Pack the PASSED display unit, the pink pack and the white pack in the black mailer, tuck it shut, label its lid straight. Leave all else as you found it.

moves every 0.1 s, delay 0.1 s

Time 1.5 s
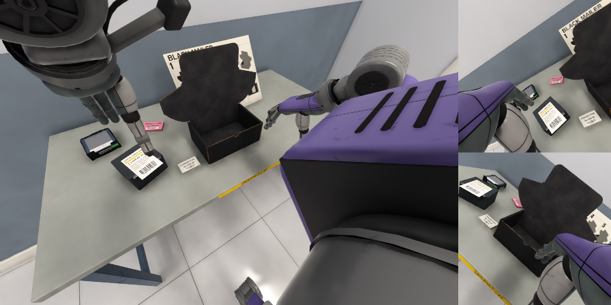C549 R538579332500600500432500574096t515488623i521606624m504606625r487607622e603570275 L458546302500600500567500426096t515512623i521394624m504394625r487393622e411512245 E457549

hold
Lt500501499i500498499
Lt500508497i500491496m500495498r500498499
Lt499515492i500485492m500486492r500491495
Lt501520487i500480486m500484489r500485490
Lt501516487i500482486m500485489r500483488
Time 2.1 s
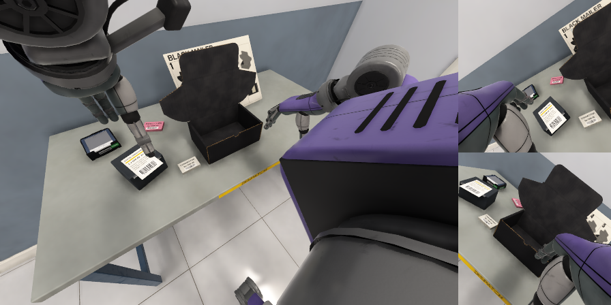C549 R538579332500600500433500574096t515488623i521606624m504606625r487607622e603570275 L458546302500600500567500426096t515520620i521388622m504388622r487390620e411512245 E457549

Lt500510491i500489489m500491492r500489492
Lm500493494r500492494
Lt499501498r500495495
Lt500499500i500501501m500499500r500499498
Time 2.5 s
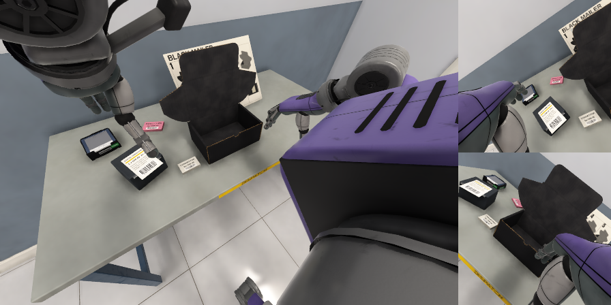C549 R538579332500600500433500574096t515488623i521606624m504606625r487607622e603570275 L458546302500600500567500426096t515536607i521370608m504372610r487373608e411512245 E457549

R499500501 L493501497500501500500t500495505i500506505m500505505r500505504e493496491
R498499502 L481503492500503501500r500504504e485497481
R497498503 L467504486500505502500t500496504i500506505m500506504r500504504
R497498503 L456506482500506502500t500497503m500503502r500503502
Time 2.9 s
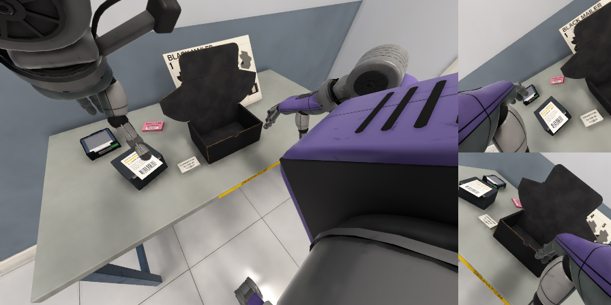C549 R537578332500600500432500574096t515488623i521606624m504606625r487607622e603569275 L455546300499600500566500425096t515533611i521375611m504374613r487374609e408510241 E457549

R496499503 L450507479500506502500t500498501i500501500m500501500
R496499503 L449508478500507503500t500496501i500503501m500502501
R496498504 L450508478500507503500t500499500i500501500m500500501
R496498505 L451509477500507503500t500499501i500501501m500501500
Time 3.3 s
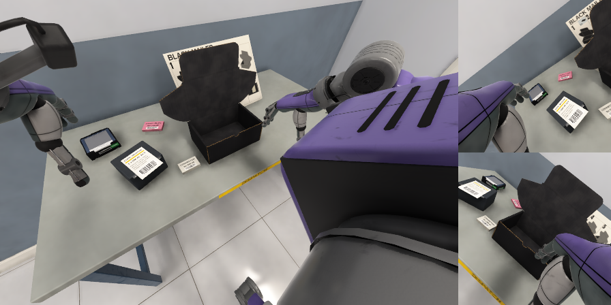C549 R536577333500600500432500574096t515488623i521606624m504606625r487607622e603568278 L436549292496600501559503419096t515529613i521378613m504378615r487377611e396515223 E457549

R495498506 L451509476500506504500t500494503i500504502m500502500
R494498505 L452510475500506504500t500488506i500508504m500505501
R494497505 L453512474500506504500t500502499i500498499m500499500
R494497506 L453513472501507505500
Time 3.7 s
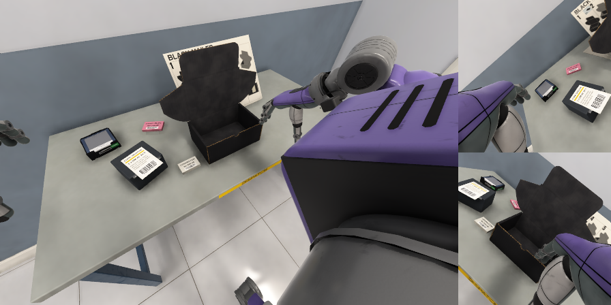C549 R534577336500600500432500574096t515488623i521606624m504606625r487607622e603567281 L415553283491600501550506414096t515522616i521383616m504380615r487377611e389522200 E457549

R494497507 L455515471501507505500
R493497507 L457516470501506506500
R493497508 L459519467501506506500
R493497508 L462521465502507507500
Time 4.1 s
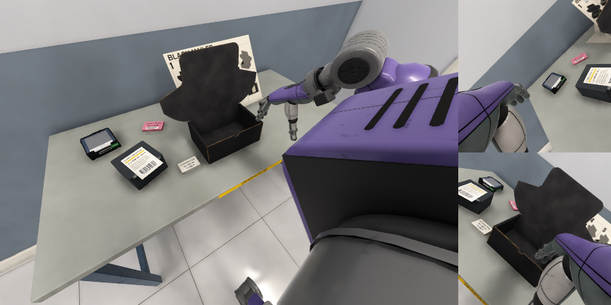C549 R532575338500600499432501574096t515488623i521606624m504606625r487607622e602564286 L396559271484599504541510410096t515528614i521378614m504378615r487377611e390527177 E457549

R493497507 L467524463502507507500
R493497507 L471527461502507508500
R493498507 L477530461502507508500
R494497507 L482533460501508508500
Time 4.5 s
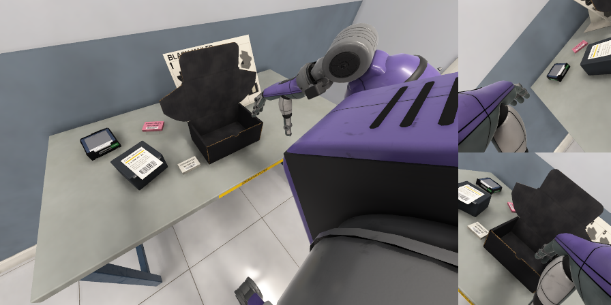C549 R529574341500600499432501574096t515488623i521606624m504606625r487607622e602561291 L381568256475596508531516406096t515528614i521378614m504378615r487377611e399530154 E457549

R494497506 L488537460500509507500
R494498505 L492540462499510506500
R496499504 L495533472499508504500
R498499503 L496520486498505502500e506493494
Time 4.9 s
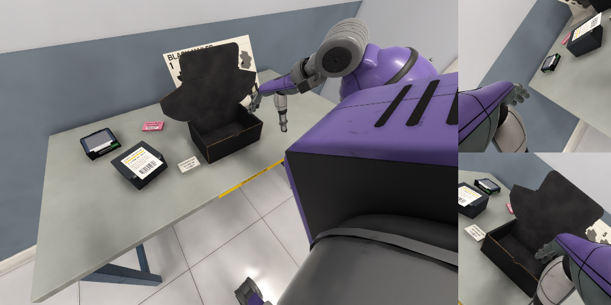C549 R526573344500600499433500574096t515488623i521606624m504606625r487607622e601558294 L375583240466593513516519403096t515528614i521378614m504378615r487377611e410528139 E457549

R499499502 L496510496498503500500e498492503
R499500501 L497507499498503499500e496490506
R499500501 L495507496e497486505
R499500501 L495507495499502500500e496481507
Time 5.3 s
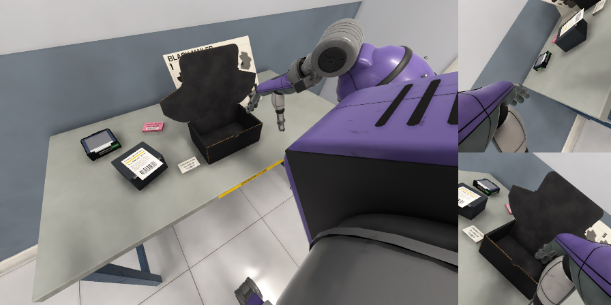C549 R525574345500600500433500574096t515488623i521606624m504606625r487607622e601558295 L373590236465593513510517402096t515528614i521378614m504378615r487377611e411525139 E457549

R499499501 L497507497499503500500e494479510
R499499501 L498507500498504500500e492481513
R499500501 L498508500498504499500e493485511
R499500501 L497507498499504499500e494487511
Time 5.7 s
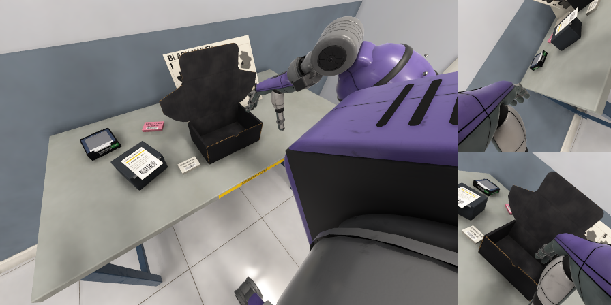C549 R525573345500600500433500574096t515488623i521606624m504606625r487607622e601557296 L372592235466593513506515401096t515528614i521378614m504378615r487377611e408517142 E457549

R499499501 L496506498499504500500e494486512
R499500501 L492507498498504500500e491476521
R499499502 L488507503497505499500
R498499502 L486506506497507499500
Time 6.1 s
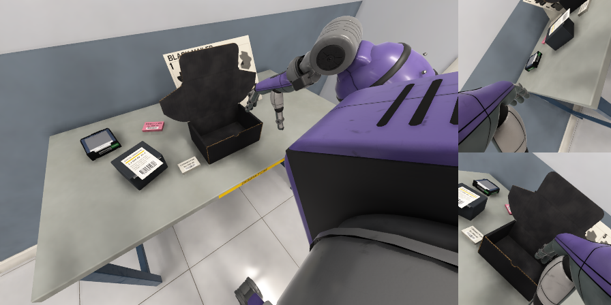C549 R524573346500600500432500574096t515488623i521606624m504606625r487607622e600557297 L370595234467594512500513401096t515528614i521378614m504378615r487377611e406510148 E457549

R498499502 L486506507497507499500
R498500502 L484506507497508499500
R498499502 L474505511496511499500e486484563
R497499503 L462505518494515499500e485496569
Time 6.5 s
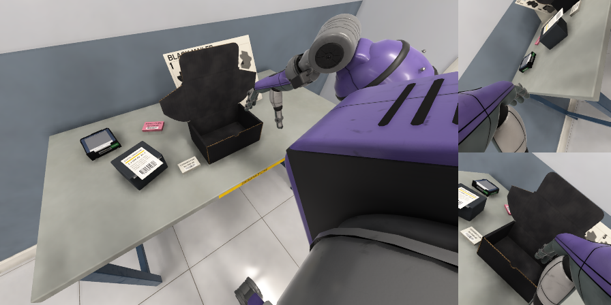C549 R524572346500600500433500574096t515488623i521606624m504606625r487607622e600556297 L364598237469594512490509401096t515528614i521378614m504378615r487377611e400497168 E457549

R497499503 L457504521494518499500
R497499503 L457502521496518500500
R498499502 L465500517498514502500
R498499502 L475499512499510503500
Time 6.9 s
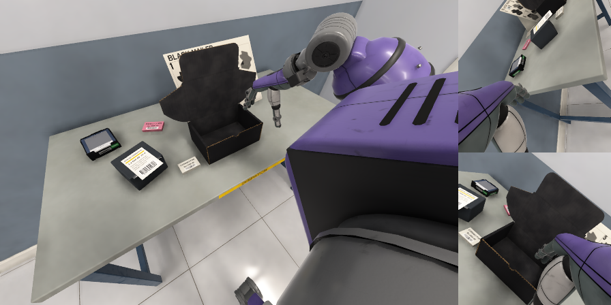C549 R523572348500600500433500574096t515488623i521606624m504606625r487607622e600554299 L348599245473596511467502406096t515528614i521378614m504378615r487377611e394500195 E457549

L486499506499506502500
hold
hold
hold
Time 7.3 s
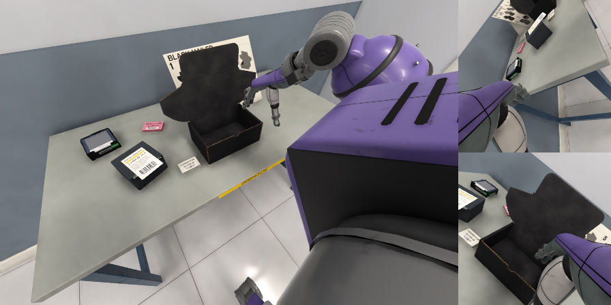C549 R522572348500600500433500574096t515488623i521606624m504606625r487607622e600554300 L341599249473595513457500410096t515528614i521378614m504378615r487377611e393506202 E457549

hold
B503499493
B509496480
B516492463
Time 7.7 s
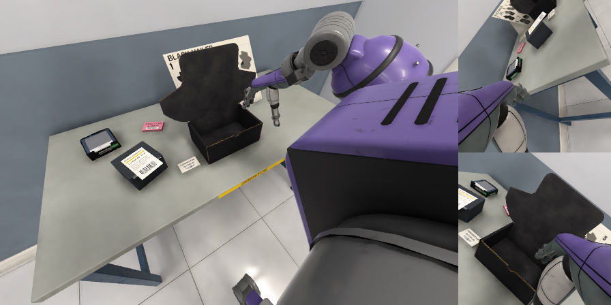C549 R522572348500600500433500574096t515488623i521606624m504606625r487607622e600554300 L341599249472595513458500409096t515528614i521378614m504378615r487377611e393505202 E457549

B523489449
B528486437
B531484429
B533483425
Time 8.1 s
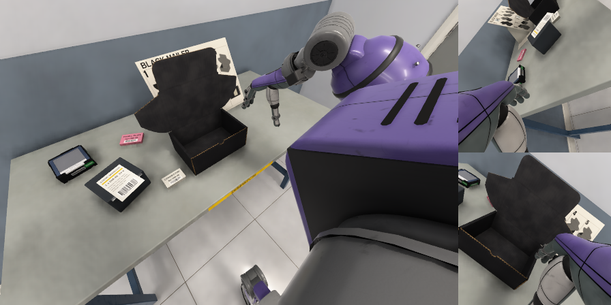C549 R522572348500600500433500574096t515488623i521606624m504606625r487607622e600554300 L341599249472595513458500409096t515528614i521378614m504378615r487377611e393505202 E457549

B533483424
B531484428
B527486437
B523488446
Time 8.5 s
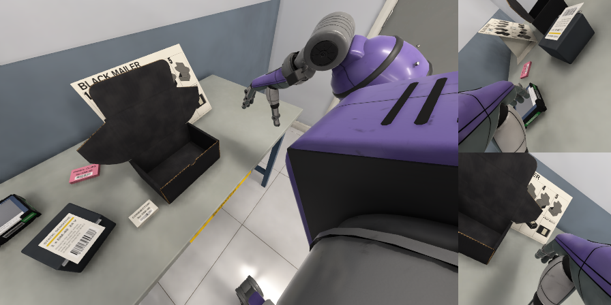C549 R522572348500600499433500574096t515488623i521606624m504606625r487607622e600554299 L341599248472595512458500409096t515528614i521378614m504378615r487377611e393505201 E457549

B517492460
B511495474
hold
hold
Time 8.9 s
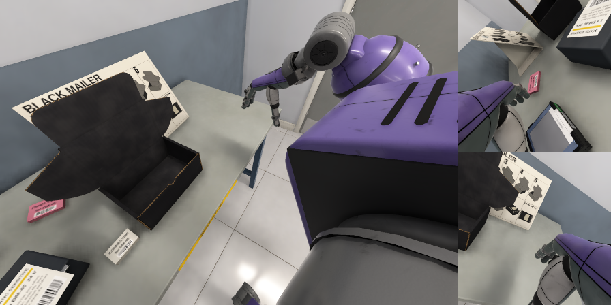C549 R522572348500600499432500574096t515488623i521606624m504606625r487607622e600554299 L341599248472595512458499409096t515528614i521378614m504378615r487377611e393505201 E457549

hold
hold
hold
hold
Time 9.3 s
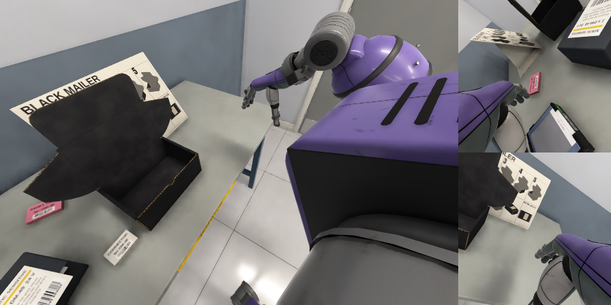C549 R522572348500600500433500574096t515488623i521606624m504606625r487607622e600554300 L341599249472595513458500409096t515528614i521378614m504378615r487377611e393505202 E457549

hold
L498512504
L496524508500501500500e494524502
L494532509
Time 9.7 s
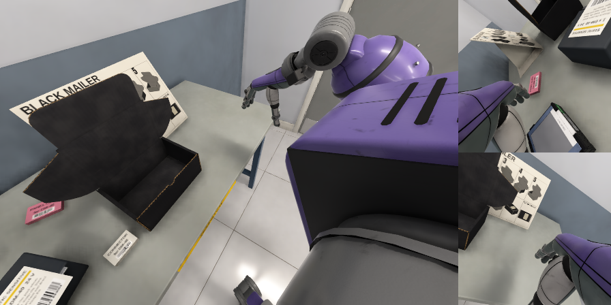C549 R522572348500600500433500574096t515488623i521606624m504606625r487607622e599554300 L341600249472595513458500409096t515528614i521378614m504378615r487377611e392507202 E457549

L492531507
L493529505
L494525504
L496515502
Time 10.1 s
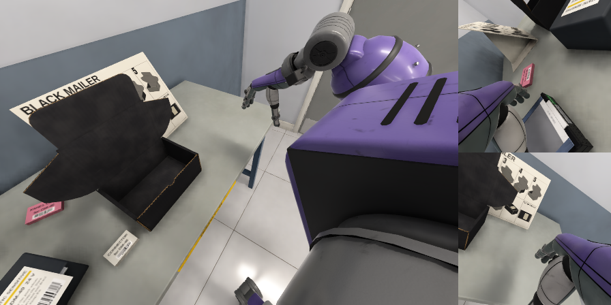C549 R522572348500600500433500574096t515488623i521606624m504606625r487607622e600554300 L338613252473595513457500410096t515528614i521378614m504378615r487377611e390520205 E457549

hold
hold
hold
Lt500497502i500502502m500502502r500502502
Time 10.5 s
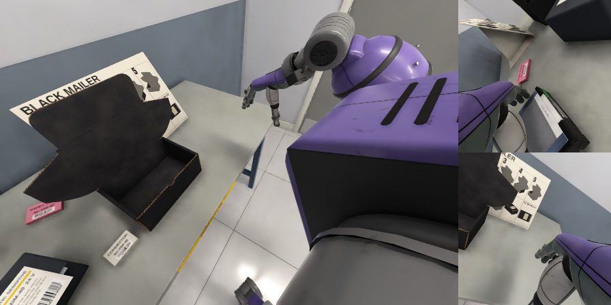C549 R522572348500600500433500574096t515488623i521606624m504606625r487607622e600554300 L337617253472595513457500410096t515528614i521378614m504378615r487377611e390525207 E457549

Lt500493505i500507506m500508506r500507506
Lt500488507i500512508m500512508r500511508
Lt500491505i500514508m500512507r500512508
Lt500496502i500514506m500512504r500513505
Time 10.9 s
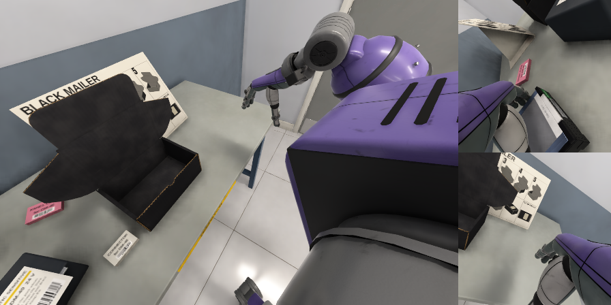C549 R522572348500600500433500574096t515488623i521606624m504606625r487607622e600554300 L337617253472595513457500410096t515521618i521385619m504385621r487384617e390525206 E457549

Lt500507496i500501500m500512502r500513502
Lt500508494m500510501r500512501
Lr500511500
Lt500494502i500503501m500501500r500499500
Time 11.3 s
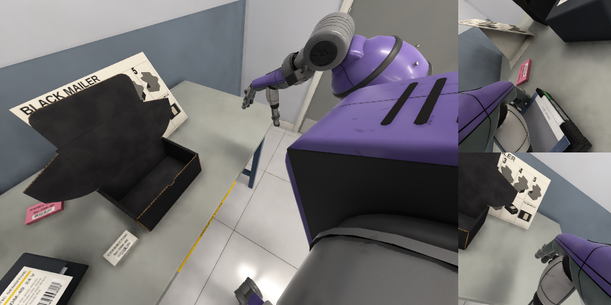C549 R522572348500600500433500574096t515488623i521606624m504606625r487607622e600554300 L337617253472595513457500410096t515525616i521390622m504400625r488401621e390525206 E457549

Lt500484507i500509503m500502500
Lt500476509i500513504m500504500
Li500511503m500508501r500501500
Lt501482506m500510501r500503501
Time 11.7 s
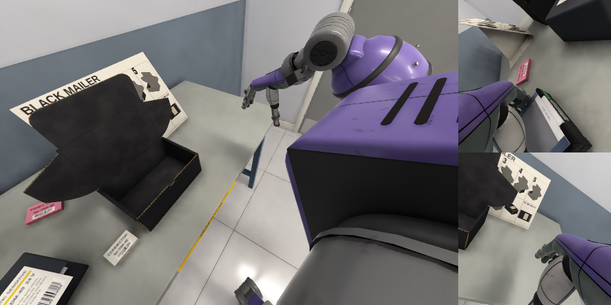C549 R522572348500600500433500574096t515488623i521606624m504606625r487607622e600554300 L337617252472595513457499410096t515521617i521394623m504400625r487400621e390524206 E457549

Lm500511501
hold
L500500501
L500493501
L503483501
L515471500502501500500
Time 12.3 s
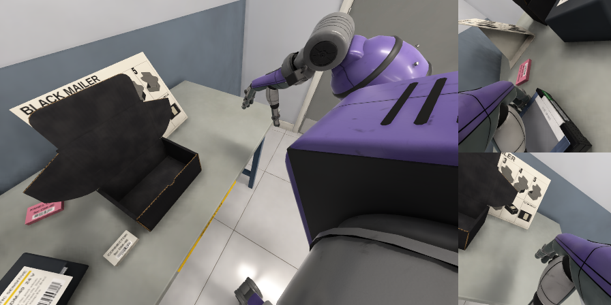C549 R522572348500600500433500574096t515488623i521606624m504606625r487607622e600554300 L337616252472595512457499410096t515521618i521395623m504400626r487401622e390524206 E457549

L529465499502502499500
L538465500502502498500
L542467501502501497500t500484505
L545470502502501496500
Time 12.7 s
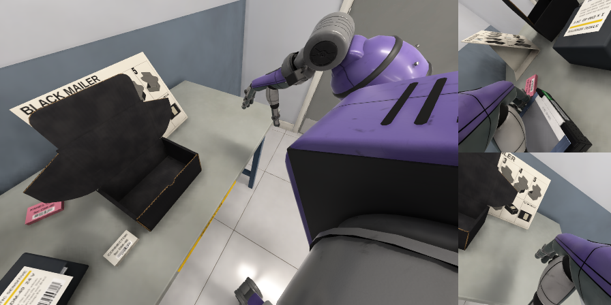C549 R522572348500600500433500574096t515488623i521606624m504606625r487607622e600554300 L347603253473595515455502411096t516521618i521395623m504400626r487401622e392507200 E457549

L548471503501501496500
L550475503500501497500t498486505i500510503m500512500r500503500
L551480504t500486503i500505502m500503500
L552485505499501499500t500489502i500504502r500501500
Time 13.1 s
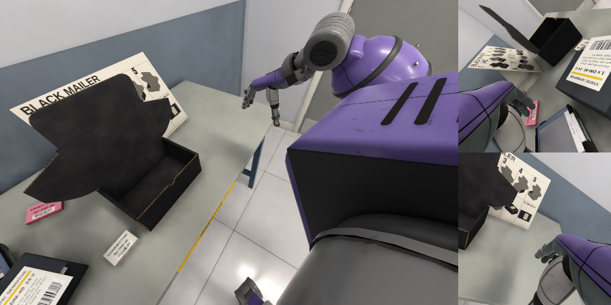C549 R522572348500600500433500574096t515488623i521606624m504606625r487607622e600554300 L366592254477596518455505411085t515507623i521404626m504410626r487403622e398491192 E457549

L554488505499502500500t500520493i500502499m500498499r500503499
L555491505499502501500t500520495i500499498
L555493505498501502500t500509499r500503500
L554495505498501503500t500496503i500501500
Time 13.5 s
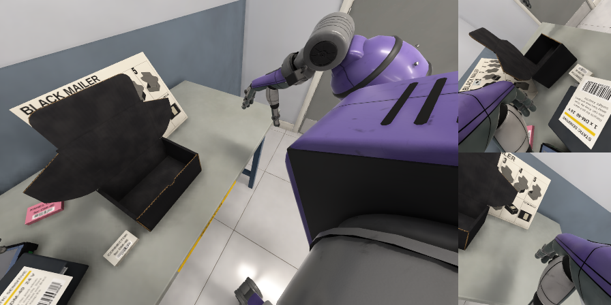C549 R522572348500600500433500574096t515488623i521606624m504606625r487607622e600554300 L388587255477596517453504412093t515516620i521407626m504409625r488406621e404483185 E457549

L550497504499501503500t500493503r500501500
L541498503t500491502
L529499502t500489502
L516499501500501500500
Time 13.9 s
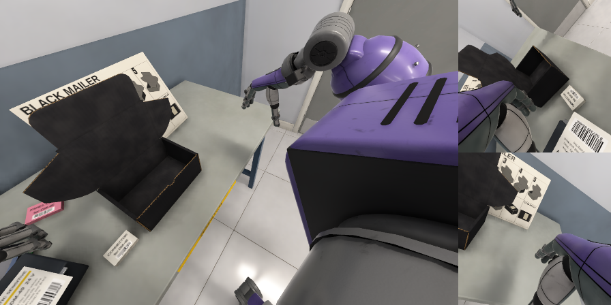C549 R522572348500600500433500574096t515488623i521606624m504606625r487607622e600554300 L408585257473595515452500412086t515509624i521408626m504408625r488408622e403486178 E457549

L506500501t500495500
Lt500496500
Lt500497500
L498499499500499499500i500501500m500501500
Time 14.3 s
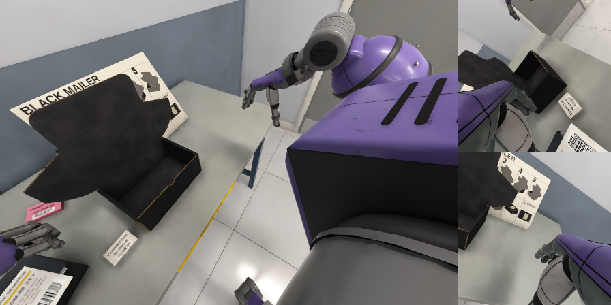C549 R522572348500600500433500574096t515488623i521606624m504606625r487607622e600554300 L412585257473595515452500412077t515500625i521408626m504408625r488408621e402487177 E457549

L491494493501497498500t500507499i500493498m500493499r500492499
L482488486504494496500t500520495i500480493m500481496r500483497
L473481479506490493500t503525491i500474490m500476493r500473491
L467478474507488491500t502521490i500479490m500478491r500479491
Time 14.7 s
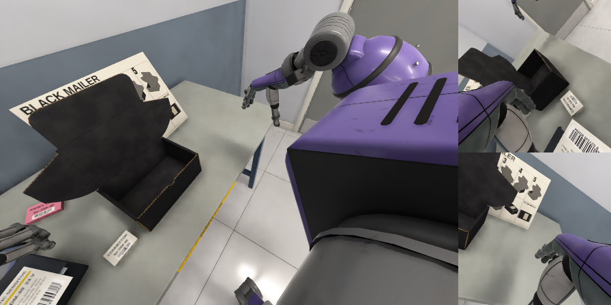C549 R522572348500600500433500574096t515488623i521606624m504606625r487607622e600554299 L409582254475595516456504411093t515507624i521399623m504400624r488399620e405485173 E457549

L462475471507487491500t499512493i500489494m500487494
L462475470507487491500r500496497
L462475470507486491500
L461475470508486491500
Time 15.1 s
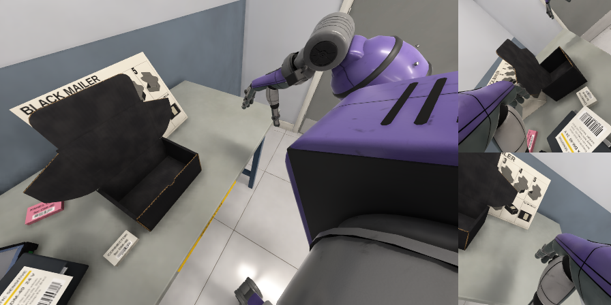C549 R522572348500600500433500574096t515488623i521606624m504606625r487607622e600554299 L395573244484596523473518405096t516528614i521379614m504378615r487378612e415477166 E457549

L461475470508486491500
L461475470507486491500e510500487
L463476471507487491500e507501489
L465478473507488492500
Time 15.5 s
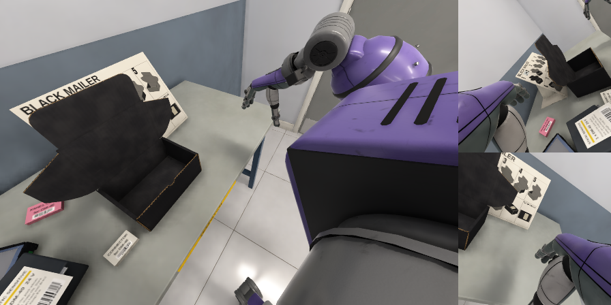C549 R522572348500600500433500574096t515488623i521606624m504606625r487607622e600554299 L379562232491594532495531405096t516529614i521379614m504378615r487378611e421474161 E457549

L472482478506490494500
L479487484504492495500
L489493491
hold
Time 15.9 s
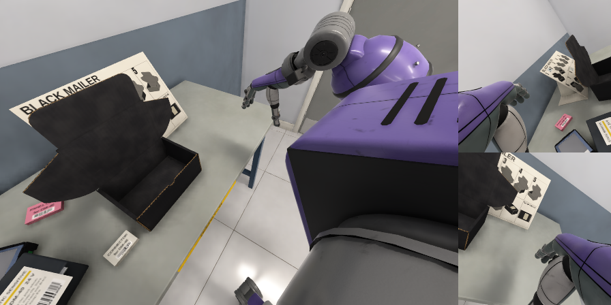C549 R522572348500600500433500574096t515488623i521606624m504606625r487607622e600554300 L368554223495592539512539409096t515529614i521379614m504378615r487378611e422474159 E457549

hold
hold
L500499501501499499500
L501498504503498497500
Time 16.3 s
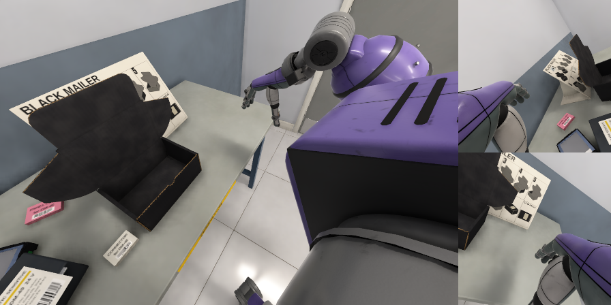C549 R522572348500600500433500574096t515488623i521606624m504606625r487607622e600554300 L367553222495592539513539409096t515529614i521379614m504378615r487378611e422474159 E457549

L502495508507496493500
L504491514512493487500
L505485519517490480500
L505479523522488474500
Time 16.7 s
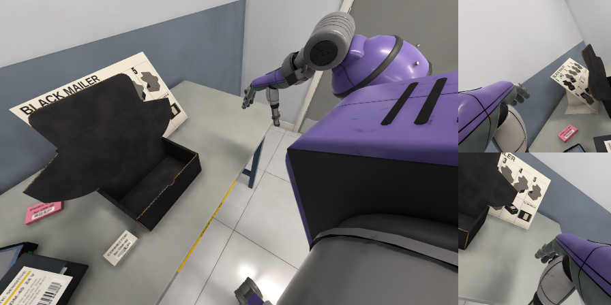C549 R522572348500600500433500574096t515488623i521606624m504606625r487607622e600554300 L368550227504586550526547416096t515529614i521379614m504378615r487378611e422476157 E457549

L503472524526487469500
L501466524531487462500
L498459522536487456500e492522485
L494455517540489451500e492524485
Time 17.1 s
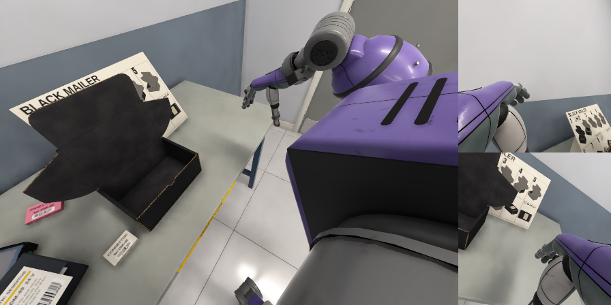C549 R522572348500600500433500574096t515488623i521606624m504606625r487607622e600554300 L370537237527553580565552444096t515529614i521379614m504378615r487378611e419482152 E457549

L488451510544492446500e491528484
L482452501547496443500e490532484
L476458493549500442500e489534487
L471467486553504440500e488536489
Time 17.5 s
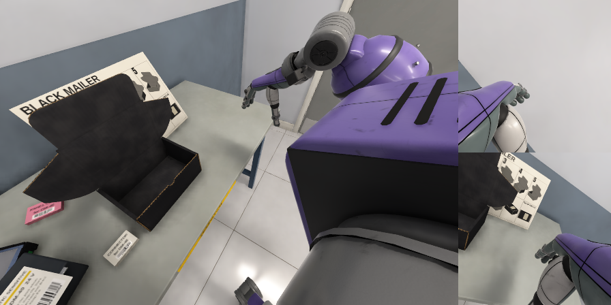C549 R522572348500600500433500574096t515488623i521606624m504606625r487607622e600554300 L365514241529472592596511473096t515529614i521378614m504378615r487378611e416493146 E457549

L467478480556507439500e488538492
L467492478557510441500e489537494
L468507479558512442500e489538497
L472519484558513445500e489536500
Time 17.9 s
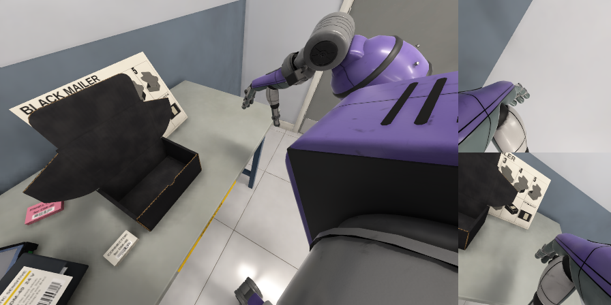C549 R522572348500600500433500574096t515488623i521606624m504606625r487607622e600554300 L349504231480410539577461449096t515529614i521379614m504378615r487378611e411508142 E457549

L478530491557513448500
L485538500554512451500
L493541508551511454500
L501542514548510457500
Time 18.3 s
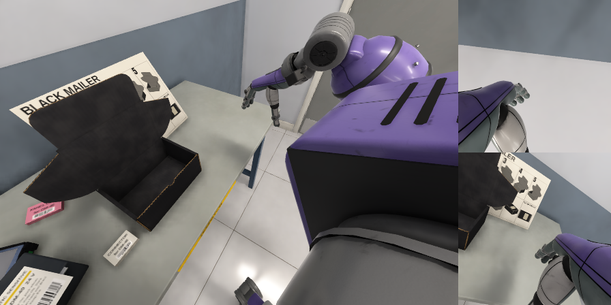C549 R522572348500600500433500574096t515488623i521606624m504606625r487607622e600554300 L339519226421441483537477410096t515529614i521379614m504378615r487378611e407522143 E457549

L507538518542508461500
L511534521537507465500
L515530523533506469500
L516524521527505474500
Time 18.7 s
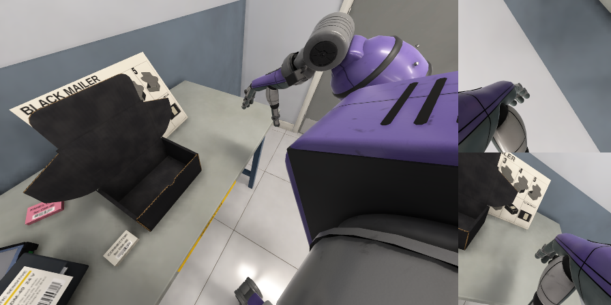C549 R522572348500600500433500574096t515488623i521606624m504606625r487607622e600554300 L341536234403503476524517404096t515529614i521379614m504378615r487378611e403533147 E457549

L515519518521504479500
L512513514515502484500
L508508509510501489500
L504503505505501495500
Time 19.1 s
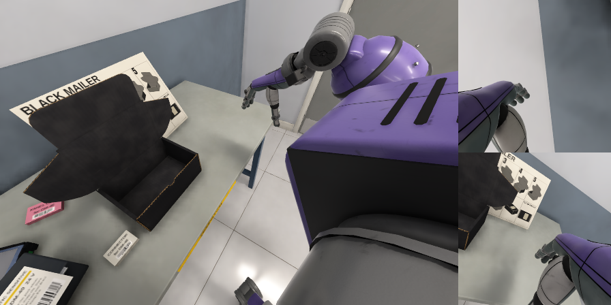C549 R522572348500600500433500574096t515488623i521606624m504606625r487607622e600554300 L347545241408536486528536411096t515529614i521379614m504378615r487378611e402539151 E457549

hold
hold
hold
L503507502499502496500
L506516505498503491500e499498501
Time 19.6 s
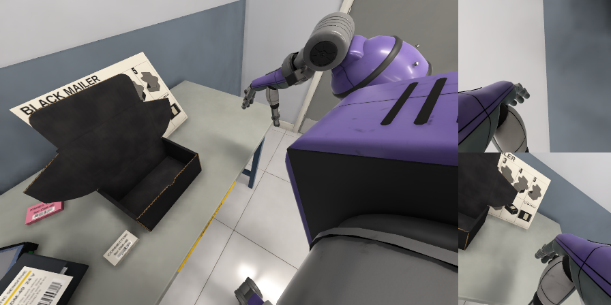C549 R522572348500600500433500574096t515488623i521606624m504606625r487607622e600554300 L348545242409539488528538412096t515529614i521379614m504378615r487378611e402540151 E457549

L510525509497505487500
L512529511497506485500
L513532512497506483500
L513533512497506482500
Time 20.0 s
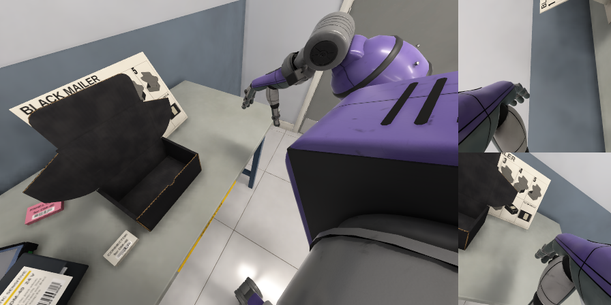C549 R522572348500600500433500574096t515488623i521606624m504606625r487607622e600554300 L353556246417555492528529408096t515529614i521379614m504378615r487378611e401540152 E457549

L513534512497506481500
L513536512497507482500
L514539513497507482500
L514540513496506482500
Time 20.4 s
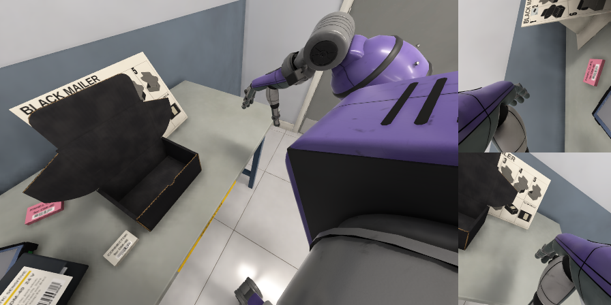C549 R522572348500600500433500574096t515488623i521606624m504606625r487607622e600554300 L359572251433574496525517405096t515529614i521379614m504378615r487378611e400545155 E457549

L515543514496506481500
L514542514497506482500
L513540513497506483500
L510535511497506484500
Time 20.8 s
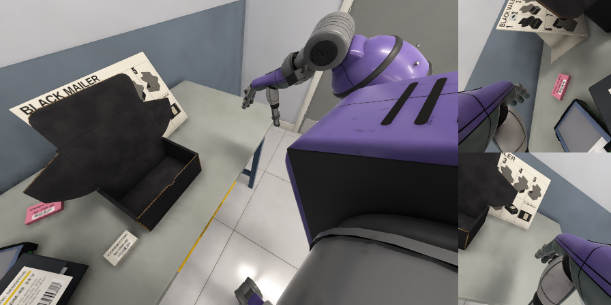C549 R522572348500600500433500574096t515488623i521606624m504606625r487607622e600554300 L366590257454589496520506402096t515529614i521379614m504378615r487378611e400552160 E457549

L506524507498505487500
L502515504498503491500
hold
L500502500500500498500
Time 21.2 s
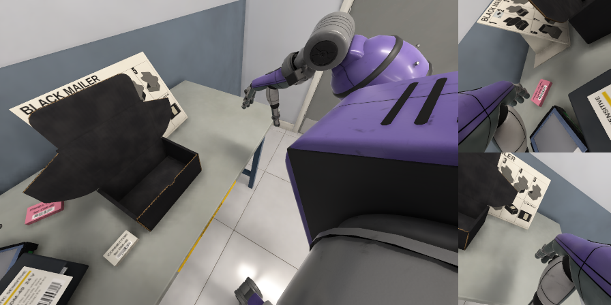C549 R522572348500600500433500574096t515488623i521606624m504606625r487607622e600554300 L368599259469595495514500401096t515529614i521379614m504378615r487378611e399556164 E457549

hold
L500500500
L499502500
L497512499e500500499
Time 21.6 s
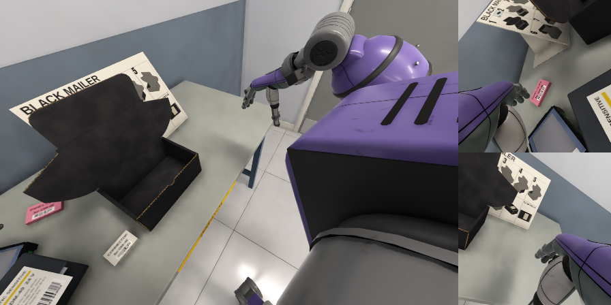C549 R522572348500600500433500574096t515488623i521606624m504606625r487607622e600554300 L368599259470595496514500401096t515529614i521379614m504378615r487378611e399556165 E457549

L494524497
L492531497500499500500
L491532498
L491529498
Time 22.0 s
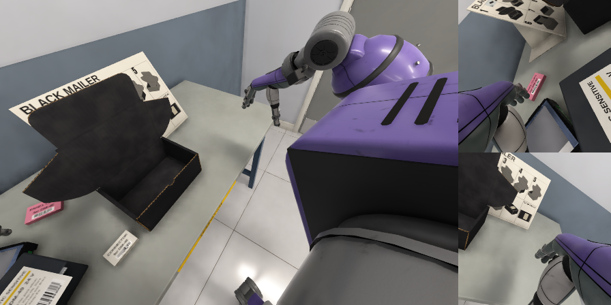C549 R522572348500600500433500574096t515488623i521606624m504606625r487607622e600554300 L366609258470595495515500401096t515529614i521379614m504378615r487378611e400558164 E457549

L493524498
L496514499
hold
hold
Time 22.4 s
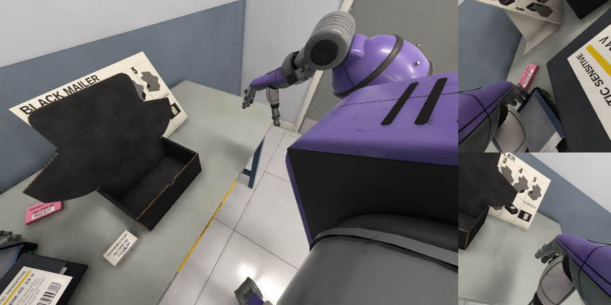C549 R522572348500600500433500574096t515488623i521606624m504606625r487607622e600554300 L363617258470595495515500401096t515529614i521379614m504378615r487378611e401561166 E457549

hold
Lt500495503i500504503m500505504r500504504
Lt500489506i500510507m500511507r500510507
Lt500489507i500511508m500512508r500511508
Lt500492504i500511507m500512506r500512507
Lt500499501m500512504r500512504
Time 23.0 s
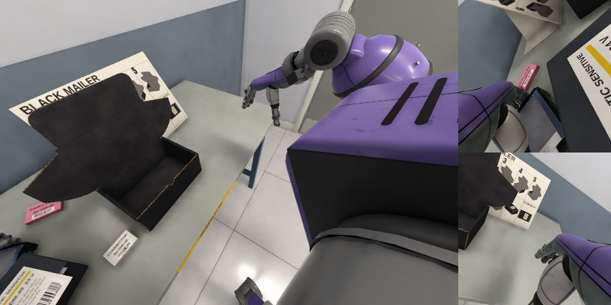C549 R522572348500600500433500574096t515488623i521606624m504606625r487607622e600554300 L363617258470595495515500401096t515520619i521386620m504388622r488386618e401561165 E457549

Lt500509494i500500499m500512502r500512502
Lm500511500r500511500
Lt500498501i500506503m500499500r500502500
Lt500478508i500512505m500499500
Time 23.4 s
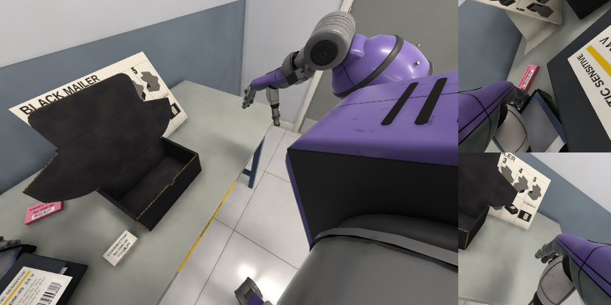C549 R522572348500600500433500574096t515488623i521606624m504606625r487607622e600554300 L363617258470595495515500401096t515527615i521388621m504401625r488402622e401561165 E457549

Lt500469510i500516506m500502501
Lt501470508i500517505m500505501
Lt501474506m500506500
L500502501m500507500r500501500
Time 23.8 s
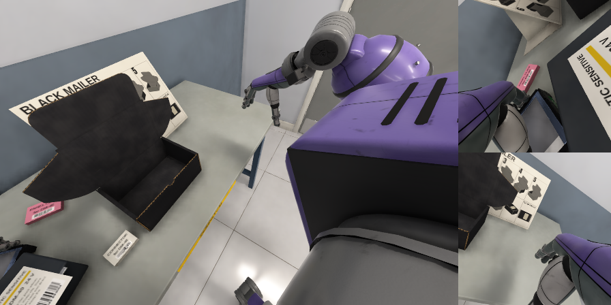C549 R522572348500600500433500574096t515488623i521606624m504606625r487607622e600554300 L363616258470595495515500401096t514519620i521389622m504399626r488400622e401561166 E457549

Lt502476505
hold
Lt502477505r500504501
hold
L500499501
L500492501t502478505i499520506
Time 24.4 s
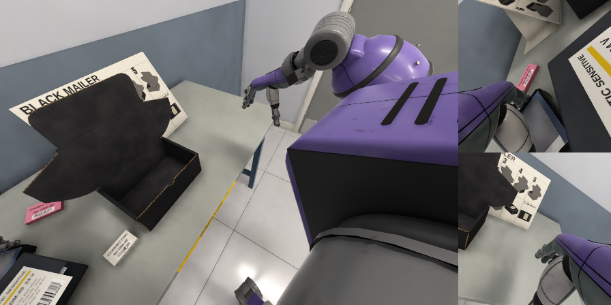C549 R522572348500600500433500574096t515488623i521606624m504606625r487607622e600554300 L363616258470595494515499401096t514519620i521388621m504399625r488400622e401561166 E457549

L499481502
L499467502501500501500
L499456501t497479505m500508501
L498448501
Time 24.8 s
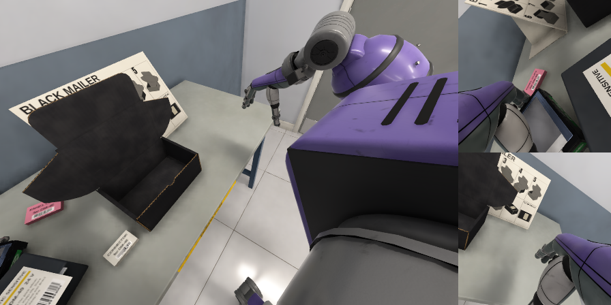C549 R522572348500600500433500574096t515488623i521606624m504606625r487607622e600554300 L363607258469595495515500401096t517519620i521388621m504399625r487401622e400559165 E457549

L503447500500503500500
L513454499500508500500t496479504i499521506
L523468498500513500500
L530484497500516500500
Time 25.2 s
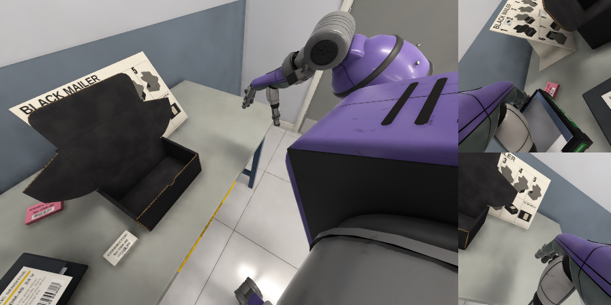C549 R522572348500600500433500574096t515488623i521606624m504606625r487607622e600554300 L366587258469595497508500400096t516519620i521388622m504399626r487401622e398551164 E457549

L534494496500519500500t496481504i500521506
L533498496500519499500
L528498497500516499500
L523499498500513499500
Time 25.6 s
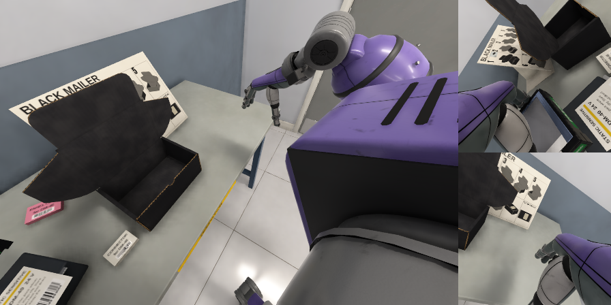C549 R522572348500600500433500574096t515488623i521606624m504606625r487607622e600554300 L380584257469595506482500402096t516519620i521388622m504399626r487401622e399547159 E457549

L515500498500508500500
L507500499500504500500
Li499522506r501504501
hold
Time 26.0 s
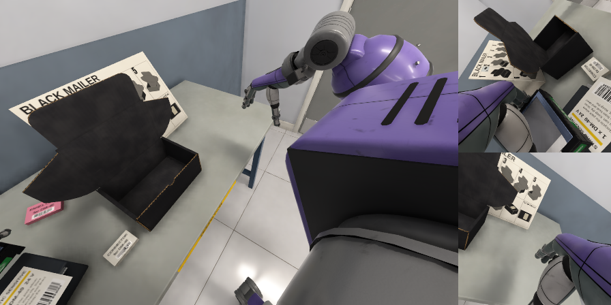C549 R522572348500600500433500574096t515488623i521606624m504606625r487607622e600554300 L385584256470595509472500404096t516519620i521388622m504399626r487401622e399545157 E457549

hold
B500499501
B500495504
L500499500i500523506r500503500 B500490508
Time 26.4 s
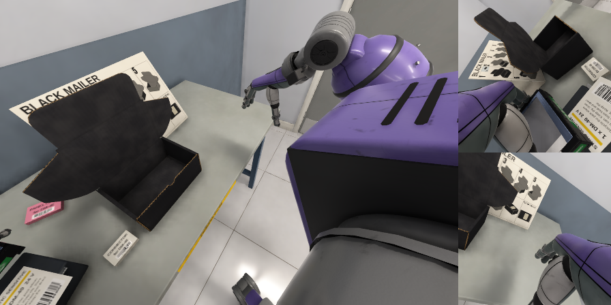C549 R522572348500600500433500574096t515488623i521606624m504606625r487607622e600554300 L385584256470595509472500404096t516519620i521388622m504399626r488401622e399545157 E457549

B501484513
B501480516
B502475520
B502471523
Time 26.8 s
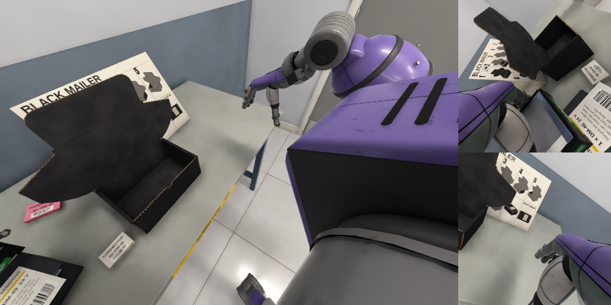C549 R522572348500600500433500574096t515488623i521606624m504606625r487607622e599554298 L385584256470595509472500404096t516519620i521389622m504399626r488400622e398545157 E457549

Li499524506m501508500r500504501 B502468526
B503465528
B503462530
B503461532
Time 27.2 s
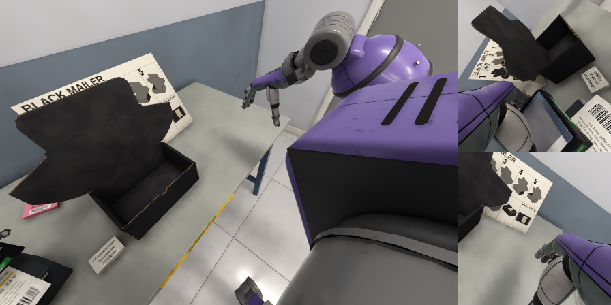C549 R522572348500600500433500574096t515488623i521606624m504606625r487607622e599554298 L385584256470595509472500404096t516519620i521389622m505399626r488401622e397545157 E457549

B503461532
B503461531
B503463529
B503465529
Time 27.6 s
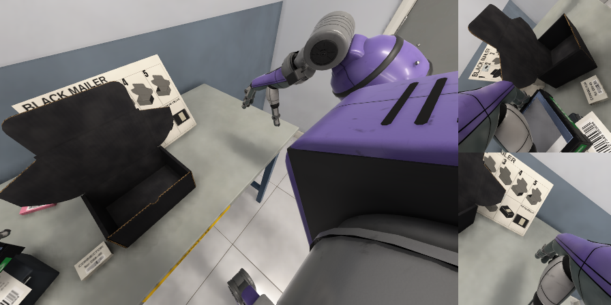C549 R522572348500600500433500574096t515488623i521606624m504606625r487607622e599553297 L385584256470595509472500404096t516519620i521389622m505399626r488401622e397545156 E457549

B503467527
B502471524
B501474521
B501479517
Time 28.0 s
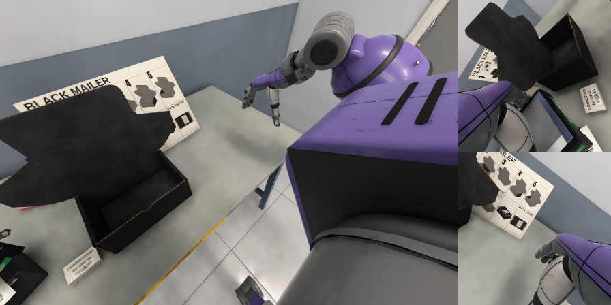C549 R522572348500600499433500574096t515488623i521606624m504606625r487607622e599553298 L385584256470595509472500404096t516519620i521389622m505399626r488401622e398545156 E457549

B501483513
B501489509
B500494505
hold
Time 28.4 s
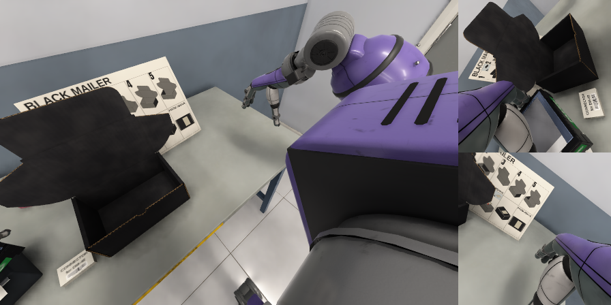C549 R522572348500600499433500574096t515488623i521606624m504606625r487607622e599553299 L385584256470595509472500404096t516519620i521389622m505399626r488401622e399545156 E457549

hold
Li499524506m500508500r501503500
hold
hold
hold
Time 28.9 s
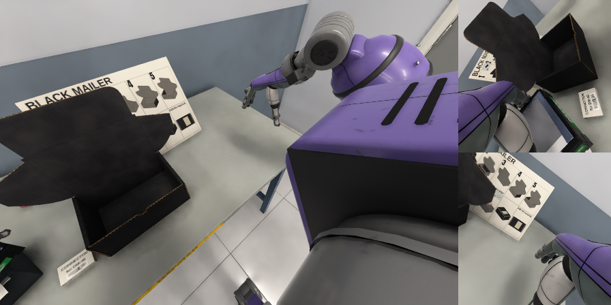C549 R522572348500600500433500574096t515488623i521606624m504606625r487607622e600554300 L385584256470595509472500404096t516519620i521389622m505399626r488401622e399545157 E457549

hold
E509500
E533501
E567503
E601504
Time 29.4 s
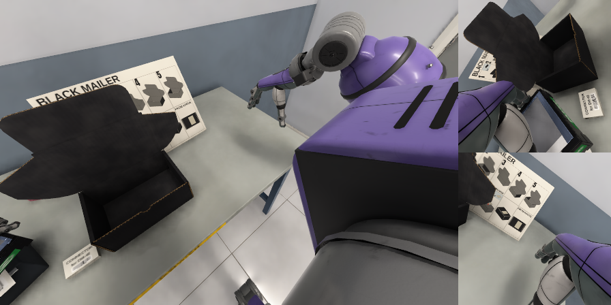C549 R529572347500600500437500578096t515488623i521606624m504606625r487607622e604554293 L387584263470595511466500406096t516519620i521389622m505399626r488401622e395545163 E461550

E626505
E637506
E631506
E609505
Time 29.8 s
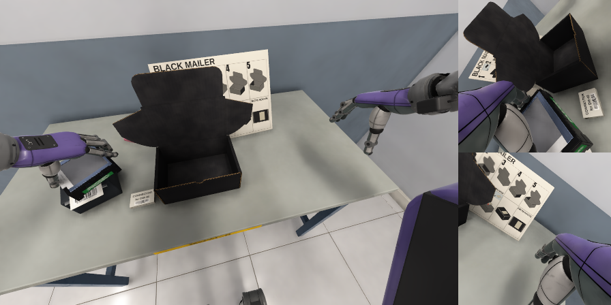C551 R582571317500600500483500598096t515488623i521606624m504606625r487607622e621553235 L417584313479595523425500434096t516519620i521389622m505399626r488401622e376545222 E490551

E575503
hold
hold
Lt498480505r500504501
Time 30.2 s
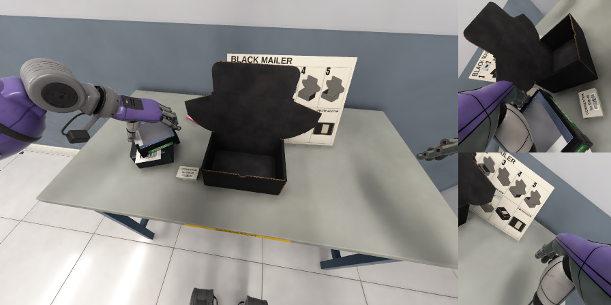C551 R605571287500600500514500599096t515488623i521606624m504606625r487607622e617553196 L447584335488595529408500461096t516519620i521389622m505399626r488401622e379544261 E508552

hold
hold
hold
L502500499500501500500
L512500495500504500500
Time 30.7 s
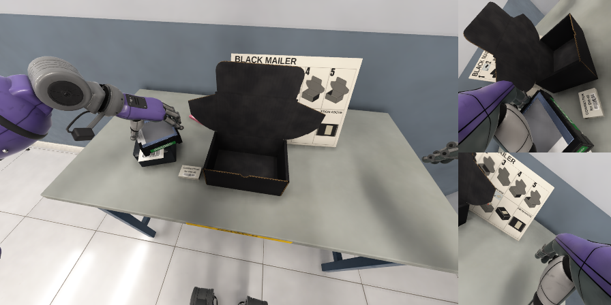C551 R606571286500600500516500599096t515488623i521606624m504606625r487607622e616553195 L448584336488595529408500462096t515521620i521391623m505400626r488402622e380544262 E509552

L525500490500508500500
L537500485500512500500
L547501481500515500500
L551501484500516500500
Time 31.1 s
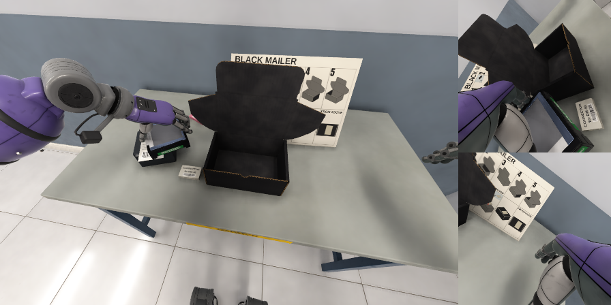C551 R606571286500600500516500599096t515488623i521606624m504606625r487607622e616553195 L457584332491595530404500472096t515521619i521391623m504400626r488402622e382549266 E509552

L554502488499516499500
L556501492499517499500
L555501495499516499500i499521505m500506501r500502500
L555501497500515499500
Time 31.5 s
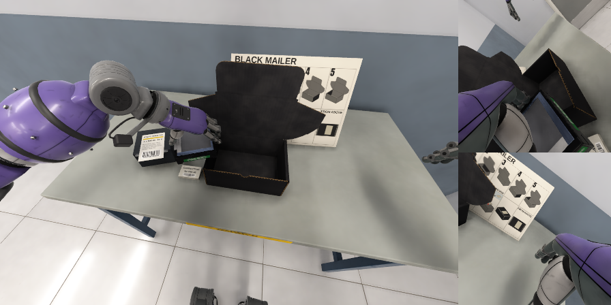C551 R606571286500600500516500599096t515488623i521606624m504606625r487607622e616553195 L479585326499595530400500494096t515521619i521391623m504401626r488402622e395559278 E509552

L556502498500515499500
L556503498501514500500
L553505498501513500500
L540516499501510500500
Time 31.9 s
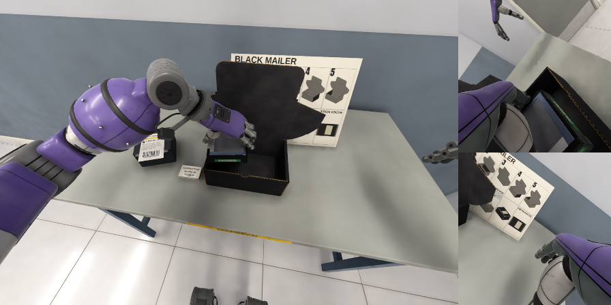C551 R606571286500600500516500599096t515488623i521606624m504606625r487607622e616553195 L503586325505595530401501516096t515521620i521391623m504401626r488402622e414565290 E509552

L525528501500506500500
L510539501
L503544501
L500543501501500500500
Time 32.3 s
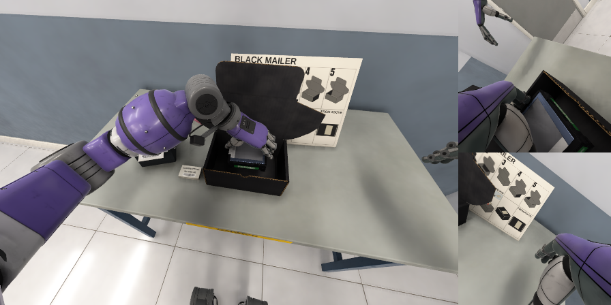C551 R606571286500600500516500599096t515488623i521606624m504606625r487607622e616553195 L515596325508595529403500526096t515521620i521391623m504401626r488402622e424570293 E509552

L500538501
L500529501
L499520500
L499509500
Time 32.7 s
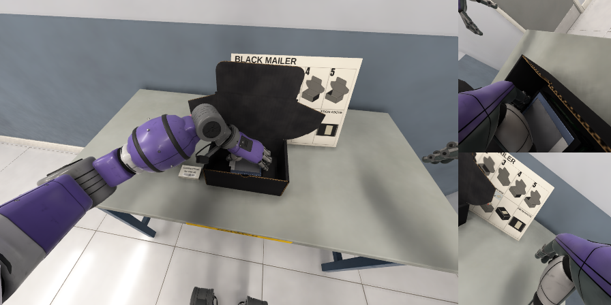C551 R606571286500600500516500599096t515488623i521606624m504606625r487607622e616553195 L515612326508595530403500526096t515521620i521391623m504401626r488402622e424576288 E509552

hold
hold
L500501499t500490503i500510503m500503500r500501500
Lt501500500i500499500m500501500r500501500
Lt500501499m500499500r500499500
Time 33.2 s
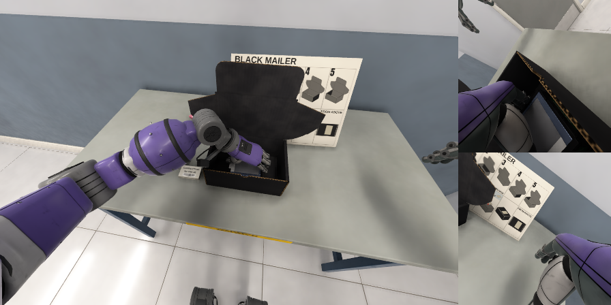C551 R606571286500600500516500599096t515488623i521606624m504606625r487607622e616553195 L515614326508595530403500526096t514521619i521390623m505400626r488402622e424577287 E509552

L500498500t500501499i500498499m500498500r500498500
L500487499t500500499i500497498m500497500r500497500e497492505
L499472498t500502499i500496498m500497500r500497500
L499457495t500505497i500488493m500488494r500487496
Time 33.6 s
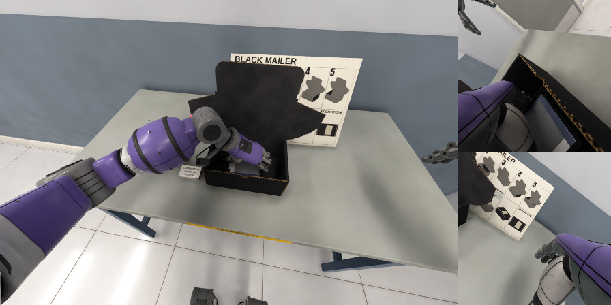C551 R606571286500600500516500599096t515488623i521606624m504606625r487607622e616553195 L515611325508595530403500526096t514524617i521391623m505398627r488399622e423576288 E509552

L497449493t499501499i500492495m500487493r500484494
L487448495500497498500t500498500i500495496r500488495
L475454497500494495500t501496501i501498497m499495497r500495497
L462460501500492493500i501497497
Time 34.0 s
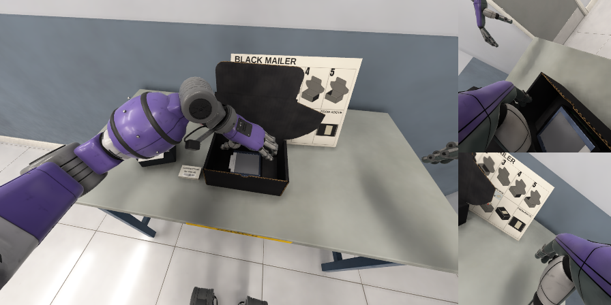C551 R606571286500600500516500599096t515488623i521606624m504606625r487607622e616553195 L511591323509595531403502523096t514525617i520385620m505385620r488384617e420569292 E509552

L455465503499490492500t501499500i500499498
L453469507499489491500
L451470510499488491500
L452472513498488492500
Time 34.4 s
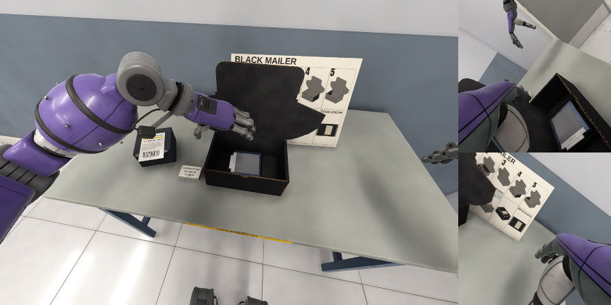C551 R606571286500600500515500599096t515488623i521606624m504606625r487607622e616553195 L493576325516593532401514509096t515523617i521383618m504383619r488383616e404563285 E509552

L453472516497487493500
L454474522496486494500
L457477527496485496500
L463482536495484498500
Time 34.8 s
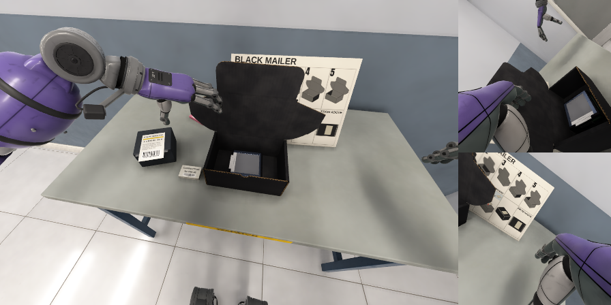C551 R606571286500600500516500599096t515488623i521606624m504606625r487607622e616553195 L474565333519593531403524489096t515523617i521383618m504383619r488383616e390555275 E509552

L469489544494483501500
L480501550493483504500
L491511553493484505500
L500522554493485506500
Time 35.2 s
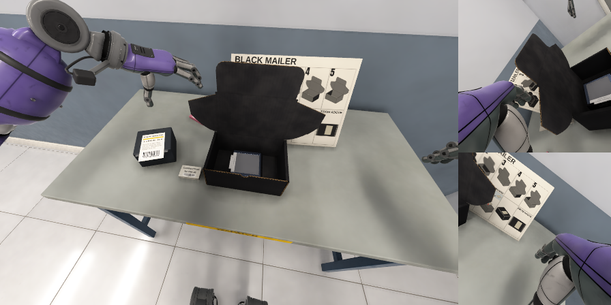C551 R606571286500600500516500599096t515488623i521606624m504606625r487607622e616553195 L463563351511596526408520465096t515523617i521383618m504383619r488383616e392552278 E509552

L505528551494487507500
L509534548495488507500
L510536545496488506500
L510540543497488505500
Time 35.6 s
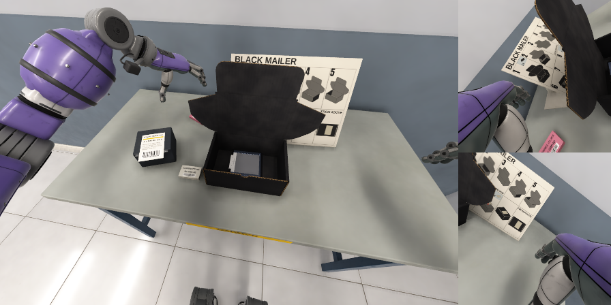C551 R606571286500600500516500599096t515488623i521606624m504606625r487607622e616553195 L464574371499598518415508447096t515523617i521383618m504383619r488383616e406554291 E509552

L510540541497488504500
L509542540498487503500
L509540538498487502500
L507534531499489502500
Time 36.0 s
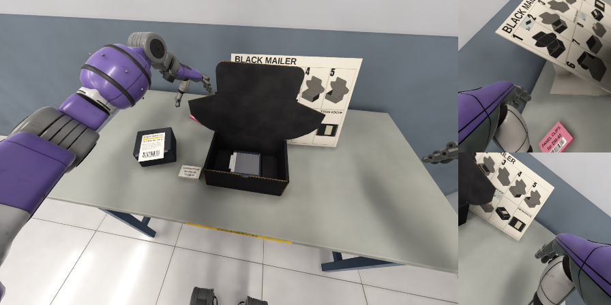C551 R606571286500600500516500599096t515488623i521606624m504606625r487607622e616553195 L467590387492599511426502433096t515523617i521383618m504383619r488383616e421555300 E509552

L506525523500491502500
L503514513
L502506505
hold
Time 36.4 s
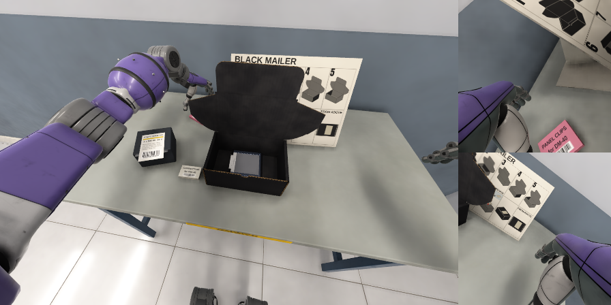C551 R606571286500600500516500599096t515488623i521606624m504606625r487607622e616553195 L469599395490599509433500426096t515523617i521383618m504383619r488383616e434554304 E509552

hold
L500509500500500500500t500494503i500507504m500505503r500506504
L499518501500499500500t500489506i500512507m500510506r500511506
L498524501t500489506i500512507m500511506r500512505
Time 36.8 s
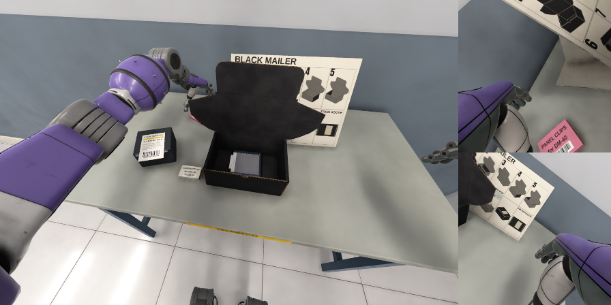C551 R606571286500600500516500599096t515488623i521606624m504606625r487607622e616553195 L469601395490599509433500425096t515520619i521387620m504386621r488386618e434554304 E509552

L498524500i500513504m500511504r500512502
L498524500500499500500t500491502i500511501m500511501r500511500
L498524501t500489501m500510500r499505500
L499523501t500492501i500504500m500504500r499504500
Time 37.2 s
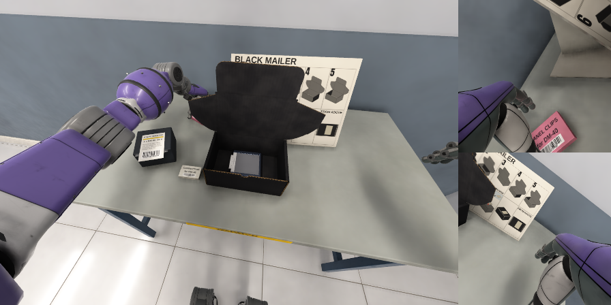C551 R606571286500600500516500599096t515488623i521606624m504606625r487607622e616553195 L468611396490599509434500424090t515507624i521404625m504401625r488402621e437557304 E509552

L499520500t500499500
L499512500t500495501i500504501m500502500r500502500
Lt500498500i501500500m500502500
Lt500496500i500502500m500501500
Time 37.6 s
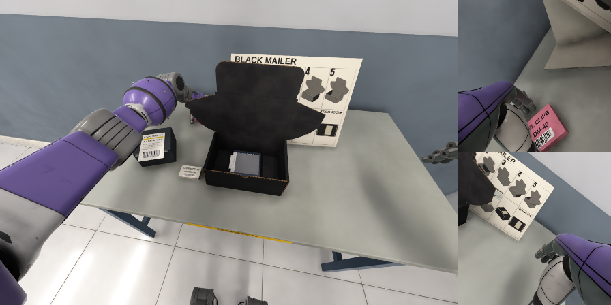C551 R606571286500600500516500599096t515488623i521606624m504606625r487607622e616553195 L467618396490599509434500425080t515501625i521407626m504405625r487405621e440559303 E509552

L500500500t500491501i500505501m500502500
Lt499500500i500502500m500503500r500503500
Lt500496500i500506500m500508500r500509500
Lt500494499i500508499m500512500r500513500
Lt500492499i500510500m500512500r500512500
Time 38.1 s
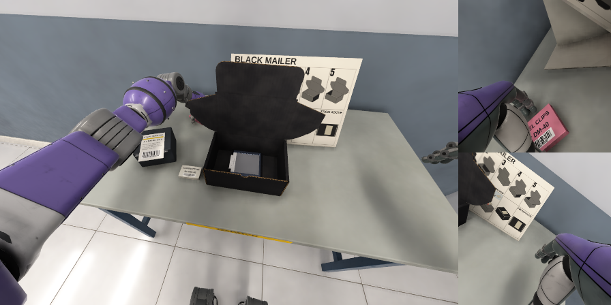C551 R606571286500600500516500599096t515488623i521606624m504606625r487607622e616553195 L467618396490599509434500424071t515496625i521411626m504409625r487409621e440559303 E509552

Lt500492500i500511500m500512500r500512500
Lt500490500i500511500m500507500r500510500
Lt500501500i500501500m500501500r500505500
Lt500492499i500503499m500501499
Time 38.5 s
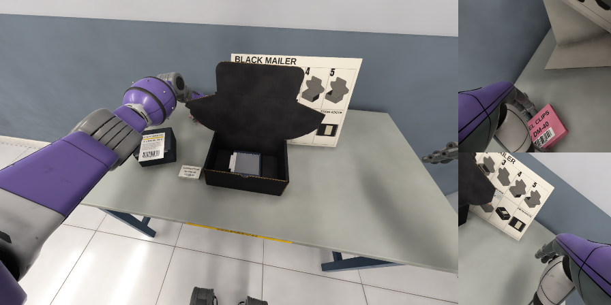C551 R606571286500600500516500599096t515488623i521606624m504606625r487607622e616553195 L467618396490599509434500424052t515489625i521422626m504422626r487425621e440559304 E509552

Lt501483498i500508499m500504499
Lt501476496i500512498m500506498r500503500
hold
Lt501476495i500515497m501510498
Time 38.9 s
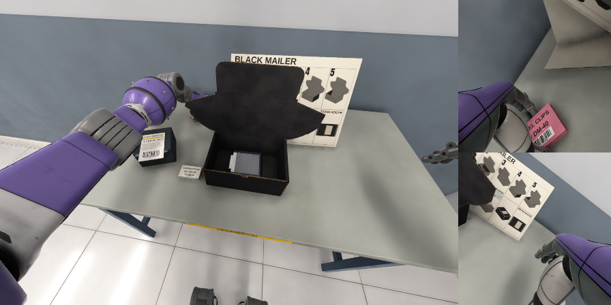C551 R606571286500600500516500599096t515488623i521606624m504606625r487607622e616553195 L467618396490599509434500424050t516487624i521422626m504422625r487426622e440559304 E509552

Lr501504499
hold
hold
L499488500500499500500
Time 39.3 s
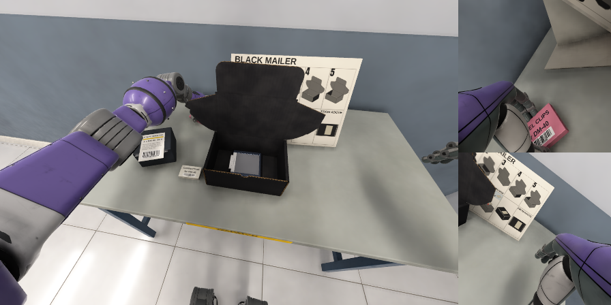C551 R606571286500600500516500599096t515488623i521606624m504606625r487607622e616553195 L467618396489599509434500424049t516487624i521423625m504423625r488427621e440559303 E509552

L498474499499498499500
L496461495499497499500e474492498
L494458491498496498500
L493463490498496498500
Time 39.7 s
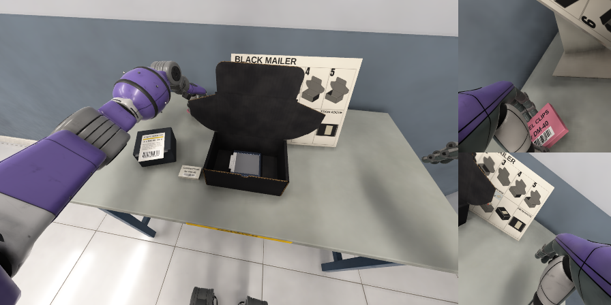C551 R606571286500600500515500599096t515488623i521606624m504606625r487607622e616553195 L466607395490599508437500422049t516487624i521423625m504423625r488428621e434557303 E509552

L494471491
L497485494
hold
hold
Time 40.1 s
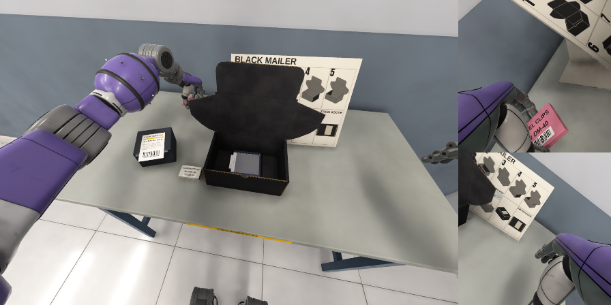C551 R606571286500600500516500599096t515488623i521606624m504606625r487607622e616553195 L464597391491599507439500421049t516487624i521423625m504423625r488428621e426555302 E509552

hold
L498487495
L495474488
L492461480500499499500
L492456474499498499500
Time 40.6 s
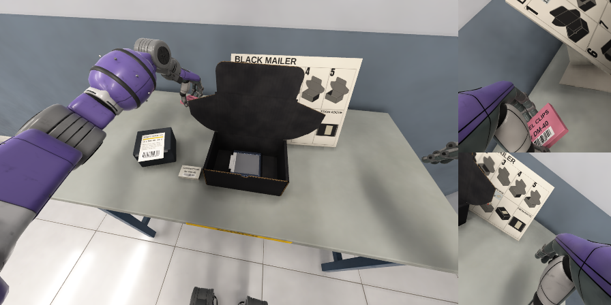C551 R606571286500600500516500599096t515488623i521606624m504606625r487607622e616553195 L463592389491599507439500421049t516487624i521423625m504423625r488428621e423554301 E509552

L493453469499497499500
L494455466500496499500
L496458461500495499500e472489487
L499463456500494499500
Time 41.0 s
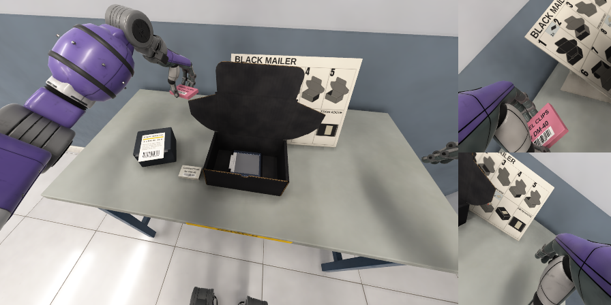C551 R606571286500600500515500599096t515488623i521606624m504606625r487607622e616553195 L460573377492599507443501418049t516487624i521423625m504423625r488428621e412551296 E509552

L505470452501492500500
L510476450501490500500
L518486448501489500500
L524495450501490500500
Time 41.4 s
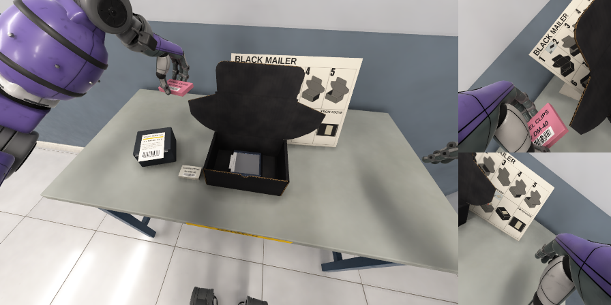C551 R606571286500600500515500599096t515488623i521606624m504606625r487607622e616553195 L462560358492599508452503412049t516487624i521423625m504423625r488428621e403548291 E509552

L532504453501490501500
L538512458500490501500
L543519465500492501500e531509518
L545524471499494501500e532502519
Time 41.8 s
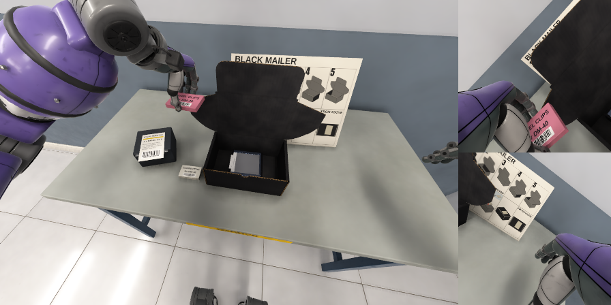C551 R606571286500600500516500599096t515488623i521606624m504606625r487607622e616553195 L473561339490599509465505406049t516487624i521423625m504423625r488428621e406550293 E509552

L546527478499495501500e532494520
L547529483499496501500e534490520
L547531489498497501500e540499518
L547533492498497500500e544510513
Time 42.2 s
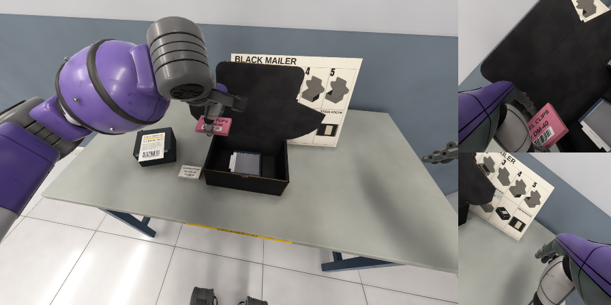C551 R606571286500600500516500599096t515488623i521606624m504606625r487607622e616553195 L492572329488599508473504404049t516487624i521423625m504423625r488428621e419549301 E509552

L547535496498498500500
L543535499498498500500
L533540501
L520543502499498500500
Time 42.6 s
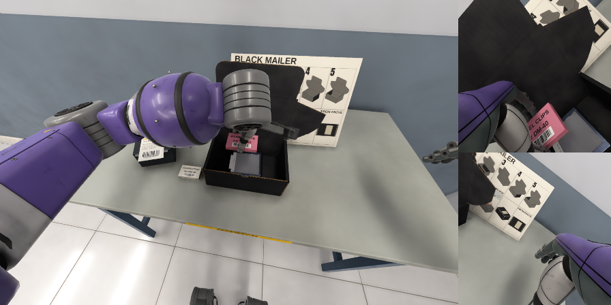C551 R606571286500600500516500599096t515488623i521606624m504606625r487607622e616553195 L511585327486599504477501403049t516487624i521423625m504423625r488428621e437555305 E509552

L509543501e505518492
L502539500e498515492
L499530500
L499521500
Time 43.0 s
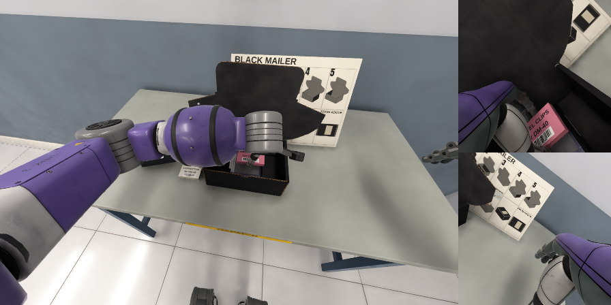C551 R606571286500600500516500599096t515488623i521606624m504606625r487607622e616553195 L516603327486599503478500402049t516487624i521423625m504423625r488428621e442563302 E509552

L500510501
hold
hold
hold
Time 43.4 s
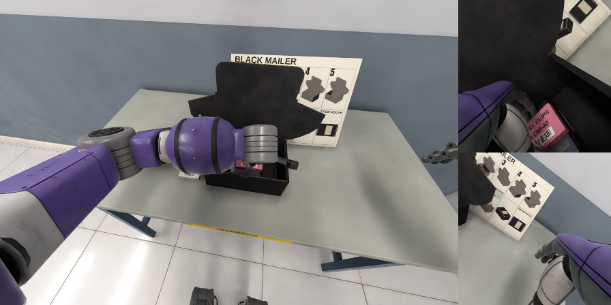C551 R606571286500600500516500599096t515488623i521606624m504606625r487607622e616553195 L516608327486599503478500402049t516487624i521423625m504423625r488428621e441565301 E509552

L500500499t500488499i500507499m500504499r500501500
L500501498t501500500i500501500m500501500r500501500
L500501499t500501500i500499500m500499500r500499500
L500498501t500501500i500498500m500498500r500498500
L500487501t500501500i500498500m500498500r500496500
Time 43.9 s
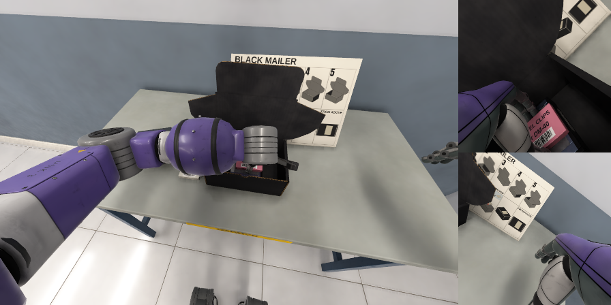C551 R606571286500600500516500599096t515488623i521606624m504606625r487607622e616553195 L516608327486599503478500402053t516490624i521421625m504422626r488428621e441565300 E509552

L499475500t500502500i500497500m500497500r500496500
L496463498t499507500i500492500m500491500r500487501e498483508
L490459497t499508500i500490500m500489500r500484501e493481508
L474468497501500500500t499505500e477485503
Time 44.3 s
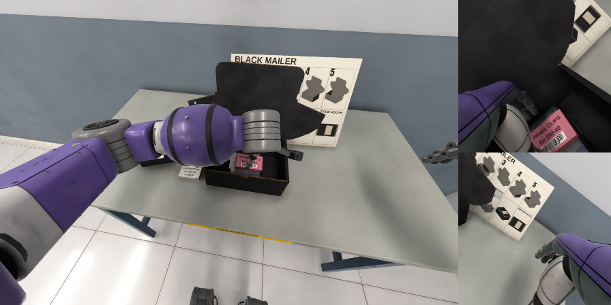C551 R606571286500600500516500599096t515488623i521606624m504606625r487607622e616553195 L515597327487599503478500402064t516494624i521415625m504415626r488418622e441562302 E509552

L457484496501500501500e460492495
L448493496501499501500e452494490
L446495497501497502500e451493486
L447497497500496502500e454494482
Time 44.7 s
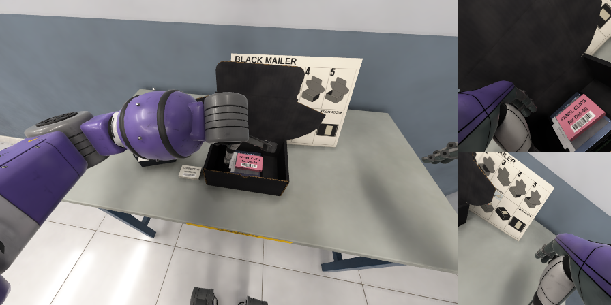C551 R606571286500600500515500599096t515488623i521606624m504606625r487607622e616553195 L498590325486599505479502402073t515497624i521410625m504409626r488409622e427557301 E509552

L449500497499495502500e454492479
L453512497498498500500
L459522497498501499500
L469525497498502498500
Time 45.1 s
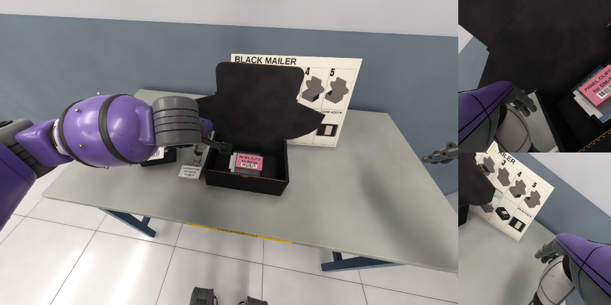C551 R606571286500600500515500599096t515488623i521606624m504606625r487607622e616553195 L477593324485599503483501401073t515497624i521410625m504409626r488409622e408554293 E509552

L480519497499502499500
L490511498
L496504500500501500500
hold
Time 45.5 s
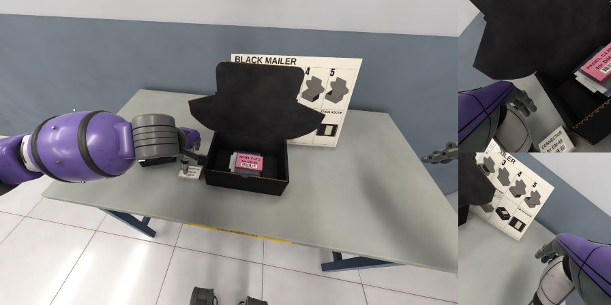C551 R606571286500600500516500599096t515488623i521606624m504606625r487607622e616553195 L470599323486599502481500402073t515497624i521410625m504409626r488409622e397554284 E509552

L500500500
L501502500t500499500i500501500r500501500
L499509500t500498500m500501500
L497517500
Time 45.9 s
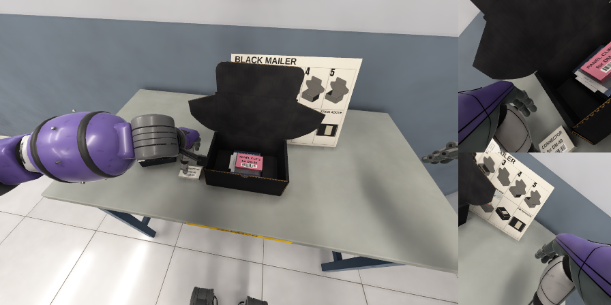C551 R606571286500600500516500599096t515488623i521606624m504606625r487607622e616553195 L470600323486599503480500402072t515497624i521410625m504409626r488409622e397554283 E509552

L496522500t500499500
L496524500
L496525500
L496524500e496504495
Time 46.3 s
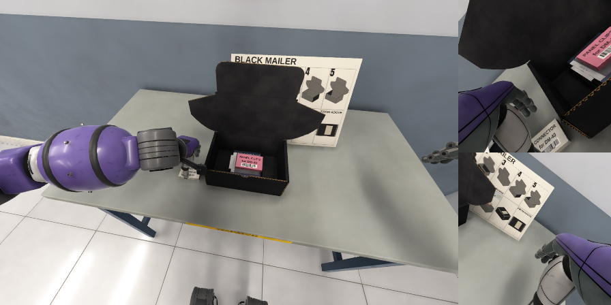C551 R606571286500600500516500599096t515488623i521606624m504606625r487607622e616553195 L468609323486599502480499402070t515496624i521411625m504410626r488410622e396557281 E509552

L496521500501501500500
L496519500
L498512500
hold
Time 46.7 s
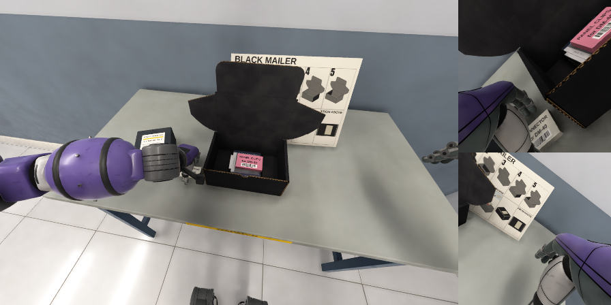C551 R606571286500600500516500599096t515488623i521606624m504606625r487607622e616553195 L467617323486599503480500402070t515496624i521411625m504410626r488410622e395559279 E509552

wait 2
Lt500494500i500506500m500506500r500505500
Lt500488500i500512500m500511500r500511500
Lt500488500i500513500m500512500r500512500
Lt500489500i500512500m500512500r500512500
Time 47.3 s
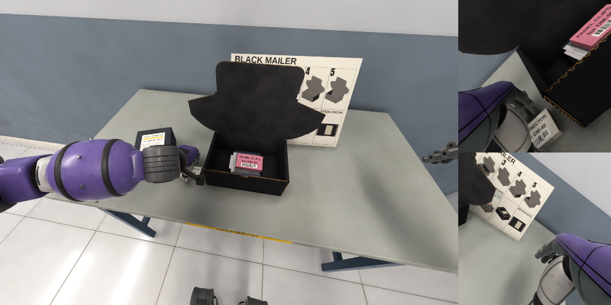C551 R606571286500600500516500599096t515488623i521606624m504606625r487607622e616553195 L467618323486599503480500402059t515490624i521417625m504416626r488415622e395559279 E509552

Lt500490500i500512500m500513500r500512500
Lt500499500i499500500m500506500r500505500
Lt500497499i499502499m500501499r500504500
Lt501487497i500506498m500501498
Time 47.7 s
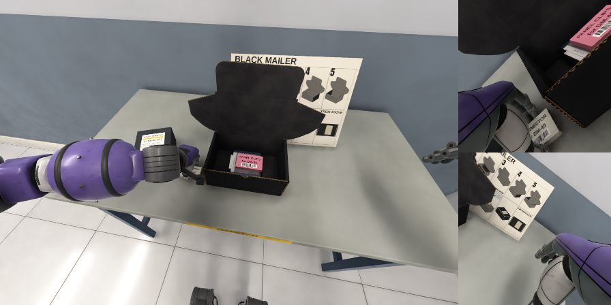C551 R606571286500600500516500599096t515488623i521606624m504606625r487607622e616553195 L467618323486599503480500402042t515484625i521427626m504428626r488429622e395559279 E509552

Lt502478496i500511498m500504498
Lt501477495i500512498m500506498r500504499
Lt501477495i500514497m500508498
L500493500r500505499
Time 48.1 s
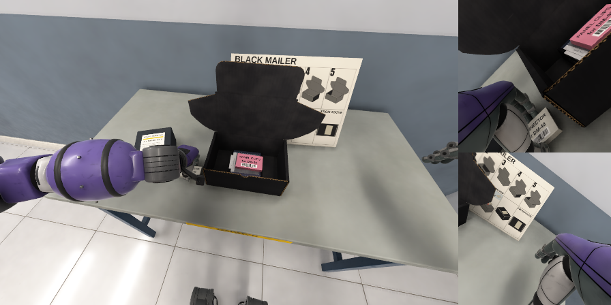C551 R606571286500600500516500599096t515488623i521606624m504606625r487607622e616553195 L467618323486599503480500402040t516481624i521426625m504427625r488430622e395559279 E509552

L500480501499500499500r500504499
L501466505498500499500
L503457509497500499500
L504458511497500499500
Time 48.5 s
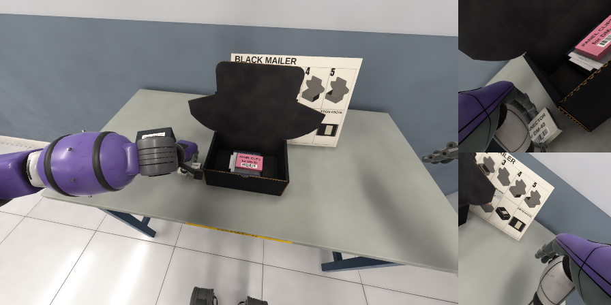C551 R606571286500600500516500599096t515488623i521606624m504606625r487607622e616553195 L467611324487599502480499402039t516481624i522427625m504427625r488432621e395557279 E509552

L505466509497500499500
L504479506e504489509
L502490503
hold
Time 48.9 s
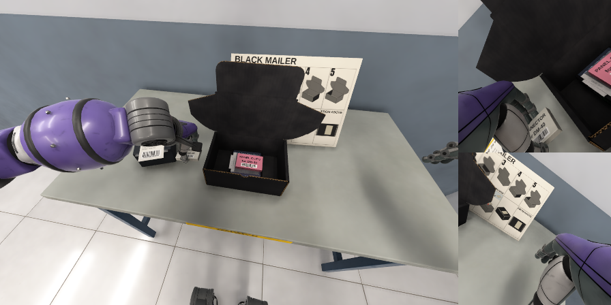C551 R606571286500600500516500599096t515488623i521606624m504606625r487607622e616553195 L469597327488599499479496402039t516481624i522427625m504428625r488432621e396551284 E509552

Lt500477494
hold
R500497500 L500498501
R500490500e499499503 L500490501e502505495
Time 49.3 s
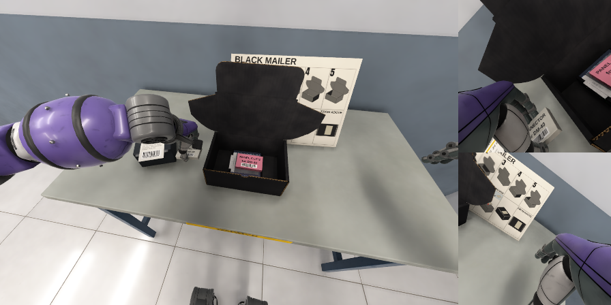C551 R606571286500600500516500599096t515488623i521606624m504606625r487607622e616553195 L469596328488599498480496402039t515481624i522427625m504427625r488432621e396551284 E509552

R500482500501500500500e498493504 L500481501501500500500e505503491
R500474500e498486503 L500473501e506497490
R500470500501500500500e500480504 L500469500501500500500e506492491
R500470500e500479503 L500470500e506489492
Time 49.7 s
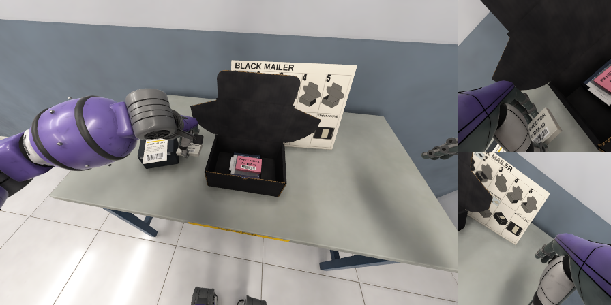C551 R606570288500600501516499599096t515488623i521606624m504606625r487607622e616557199 L469594331488599499480497402039t515481624i522427625m504427625r488432621e398558284 E509552

R500475500e500479502 L500475500e506488492
R500478500e499479500 L500478500e506487491
R500480500e499478499 L500480500e506487490
R500480500e499478498 L500481500e507488488
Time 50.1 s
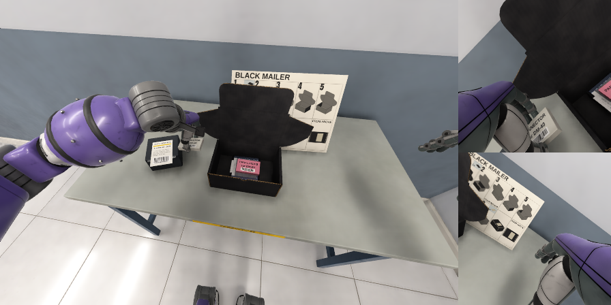C551 R607570293500600501516499599096t515488623i521606624m504606625r487607622e617559204 L470594335488599500480497402039t515481624i522427625m504427625r488432621e401564285 E509552

R500487500499500500500e498480497 L500488499e508491486
R500495500e498486498 L500497498499500500500e508498486
R500501500499500500500e498495499 L500503499e506504491
R500503500499500500500
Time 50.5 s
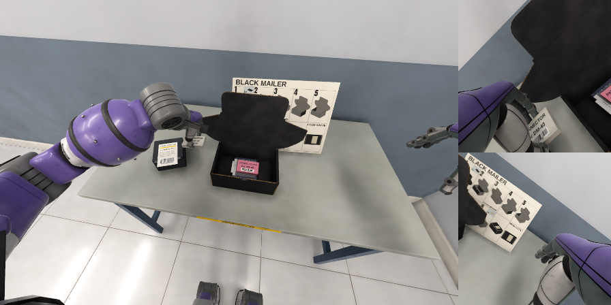C551 R608575299500600500516500599096t515488623i521606624m504606625r487607622e617560209 L471600341488599499480496402039t515481624i522427625m504427625r488432621e405569286 E509552

hold
L500497500500500500500
hold
L508501500
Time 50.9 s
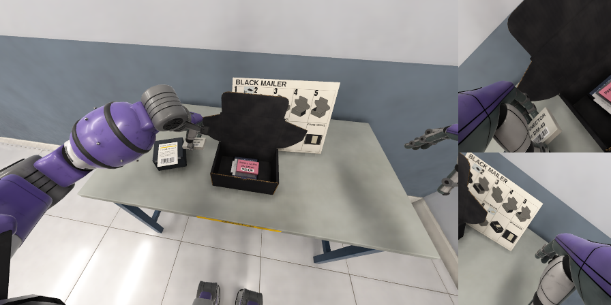C551 R608575299500600500516500599096t515488623i521606624m504606625r487607622e617560209 L471600340488599498480496402039t515481624i522427625m504427625r488432621e406570285 E509552

L521506500501500501500
R500500500 L536512499
L546515499502500501500t499477495i499514497m500508498
L553518498502501500500
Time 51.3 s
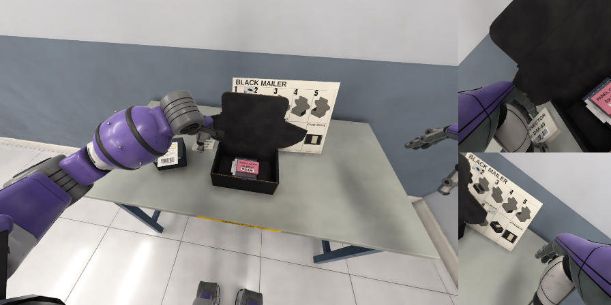C551 R608575299500600500516500599096t515488623i521606624m504606625r487607622e617560209 L481603340487599499480496402039t515481624i522427625m504427625r488432621e412574288 E509552

L554518499502501500500
L554518499
L554518499502501501500e547507508
L548521499
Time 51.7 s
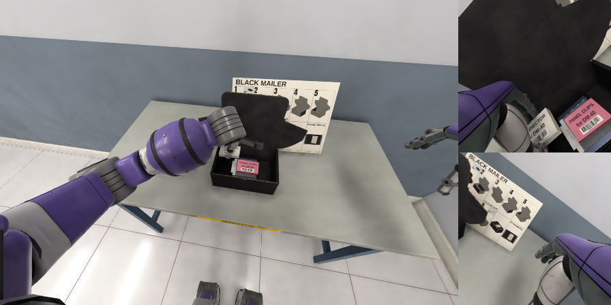C551 R608575299500600500516500599096t515488623i521606624m504606625r487607622e617560209 L503611340487599501479498402039t514482624i521428625m504428626r487432621e432580292 E509552

L540527499
L526534499
L512538499t502477495
L502534500
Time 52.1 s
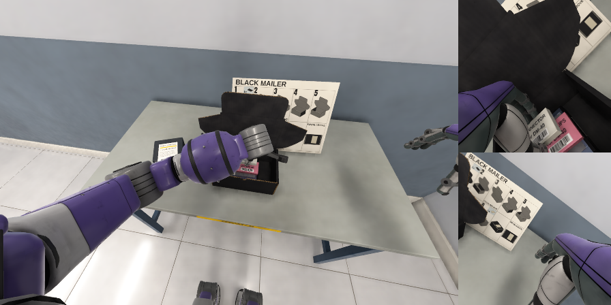C551 R608575299500600500516500599096t515488623i521606624m504606625r487607622e617560209 L518623340486599502478499402039t514482624i521428625m504428626r487432621e447583292 E509552

L499524500
L499514500501500500500
hold
hold
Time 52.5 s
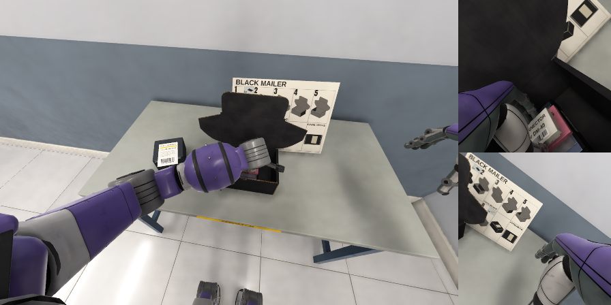C551 R608575299500600500516500599096t515488623i521606624m504606625r487607622e617560209 L518632340486599503478500402039t514482624i521428625m504428626r487432621e448587289 E509552

Rm500499500 L500500500500500499500i499512498r500501500
R500500499t500506501i500494501m500494500r500494500 L500500499t501489498i500506499m500504499
R500500498t500511501i500489501m500488500r500488500 L499501498t500501500i501500500m501500500r500499500
R500500499t500512501i500488501m500488500r500488500 L499500499i500499500m500499500
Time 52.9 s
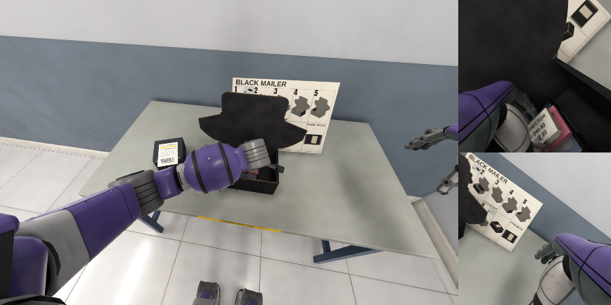C551 R608575299500600500516500599095t515492624i521601625m504602625r488603622e617560209 L518632339486599503478500402040t514482624i521427625m504427626r487432621e447587289 E509552

R500500502t500513500i500488500m500488500r500488500 L500498501t500501500i500499500m500498500r500498500
R496501506502496499500t500512500i500489500m500488500r500488500 L500486501t500501500i500498500m500498500r500497500e499494507
R492503509504492498500t500501500i500501500m500499500r500494500 L500474499500501500500t500503500i500497500m500497500r500496500
R488505511505488497500t500511500i500495500m500496500r500494500 L497466498501505501500t500508500i500491500m500491500r500487500
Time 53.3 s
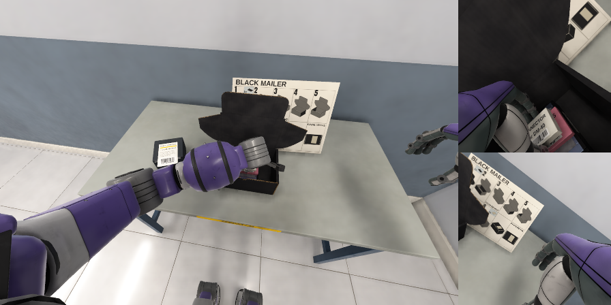C551 R607575300501600501512498599063t515508624i521586626m504586625r488586622e617560209 L518628339486599503478500402045t514485624i521425625m504425626r487429621e447586289 E509552

R485506513507485496500t500502500i500498500r500498500 L495465496501509501500t501508500i500490500m500490500r500486500
R485507514508483496500t500503500m500495500r500497500 L490470497501514501500t501505500r500489500
R485507514508483496500t500503500i500498500m500499500r500499500 L486476496501518501500m500497499
R486506513508484496500t501517498i500491499m500496499 L483479496501519501500
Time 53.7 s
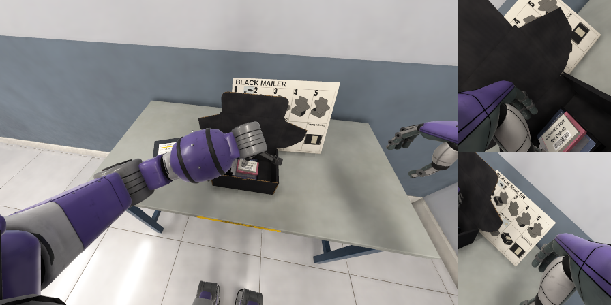C551 R601578306505599512490489599058t515511625i521584626m504583625r488583622e616562210 L515615338486599507463501407063t515492624i521415625m504415626r487415621e442582293 E509552

R487506512509484496500t500500499i500499500m500498500 L482479497501519501500
R488506512509483496500t500495500i500501500m500499500 L480479497501520501500e465482503
R488505511509484496500 L480481498501520501500e465480502
R489505511509484496500 L479481499501519501500
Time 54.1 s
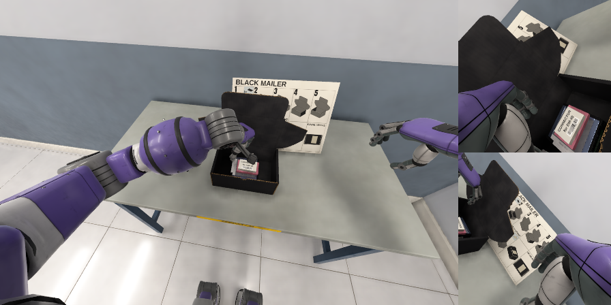C551 R596580312507597525466479592053t515514624i521582626m504581625r488583622e615565210 L507607337487598513439502421063t515493624i521414625m504414625r487414621e428577294 E509552

R490505510509484496500 L478481499501519500500
R490505510509484496500 L478481500502519500500
R490505509509484495500 L477482501502519500500
R491505509509484495500 L477483501502519500500
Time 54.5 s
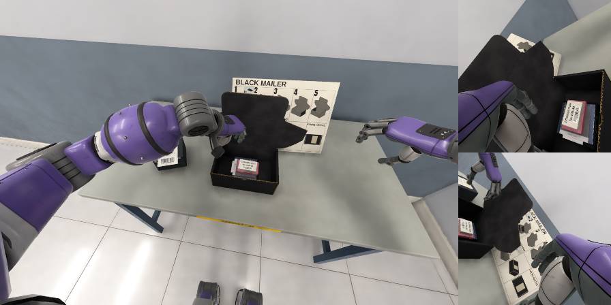C551 R591582316505592538445471578055t515512624i521582626m504582625r488583622e613567211 L498599337491598519419504441063t515493624i521414625m504414625r487414621e414569293 E509552

R492505509509484496500 L477483502502519499500
R492505509509483496500 L476484503502520499500
R492505508509484495500 L476486504502520499500
R493504507509484495500 L476487505503519499500
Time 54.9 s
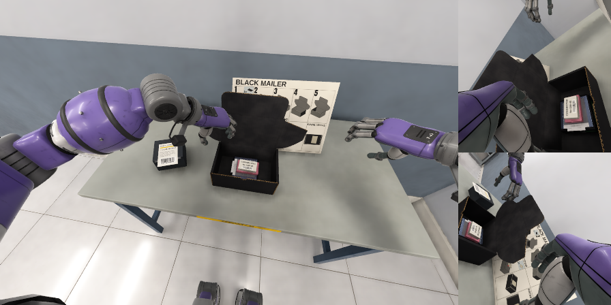C551 R588584320501586550427466559055t515512624i521582626m504582625r488583622e612569213 L489592338498597524406506466063t515493624i521414625m504414625r487414621e402560289 E509552

R493504507509484495500 L476487506504519499500
R493504507509484495500 L476489506504519499500
R494504507508484495500 L477490507504519499500
R494504508508483494500 L477492508505519498500
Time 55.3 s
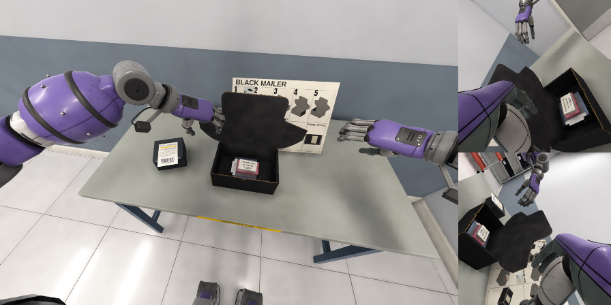C551 R585585324494579560413466536055t515512624i521582626m504582625r488583622e611573217 L480587340506596529401509493063t515493624i521414625m504414625r487414621e394554285 E509552

R494504508508484494500 L478493509505519498500
R494504507508484495500 L479496510505519499500
R495504507508483495500 L479496511506519498500
R494504508508483495500 L482498512507518498500
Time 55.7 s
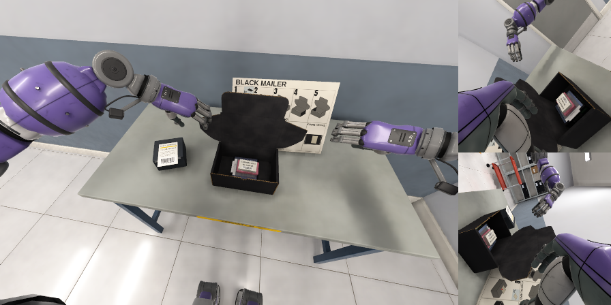C551 R582587327485573567405470511055t515512624i521582626m504582625r488583622e609576224 L471584344517593533403511520063t515493624i521414625m504414625r487414621e392552282 E509552

R494504508507483495500 L483500512508518498500
R494504508506484495500 L485502513508518498500
R495504508506483494500 L486503513508518497500
R494504509506483494500 L489504513508518497500
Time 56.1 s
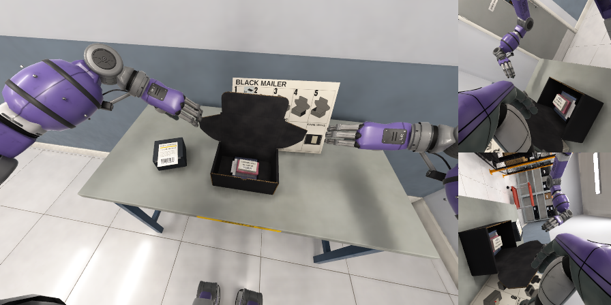C551 R579588330473567569404477485055t515512624i521582626m504582625r488583622e607577233 L465584350530588536412511546063t515493624i521414625m504414625r487414621e393553284 E509552

R494504509505483495500 L492506512508517497500
R494505509504483495500 L494507512509517497500
R494505509504483495500 L496507511508517496500
R493504509505482495500 L498507511508518496500
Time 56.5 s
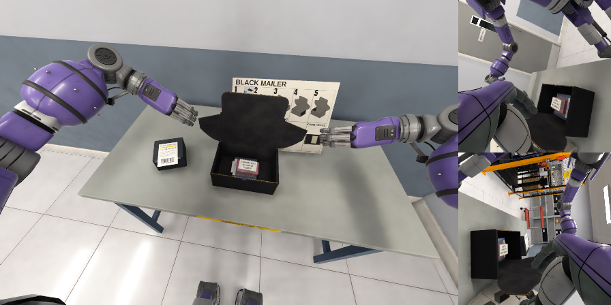C551 R576590334461565565409486460055t515512624i521582626m504582625r488583622e604575244 L462586354544582537427509567063t515493624i521414625m504414625r487414621e399556288 E509552

R494504509505482495500 L499507509508518497500
R495504508504483495500 L501507507508517498500e516496515
R496503507504484496500 L501506506507516499500
R497502505504487497500 L501504504505514500500
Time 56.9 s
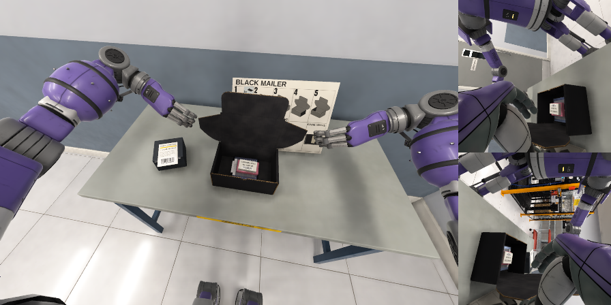C551 R573591337449564558422495438055t515512624i521582626m504582625r488583622e601572256 L462589358557575533446504584063t515493624i521414625m504414625r487414621e406556294 E509552

R498503503503491497500 L501502502503510500500
L501501500502505500500
hold
R500500500500500500500 L500500500
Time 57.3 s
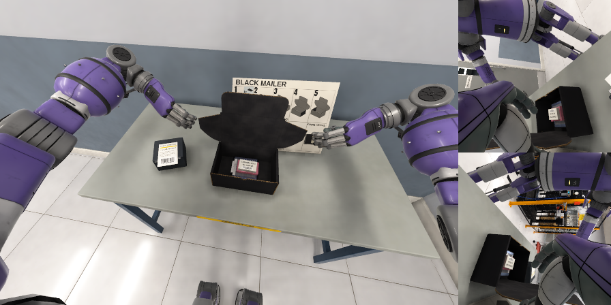C551 R572592338445563555429500429055t515512624i521582626m504582625r488583622e599569262 L463590358561574529457500590063t515493624i521414625m504414625r487414621e411555298 E509552

R500500500
R499501501 L501501501t500496500i500503500m500503500r500503500
R494506505 L505507503t500495500i500502500m500501500
R489512510 L510514505t501485499i499507500m500504500
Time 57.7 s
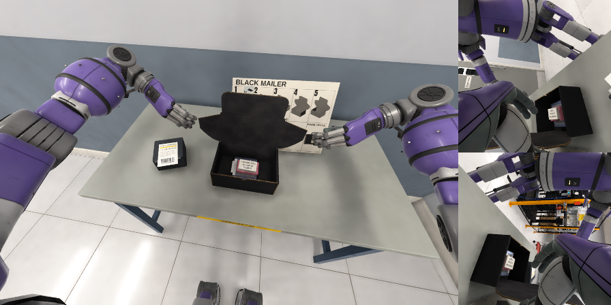C551 R572592338445563555429500429055t515512624i521582626m504582625r488583622e599569262 L463590359561574529457500590060t515491624i521416625m504416625r487416621e411555298 E509552

R486515513 L514518507t500498500i500501500m500501500
R485516514 L515520507t500491500i500507500m500504500
R485516514 L515519507t499506500i500499500m500501500
R485516513 L515519507500500501500
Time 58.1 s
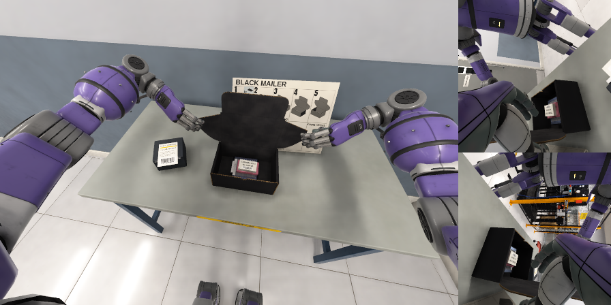C551 R566599344445563555430500429055t515512624i521582626m504582625r488583622e594570266 L469597361561574529457500590047t515482624i521421626m504419625r487417621e416557300 E509552

R487515513 L514517507m500499500
R489513511 L512515505
R493507506 L507509503
R497503502
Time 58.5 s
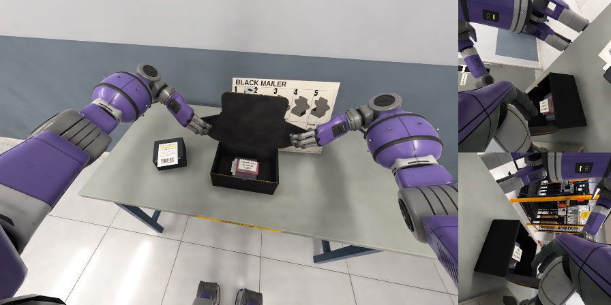C551 R561605348445563555430500429055t515512624i521582626m504582625r488583622e589570271 L474604364561574529457500590055t514488624i521419625m504418625r487417621e424559303 E509552

hold
R500500500
Rt500503500i500497500m500497500r500497500 Lt501496500i500503500m500502500r500503500
Rt500505500i500495500m500495500r500495500 Lt501494500i500505500m500505500r500505500
Rt500505500i500495500m500495500r500495500 Li500505500r500505500
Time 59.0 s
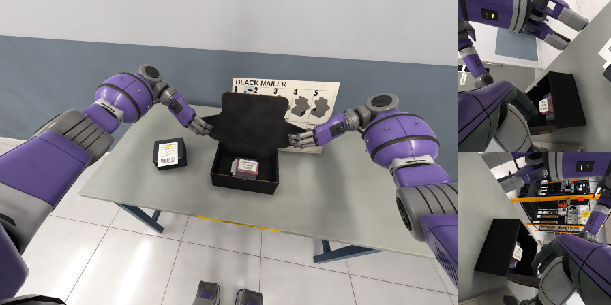C551 R561605349445563555429500429054t515512624i521581626m504581625r488582622e588570272 L474604364560574529457500590054t515488624i521419626m504419625r487418621e425559303 E509552

Rt500504500i500495500m500495500r500495500 Lt500496500i500505500m500505500r500505500
Rt500504500i500495500m500495500r500495500 Lt500496500i500505500m500505500r500505500
Rt500504500i500495500m500495500r500495500 Li500505500m500505500r500505500
Rt500504500i500494500m500495500r500495500 Lt500497500i500505500m500505500r500505500
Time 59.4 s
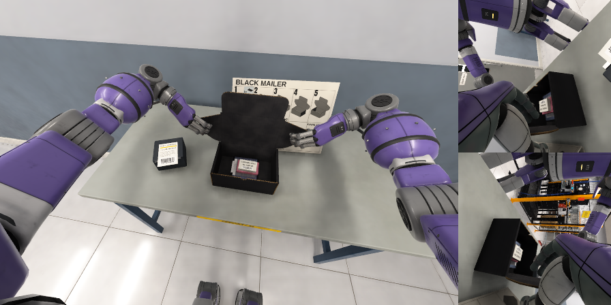C551 R561605349445563555429500429041t515518624i521575626m504574625r488575622e588571272 L474604364560574529457500590041t515481624i521426626m504425625r487424621e425559303 E509552

Rt500504500i500494500m500495500r500495500 Lt500497500i500506500m500504500r500505500
Rt500504500i500494500m500495500r500495500 Lt500497500i500506500m500504500r500504500
Rt499504500i500494500m500495500r500495500 Lt500497500i500506500m500504500r500505500
Rt499504500i500494500m500495500r500495500 Lt500496500i500506500m500504500r500504500
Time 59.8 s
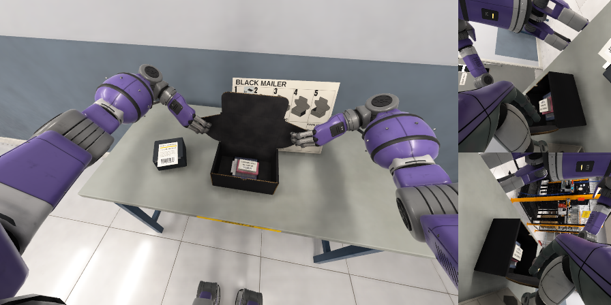C551 R561605349445563555429500429029t516523624i521567626m504568625r488569622e589571272 L474604364560574529457500590031t515478624i521433626m504431625r487431621e425559303 E509552

Rt500505500i500494500m500495500r500495500 Li500506500m500504500r500504500
Rt500505500i500494500m500495500r500495500 Lt500496500i500506500m500504500r500504500
Rt500505500i500494500m500495500r500494500 Lt499496500i500506500m500504500r500504500
Rt500505500i500494500m500495500r500494500 Lt499496500i500506499m500504500r500505500
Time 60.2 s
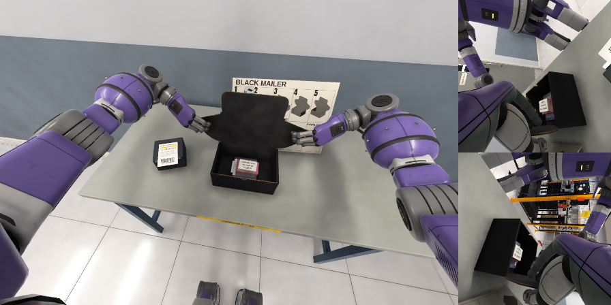C551 R561605349445563555429500429017t515528625i521560626m504561625r488563622e589571272 L474604364560574529457500590020t516474624i521441626m504436625r487436621e425559303 E509552

Rt500501500i500494500m500495500r500499499 Lt500496500i500506499m500505500r500505500
Ri500494500m500495500 Lt500496500i500505500m500505500r500505500
Rt500502500i500497500m500499500r500498499 Lt500501500m500505500r500499500
Rt501511497i500495497m500498498r500499500 Lt500501500m500505500r500499499
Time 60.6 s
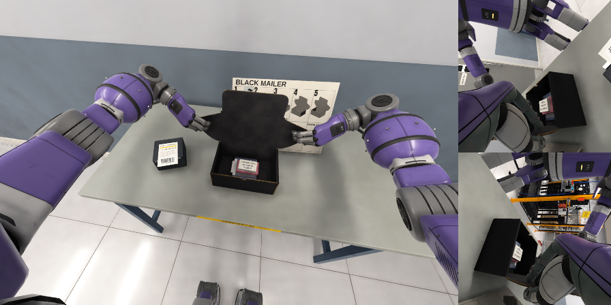C551 R561605349445563555429500429009t515530625i521553626m504556626r488560621e589570272 L474604364560574529457500590011t515471624i521448625m504442625r487440622e425559303 E509552

Rt502520493i499491495m500496497r500498500 Lm500505500
Rt502524491i499489494m500493496r500497499 L500501499t500498500i500501500m500502500
R498501495502503500500t502519493m500492496r501496498 L500501495502497500500t501489498i500505498m500501499
R496501489504506499500t502517494r501496498 L500502488504494499500t502480495i499510496m500502498r500501500
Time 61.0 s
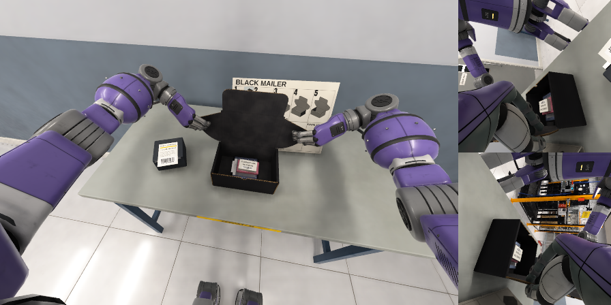C551 R561605349445563555430500429002t515536623i521550624m504557625r487559621e588570272 L474604364560574529457500590009t514472625i521449626m504447626r487439621e425559303 E509552

R492502482504509499500r500497499 L502502481504492499500t503476492i499512495m500506497r501502499
R489503480504511500500r500499500 L504502478504489498500t503480493m500508496
R487503481504512501500t502518493i499489495e511521458 L507502478503487498500t503481493i498512495m500510496e466510470
R485503482503513501500 L509503478503487498500t503480493e469507471
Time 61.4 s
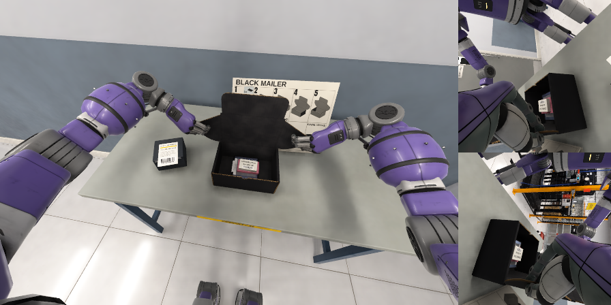C551 R558605343452560564422504438000t515536623i521549624m504554624r488556620e593579259 L474605358557572539447495585001t515466624i522454624m504446625r488441620e412565294 E509552

R482503485503514501500 L513503480502487498500m501507497e476505475
R481503488502514502500i497488495m501497499 L514503482502486497500t502478492i496508496m501504498
R481503490502514502500 L515503484502486497500
R481504491502515501500 L516503486501486498500
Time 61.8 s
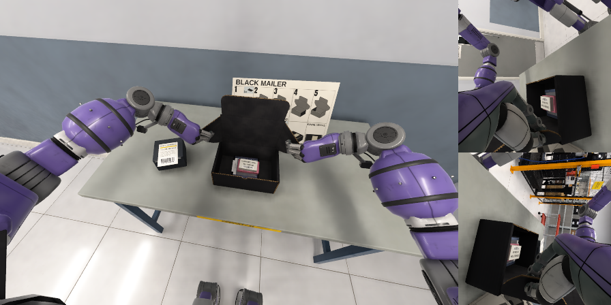C551 R552606337465557574411506454000t517537623i524550625m504551623r488556620e595586244 L478606350549569553431494572000t516467624i524456623m505451623r488441620e401567283 E509552

R480503493502515501500 L518503488501485498500t501477491i495509495m500500499
R478502497502514502500t499518493i495486493m500500501 L520502490501485498500
R476502499501514502500 L522502491501485498500m500501499
R477503500502514501500t498517494m500499499 L522502493502487498500
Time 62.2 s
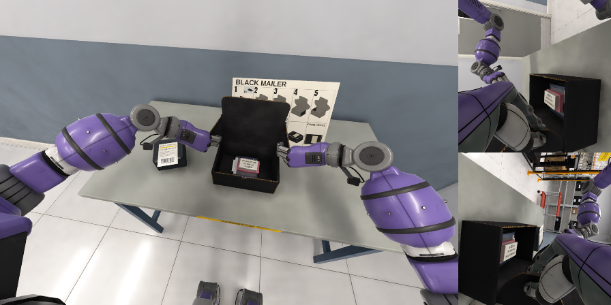C551 R545607335481555582403505474000t518537623i524550625m505550623r488556620e592591234 L484607345539567563417495556000t517468624i525456623m505452622r488441620e397568277 E509552

R483505498505510500500 L516505493505491498500
R488509495509505499500 L509508493509495498500
R493512493511501499500 L503510492512498498500
R496513492512500498500 L501511493513500498500
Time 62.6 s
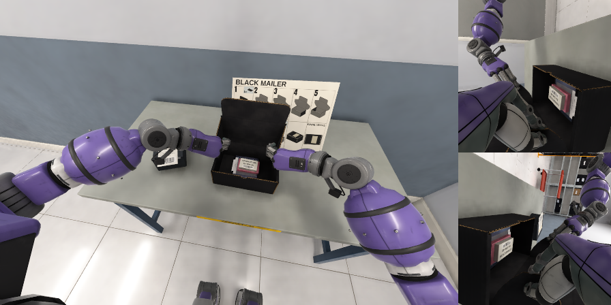C551 R538608334494548587401505490000t518536623i523550625m505549622r488556620e587595228 L490608342531561573410495543000t517469624i525456624m505453622r488441620e396570275 E509552

R497514493512499497500 L500512493512501498500
R498514494511498497500 L499512494512502499500
R499514494511496497500 L497512496512503500500
R500514495510496496500 L496511496511503500500
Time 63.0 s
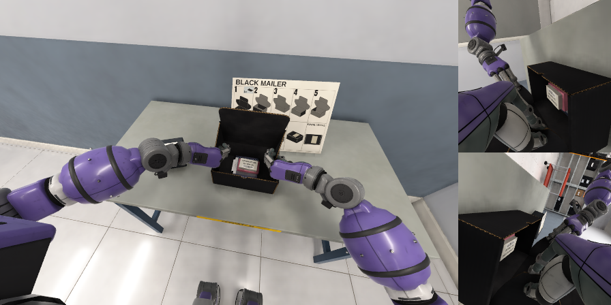C551 R538611331495533594401509492000t518536624i523550625m505549622r488556620e585597220 L490612339533547582410491542000t518469625i524456624m505453622r488441620e395573269 E509552

R502514495509496496500 L496511497511503500500
R502513496509497496500 L497511497510503501500
R503513496508497496500 L497510498510503501500e495484512
R502512497507497497500 L495509499508503501500e495477518
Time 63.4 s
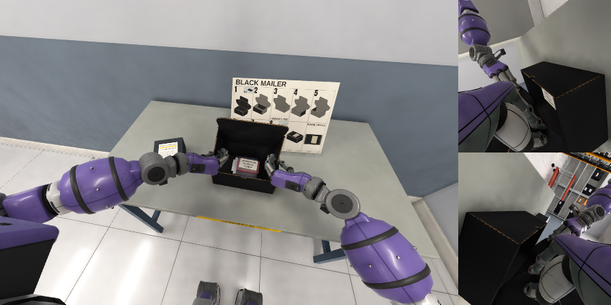C551 R538615329492519598402515490000t517536623i523550625m505549622r488556620e587596215 L489615338536534587411486543000t518468624i525455624m505453622r488441620e393572267 E509552

R502508499504497498500 L494505501505502501500e496483513
Le499493505
R500504501 L499501500
hold
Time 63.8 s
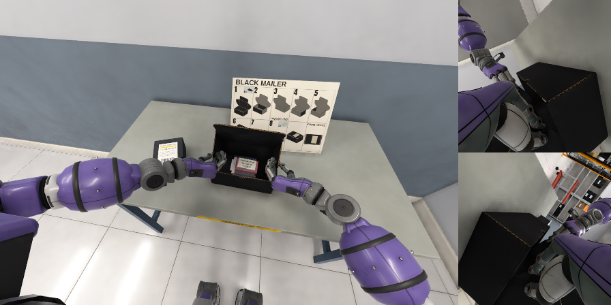C551 R539617328490512599402518488000t517536623i523550625m505550622r488556620e585596214 L488617337538527588412482544000t518468624i525455624m505453622r488441620e391566271 E509552

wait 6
Rm500498500
hold
hold
hold
hold
Le500504496
Rt499517494m500498498
Le500504497
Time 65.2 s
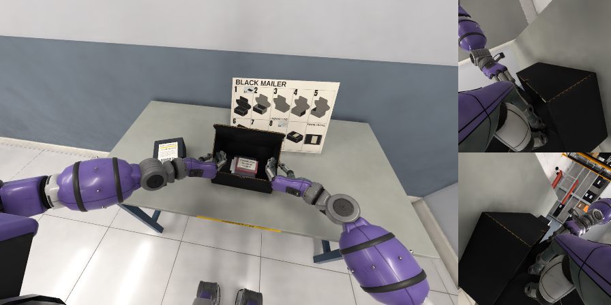C551 R539617328490512599402518488000t517536623i523550625m504549623r488556620e585596214 L488617338538527588412482544000t518468624i525455624m505453622r488441620e391566271 E509552

Le500503497
Le500503497
Le500504497
Le500504496
Le500504496
Lt500485495i495507496e500504496
L499500499t500497499i499501500e501503495
L499500497t500501500i501500500m500499500r500499500e499503494
L499498495t500503500i502501500m500498500r500498500
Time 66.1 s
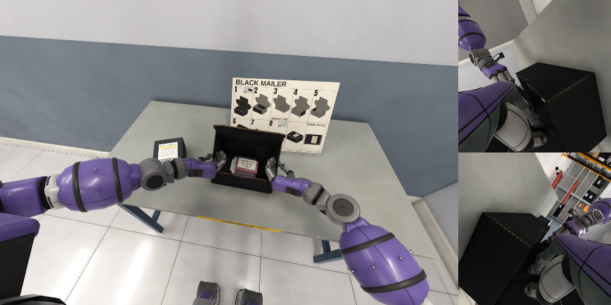C551 R539617328490513599402518488000t517536624i523550625m504549622r488556620e585596214 L488617337538528588412482544000t518467624i523452625m505453622r488441620e391566271 E509552

L496496490t499502500i501500500m500497500r500497500e494496493
Rt498516494i496484492m500497498 L491493481t500502500i500499500m500497500r500497500e488493486
L487492473499499499500t498506500i500489500m500489502r500492501e484491480
L488492471498497497500t498510500i499478500m500485502r500488501e485494475
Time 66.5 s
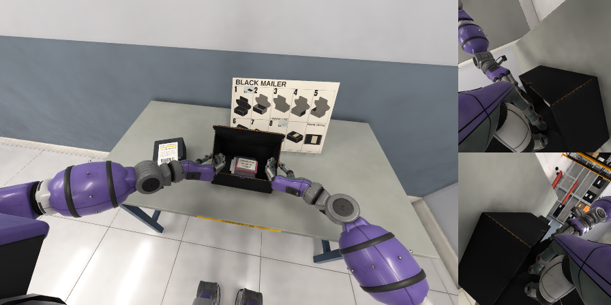C551 R539617329490513599402518488000t517537623i523550625m504549622r488556620e585596214 L486616333539528588412482544005t518471624i526452625m505450622r488438620e389566267 E509552

L492491471496494494500t498514500i498475500m500481503r500484501e488501470
L497492474494491491500t498511500i498482500m500483502r499487501e493510467
L504494480492489488500t499505500i497491500e500517471
L512495485492488486500t499499500r500498500e506521478
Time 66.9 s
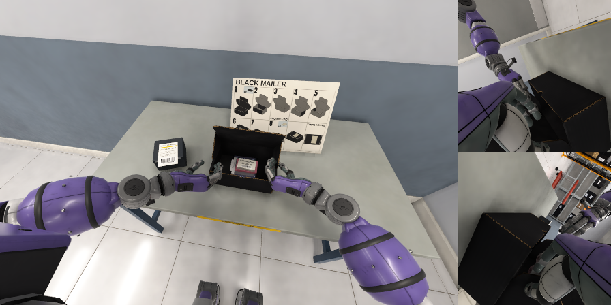C551 R539617328490513599402518488000t516537623i522550625m504549622r488556620e585596214 L483613323535530589408490539041t516484624i524427625m505429625r488421622e384565257 E509552

L516493486492488487500i498499500r500502500e509521483
L520492485492488487500r500504500e512522485
L523492483492488487500t500499500r500504500e515524487
L525490484493489487500
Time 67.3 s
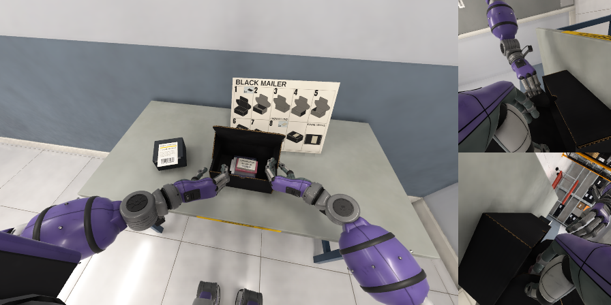C551 R539617328490513599402518488000t516537623i522550625m504549622r488556620e585596214 L488610316525535590403512523045t515484624i521424625m505424625r488421622e388574249 E509552

L527489485492489486500
L529487486492488487500
L531486487492488487500
Rm501496497 L532484489492488487500
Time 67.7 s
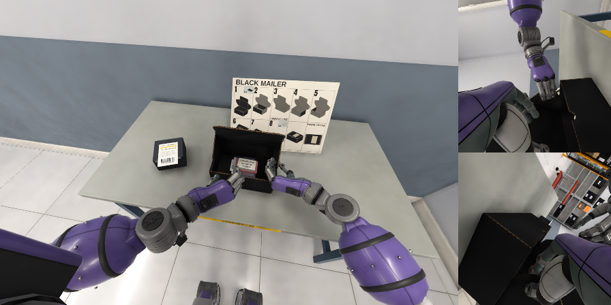C551 R539617329490513599402518488000t516537623i522550625m504549622r488556620e585596214 L498606310518541589405532504044t515483624i521424625m505424625r488423622e396585245 E509552

L531483491491489486500e543533485
L530481493492489487500e546530484
Rm500497498 L529479496492489487500
L527478499492489487500
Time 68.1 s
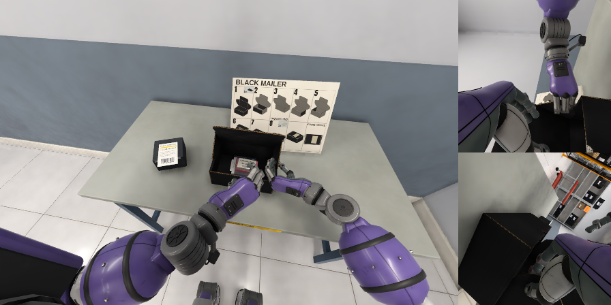C551 R539617328490513599402518488000t516536623i522550625m505549621r488556620e585596214 L511599306511549586414548484044t515483624i521424625m505424625r488423622e413598239 E509552

L525478502491489487500e548517500
L522477505491489487500e546513506
L519475509491489486500e545510510
L515475512491490486500e543506510
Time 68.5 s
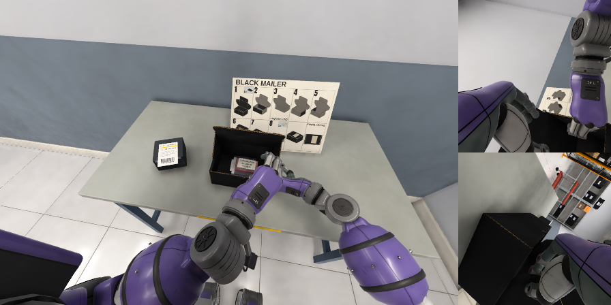C551 R539617329490513599402518488000t516536623i522550625m505549621r488556620e585596214 L521590306508558581428560464044t515483624i521424625m505424625r488423622e433605239 E509552

L510474515491490487500
L504473520490490487500
L499474524490491487500
L493475528490491487500e523495530
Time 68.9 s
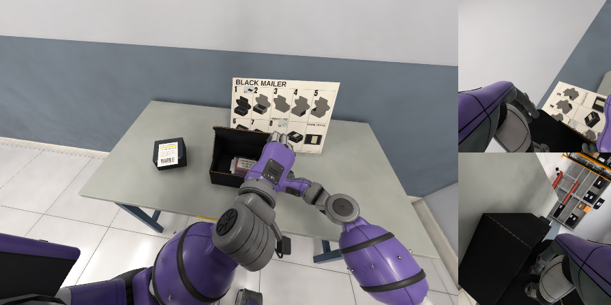C551 R539617328490513599402518488000t516536623i522550625m505549621r488556620e585596214 L526580312509567573447566446044t515483624i521424625m505424625r488423622e451607242 E509552

L490482528492493489500e507493539
L493495525494495492500e494493535
L497508522497497496500e486495526
L501514518e482495521
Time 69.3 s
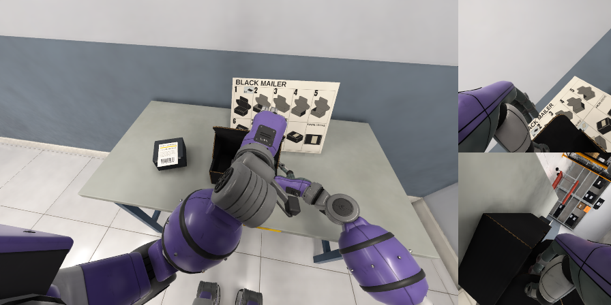C551 R539618328490513599402518488000t516536623i522550625m505549621r488556620e585596214 L523574322513574566463565434044t515483624i521424625m505424625r488423622e456605255 E509552

L502515514e483495517
L501509507
hold
hold
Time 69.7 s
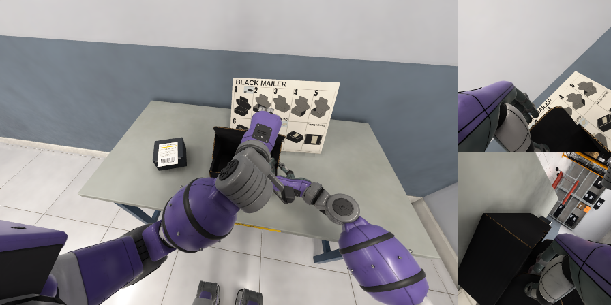C551 R539618328490513599402518488000t516536623i522550625m505549621r488556620e585596214 L523579328513574566465565433044t515483624i521424625m505424625r488423622e450603262 E509552

hold
Rt498515495i497483492 Lt500496500i500505500m499504500r500505500
Lt500495500m499505500
Li500505500m500505500r500505500
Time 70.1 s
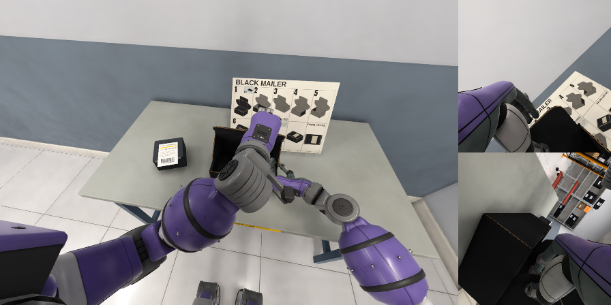C551 R539618328490513599402518488000t516536624i521550625m505549621r488556620e585596214 L523579328513574566465565433040t515481624i521427625m504426625r488426622e450603262 E509552

Ri499485492 Lt500496500i500505500m500505500r500506500
Lt500496500i500505500m500505500r500506500
Lt500496500i500505500m500505500r500506500
Ri501487494 Lt500496500i500505500m500505500r500506500
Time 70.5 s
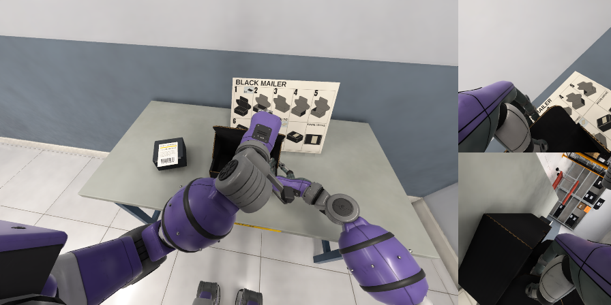C551 R539618329490513599402518488000t514536624i518550625m505549621r488556620e585596214 L523579328513574566465565433028t515476624i521433625m504433625r488433622e450603262 E509552

Rt500511497i501490496m500499500 Lt500495500i500505500m500505500r500506500
Rt500512496i500489495 Lt500495500i500505500m500505500r500506500
Rt500514495i499486494m500498499 Lt499495500i500505500m500505500r500506500
Rt500513495i500487494 Lt499495500i500506500m500505500r500506500
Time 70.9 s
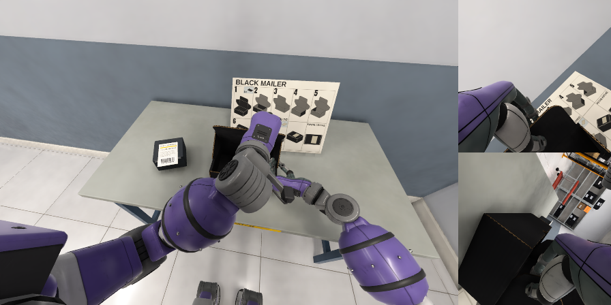C551 R539618329490513599402518488000t515536624i519551625m505550622r488556620e585596214 L523579328513574566465565433016t516471624i521439626m504439625r488441622e450603262 E509552

Rt500510497i500488495 Lt500495500i500506500m500505500r500506500
Rt500512496i500487494 Lt500495500i500506500m500505500r500505500
Rt500509497i501490496r500501501 Lt500495500i500502500m500505500
Lt500495500i500500499m500505500
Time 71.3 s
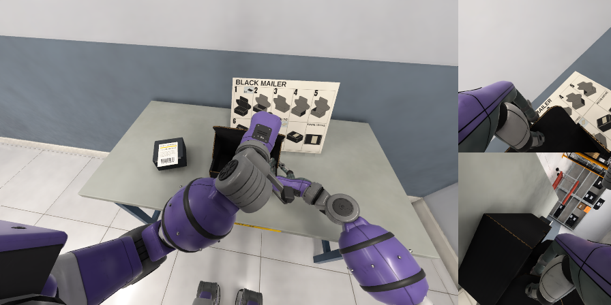C551 R539618329490513599402518487000t515536624i519550625m505549622r488556620e585596214 L523579328513574566465565433004t515465625i521445626m504446626r488448622e450603262 E509552

Rt500510497i500489495 Lt500495500
Rt500513496i500487494r500499499 L500502498501500499500t500496499i499505499m500501499r500504500
Rt500515495i500486494m500497499r500498499 L498507492505500499500t501489495i499510497m500503497e486502494
Rt500516494i499485493m500497498 L497512487508500498500t502481492i499515495m501506496e478503487
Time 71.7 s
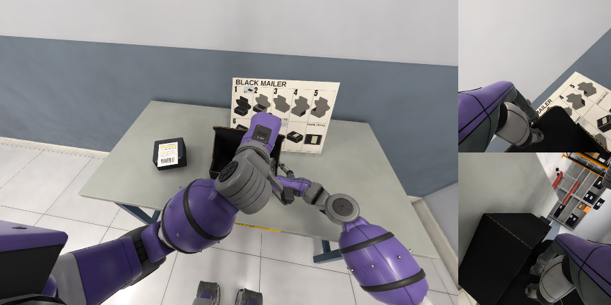C551 R539618329490513599402518487000t515536624i522550625m505549622r488556621e585596214 L523579327513573567466566434000t515462625i521445626m504448626r487451622e450603261 E509552

Ri495484492 L497515487510500498500t503479491i499515494m501507497r500502499
L498516489510500498500t502480491r501505498
Rt498513495i500486493 L498518490510500498500i498515493
Rt498514495 L498518492510500498500
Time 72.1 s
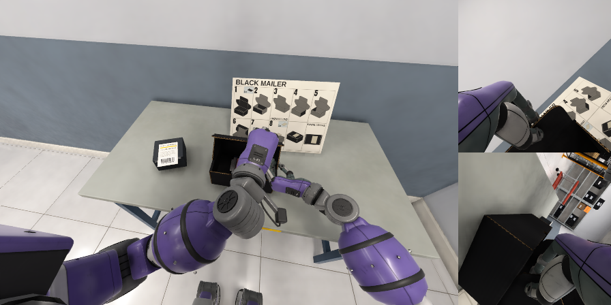C551 R539618328490513599402518487000t516537623i521550625m505549621r488555620e585597214 L522584323515563576468576444000t516460624i521446626m504449625r487453622e441604255 E509552

Rt498515495i499485493m500496498 L499518494510500498500
L499517496510500498500
Rt498513495i500486493 L499518497510500499500
Rt498508498i502490496m500497499r500501501 L500518498510500499500
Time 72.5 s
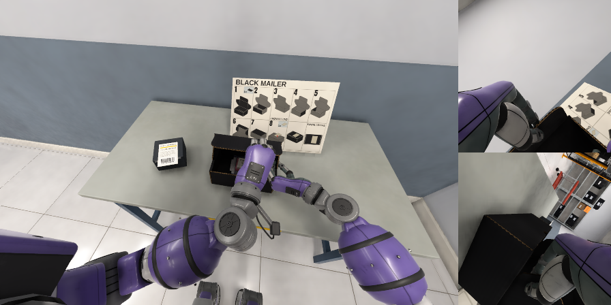C551 R539618329490513599402518487000t516537624i518550625m504549622r488555620e585597214 L522589320517550585470585457000t515461624i519447625m504450625r488454622e436605249 E509552

Rt497509497i500488495 L500517500510500498500t501478491i500513495m500505497r500501499
Rt496512496i497486493m500497498r500499500 L499517501510500498500
Rt496515494i498485493m500496497 L499517502509499498500
Rt496510496i502490495m501497498 L500514503506499499500
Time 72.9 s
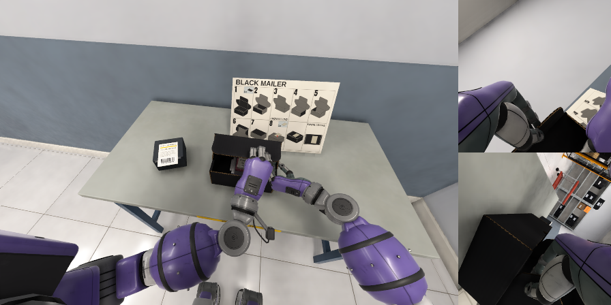C551 R539618329490513599402518487000t516537624i517550624m504549622r488555621e585597214 L522594320519535592473591470000t515462624i519447625m504449625r487454621e433604248 E509552

Rt496511496i501488495 L500509503503500499500
Rt494514495i495485493 L499506503500500500500
Rt495516494r500499500
Ri496484492
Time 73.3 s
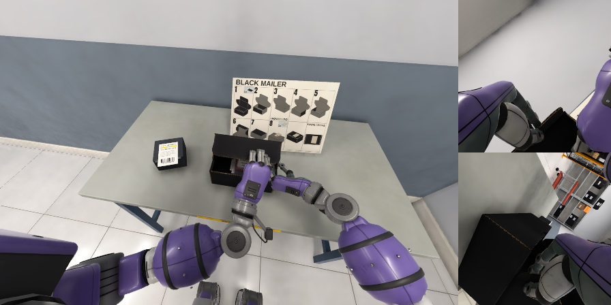C551 R539618329490513599402518487000t518536624i524550625m505549621r488555621e585597215 L522596320519529594474594476000t515462624i519446626m504448625r487453621e433604249 E509552

Rt494517494 L499504503t500486495i501509497m501504499
Rr500499500 L499503501t500498500i500502500m500501500r500501500
Rt495516494i499486493 L498501495t500501500i499499500m500499500r500499500
L496497484t500501500i499499500m500498500r500498500
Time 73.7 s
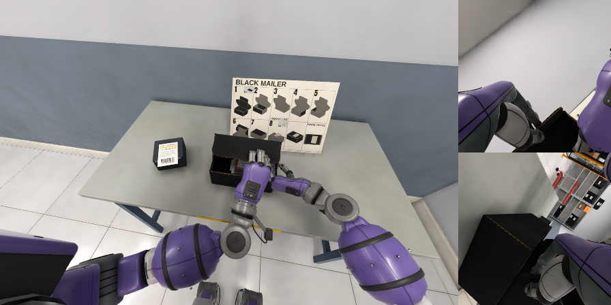C551 R539618329490513599402518487000t516537624i520550625m505549622r488554621e585597214 L522596319519530594474593476002t516463625i520445626m504447625r487453622e433604248 E509552

L492492477499502500500t500502499i500499499m500498499r500498500
L487489480499508498500t500503500i500499499m500498500r500498500
Ri493485492r500499500 L483487489498514497500t500507500i500493499m500492500r500490499
R500501500 L480486497498518497500t500511500i501488499m500487500r500483500
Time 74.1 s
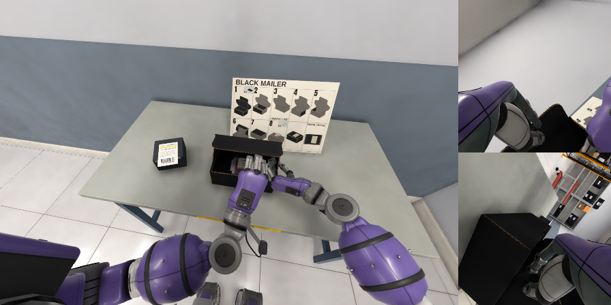C551 R539617329490513599402518488000t518536624i526549625m505548621r488553621e585597214 L518593312526531591473593476007t516465624i519442626m504444625r487450622e427603245 E509552

L480485501497520497500t499515500i501485500m500483500r500482500
Ri499486494r500499500 L481485503497520497500t499517500i501484500m500484500r501483500e454468524
L483485504496519498500t500518500i501483500m500483500r501483500e459465524
L484485506496519498500t500511500r500487500
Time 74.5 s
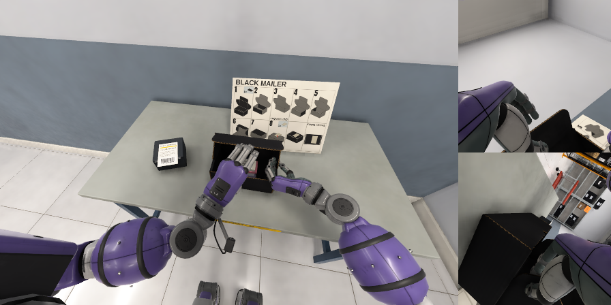C551 R539618328490513599402518488000t515536624i520550625m505549622r488552621e585596214 L511587311551533579471593480045t515483624i520423625m504424625r488427622e408593252 E509552

L485484507495519499500r500490500
L486484509494519500500
L487483510493519501500
L489483512492518503500
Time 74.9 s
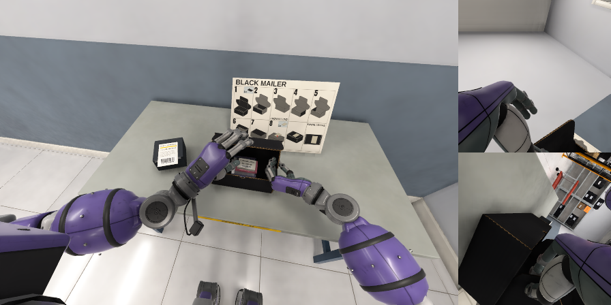C551 R539618329490513599402518488000t515536624i521550625m505549622r488552621e585596214 L506580314570538560466592481062t515492624i521415625m504415625r488415622e394577260 E509552

L491483513491517505500
L494481515490516507500
L497483517489512509500
L502486516490507510500e502491513
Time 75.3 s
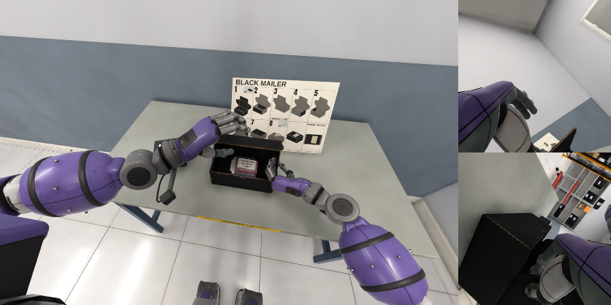C551 R539618329490513599402518488000t515536624i521550625m505549622r488552621e585596214 L503574318578551536453586479062t515492624i521415625m504415625r488414622e387562267 E509552

L504489513491504510500e509514504
L506490511490502510500e515525503
L507491514490498513500
L509493516490495515500
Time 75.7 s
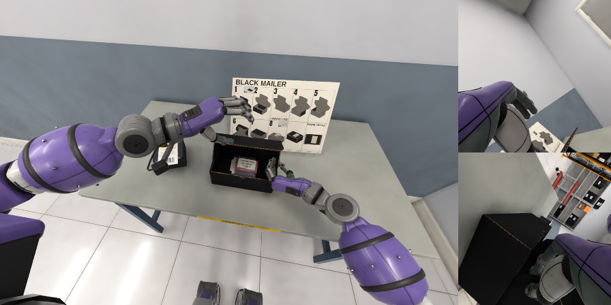C551 R539618329490513599402518488000t515536624i521550625m505549622r488552621e585597214 L505570323571567524440574470062t515492624i521414625m504415625r488414622e390564271 E509552

L511495516490492515500
L512497514490490515500
L512499511491489514500
L512500509491487514500
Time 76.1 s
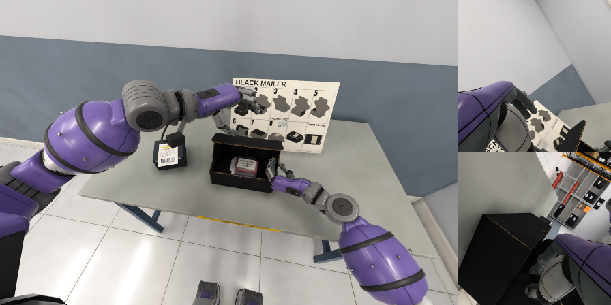C551 R539618329490513599402518488000t515536624i521550625m505549622r488552621e585596214 L509568329552583520430555454062t515492624i521414625m504415625r488414622e401570281 E509552

L512501509492486513500
L511502508493486512500
L511504507493486512500
L511505506493486512500
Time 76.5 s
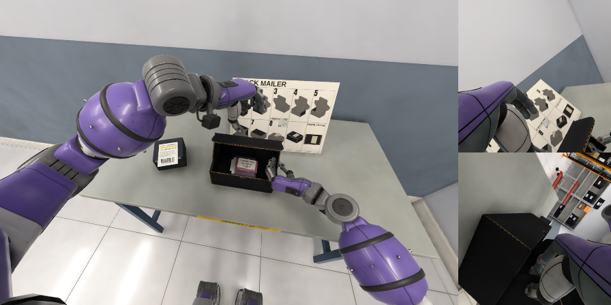C551 R539618329490513599402518488000t515536624i521550625m505549622r488552621e585596214 L513569333533593518433536435062t515492624i521414625m504415625r488414622e415570292 E509552

Rt498516494m500496498r500499500 L511506506494485512500
L511508506494485511500e534490520
L511510506494485511500e532488518
L511512505495486510500e530490514
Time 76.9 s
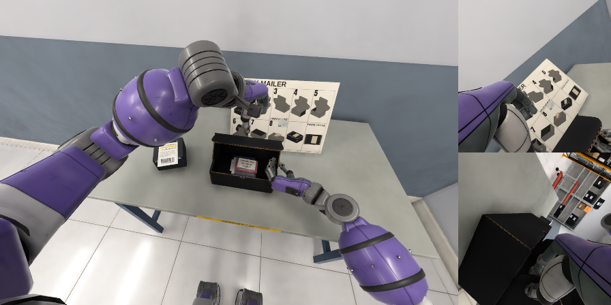C551 R539618328490513599402518488000t515536624i521550625m505549622r488551621e585596214 L517572335514598514444519419062t515492624i521414625m504415625r488414622e429567301 E509552

L511513504496488508500
L508513503497492505500
L504507501
L501502501500499501500
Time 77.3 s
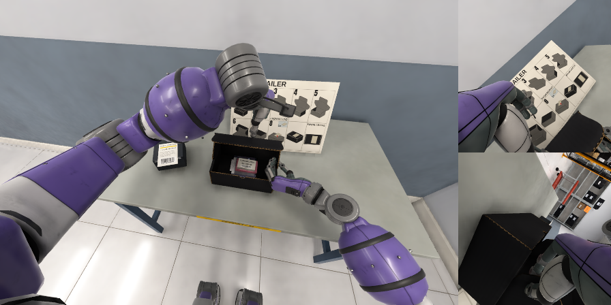C551 R539618329490513599402518488000t515536624i521550625m505549622r488551621e585596214 L520578337502599510456510411062t515492624i521414625m504415625r488414622e440565305 E509552

L500500500
hold
L499505497
L498515492498500500500
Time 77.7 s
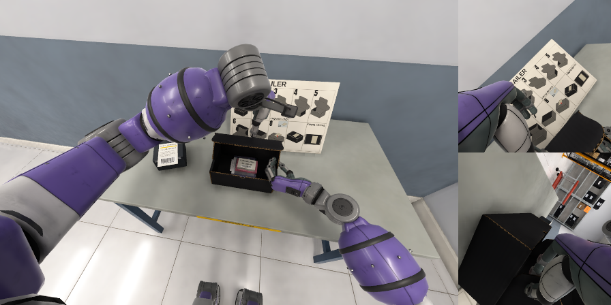C551 R539618329490513599402518487000t515536624i521550625m505549622r488551621e585596214 L520578337502599510456510411062t515492624i521414625m504415625r488414622e441565305 E509552

L498525489496500501500
L498531490496500501500
L499534495497500501500
L500535501497500500500
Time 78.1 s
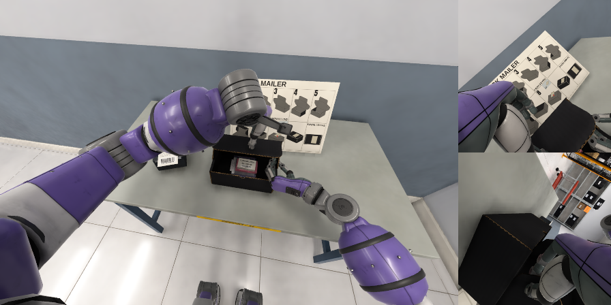C551 R539618328490513599402518487000t515536624i521550625m505549622r488551621e585596214 L520588332501600506456505411062t515492624i521414625m504415625r488414622e439570302 E509552

L501532506497500500500
L501522508497500501500
L501512506497500501500
Lt501499500
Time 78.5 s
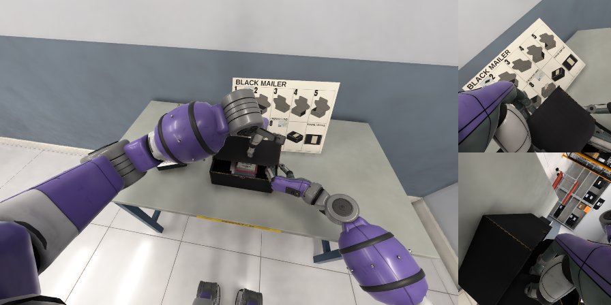C551 R539618328490513599402518487000t515536624i521550625m505549622r488551621e585596214 L520598334499600501456500410064t515493624i521414625m504415625r488414622e438574299 E509552

hold
Lt501498500i500502500
hold
Rt499509497i499492496m500498498 Lt501497500
R500499499t500501500i500499500m500499500 Li500502501
R500499497t500499500i500501500m500501500r500501500
R501499495t499498500i500501500m500502500r500502500
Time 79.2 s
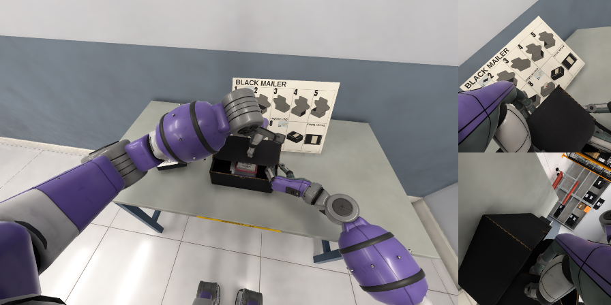C551 R539618328490513599402518487000t516535624i521551625m505549622r488551621e585596214 L520599335499600500456500410064t515493624i521414625m504415625r488414622e439574299 E509552

R501499489t499498500i500502500m500502500r500503500 Lt501496500i501503500
R503498478t499498500i500502500m500503500r500503500 L500502501
R506496470499500500500t500493500i500512500m500509502r500512501 Lt500496501
R510493469497501501500t500491500i500518500m499512502r500511500 Lt500495501
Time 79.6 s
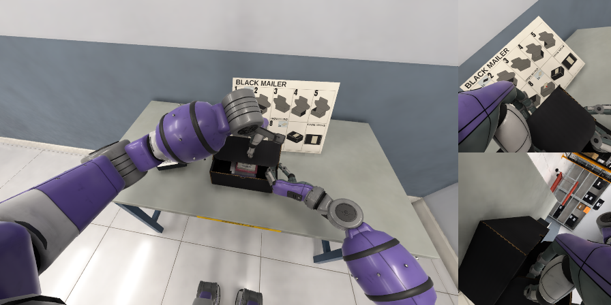C551 R539617324490513599403518487006t516533624i521555626m505553623r488554621e586595209 L520599335500600500456500410064t516493624i521414626m504415625r488414622e439574299 E509552

R517489481494501502500t500494500i500514499m499514501r500510500
R528485503488501504500i500505499m499509501r500507500 Lt500497500r500501500
R535482525484502505500m499503501 Lt500494500i499503500m500501500r500506500
R535484537482502506500 Lt500493500i499504500m500502500
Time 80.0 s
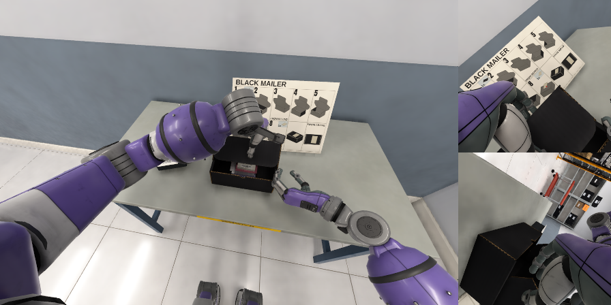C551 R546613316490522597402514487029t516525624i521570625m505569625r488567621e595588204 L520599335500600500456500410063t515493625i522414626m504415625r488414622e439574299 E509552

R529487543482502506500i500499500 Lt500492500
R522491546482502506500
R513496547483503506500
R505499549483503507500
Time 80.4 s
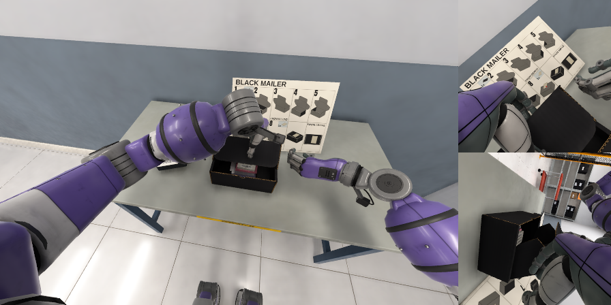C551 R559609332490545589401503488028t515525624i521569625m504568625r488569621e602584223 L520599335499600500456500410062t515493625i521415625m504417625r488420622e439574299 E509552

R496504549482503507500 Lt500493500
R488508546482502506500 Lt500495500i500503500
R479512544482503506500 Li500502500
R472516539483503506500 Lt500497500m500499500
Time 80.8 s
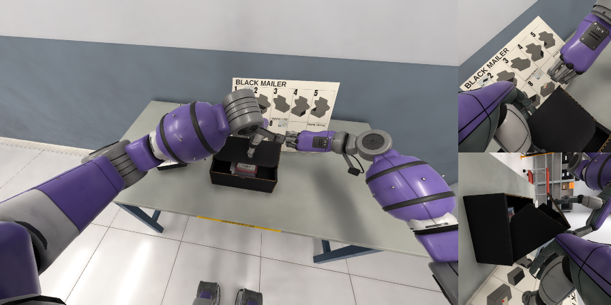C551 R558611352487564575401490492028t515525624i521568625m504568625r488569621e596583248 L520599335499600500456500410062t515493625i521415625m504417625r488420622e439574299 E509552

R464520533482503506500 Li500501500
R460522524482503505500
R457524516482503504500
R459524506483503504500
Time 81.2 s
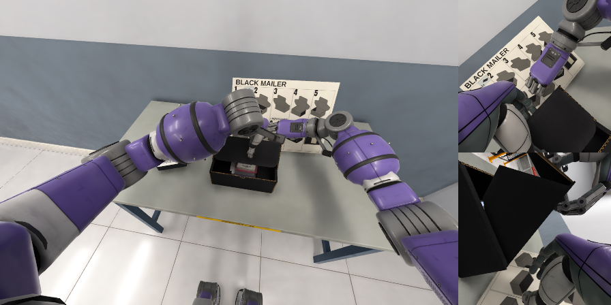C551 R544619365484580557402480500028t515525624i521568625m504568625r488569621e582580268 L520599335499600500456500410063t515493625i521415625m504416625r488420622e439574299 E509552

R465521499486502503500 Lt499496500i500502500
R476516495489502503500 Lt499495500
R485512494493501502500
R494506497497501501500
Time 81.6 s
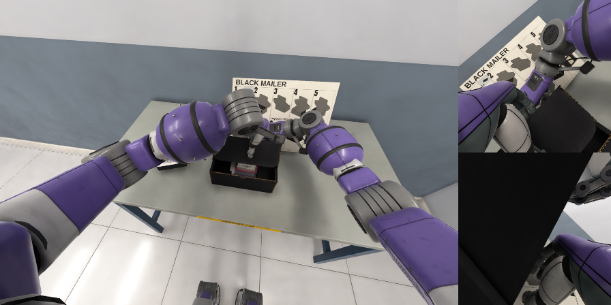C551 R530628365481590540403476507028t515525624i521568625m504568625r488569621e571579276 L520599335499600500456500410063t515493625i521415625m504416625r488420622e439574299 E509552

Lt500496500
hold
Lt500497500
R500500500 L499503501501500500500t499497500
R500500498 L497508503505499499500i501501500
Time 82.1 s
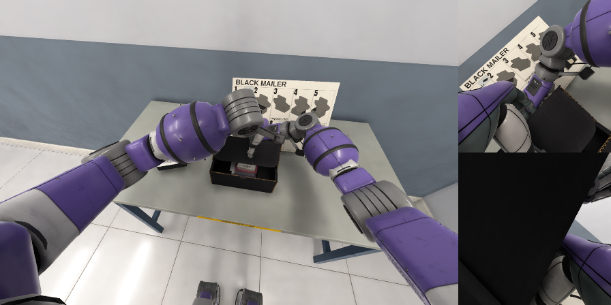C551 R528629364480591537403475509028t515525624i521568625m504568625r488569621e570579276 L520599335499600500456500410063t515493624i521415625m504416625r488420622e439574299 E509552

R500500497 L496513503508498499500
R499500496 L495515503509498499500t499497500
R499500497 L497514502509499498500t498498500e490507492
Ri500500501 L498514501509500498500t499499500i499500500e490507492
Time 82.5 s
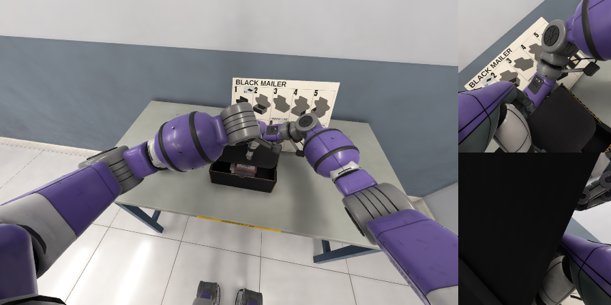C551 R528629363480591538403475509028t515525624i521568625m504568625r488569621e571580275 L519602336501600509458508410062t516493624i522415625m504416625r488420622e436577296 E509552

L498513500510500498500e492508491
L499514497510500498500m500499500e493510489
Ri501500500 L499513496510500499500
L499514495510500499500t500497500
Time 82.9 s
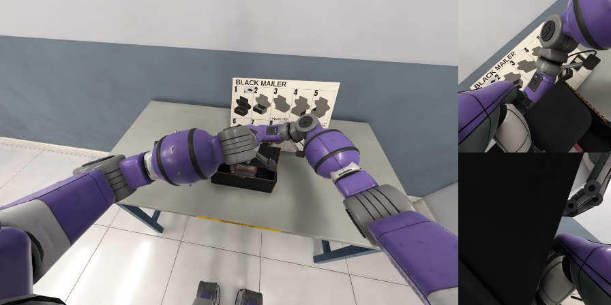C551 R528629363480591538404475509028t515525624i520568626m504568625r488569621e571580274 L519607336504598521458521411064t515494624i521415625m504416625r488420622e433580293 E509552

L498514493508500499500t500496500i500502500m500501500
L495515491t500495500
L494514490500500500500
L494511493495500501500t499496500
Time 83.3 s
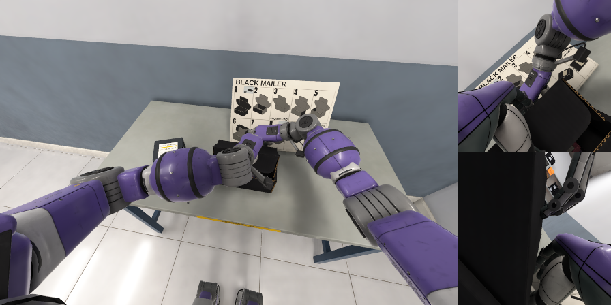C551 R528629363480591538404475509028t515525624i521568626m504568625r488569621e571580274 L518612333505595531459530414065t516494624i521412625m504415625r488420622e430584288 E509552

L495510495492500502500t499495500i500506500
Ri501500499 L497508497490500502500t499493500i500508500m500503500
L497508498490499502500m500504500
L498507498490499502500i500505500m500503500
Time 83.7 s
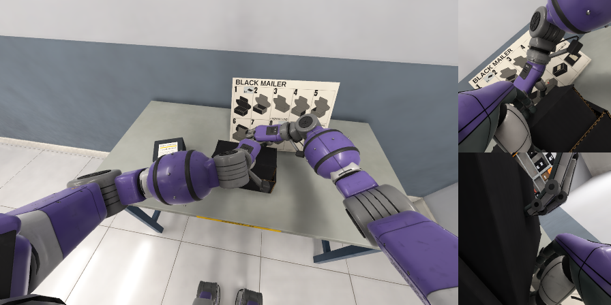C551 R528629362480591537404475509028t515525624i521569625m504568625r488569621e571580274 L517616330504597523458523412064t516493624i521413625m504414625r488420622e429584287 E509552

L498508498490500502500t499496500m500502500
L499508499491500502500t500496500m500503500r500501500
L499507500492500502500t500497500
Ri500499501 L499507500493500502500t500498500i500503500e503496505
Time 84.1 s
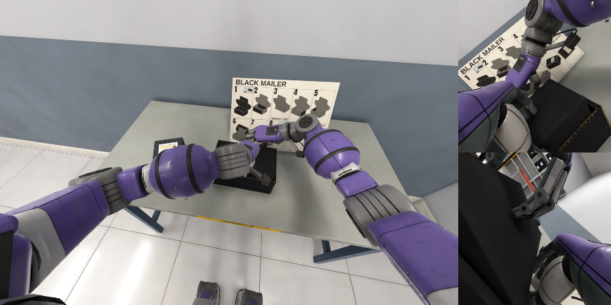C551 R528629362480591537403475509028t515525624i522569625m504568625r488569621e571580274 L516618329502599511458511410062t515491624i521415625m504415625r488420622e430583288 E509552

L500507500494500501500i500502500m500502500
L500509500494500501500t499499500
L500508500495500501500
L500504500497500501500t500501500i500498500m500499500r500493500
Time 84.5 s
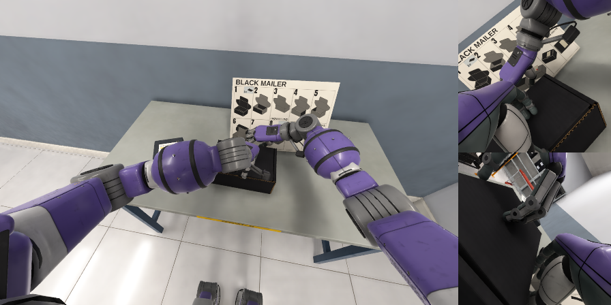C551 R528629362480591537403475509028t515525624i521568626m504568625r488569621e571580274 L516621328500600502458502409060t515491624i521416625m504415625r488421622e431583290 E509552

Ri499500500 Lt500501500
Lm500499501
hold
R501498501t500501500i500498500r500497500 L499497500501499500500t500494500i500506501m500505501r500506500
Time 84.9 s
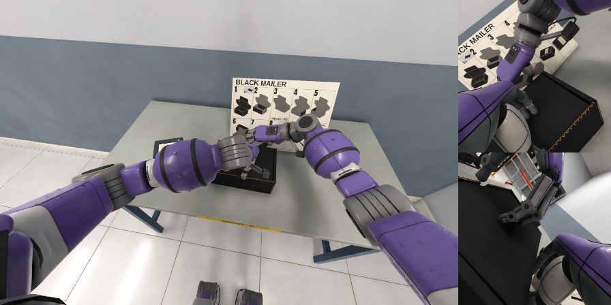C551 R528629362480591537403475509028t515525624i521568626m504568625r488569621e571580274 L516622328500600500458500409061t515491624i521415625m504415625r488415622e432582290 E509552

R504493502t500506499i500495499m500498499 L497489499503498500500t500489500i500512500m500510500r500512500
R506488504t501513497i500491498m500496499 L488483498507496499500t500488500i500512500m500512500r500512500
R508484504t501520494i500488496m500493498 L473485497512494499500t500499500i500501500m500501500r500505500
R509482503499500500500t499497501i501502500m500500501 L459491496516492499500t500492499i499504500m500502500r500504500
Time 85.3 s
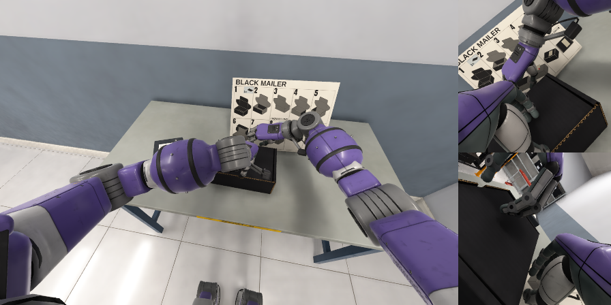C551 R529627363480591538403476509019t516531623i520563625m504566625r488566621e572579274 L514618328500600505460505408042t515482624i521425625m504424625r488425622e430582289 E509552

R512480500498500499500m500502501 L451494494518491499500t500498500i500504500m500505500e456497477
R516481495496501498500i500507502e517490499 L449496493518491499500t500497500m500506500
R519485489494501497500 L453500493517491499500t500497500i500503500m500502500
R521488485494502496500 L457503493517491498500t501487498i500507499m500503499
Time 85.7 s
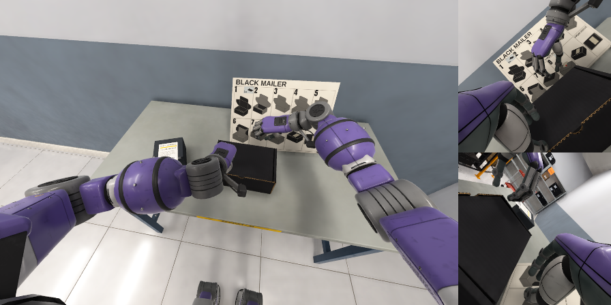C551 R534619363482592535403477510021t515529624i521564625m504566625r488566621e577576275 L495615327500596529472527408034t515478624i521429625m504429626r488429622e413581280 E509552

R521491483493502496500 L461507493517491498500t500499500i500499500m500501500
R520491482493502496500 L464510494518491498500i500498500
R521490482492501496500 L467514494518491498500
R521490482492501496500 L467517495518491498500e488501478
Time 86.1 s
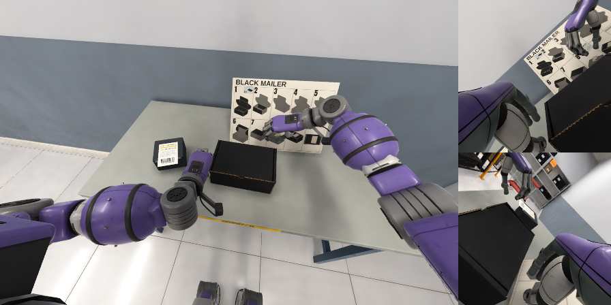C551 R543615356488596527402484515022t515528624i521565625m504566625r488566621e585574271 L479616325498586551485550415029t515474624i521431625m504430625r488429622e401580268 E509552

R521490483492501497500 L465518497518490497500e491501482
R520491484492501497500 L461518499518490497500t500501500
R519491485492500496500 L457518500517491498500
R516492486493499496500 L453517502517491499500
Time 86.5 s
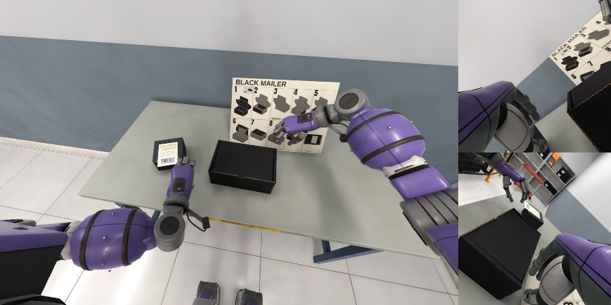C551 R551611348493598516402490518022t515528624i521565625m504566625r488566621e592571268 L464623325493571570498570429031t515476624i521430625m504430626r488429622e396581259 E509552

R514493488495499497500 L452516505517491499500
R510495491496499498500 L459512506515491499500e502503496
R509496493497500499500 L472508506511493499500
R506498495497500499500 L486504504507495499500
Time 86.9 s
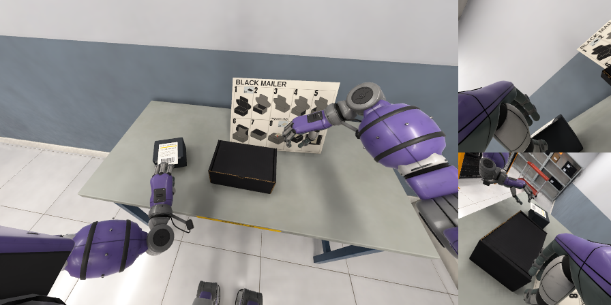C551 R558608343498600509402496517022t515528624i521565625m504566625r488566621e595569267 L445628327485553584507585447032t515477624i521430625m504430626r488429622e395581255 E509552

R503499497 L495503502
L498501500501499500500
L500500500
hold
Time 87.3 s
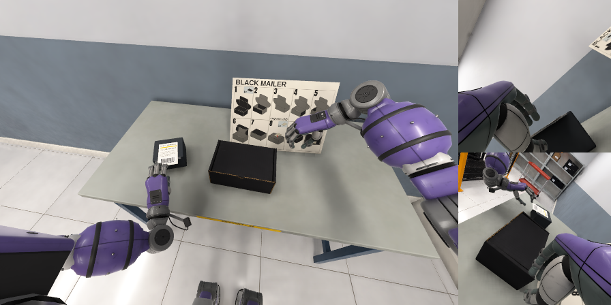C551 R559607342499600506402497517022t515528624i521565625m504566625r488566621e596568267 L441629328482547586510588454032t515477624i521430625m504430626r488429622e397583255 E509552

L500500504
L497500512
L495500518500501500500
L495500521
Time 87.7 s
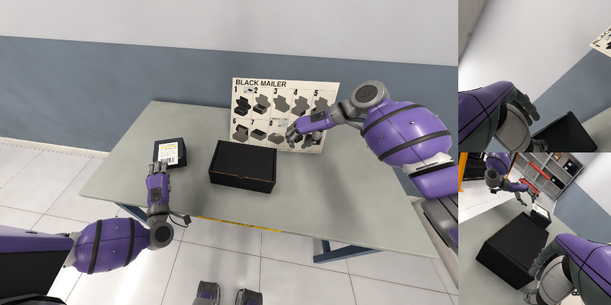C551 R559607342499600506402497517022t515528624i521565625m504566625r488566621e596568267 L440629331482547586510588454032t515477624i521430625m504430626r488429622e397583255 E509552

L495500520500501500500
L496500520500501500500
L497499516500501500500
L498499509
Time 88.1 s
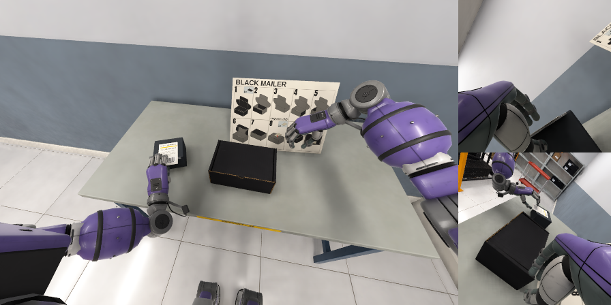C551 R559607342499600506402497517022t515528624i521565625m504566625r488566621e596568267 L438629340483547587509588454032t515477624i521430625m504430626r488429622e397582258 E509552

hold
hold
hold
Lt500495500i500504500m500506500r500505500
hold
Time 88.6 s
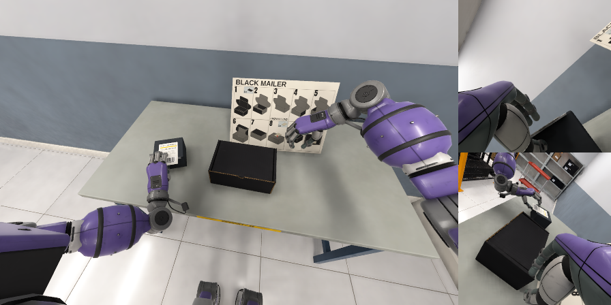C551 R559607342499600506402497517022t515528624i521565625m504566625r488566621e596568267 L438629341484547587509588454032t515477624i521430625m504430626r488429622e397582259 E509552

Li500504500m500506500r500505500
Lt500496500i500504500m500506500r500505500
Li500504500m500506500r500505500
Lt500496500i500505500m500506499r500505500
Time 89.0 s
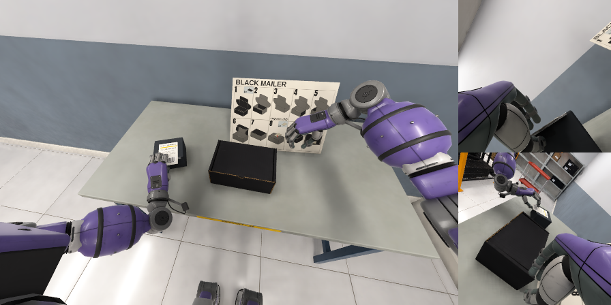C551 R559607342499600506402497517022t515528624i521565625m504566625r488566621e596568267 L438629341484547587509588454019t515471624i521436625m504439626r488436622e397582259 E509552

Lt500496500i500505500m500506499r500505500
Lt500496500i500505500m500505500r500505500
Lt500496500i500505500m500504500r500506500
Lt500496500i500505500m500504500r500506500
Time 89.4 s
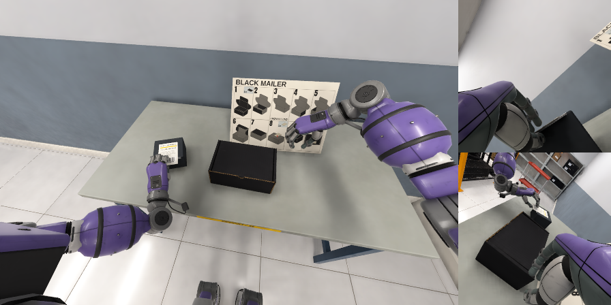C551 R559607342499600506402497517022t515528624i521565625m504566625r488566621e596568267 L438629341483547587509588454007t515466624i521442625m504446625r488443622e397582259 E509552

Lt500496500i500505500m500501500r500506500
Lt500495500i500505500
L501500496t500497499i500502499m500502499r500504500
L502498488t501489496i499506497m501506498r500503499
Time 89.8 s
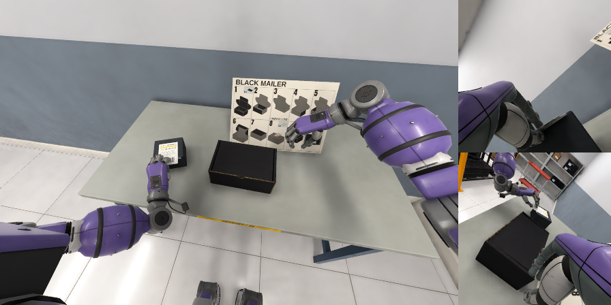C551 R559607342499600506402497517022t515528624i521565625m504566625r488566621e596568267 L438629341483547587509588454001t515463625i521446626m504446626r488448622e397582259 E509552

L506490481500501500500t502482492i499511495m501508496r501505498
R500500499 L511478477499503500500t502481492i499511495m501508496r501506497
L513463484500504500500t502481492i499512495m500509496r500504498e483482499
L515454493500506500500t501485494i499512495m500507497e483478504
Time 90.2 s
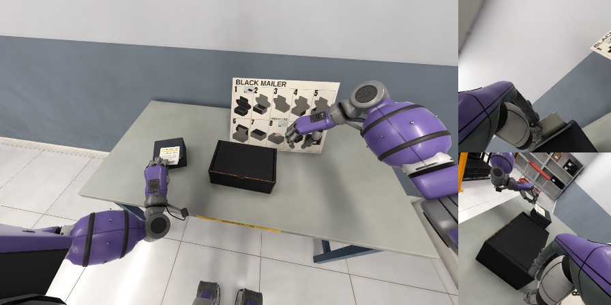C551 R559607342499600506402497517022t515528624i521565625m504566625r488566621e596568267 L441623334485548587508588453000t516457623i521448625m504450624r488454620e394579257 E509552

L521451499500507500500e486479505
L528454501501507500500t501485494i499514494m501503499e494487506
L538464501501507500500t500487495i499513495e503500509
L546479502500508500500t500490496i499511495m500502499
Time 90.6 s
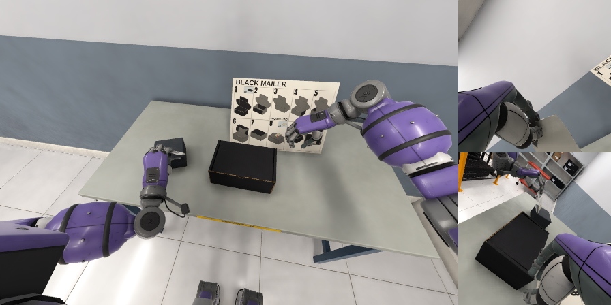C551 R559607342499600506402497517022t515528624i521565625m504566625r488566621e596568267 L451604333493547588503588453000t516457623i522448625m504452624r488454620e389572259 E509552

L553490503500508499500i498510496m500502499
L554495503501507499500t500489496
L556499502501507500500t500490496e534526515
L556500502500507500500t501488495i499511495e535523516
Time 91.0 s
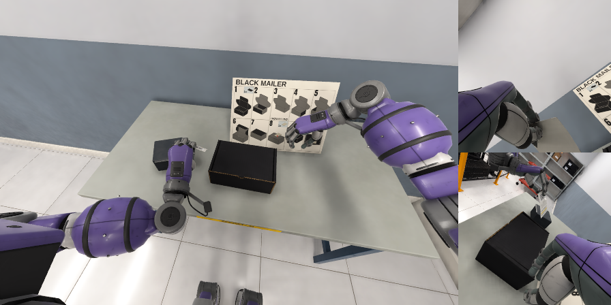C551 R559607341499600506402498517022t515528624i521565625m504566625r488566621e596568266 L473599334502547588499588453000t515457623i521448625m504452624r488454620e397580263 E509552

L555500503500507500500t501486494i499512494m500503498e536521515
L556501503500507500500t501487495i499511495e538520514
L554500503500507500500t501486494i500512494e538516513
L553499503500507500500t502484493i500514494m501504498e538513512
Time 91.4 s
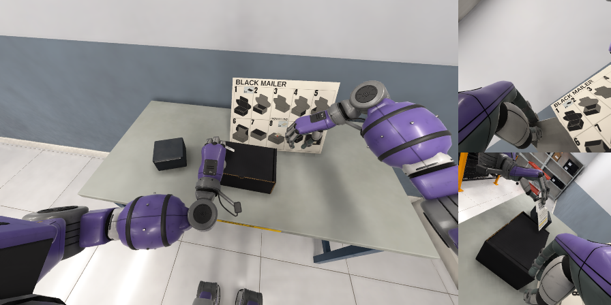C551 R559607341499600506402498517022t515528624i521565625m504566625r488566621e596568266 L496600335510547588494588453000t515457623i520448625m503452624r488454620e413589269 E509552

L547500502500506500500e534510511
L539500501500505500500
L526501501499504500500t501487495i500513495
L512500501t501491497i500510496m500502499
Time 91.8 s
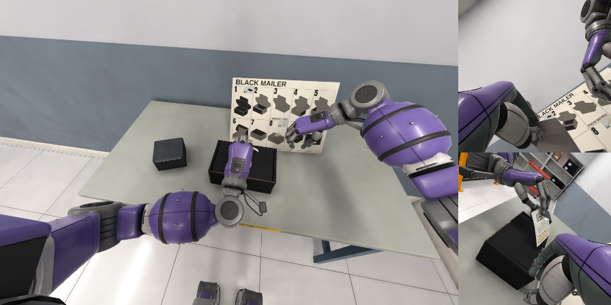C551 R559607341499600506402498517022t515528624i521565625m504566625r488566621e596568266 L514599335517547587490588454000t515457623i520448625m504452624r488454620e427594273 E509552

hold
Lt500490496
hold
R495501501 L500504500
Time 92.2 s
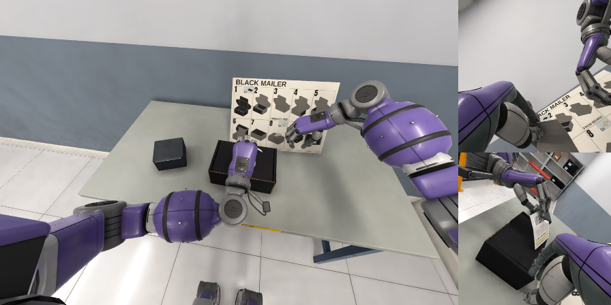C551 R559607341499600506402497517022t515528624i521565625m504566625r488566621e596568267 L516599336518548586490588454000t515457623i521449625m504452624r488454620e429594274 E509552

R485504503 L500512501
R472507505 L500518501500501500500
R462509506500501500500 L499520498
R456509508 L498519494
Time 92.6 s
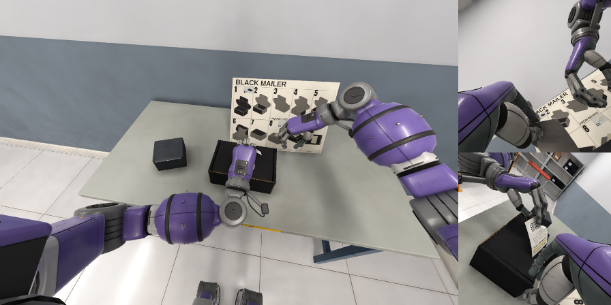C551 R551609343499600506402498517022t515528624i521565625m504566625r488566621e593569268 L516604336519547586490588454000t515458623i521448625m504452624r488454620e430595273 E509552

R452511508500501500500 L498519490t501488495i499511495
R453510509 L497518488e500503494
R455510508 L497519489t501488495
R459509507501501500500 L498518490t501487495m501503499
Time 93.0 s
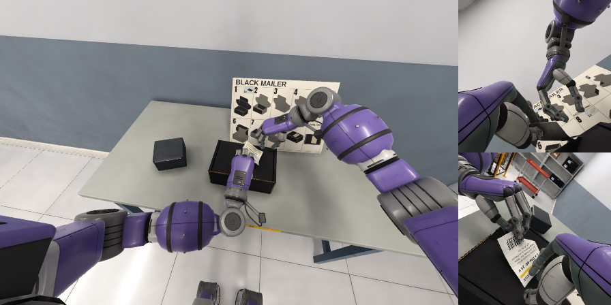C551 R533613346499600506402498518022t515528624i521565625m504566625r488566621e584573274 L515612332519547586490588454000t515458623i522449625m504452624r488454620e430596270 E509552

R468508505 L499517492
R480505503 L499513495t502487495i498511495
R491502502e496498503 L500507498
hold
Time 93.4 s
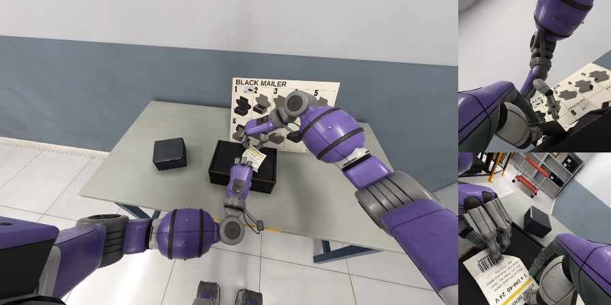C551 R521616348499600507402498519022t515528624i521565625m504566625r488566621e576574277 L515618329519547586490588454000t515457623i521449625m504451625r488454620e430598268 E509552

Lt502485494i498513494m500504498
Lt502483493m500505497
Lt503483493
hold
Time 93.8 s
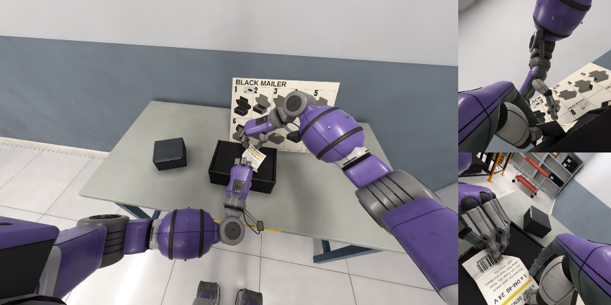C551 R521616349499600507402498519022t515528624i521565625m504566625r488566621e576574278 L515619329519547586490588454000t514457623i518449625m504452625r488454620e430598268 E509552

L500500500499498497500
L500500500499495494500
L500500500499494492500
L500500500498494492500
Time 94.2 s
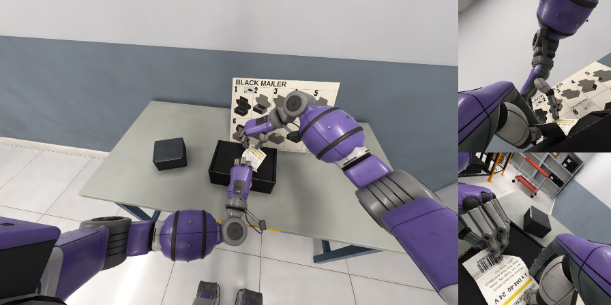C551 R521616349499600507402498519022t515528624i521565625m504566625r488566621e576574278 L515618329518547586496588453000t514457623i518449625m504451625r488454620e432599267 E509552

L501500500498493492500
L501500500498493491500
R500500500 L501500500498493491500
Ri501500500 L500500500498493492500
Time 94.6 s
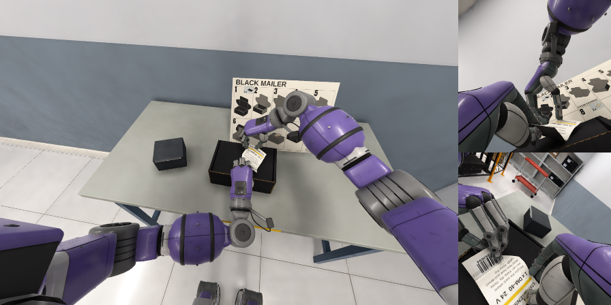C551 R521616349499600507402498519023t515528624i521566625m504566625r488566621e576574278 L515618329516548587511586451000t513457623i518449625m504451625r488454620e436601264 E509552

L500500500498493492500
Ri500499500 L500500500498493492500
L501500500499493492500e512502499
Ri500498500 L501500500499494493500t506484494i502514494
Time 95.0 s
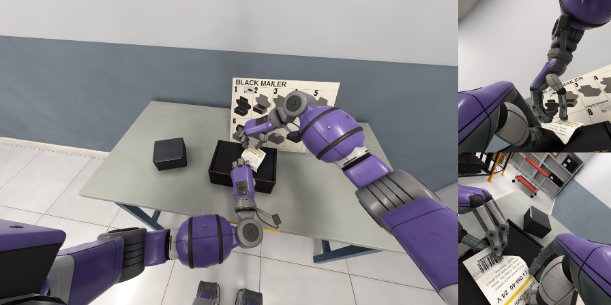C551 R521616349499600507402498519023t515528624i521567626m504566625r488566621e576574278 L515618329513548587526583450000t513457623i518449625m504450625r488454620e441602262 E509552

Ri500497500 L501500500499497496500
Lt505487495i501513494m501506497
Lt503491497i499509496m501504498
hold
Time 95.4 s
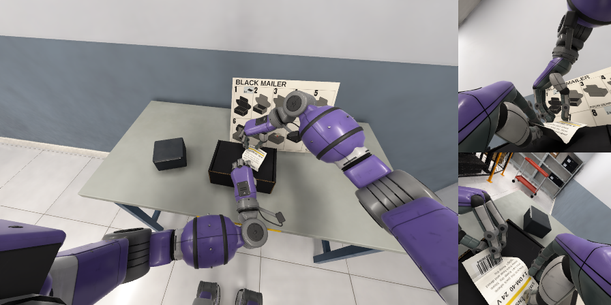C551 R521616349499600507402498519022t515528624i521565626m504566625r488566621e576574278 L515618329512549587532581450000t515457623i523450625m504452625r488454620e444603262 E509552

L500499500500499500500
R500503500 L500500500500496500500
R500506500 L501500500500494500500
R500508500 L501500499500492500500
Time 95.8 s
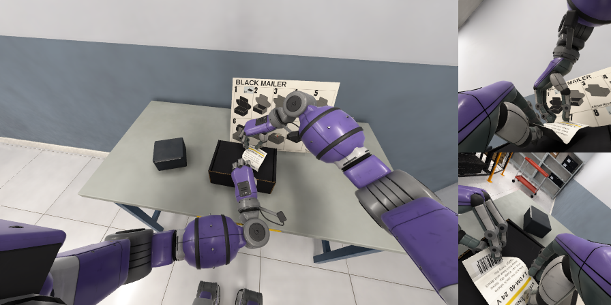C551 R521617349499600507402498519022t515528624i521565626m504566625r488566621e576574278 L515618329509549587534581451000t515457623i522449625m504451625r488454620e445603261 E509552

R500507500 L501500499500491500500
R500507500i499500499 L500500499500491500500t504490496
R500507500 L501500499500492500500
R501505500 L500500499500495500500
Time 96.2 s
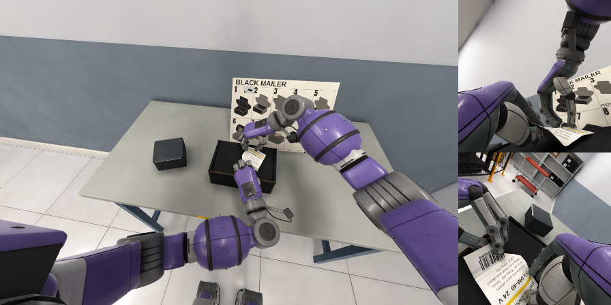C551 R521620349499600507402498519023t515528624i521566625m504566625r488566621e575575277 L515618329499549587539581456000t515457623i522449625m504451625r488454620e451604260 E509552

hold
Lt504489496i498510496m500505498
R500500500i500498500 Lt504488495m500505497
Li498511495
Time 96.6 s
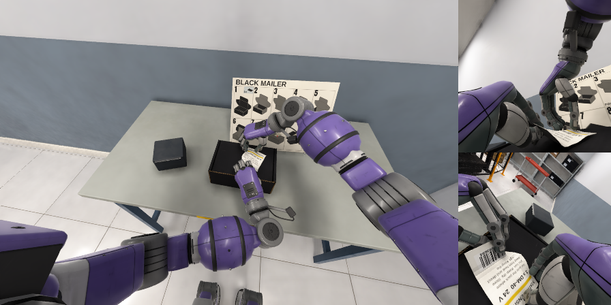C551 R521620349499600507402498519023t515528624i520566625m504566625r488566621e575575277 L515618329496549587540581457000t515457623i521449625m504451625r488454620e454604259 E509552

R497501501i501497500 Lt505487495
R493502503 Li499512495
R490502504 L500500500t506486495
R489501503 Lt506485494i499512494
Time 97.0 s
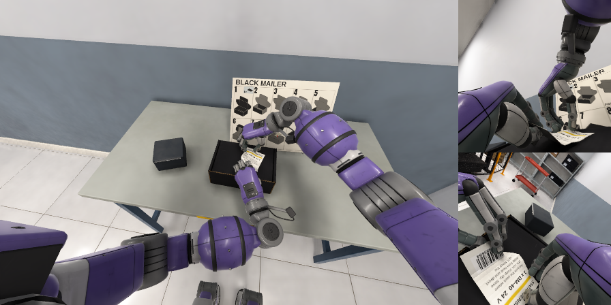C551 R519621349499600507402498519022t515528624i521565626m504566625r488566621e574575278 L515618328496549587540581457000t514457623i520450625m504451625r488454620e454604259 E509552

R489500503
R489500503i500501500 Li500514494
R492500503 Lt507485494i501514494
Lt506484493
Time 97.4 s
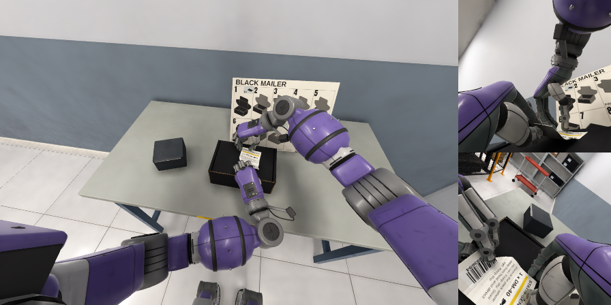C551 R514621351499600507402498519022t515528624i521564625m504566625r488566621e570575279 L515618328496549587540581457000t516457623i524450625m504452624r488454620e454604259 E509552

Lt504484493m500503499
Rt500501500
hold
R498501500
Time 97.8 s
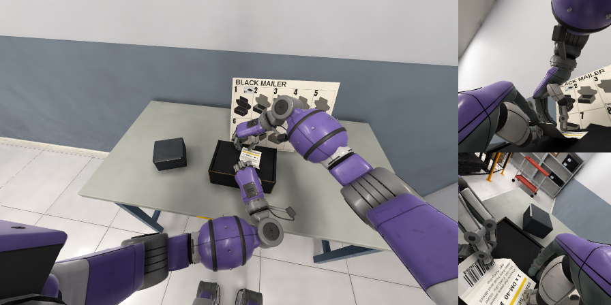C551 R514621351499600507402498519022t515528624i521565625m504566625r488566621e570575280 L515618329496549587540581457000t516456623i523450625m504453624r488454620e454604259 E509552

R496501500 Li496514493
R494501501
R494501501
hold
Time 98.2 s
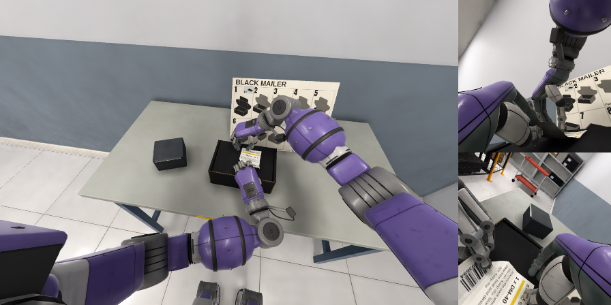C551 R513621351499600507402498519022t515528624i521565625m504566625r488566621e569575280 L515618329496549587540581457000t516456623i523450625m504454624r488454620e454604259 E509552

hold
hold
R498504501
R497507501 Li496516493
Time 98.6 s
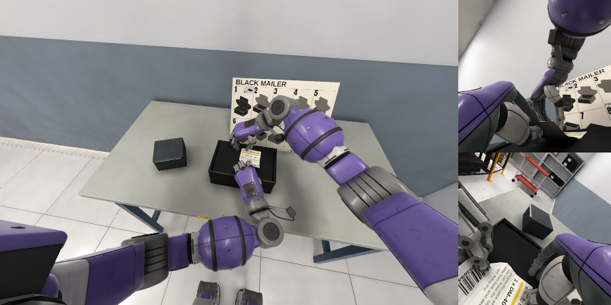C551 R512621351499600507402498519022t515528624i521565625m504566625r488566621e568575280 L515618329496549587540581457000t516456623i523450625m504454624r488454620e454604259 E509552

Rt500501500
Rt500502500
R501499499
R504493499
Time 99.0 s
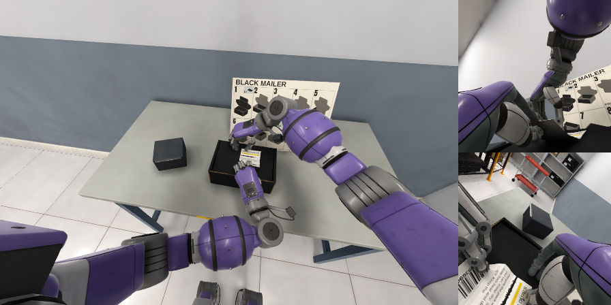C551 R511622352499600507402498519023t515528624i521565625m504566625r488566621e567575281 L515618329496549587540581457000t516456623i523449625m504454624r488454620e454604259 E509552

R512492497
R519495495
R522502493t500499500
R519504495 Lt506484494i496517492m500501500
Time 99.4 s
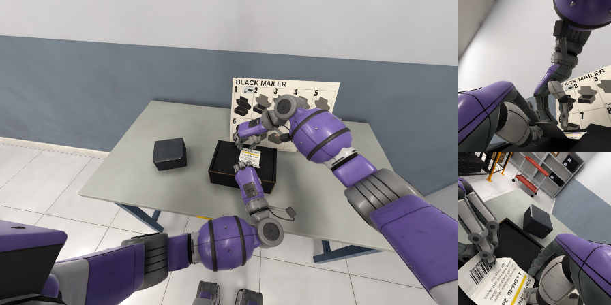C551 R517620350499600507402498519021t515529624i521565625m504566625r488566621e571575279 L515618328496549587540581457000t516456623i523450625m504454624r488454620e454604259 E509552

R511507497
R504509499
hold
R500505500
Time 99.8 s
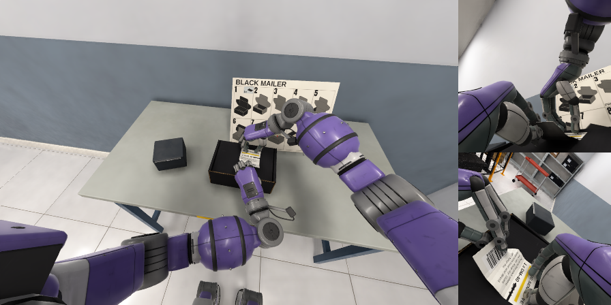C551 R521622349499600507402497519022t515529624i521565625m504566625r488566621e574576277 L515618329496549587540581457000t516456623i522449626m504454624r488454620e454604259 E509552

Ri499501500
hold
Lt505488495i497514494
Lt502496499i499505498m500501500
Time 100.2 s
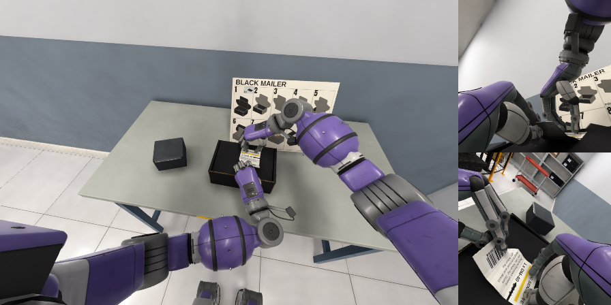C551 R521622349499600507402498519022t515529624i521565625m504566625r488566621e574576277 L515618329496549587540581457000t516456623i522449626m504454624r488454620e454604259 E509552

Lt500501500i501500500m500499500
Rt499499500m500499500 Lt501501500i502499500m500498500r500498500
Lt500502500i501499500m500497500r500497500
Lt500503500i500498500m500497500r500497500
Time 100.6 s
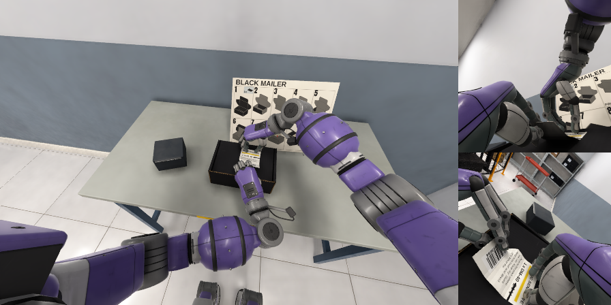C551 R521622349499600507402498519022t515528624i521565625m504566625r488566621e574576277 L515618329496549587540581457000t516457624i522447626m504452625r488453620e454604259 E509552

Ri501501500m501500500 Lt500507500i501492500m500492500r500492501
Rt499500501i501501501 Lt500514501i500490500m500490499r500492500
Lt500515501i499493499m500486500r500491501
Lt500515501m500492501r500492501
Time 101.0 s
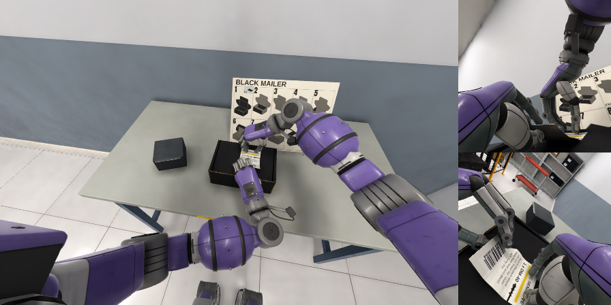C551 R521622349499600507402498519022t515528625i521565625m505565625r488566621e574576277 L515618329496548587540581457008t516463623i522439626m503443624r488445620e454604259 E509552

R501505500i500502500m499500500 L500501500t499514501m500497501r500494501
L500499499t499501500
Ri499500500 L499497496t500494500
L498497493
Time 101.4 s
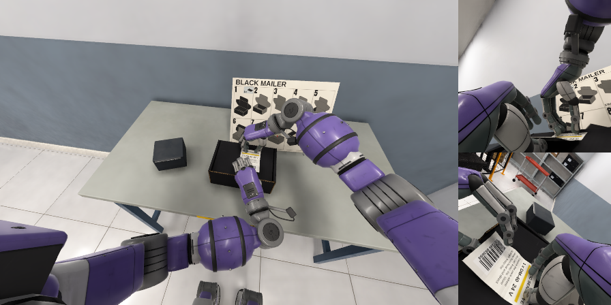C551 R521622349499600507402498519022t515529625i521566626m504565625r488566621e574576277 L515618328496549587540581457022t515475624i521438625m503437625r488438621e454604259 E509552

Rt500498500i500499500 L498497491t500496500
L498498489
L498499487
L496499481
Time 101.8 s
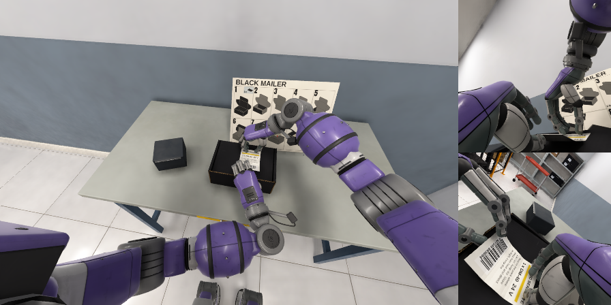C551 R521622349499600507402498519022t515529624i521565626m504565625r488566621e574576277 L514616324496549587540581457017t515469624i521438625m503437625r488437621e452604257 E509552

L495500476
Rt499498500 L495501475
L496502477
L497502487e497501496
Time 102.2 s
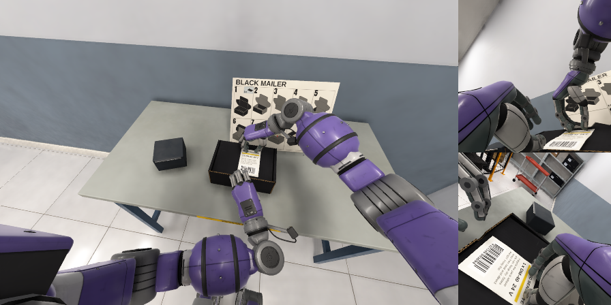C551 R521622349499600507402498519022t515529624i521565626m504565625r488566621e574576277 L512616314496549587540581457017t515469624i521438625m503437625r488437621e450606252 E509552

L499501496
hold
hold
hold
hold
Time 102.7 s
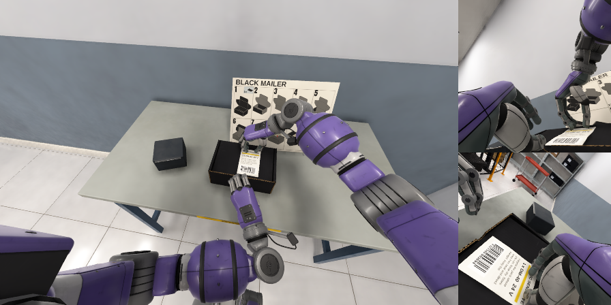C551 R521622349499600507402498519022t515528624i521565626m504565625r488566621e574576277 L511617312496549587540581457017t515469624i521438625m503437625r488437621e449606251 E509552

L500508501
Rt500498501 L501517502
L501525503
Ri499501499 L501527505
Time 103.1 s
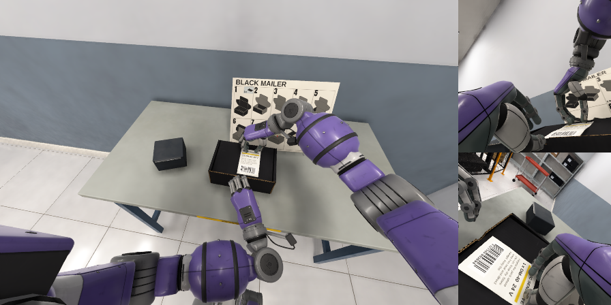C551 R521622349499600507402498519022t515528624i521565626m504565625r488566621e574576277 L512621312496548587540581457017t515469624i521438625m503437625r488437621e449606251 E509552

L501523508
R500505498i500501500 L502516510
R498505488i501500501 L501508507
R496506476t500498501 L501503503
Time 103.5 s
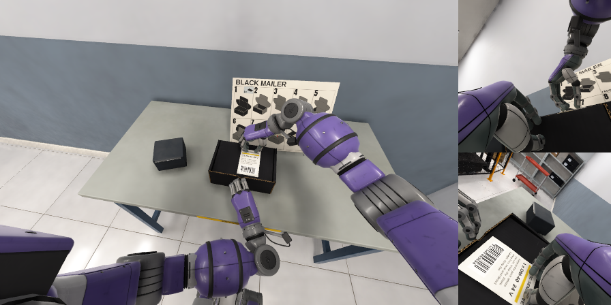C551 R521622348499600507402498519022t514528624i521566625m504565625r488566621e574576277 L512630315496548588540581457017t515469624i521438625m503437625r488437621e453606251 E509552

R495506468i500499500 Li500499501
R494506466t503498501
R493506466t504499500
R494506469t505499500e514507482
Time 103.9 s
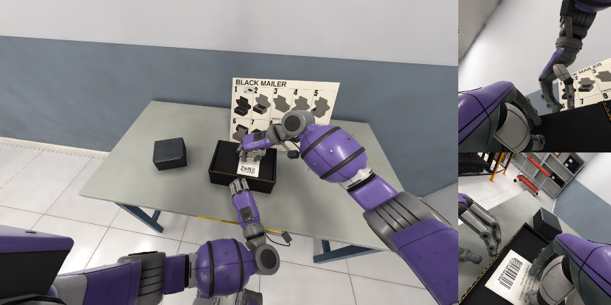C551 R518622336499600508402498519023t512527625i521565625m504565625r488566621e580580270 L512630315496548587540581457017t515469624i521438625m503437625r488437621e453606251 E509552

R495500481t505499500
R497493499 Li500499500
R498491525t501500500
R500494545t499501500
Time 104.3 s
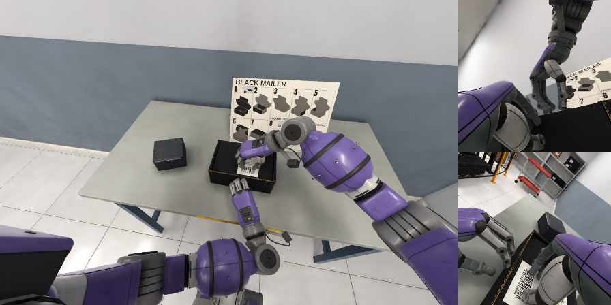C551 R517621331499600507402498519024t517527625i521565625m504565625r488566621e583581266 L512630315496548587540581457016t515469624i521439625m503437625r488437621e453606251 E509552

R500499549t498502500 Li500498501
R500502540
R499505516 Li500498501
R497508492
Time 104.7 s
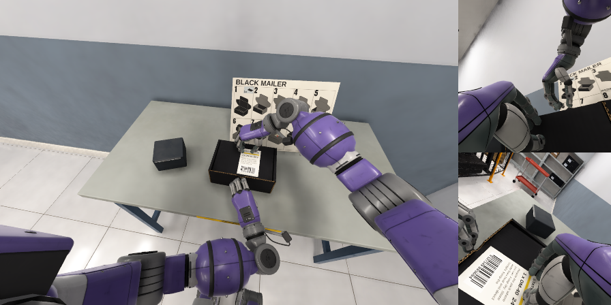C551 R517621349499600506402498519022t515528625i521565625m504565625r488566621e574576277 L512630315496549587540581457017t515469624i521438626m503437625r488437621e453606251 E509552

R496508475 Li500498500
R495506468
R494506466t502499500 Li500500499
R493505466
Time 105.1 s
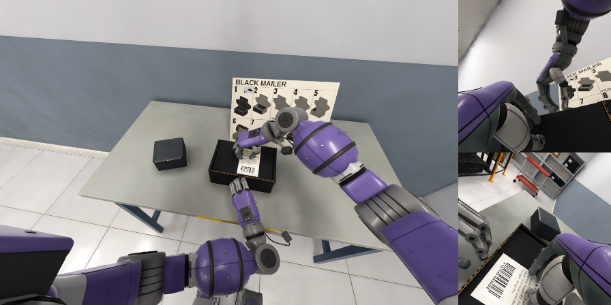C551 R515622339499600507402498519021t513529624i521565625m504565625r488566621e576579273 L512630316496549587540581457018t515469624i521436626m503437625r488437621e453606251 E509552

R495499468t503498500 Li500501500
R500492472 L499500498
R515479483 L498498491
R532472492t499500500 L494496483
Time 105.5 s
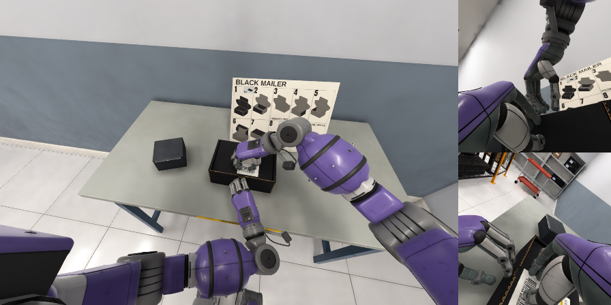C551 R514620327499600507402498519022t516528624i521565625m504565625r488566621e582582265 L512630315496549587540581457017t515469624i521437625m503437625r488437621e453606251 E509552

R545470497 L484489479
R550474498 L474484480e469501481
R552475500 L465479484e462499472
R550476500 L462478488e461497476
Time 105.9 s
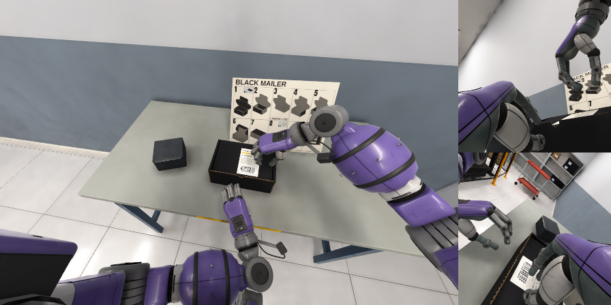C551 R532609326499600507402498519022t515528624i521565625m504565625r488566621e593577261 L504625307497549587540580456017t515469624i521437625m503437625r488437621e445607246 E509552

R541481500 L467481493
R529487500 L476486496
R516493500 L488492498
hold
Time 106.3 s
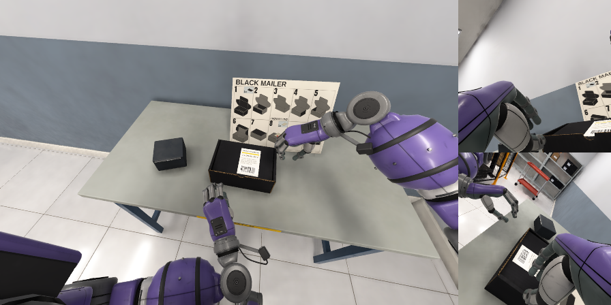C551 R547602326499600507402497519022t515528624i521565625m504565625r488566621e602570257 L492617304497549587540580456017t515469624i521437625m503437625r488437621e431605239 E509552

hold
hold
hold
hold
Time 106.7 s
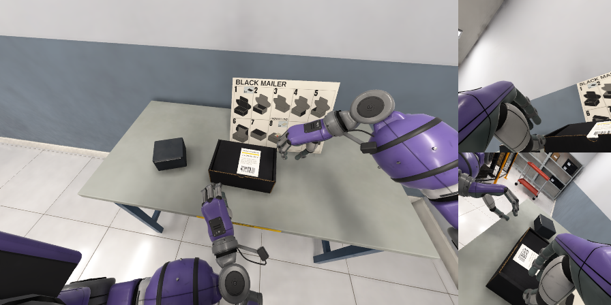C551 R548601326499600507402498519022t515528624i521565625m504565625r488566621e602570256 L492617304496549587540581457017t515469624i521437625m503437625r488437621e430605239 E509552

hold
hold
hold
hold
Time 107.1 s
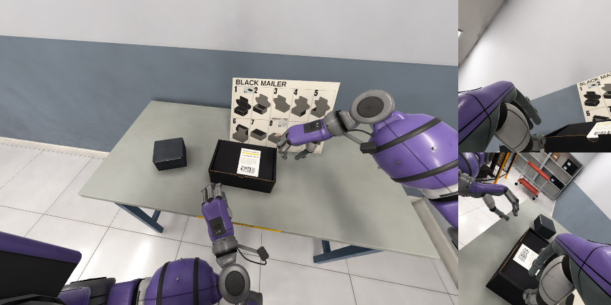C551 R548601326499600507402498519022t515528624i521565625m504565625r488566621e602570256 L492617304496549587540581457017t515469624i521437625m503437625r488437621e430605239 E509552

hold
hold
hold
hold
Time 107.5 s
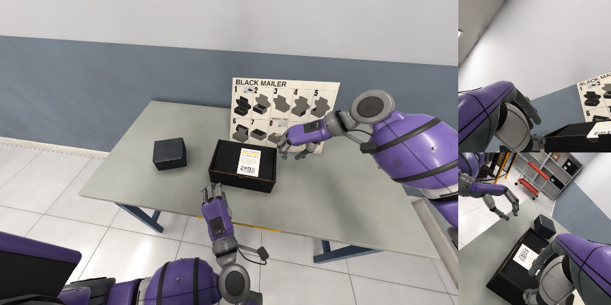C551 R548601326499600507402498519022t515528624i521565625m504565625r488566621e602570256 L492617304496549587540581457017t515469624i521437625m503437625r488437621e430605239 E509552

done
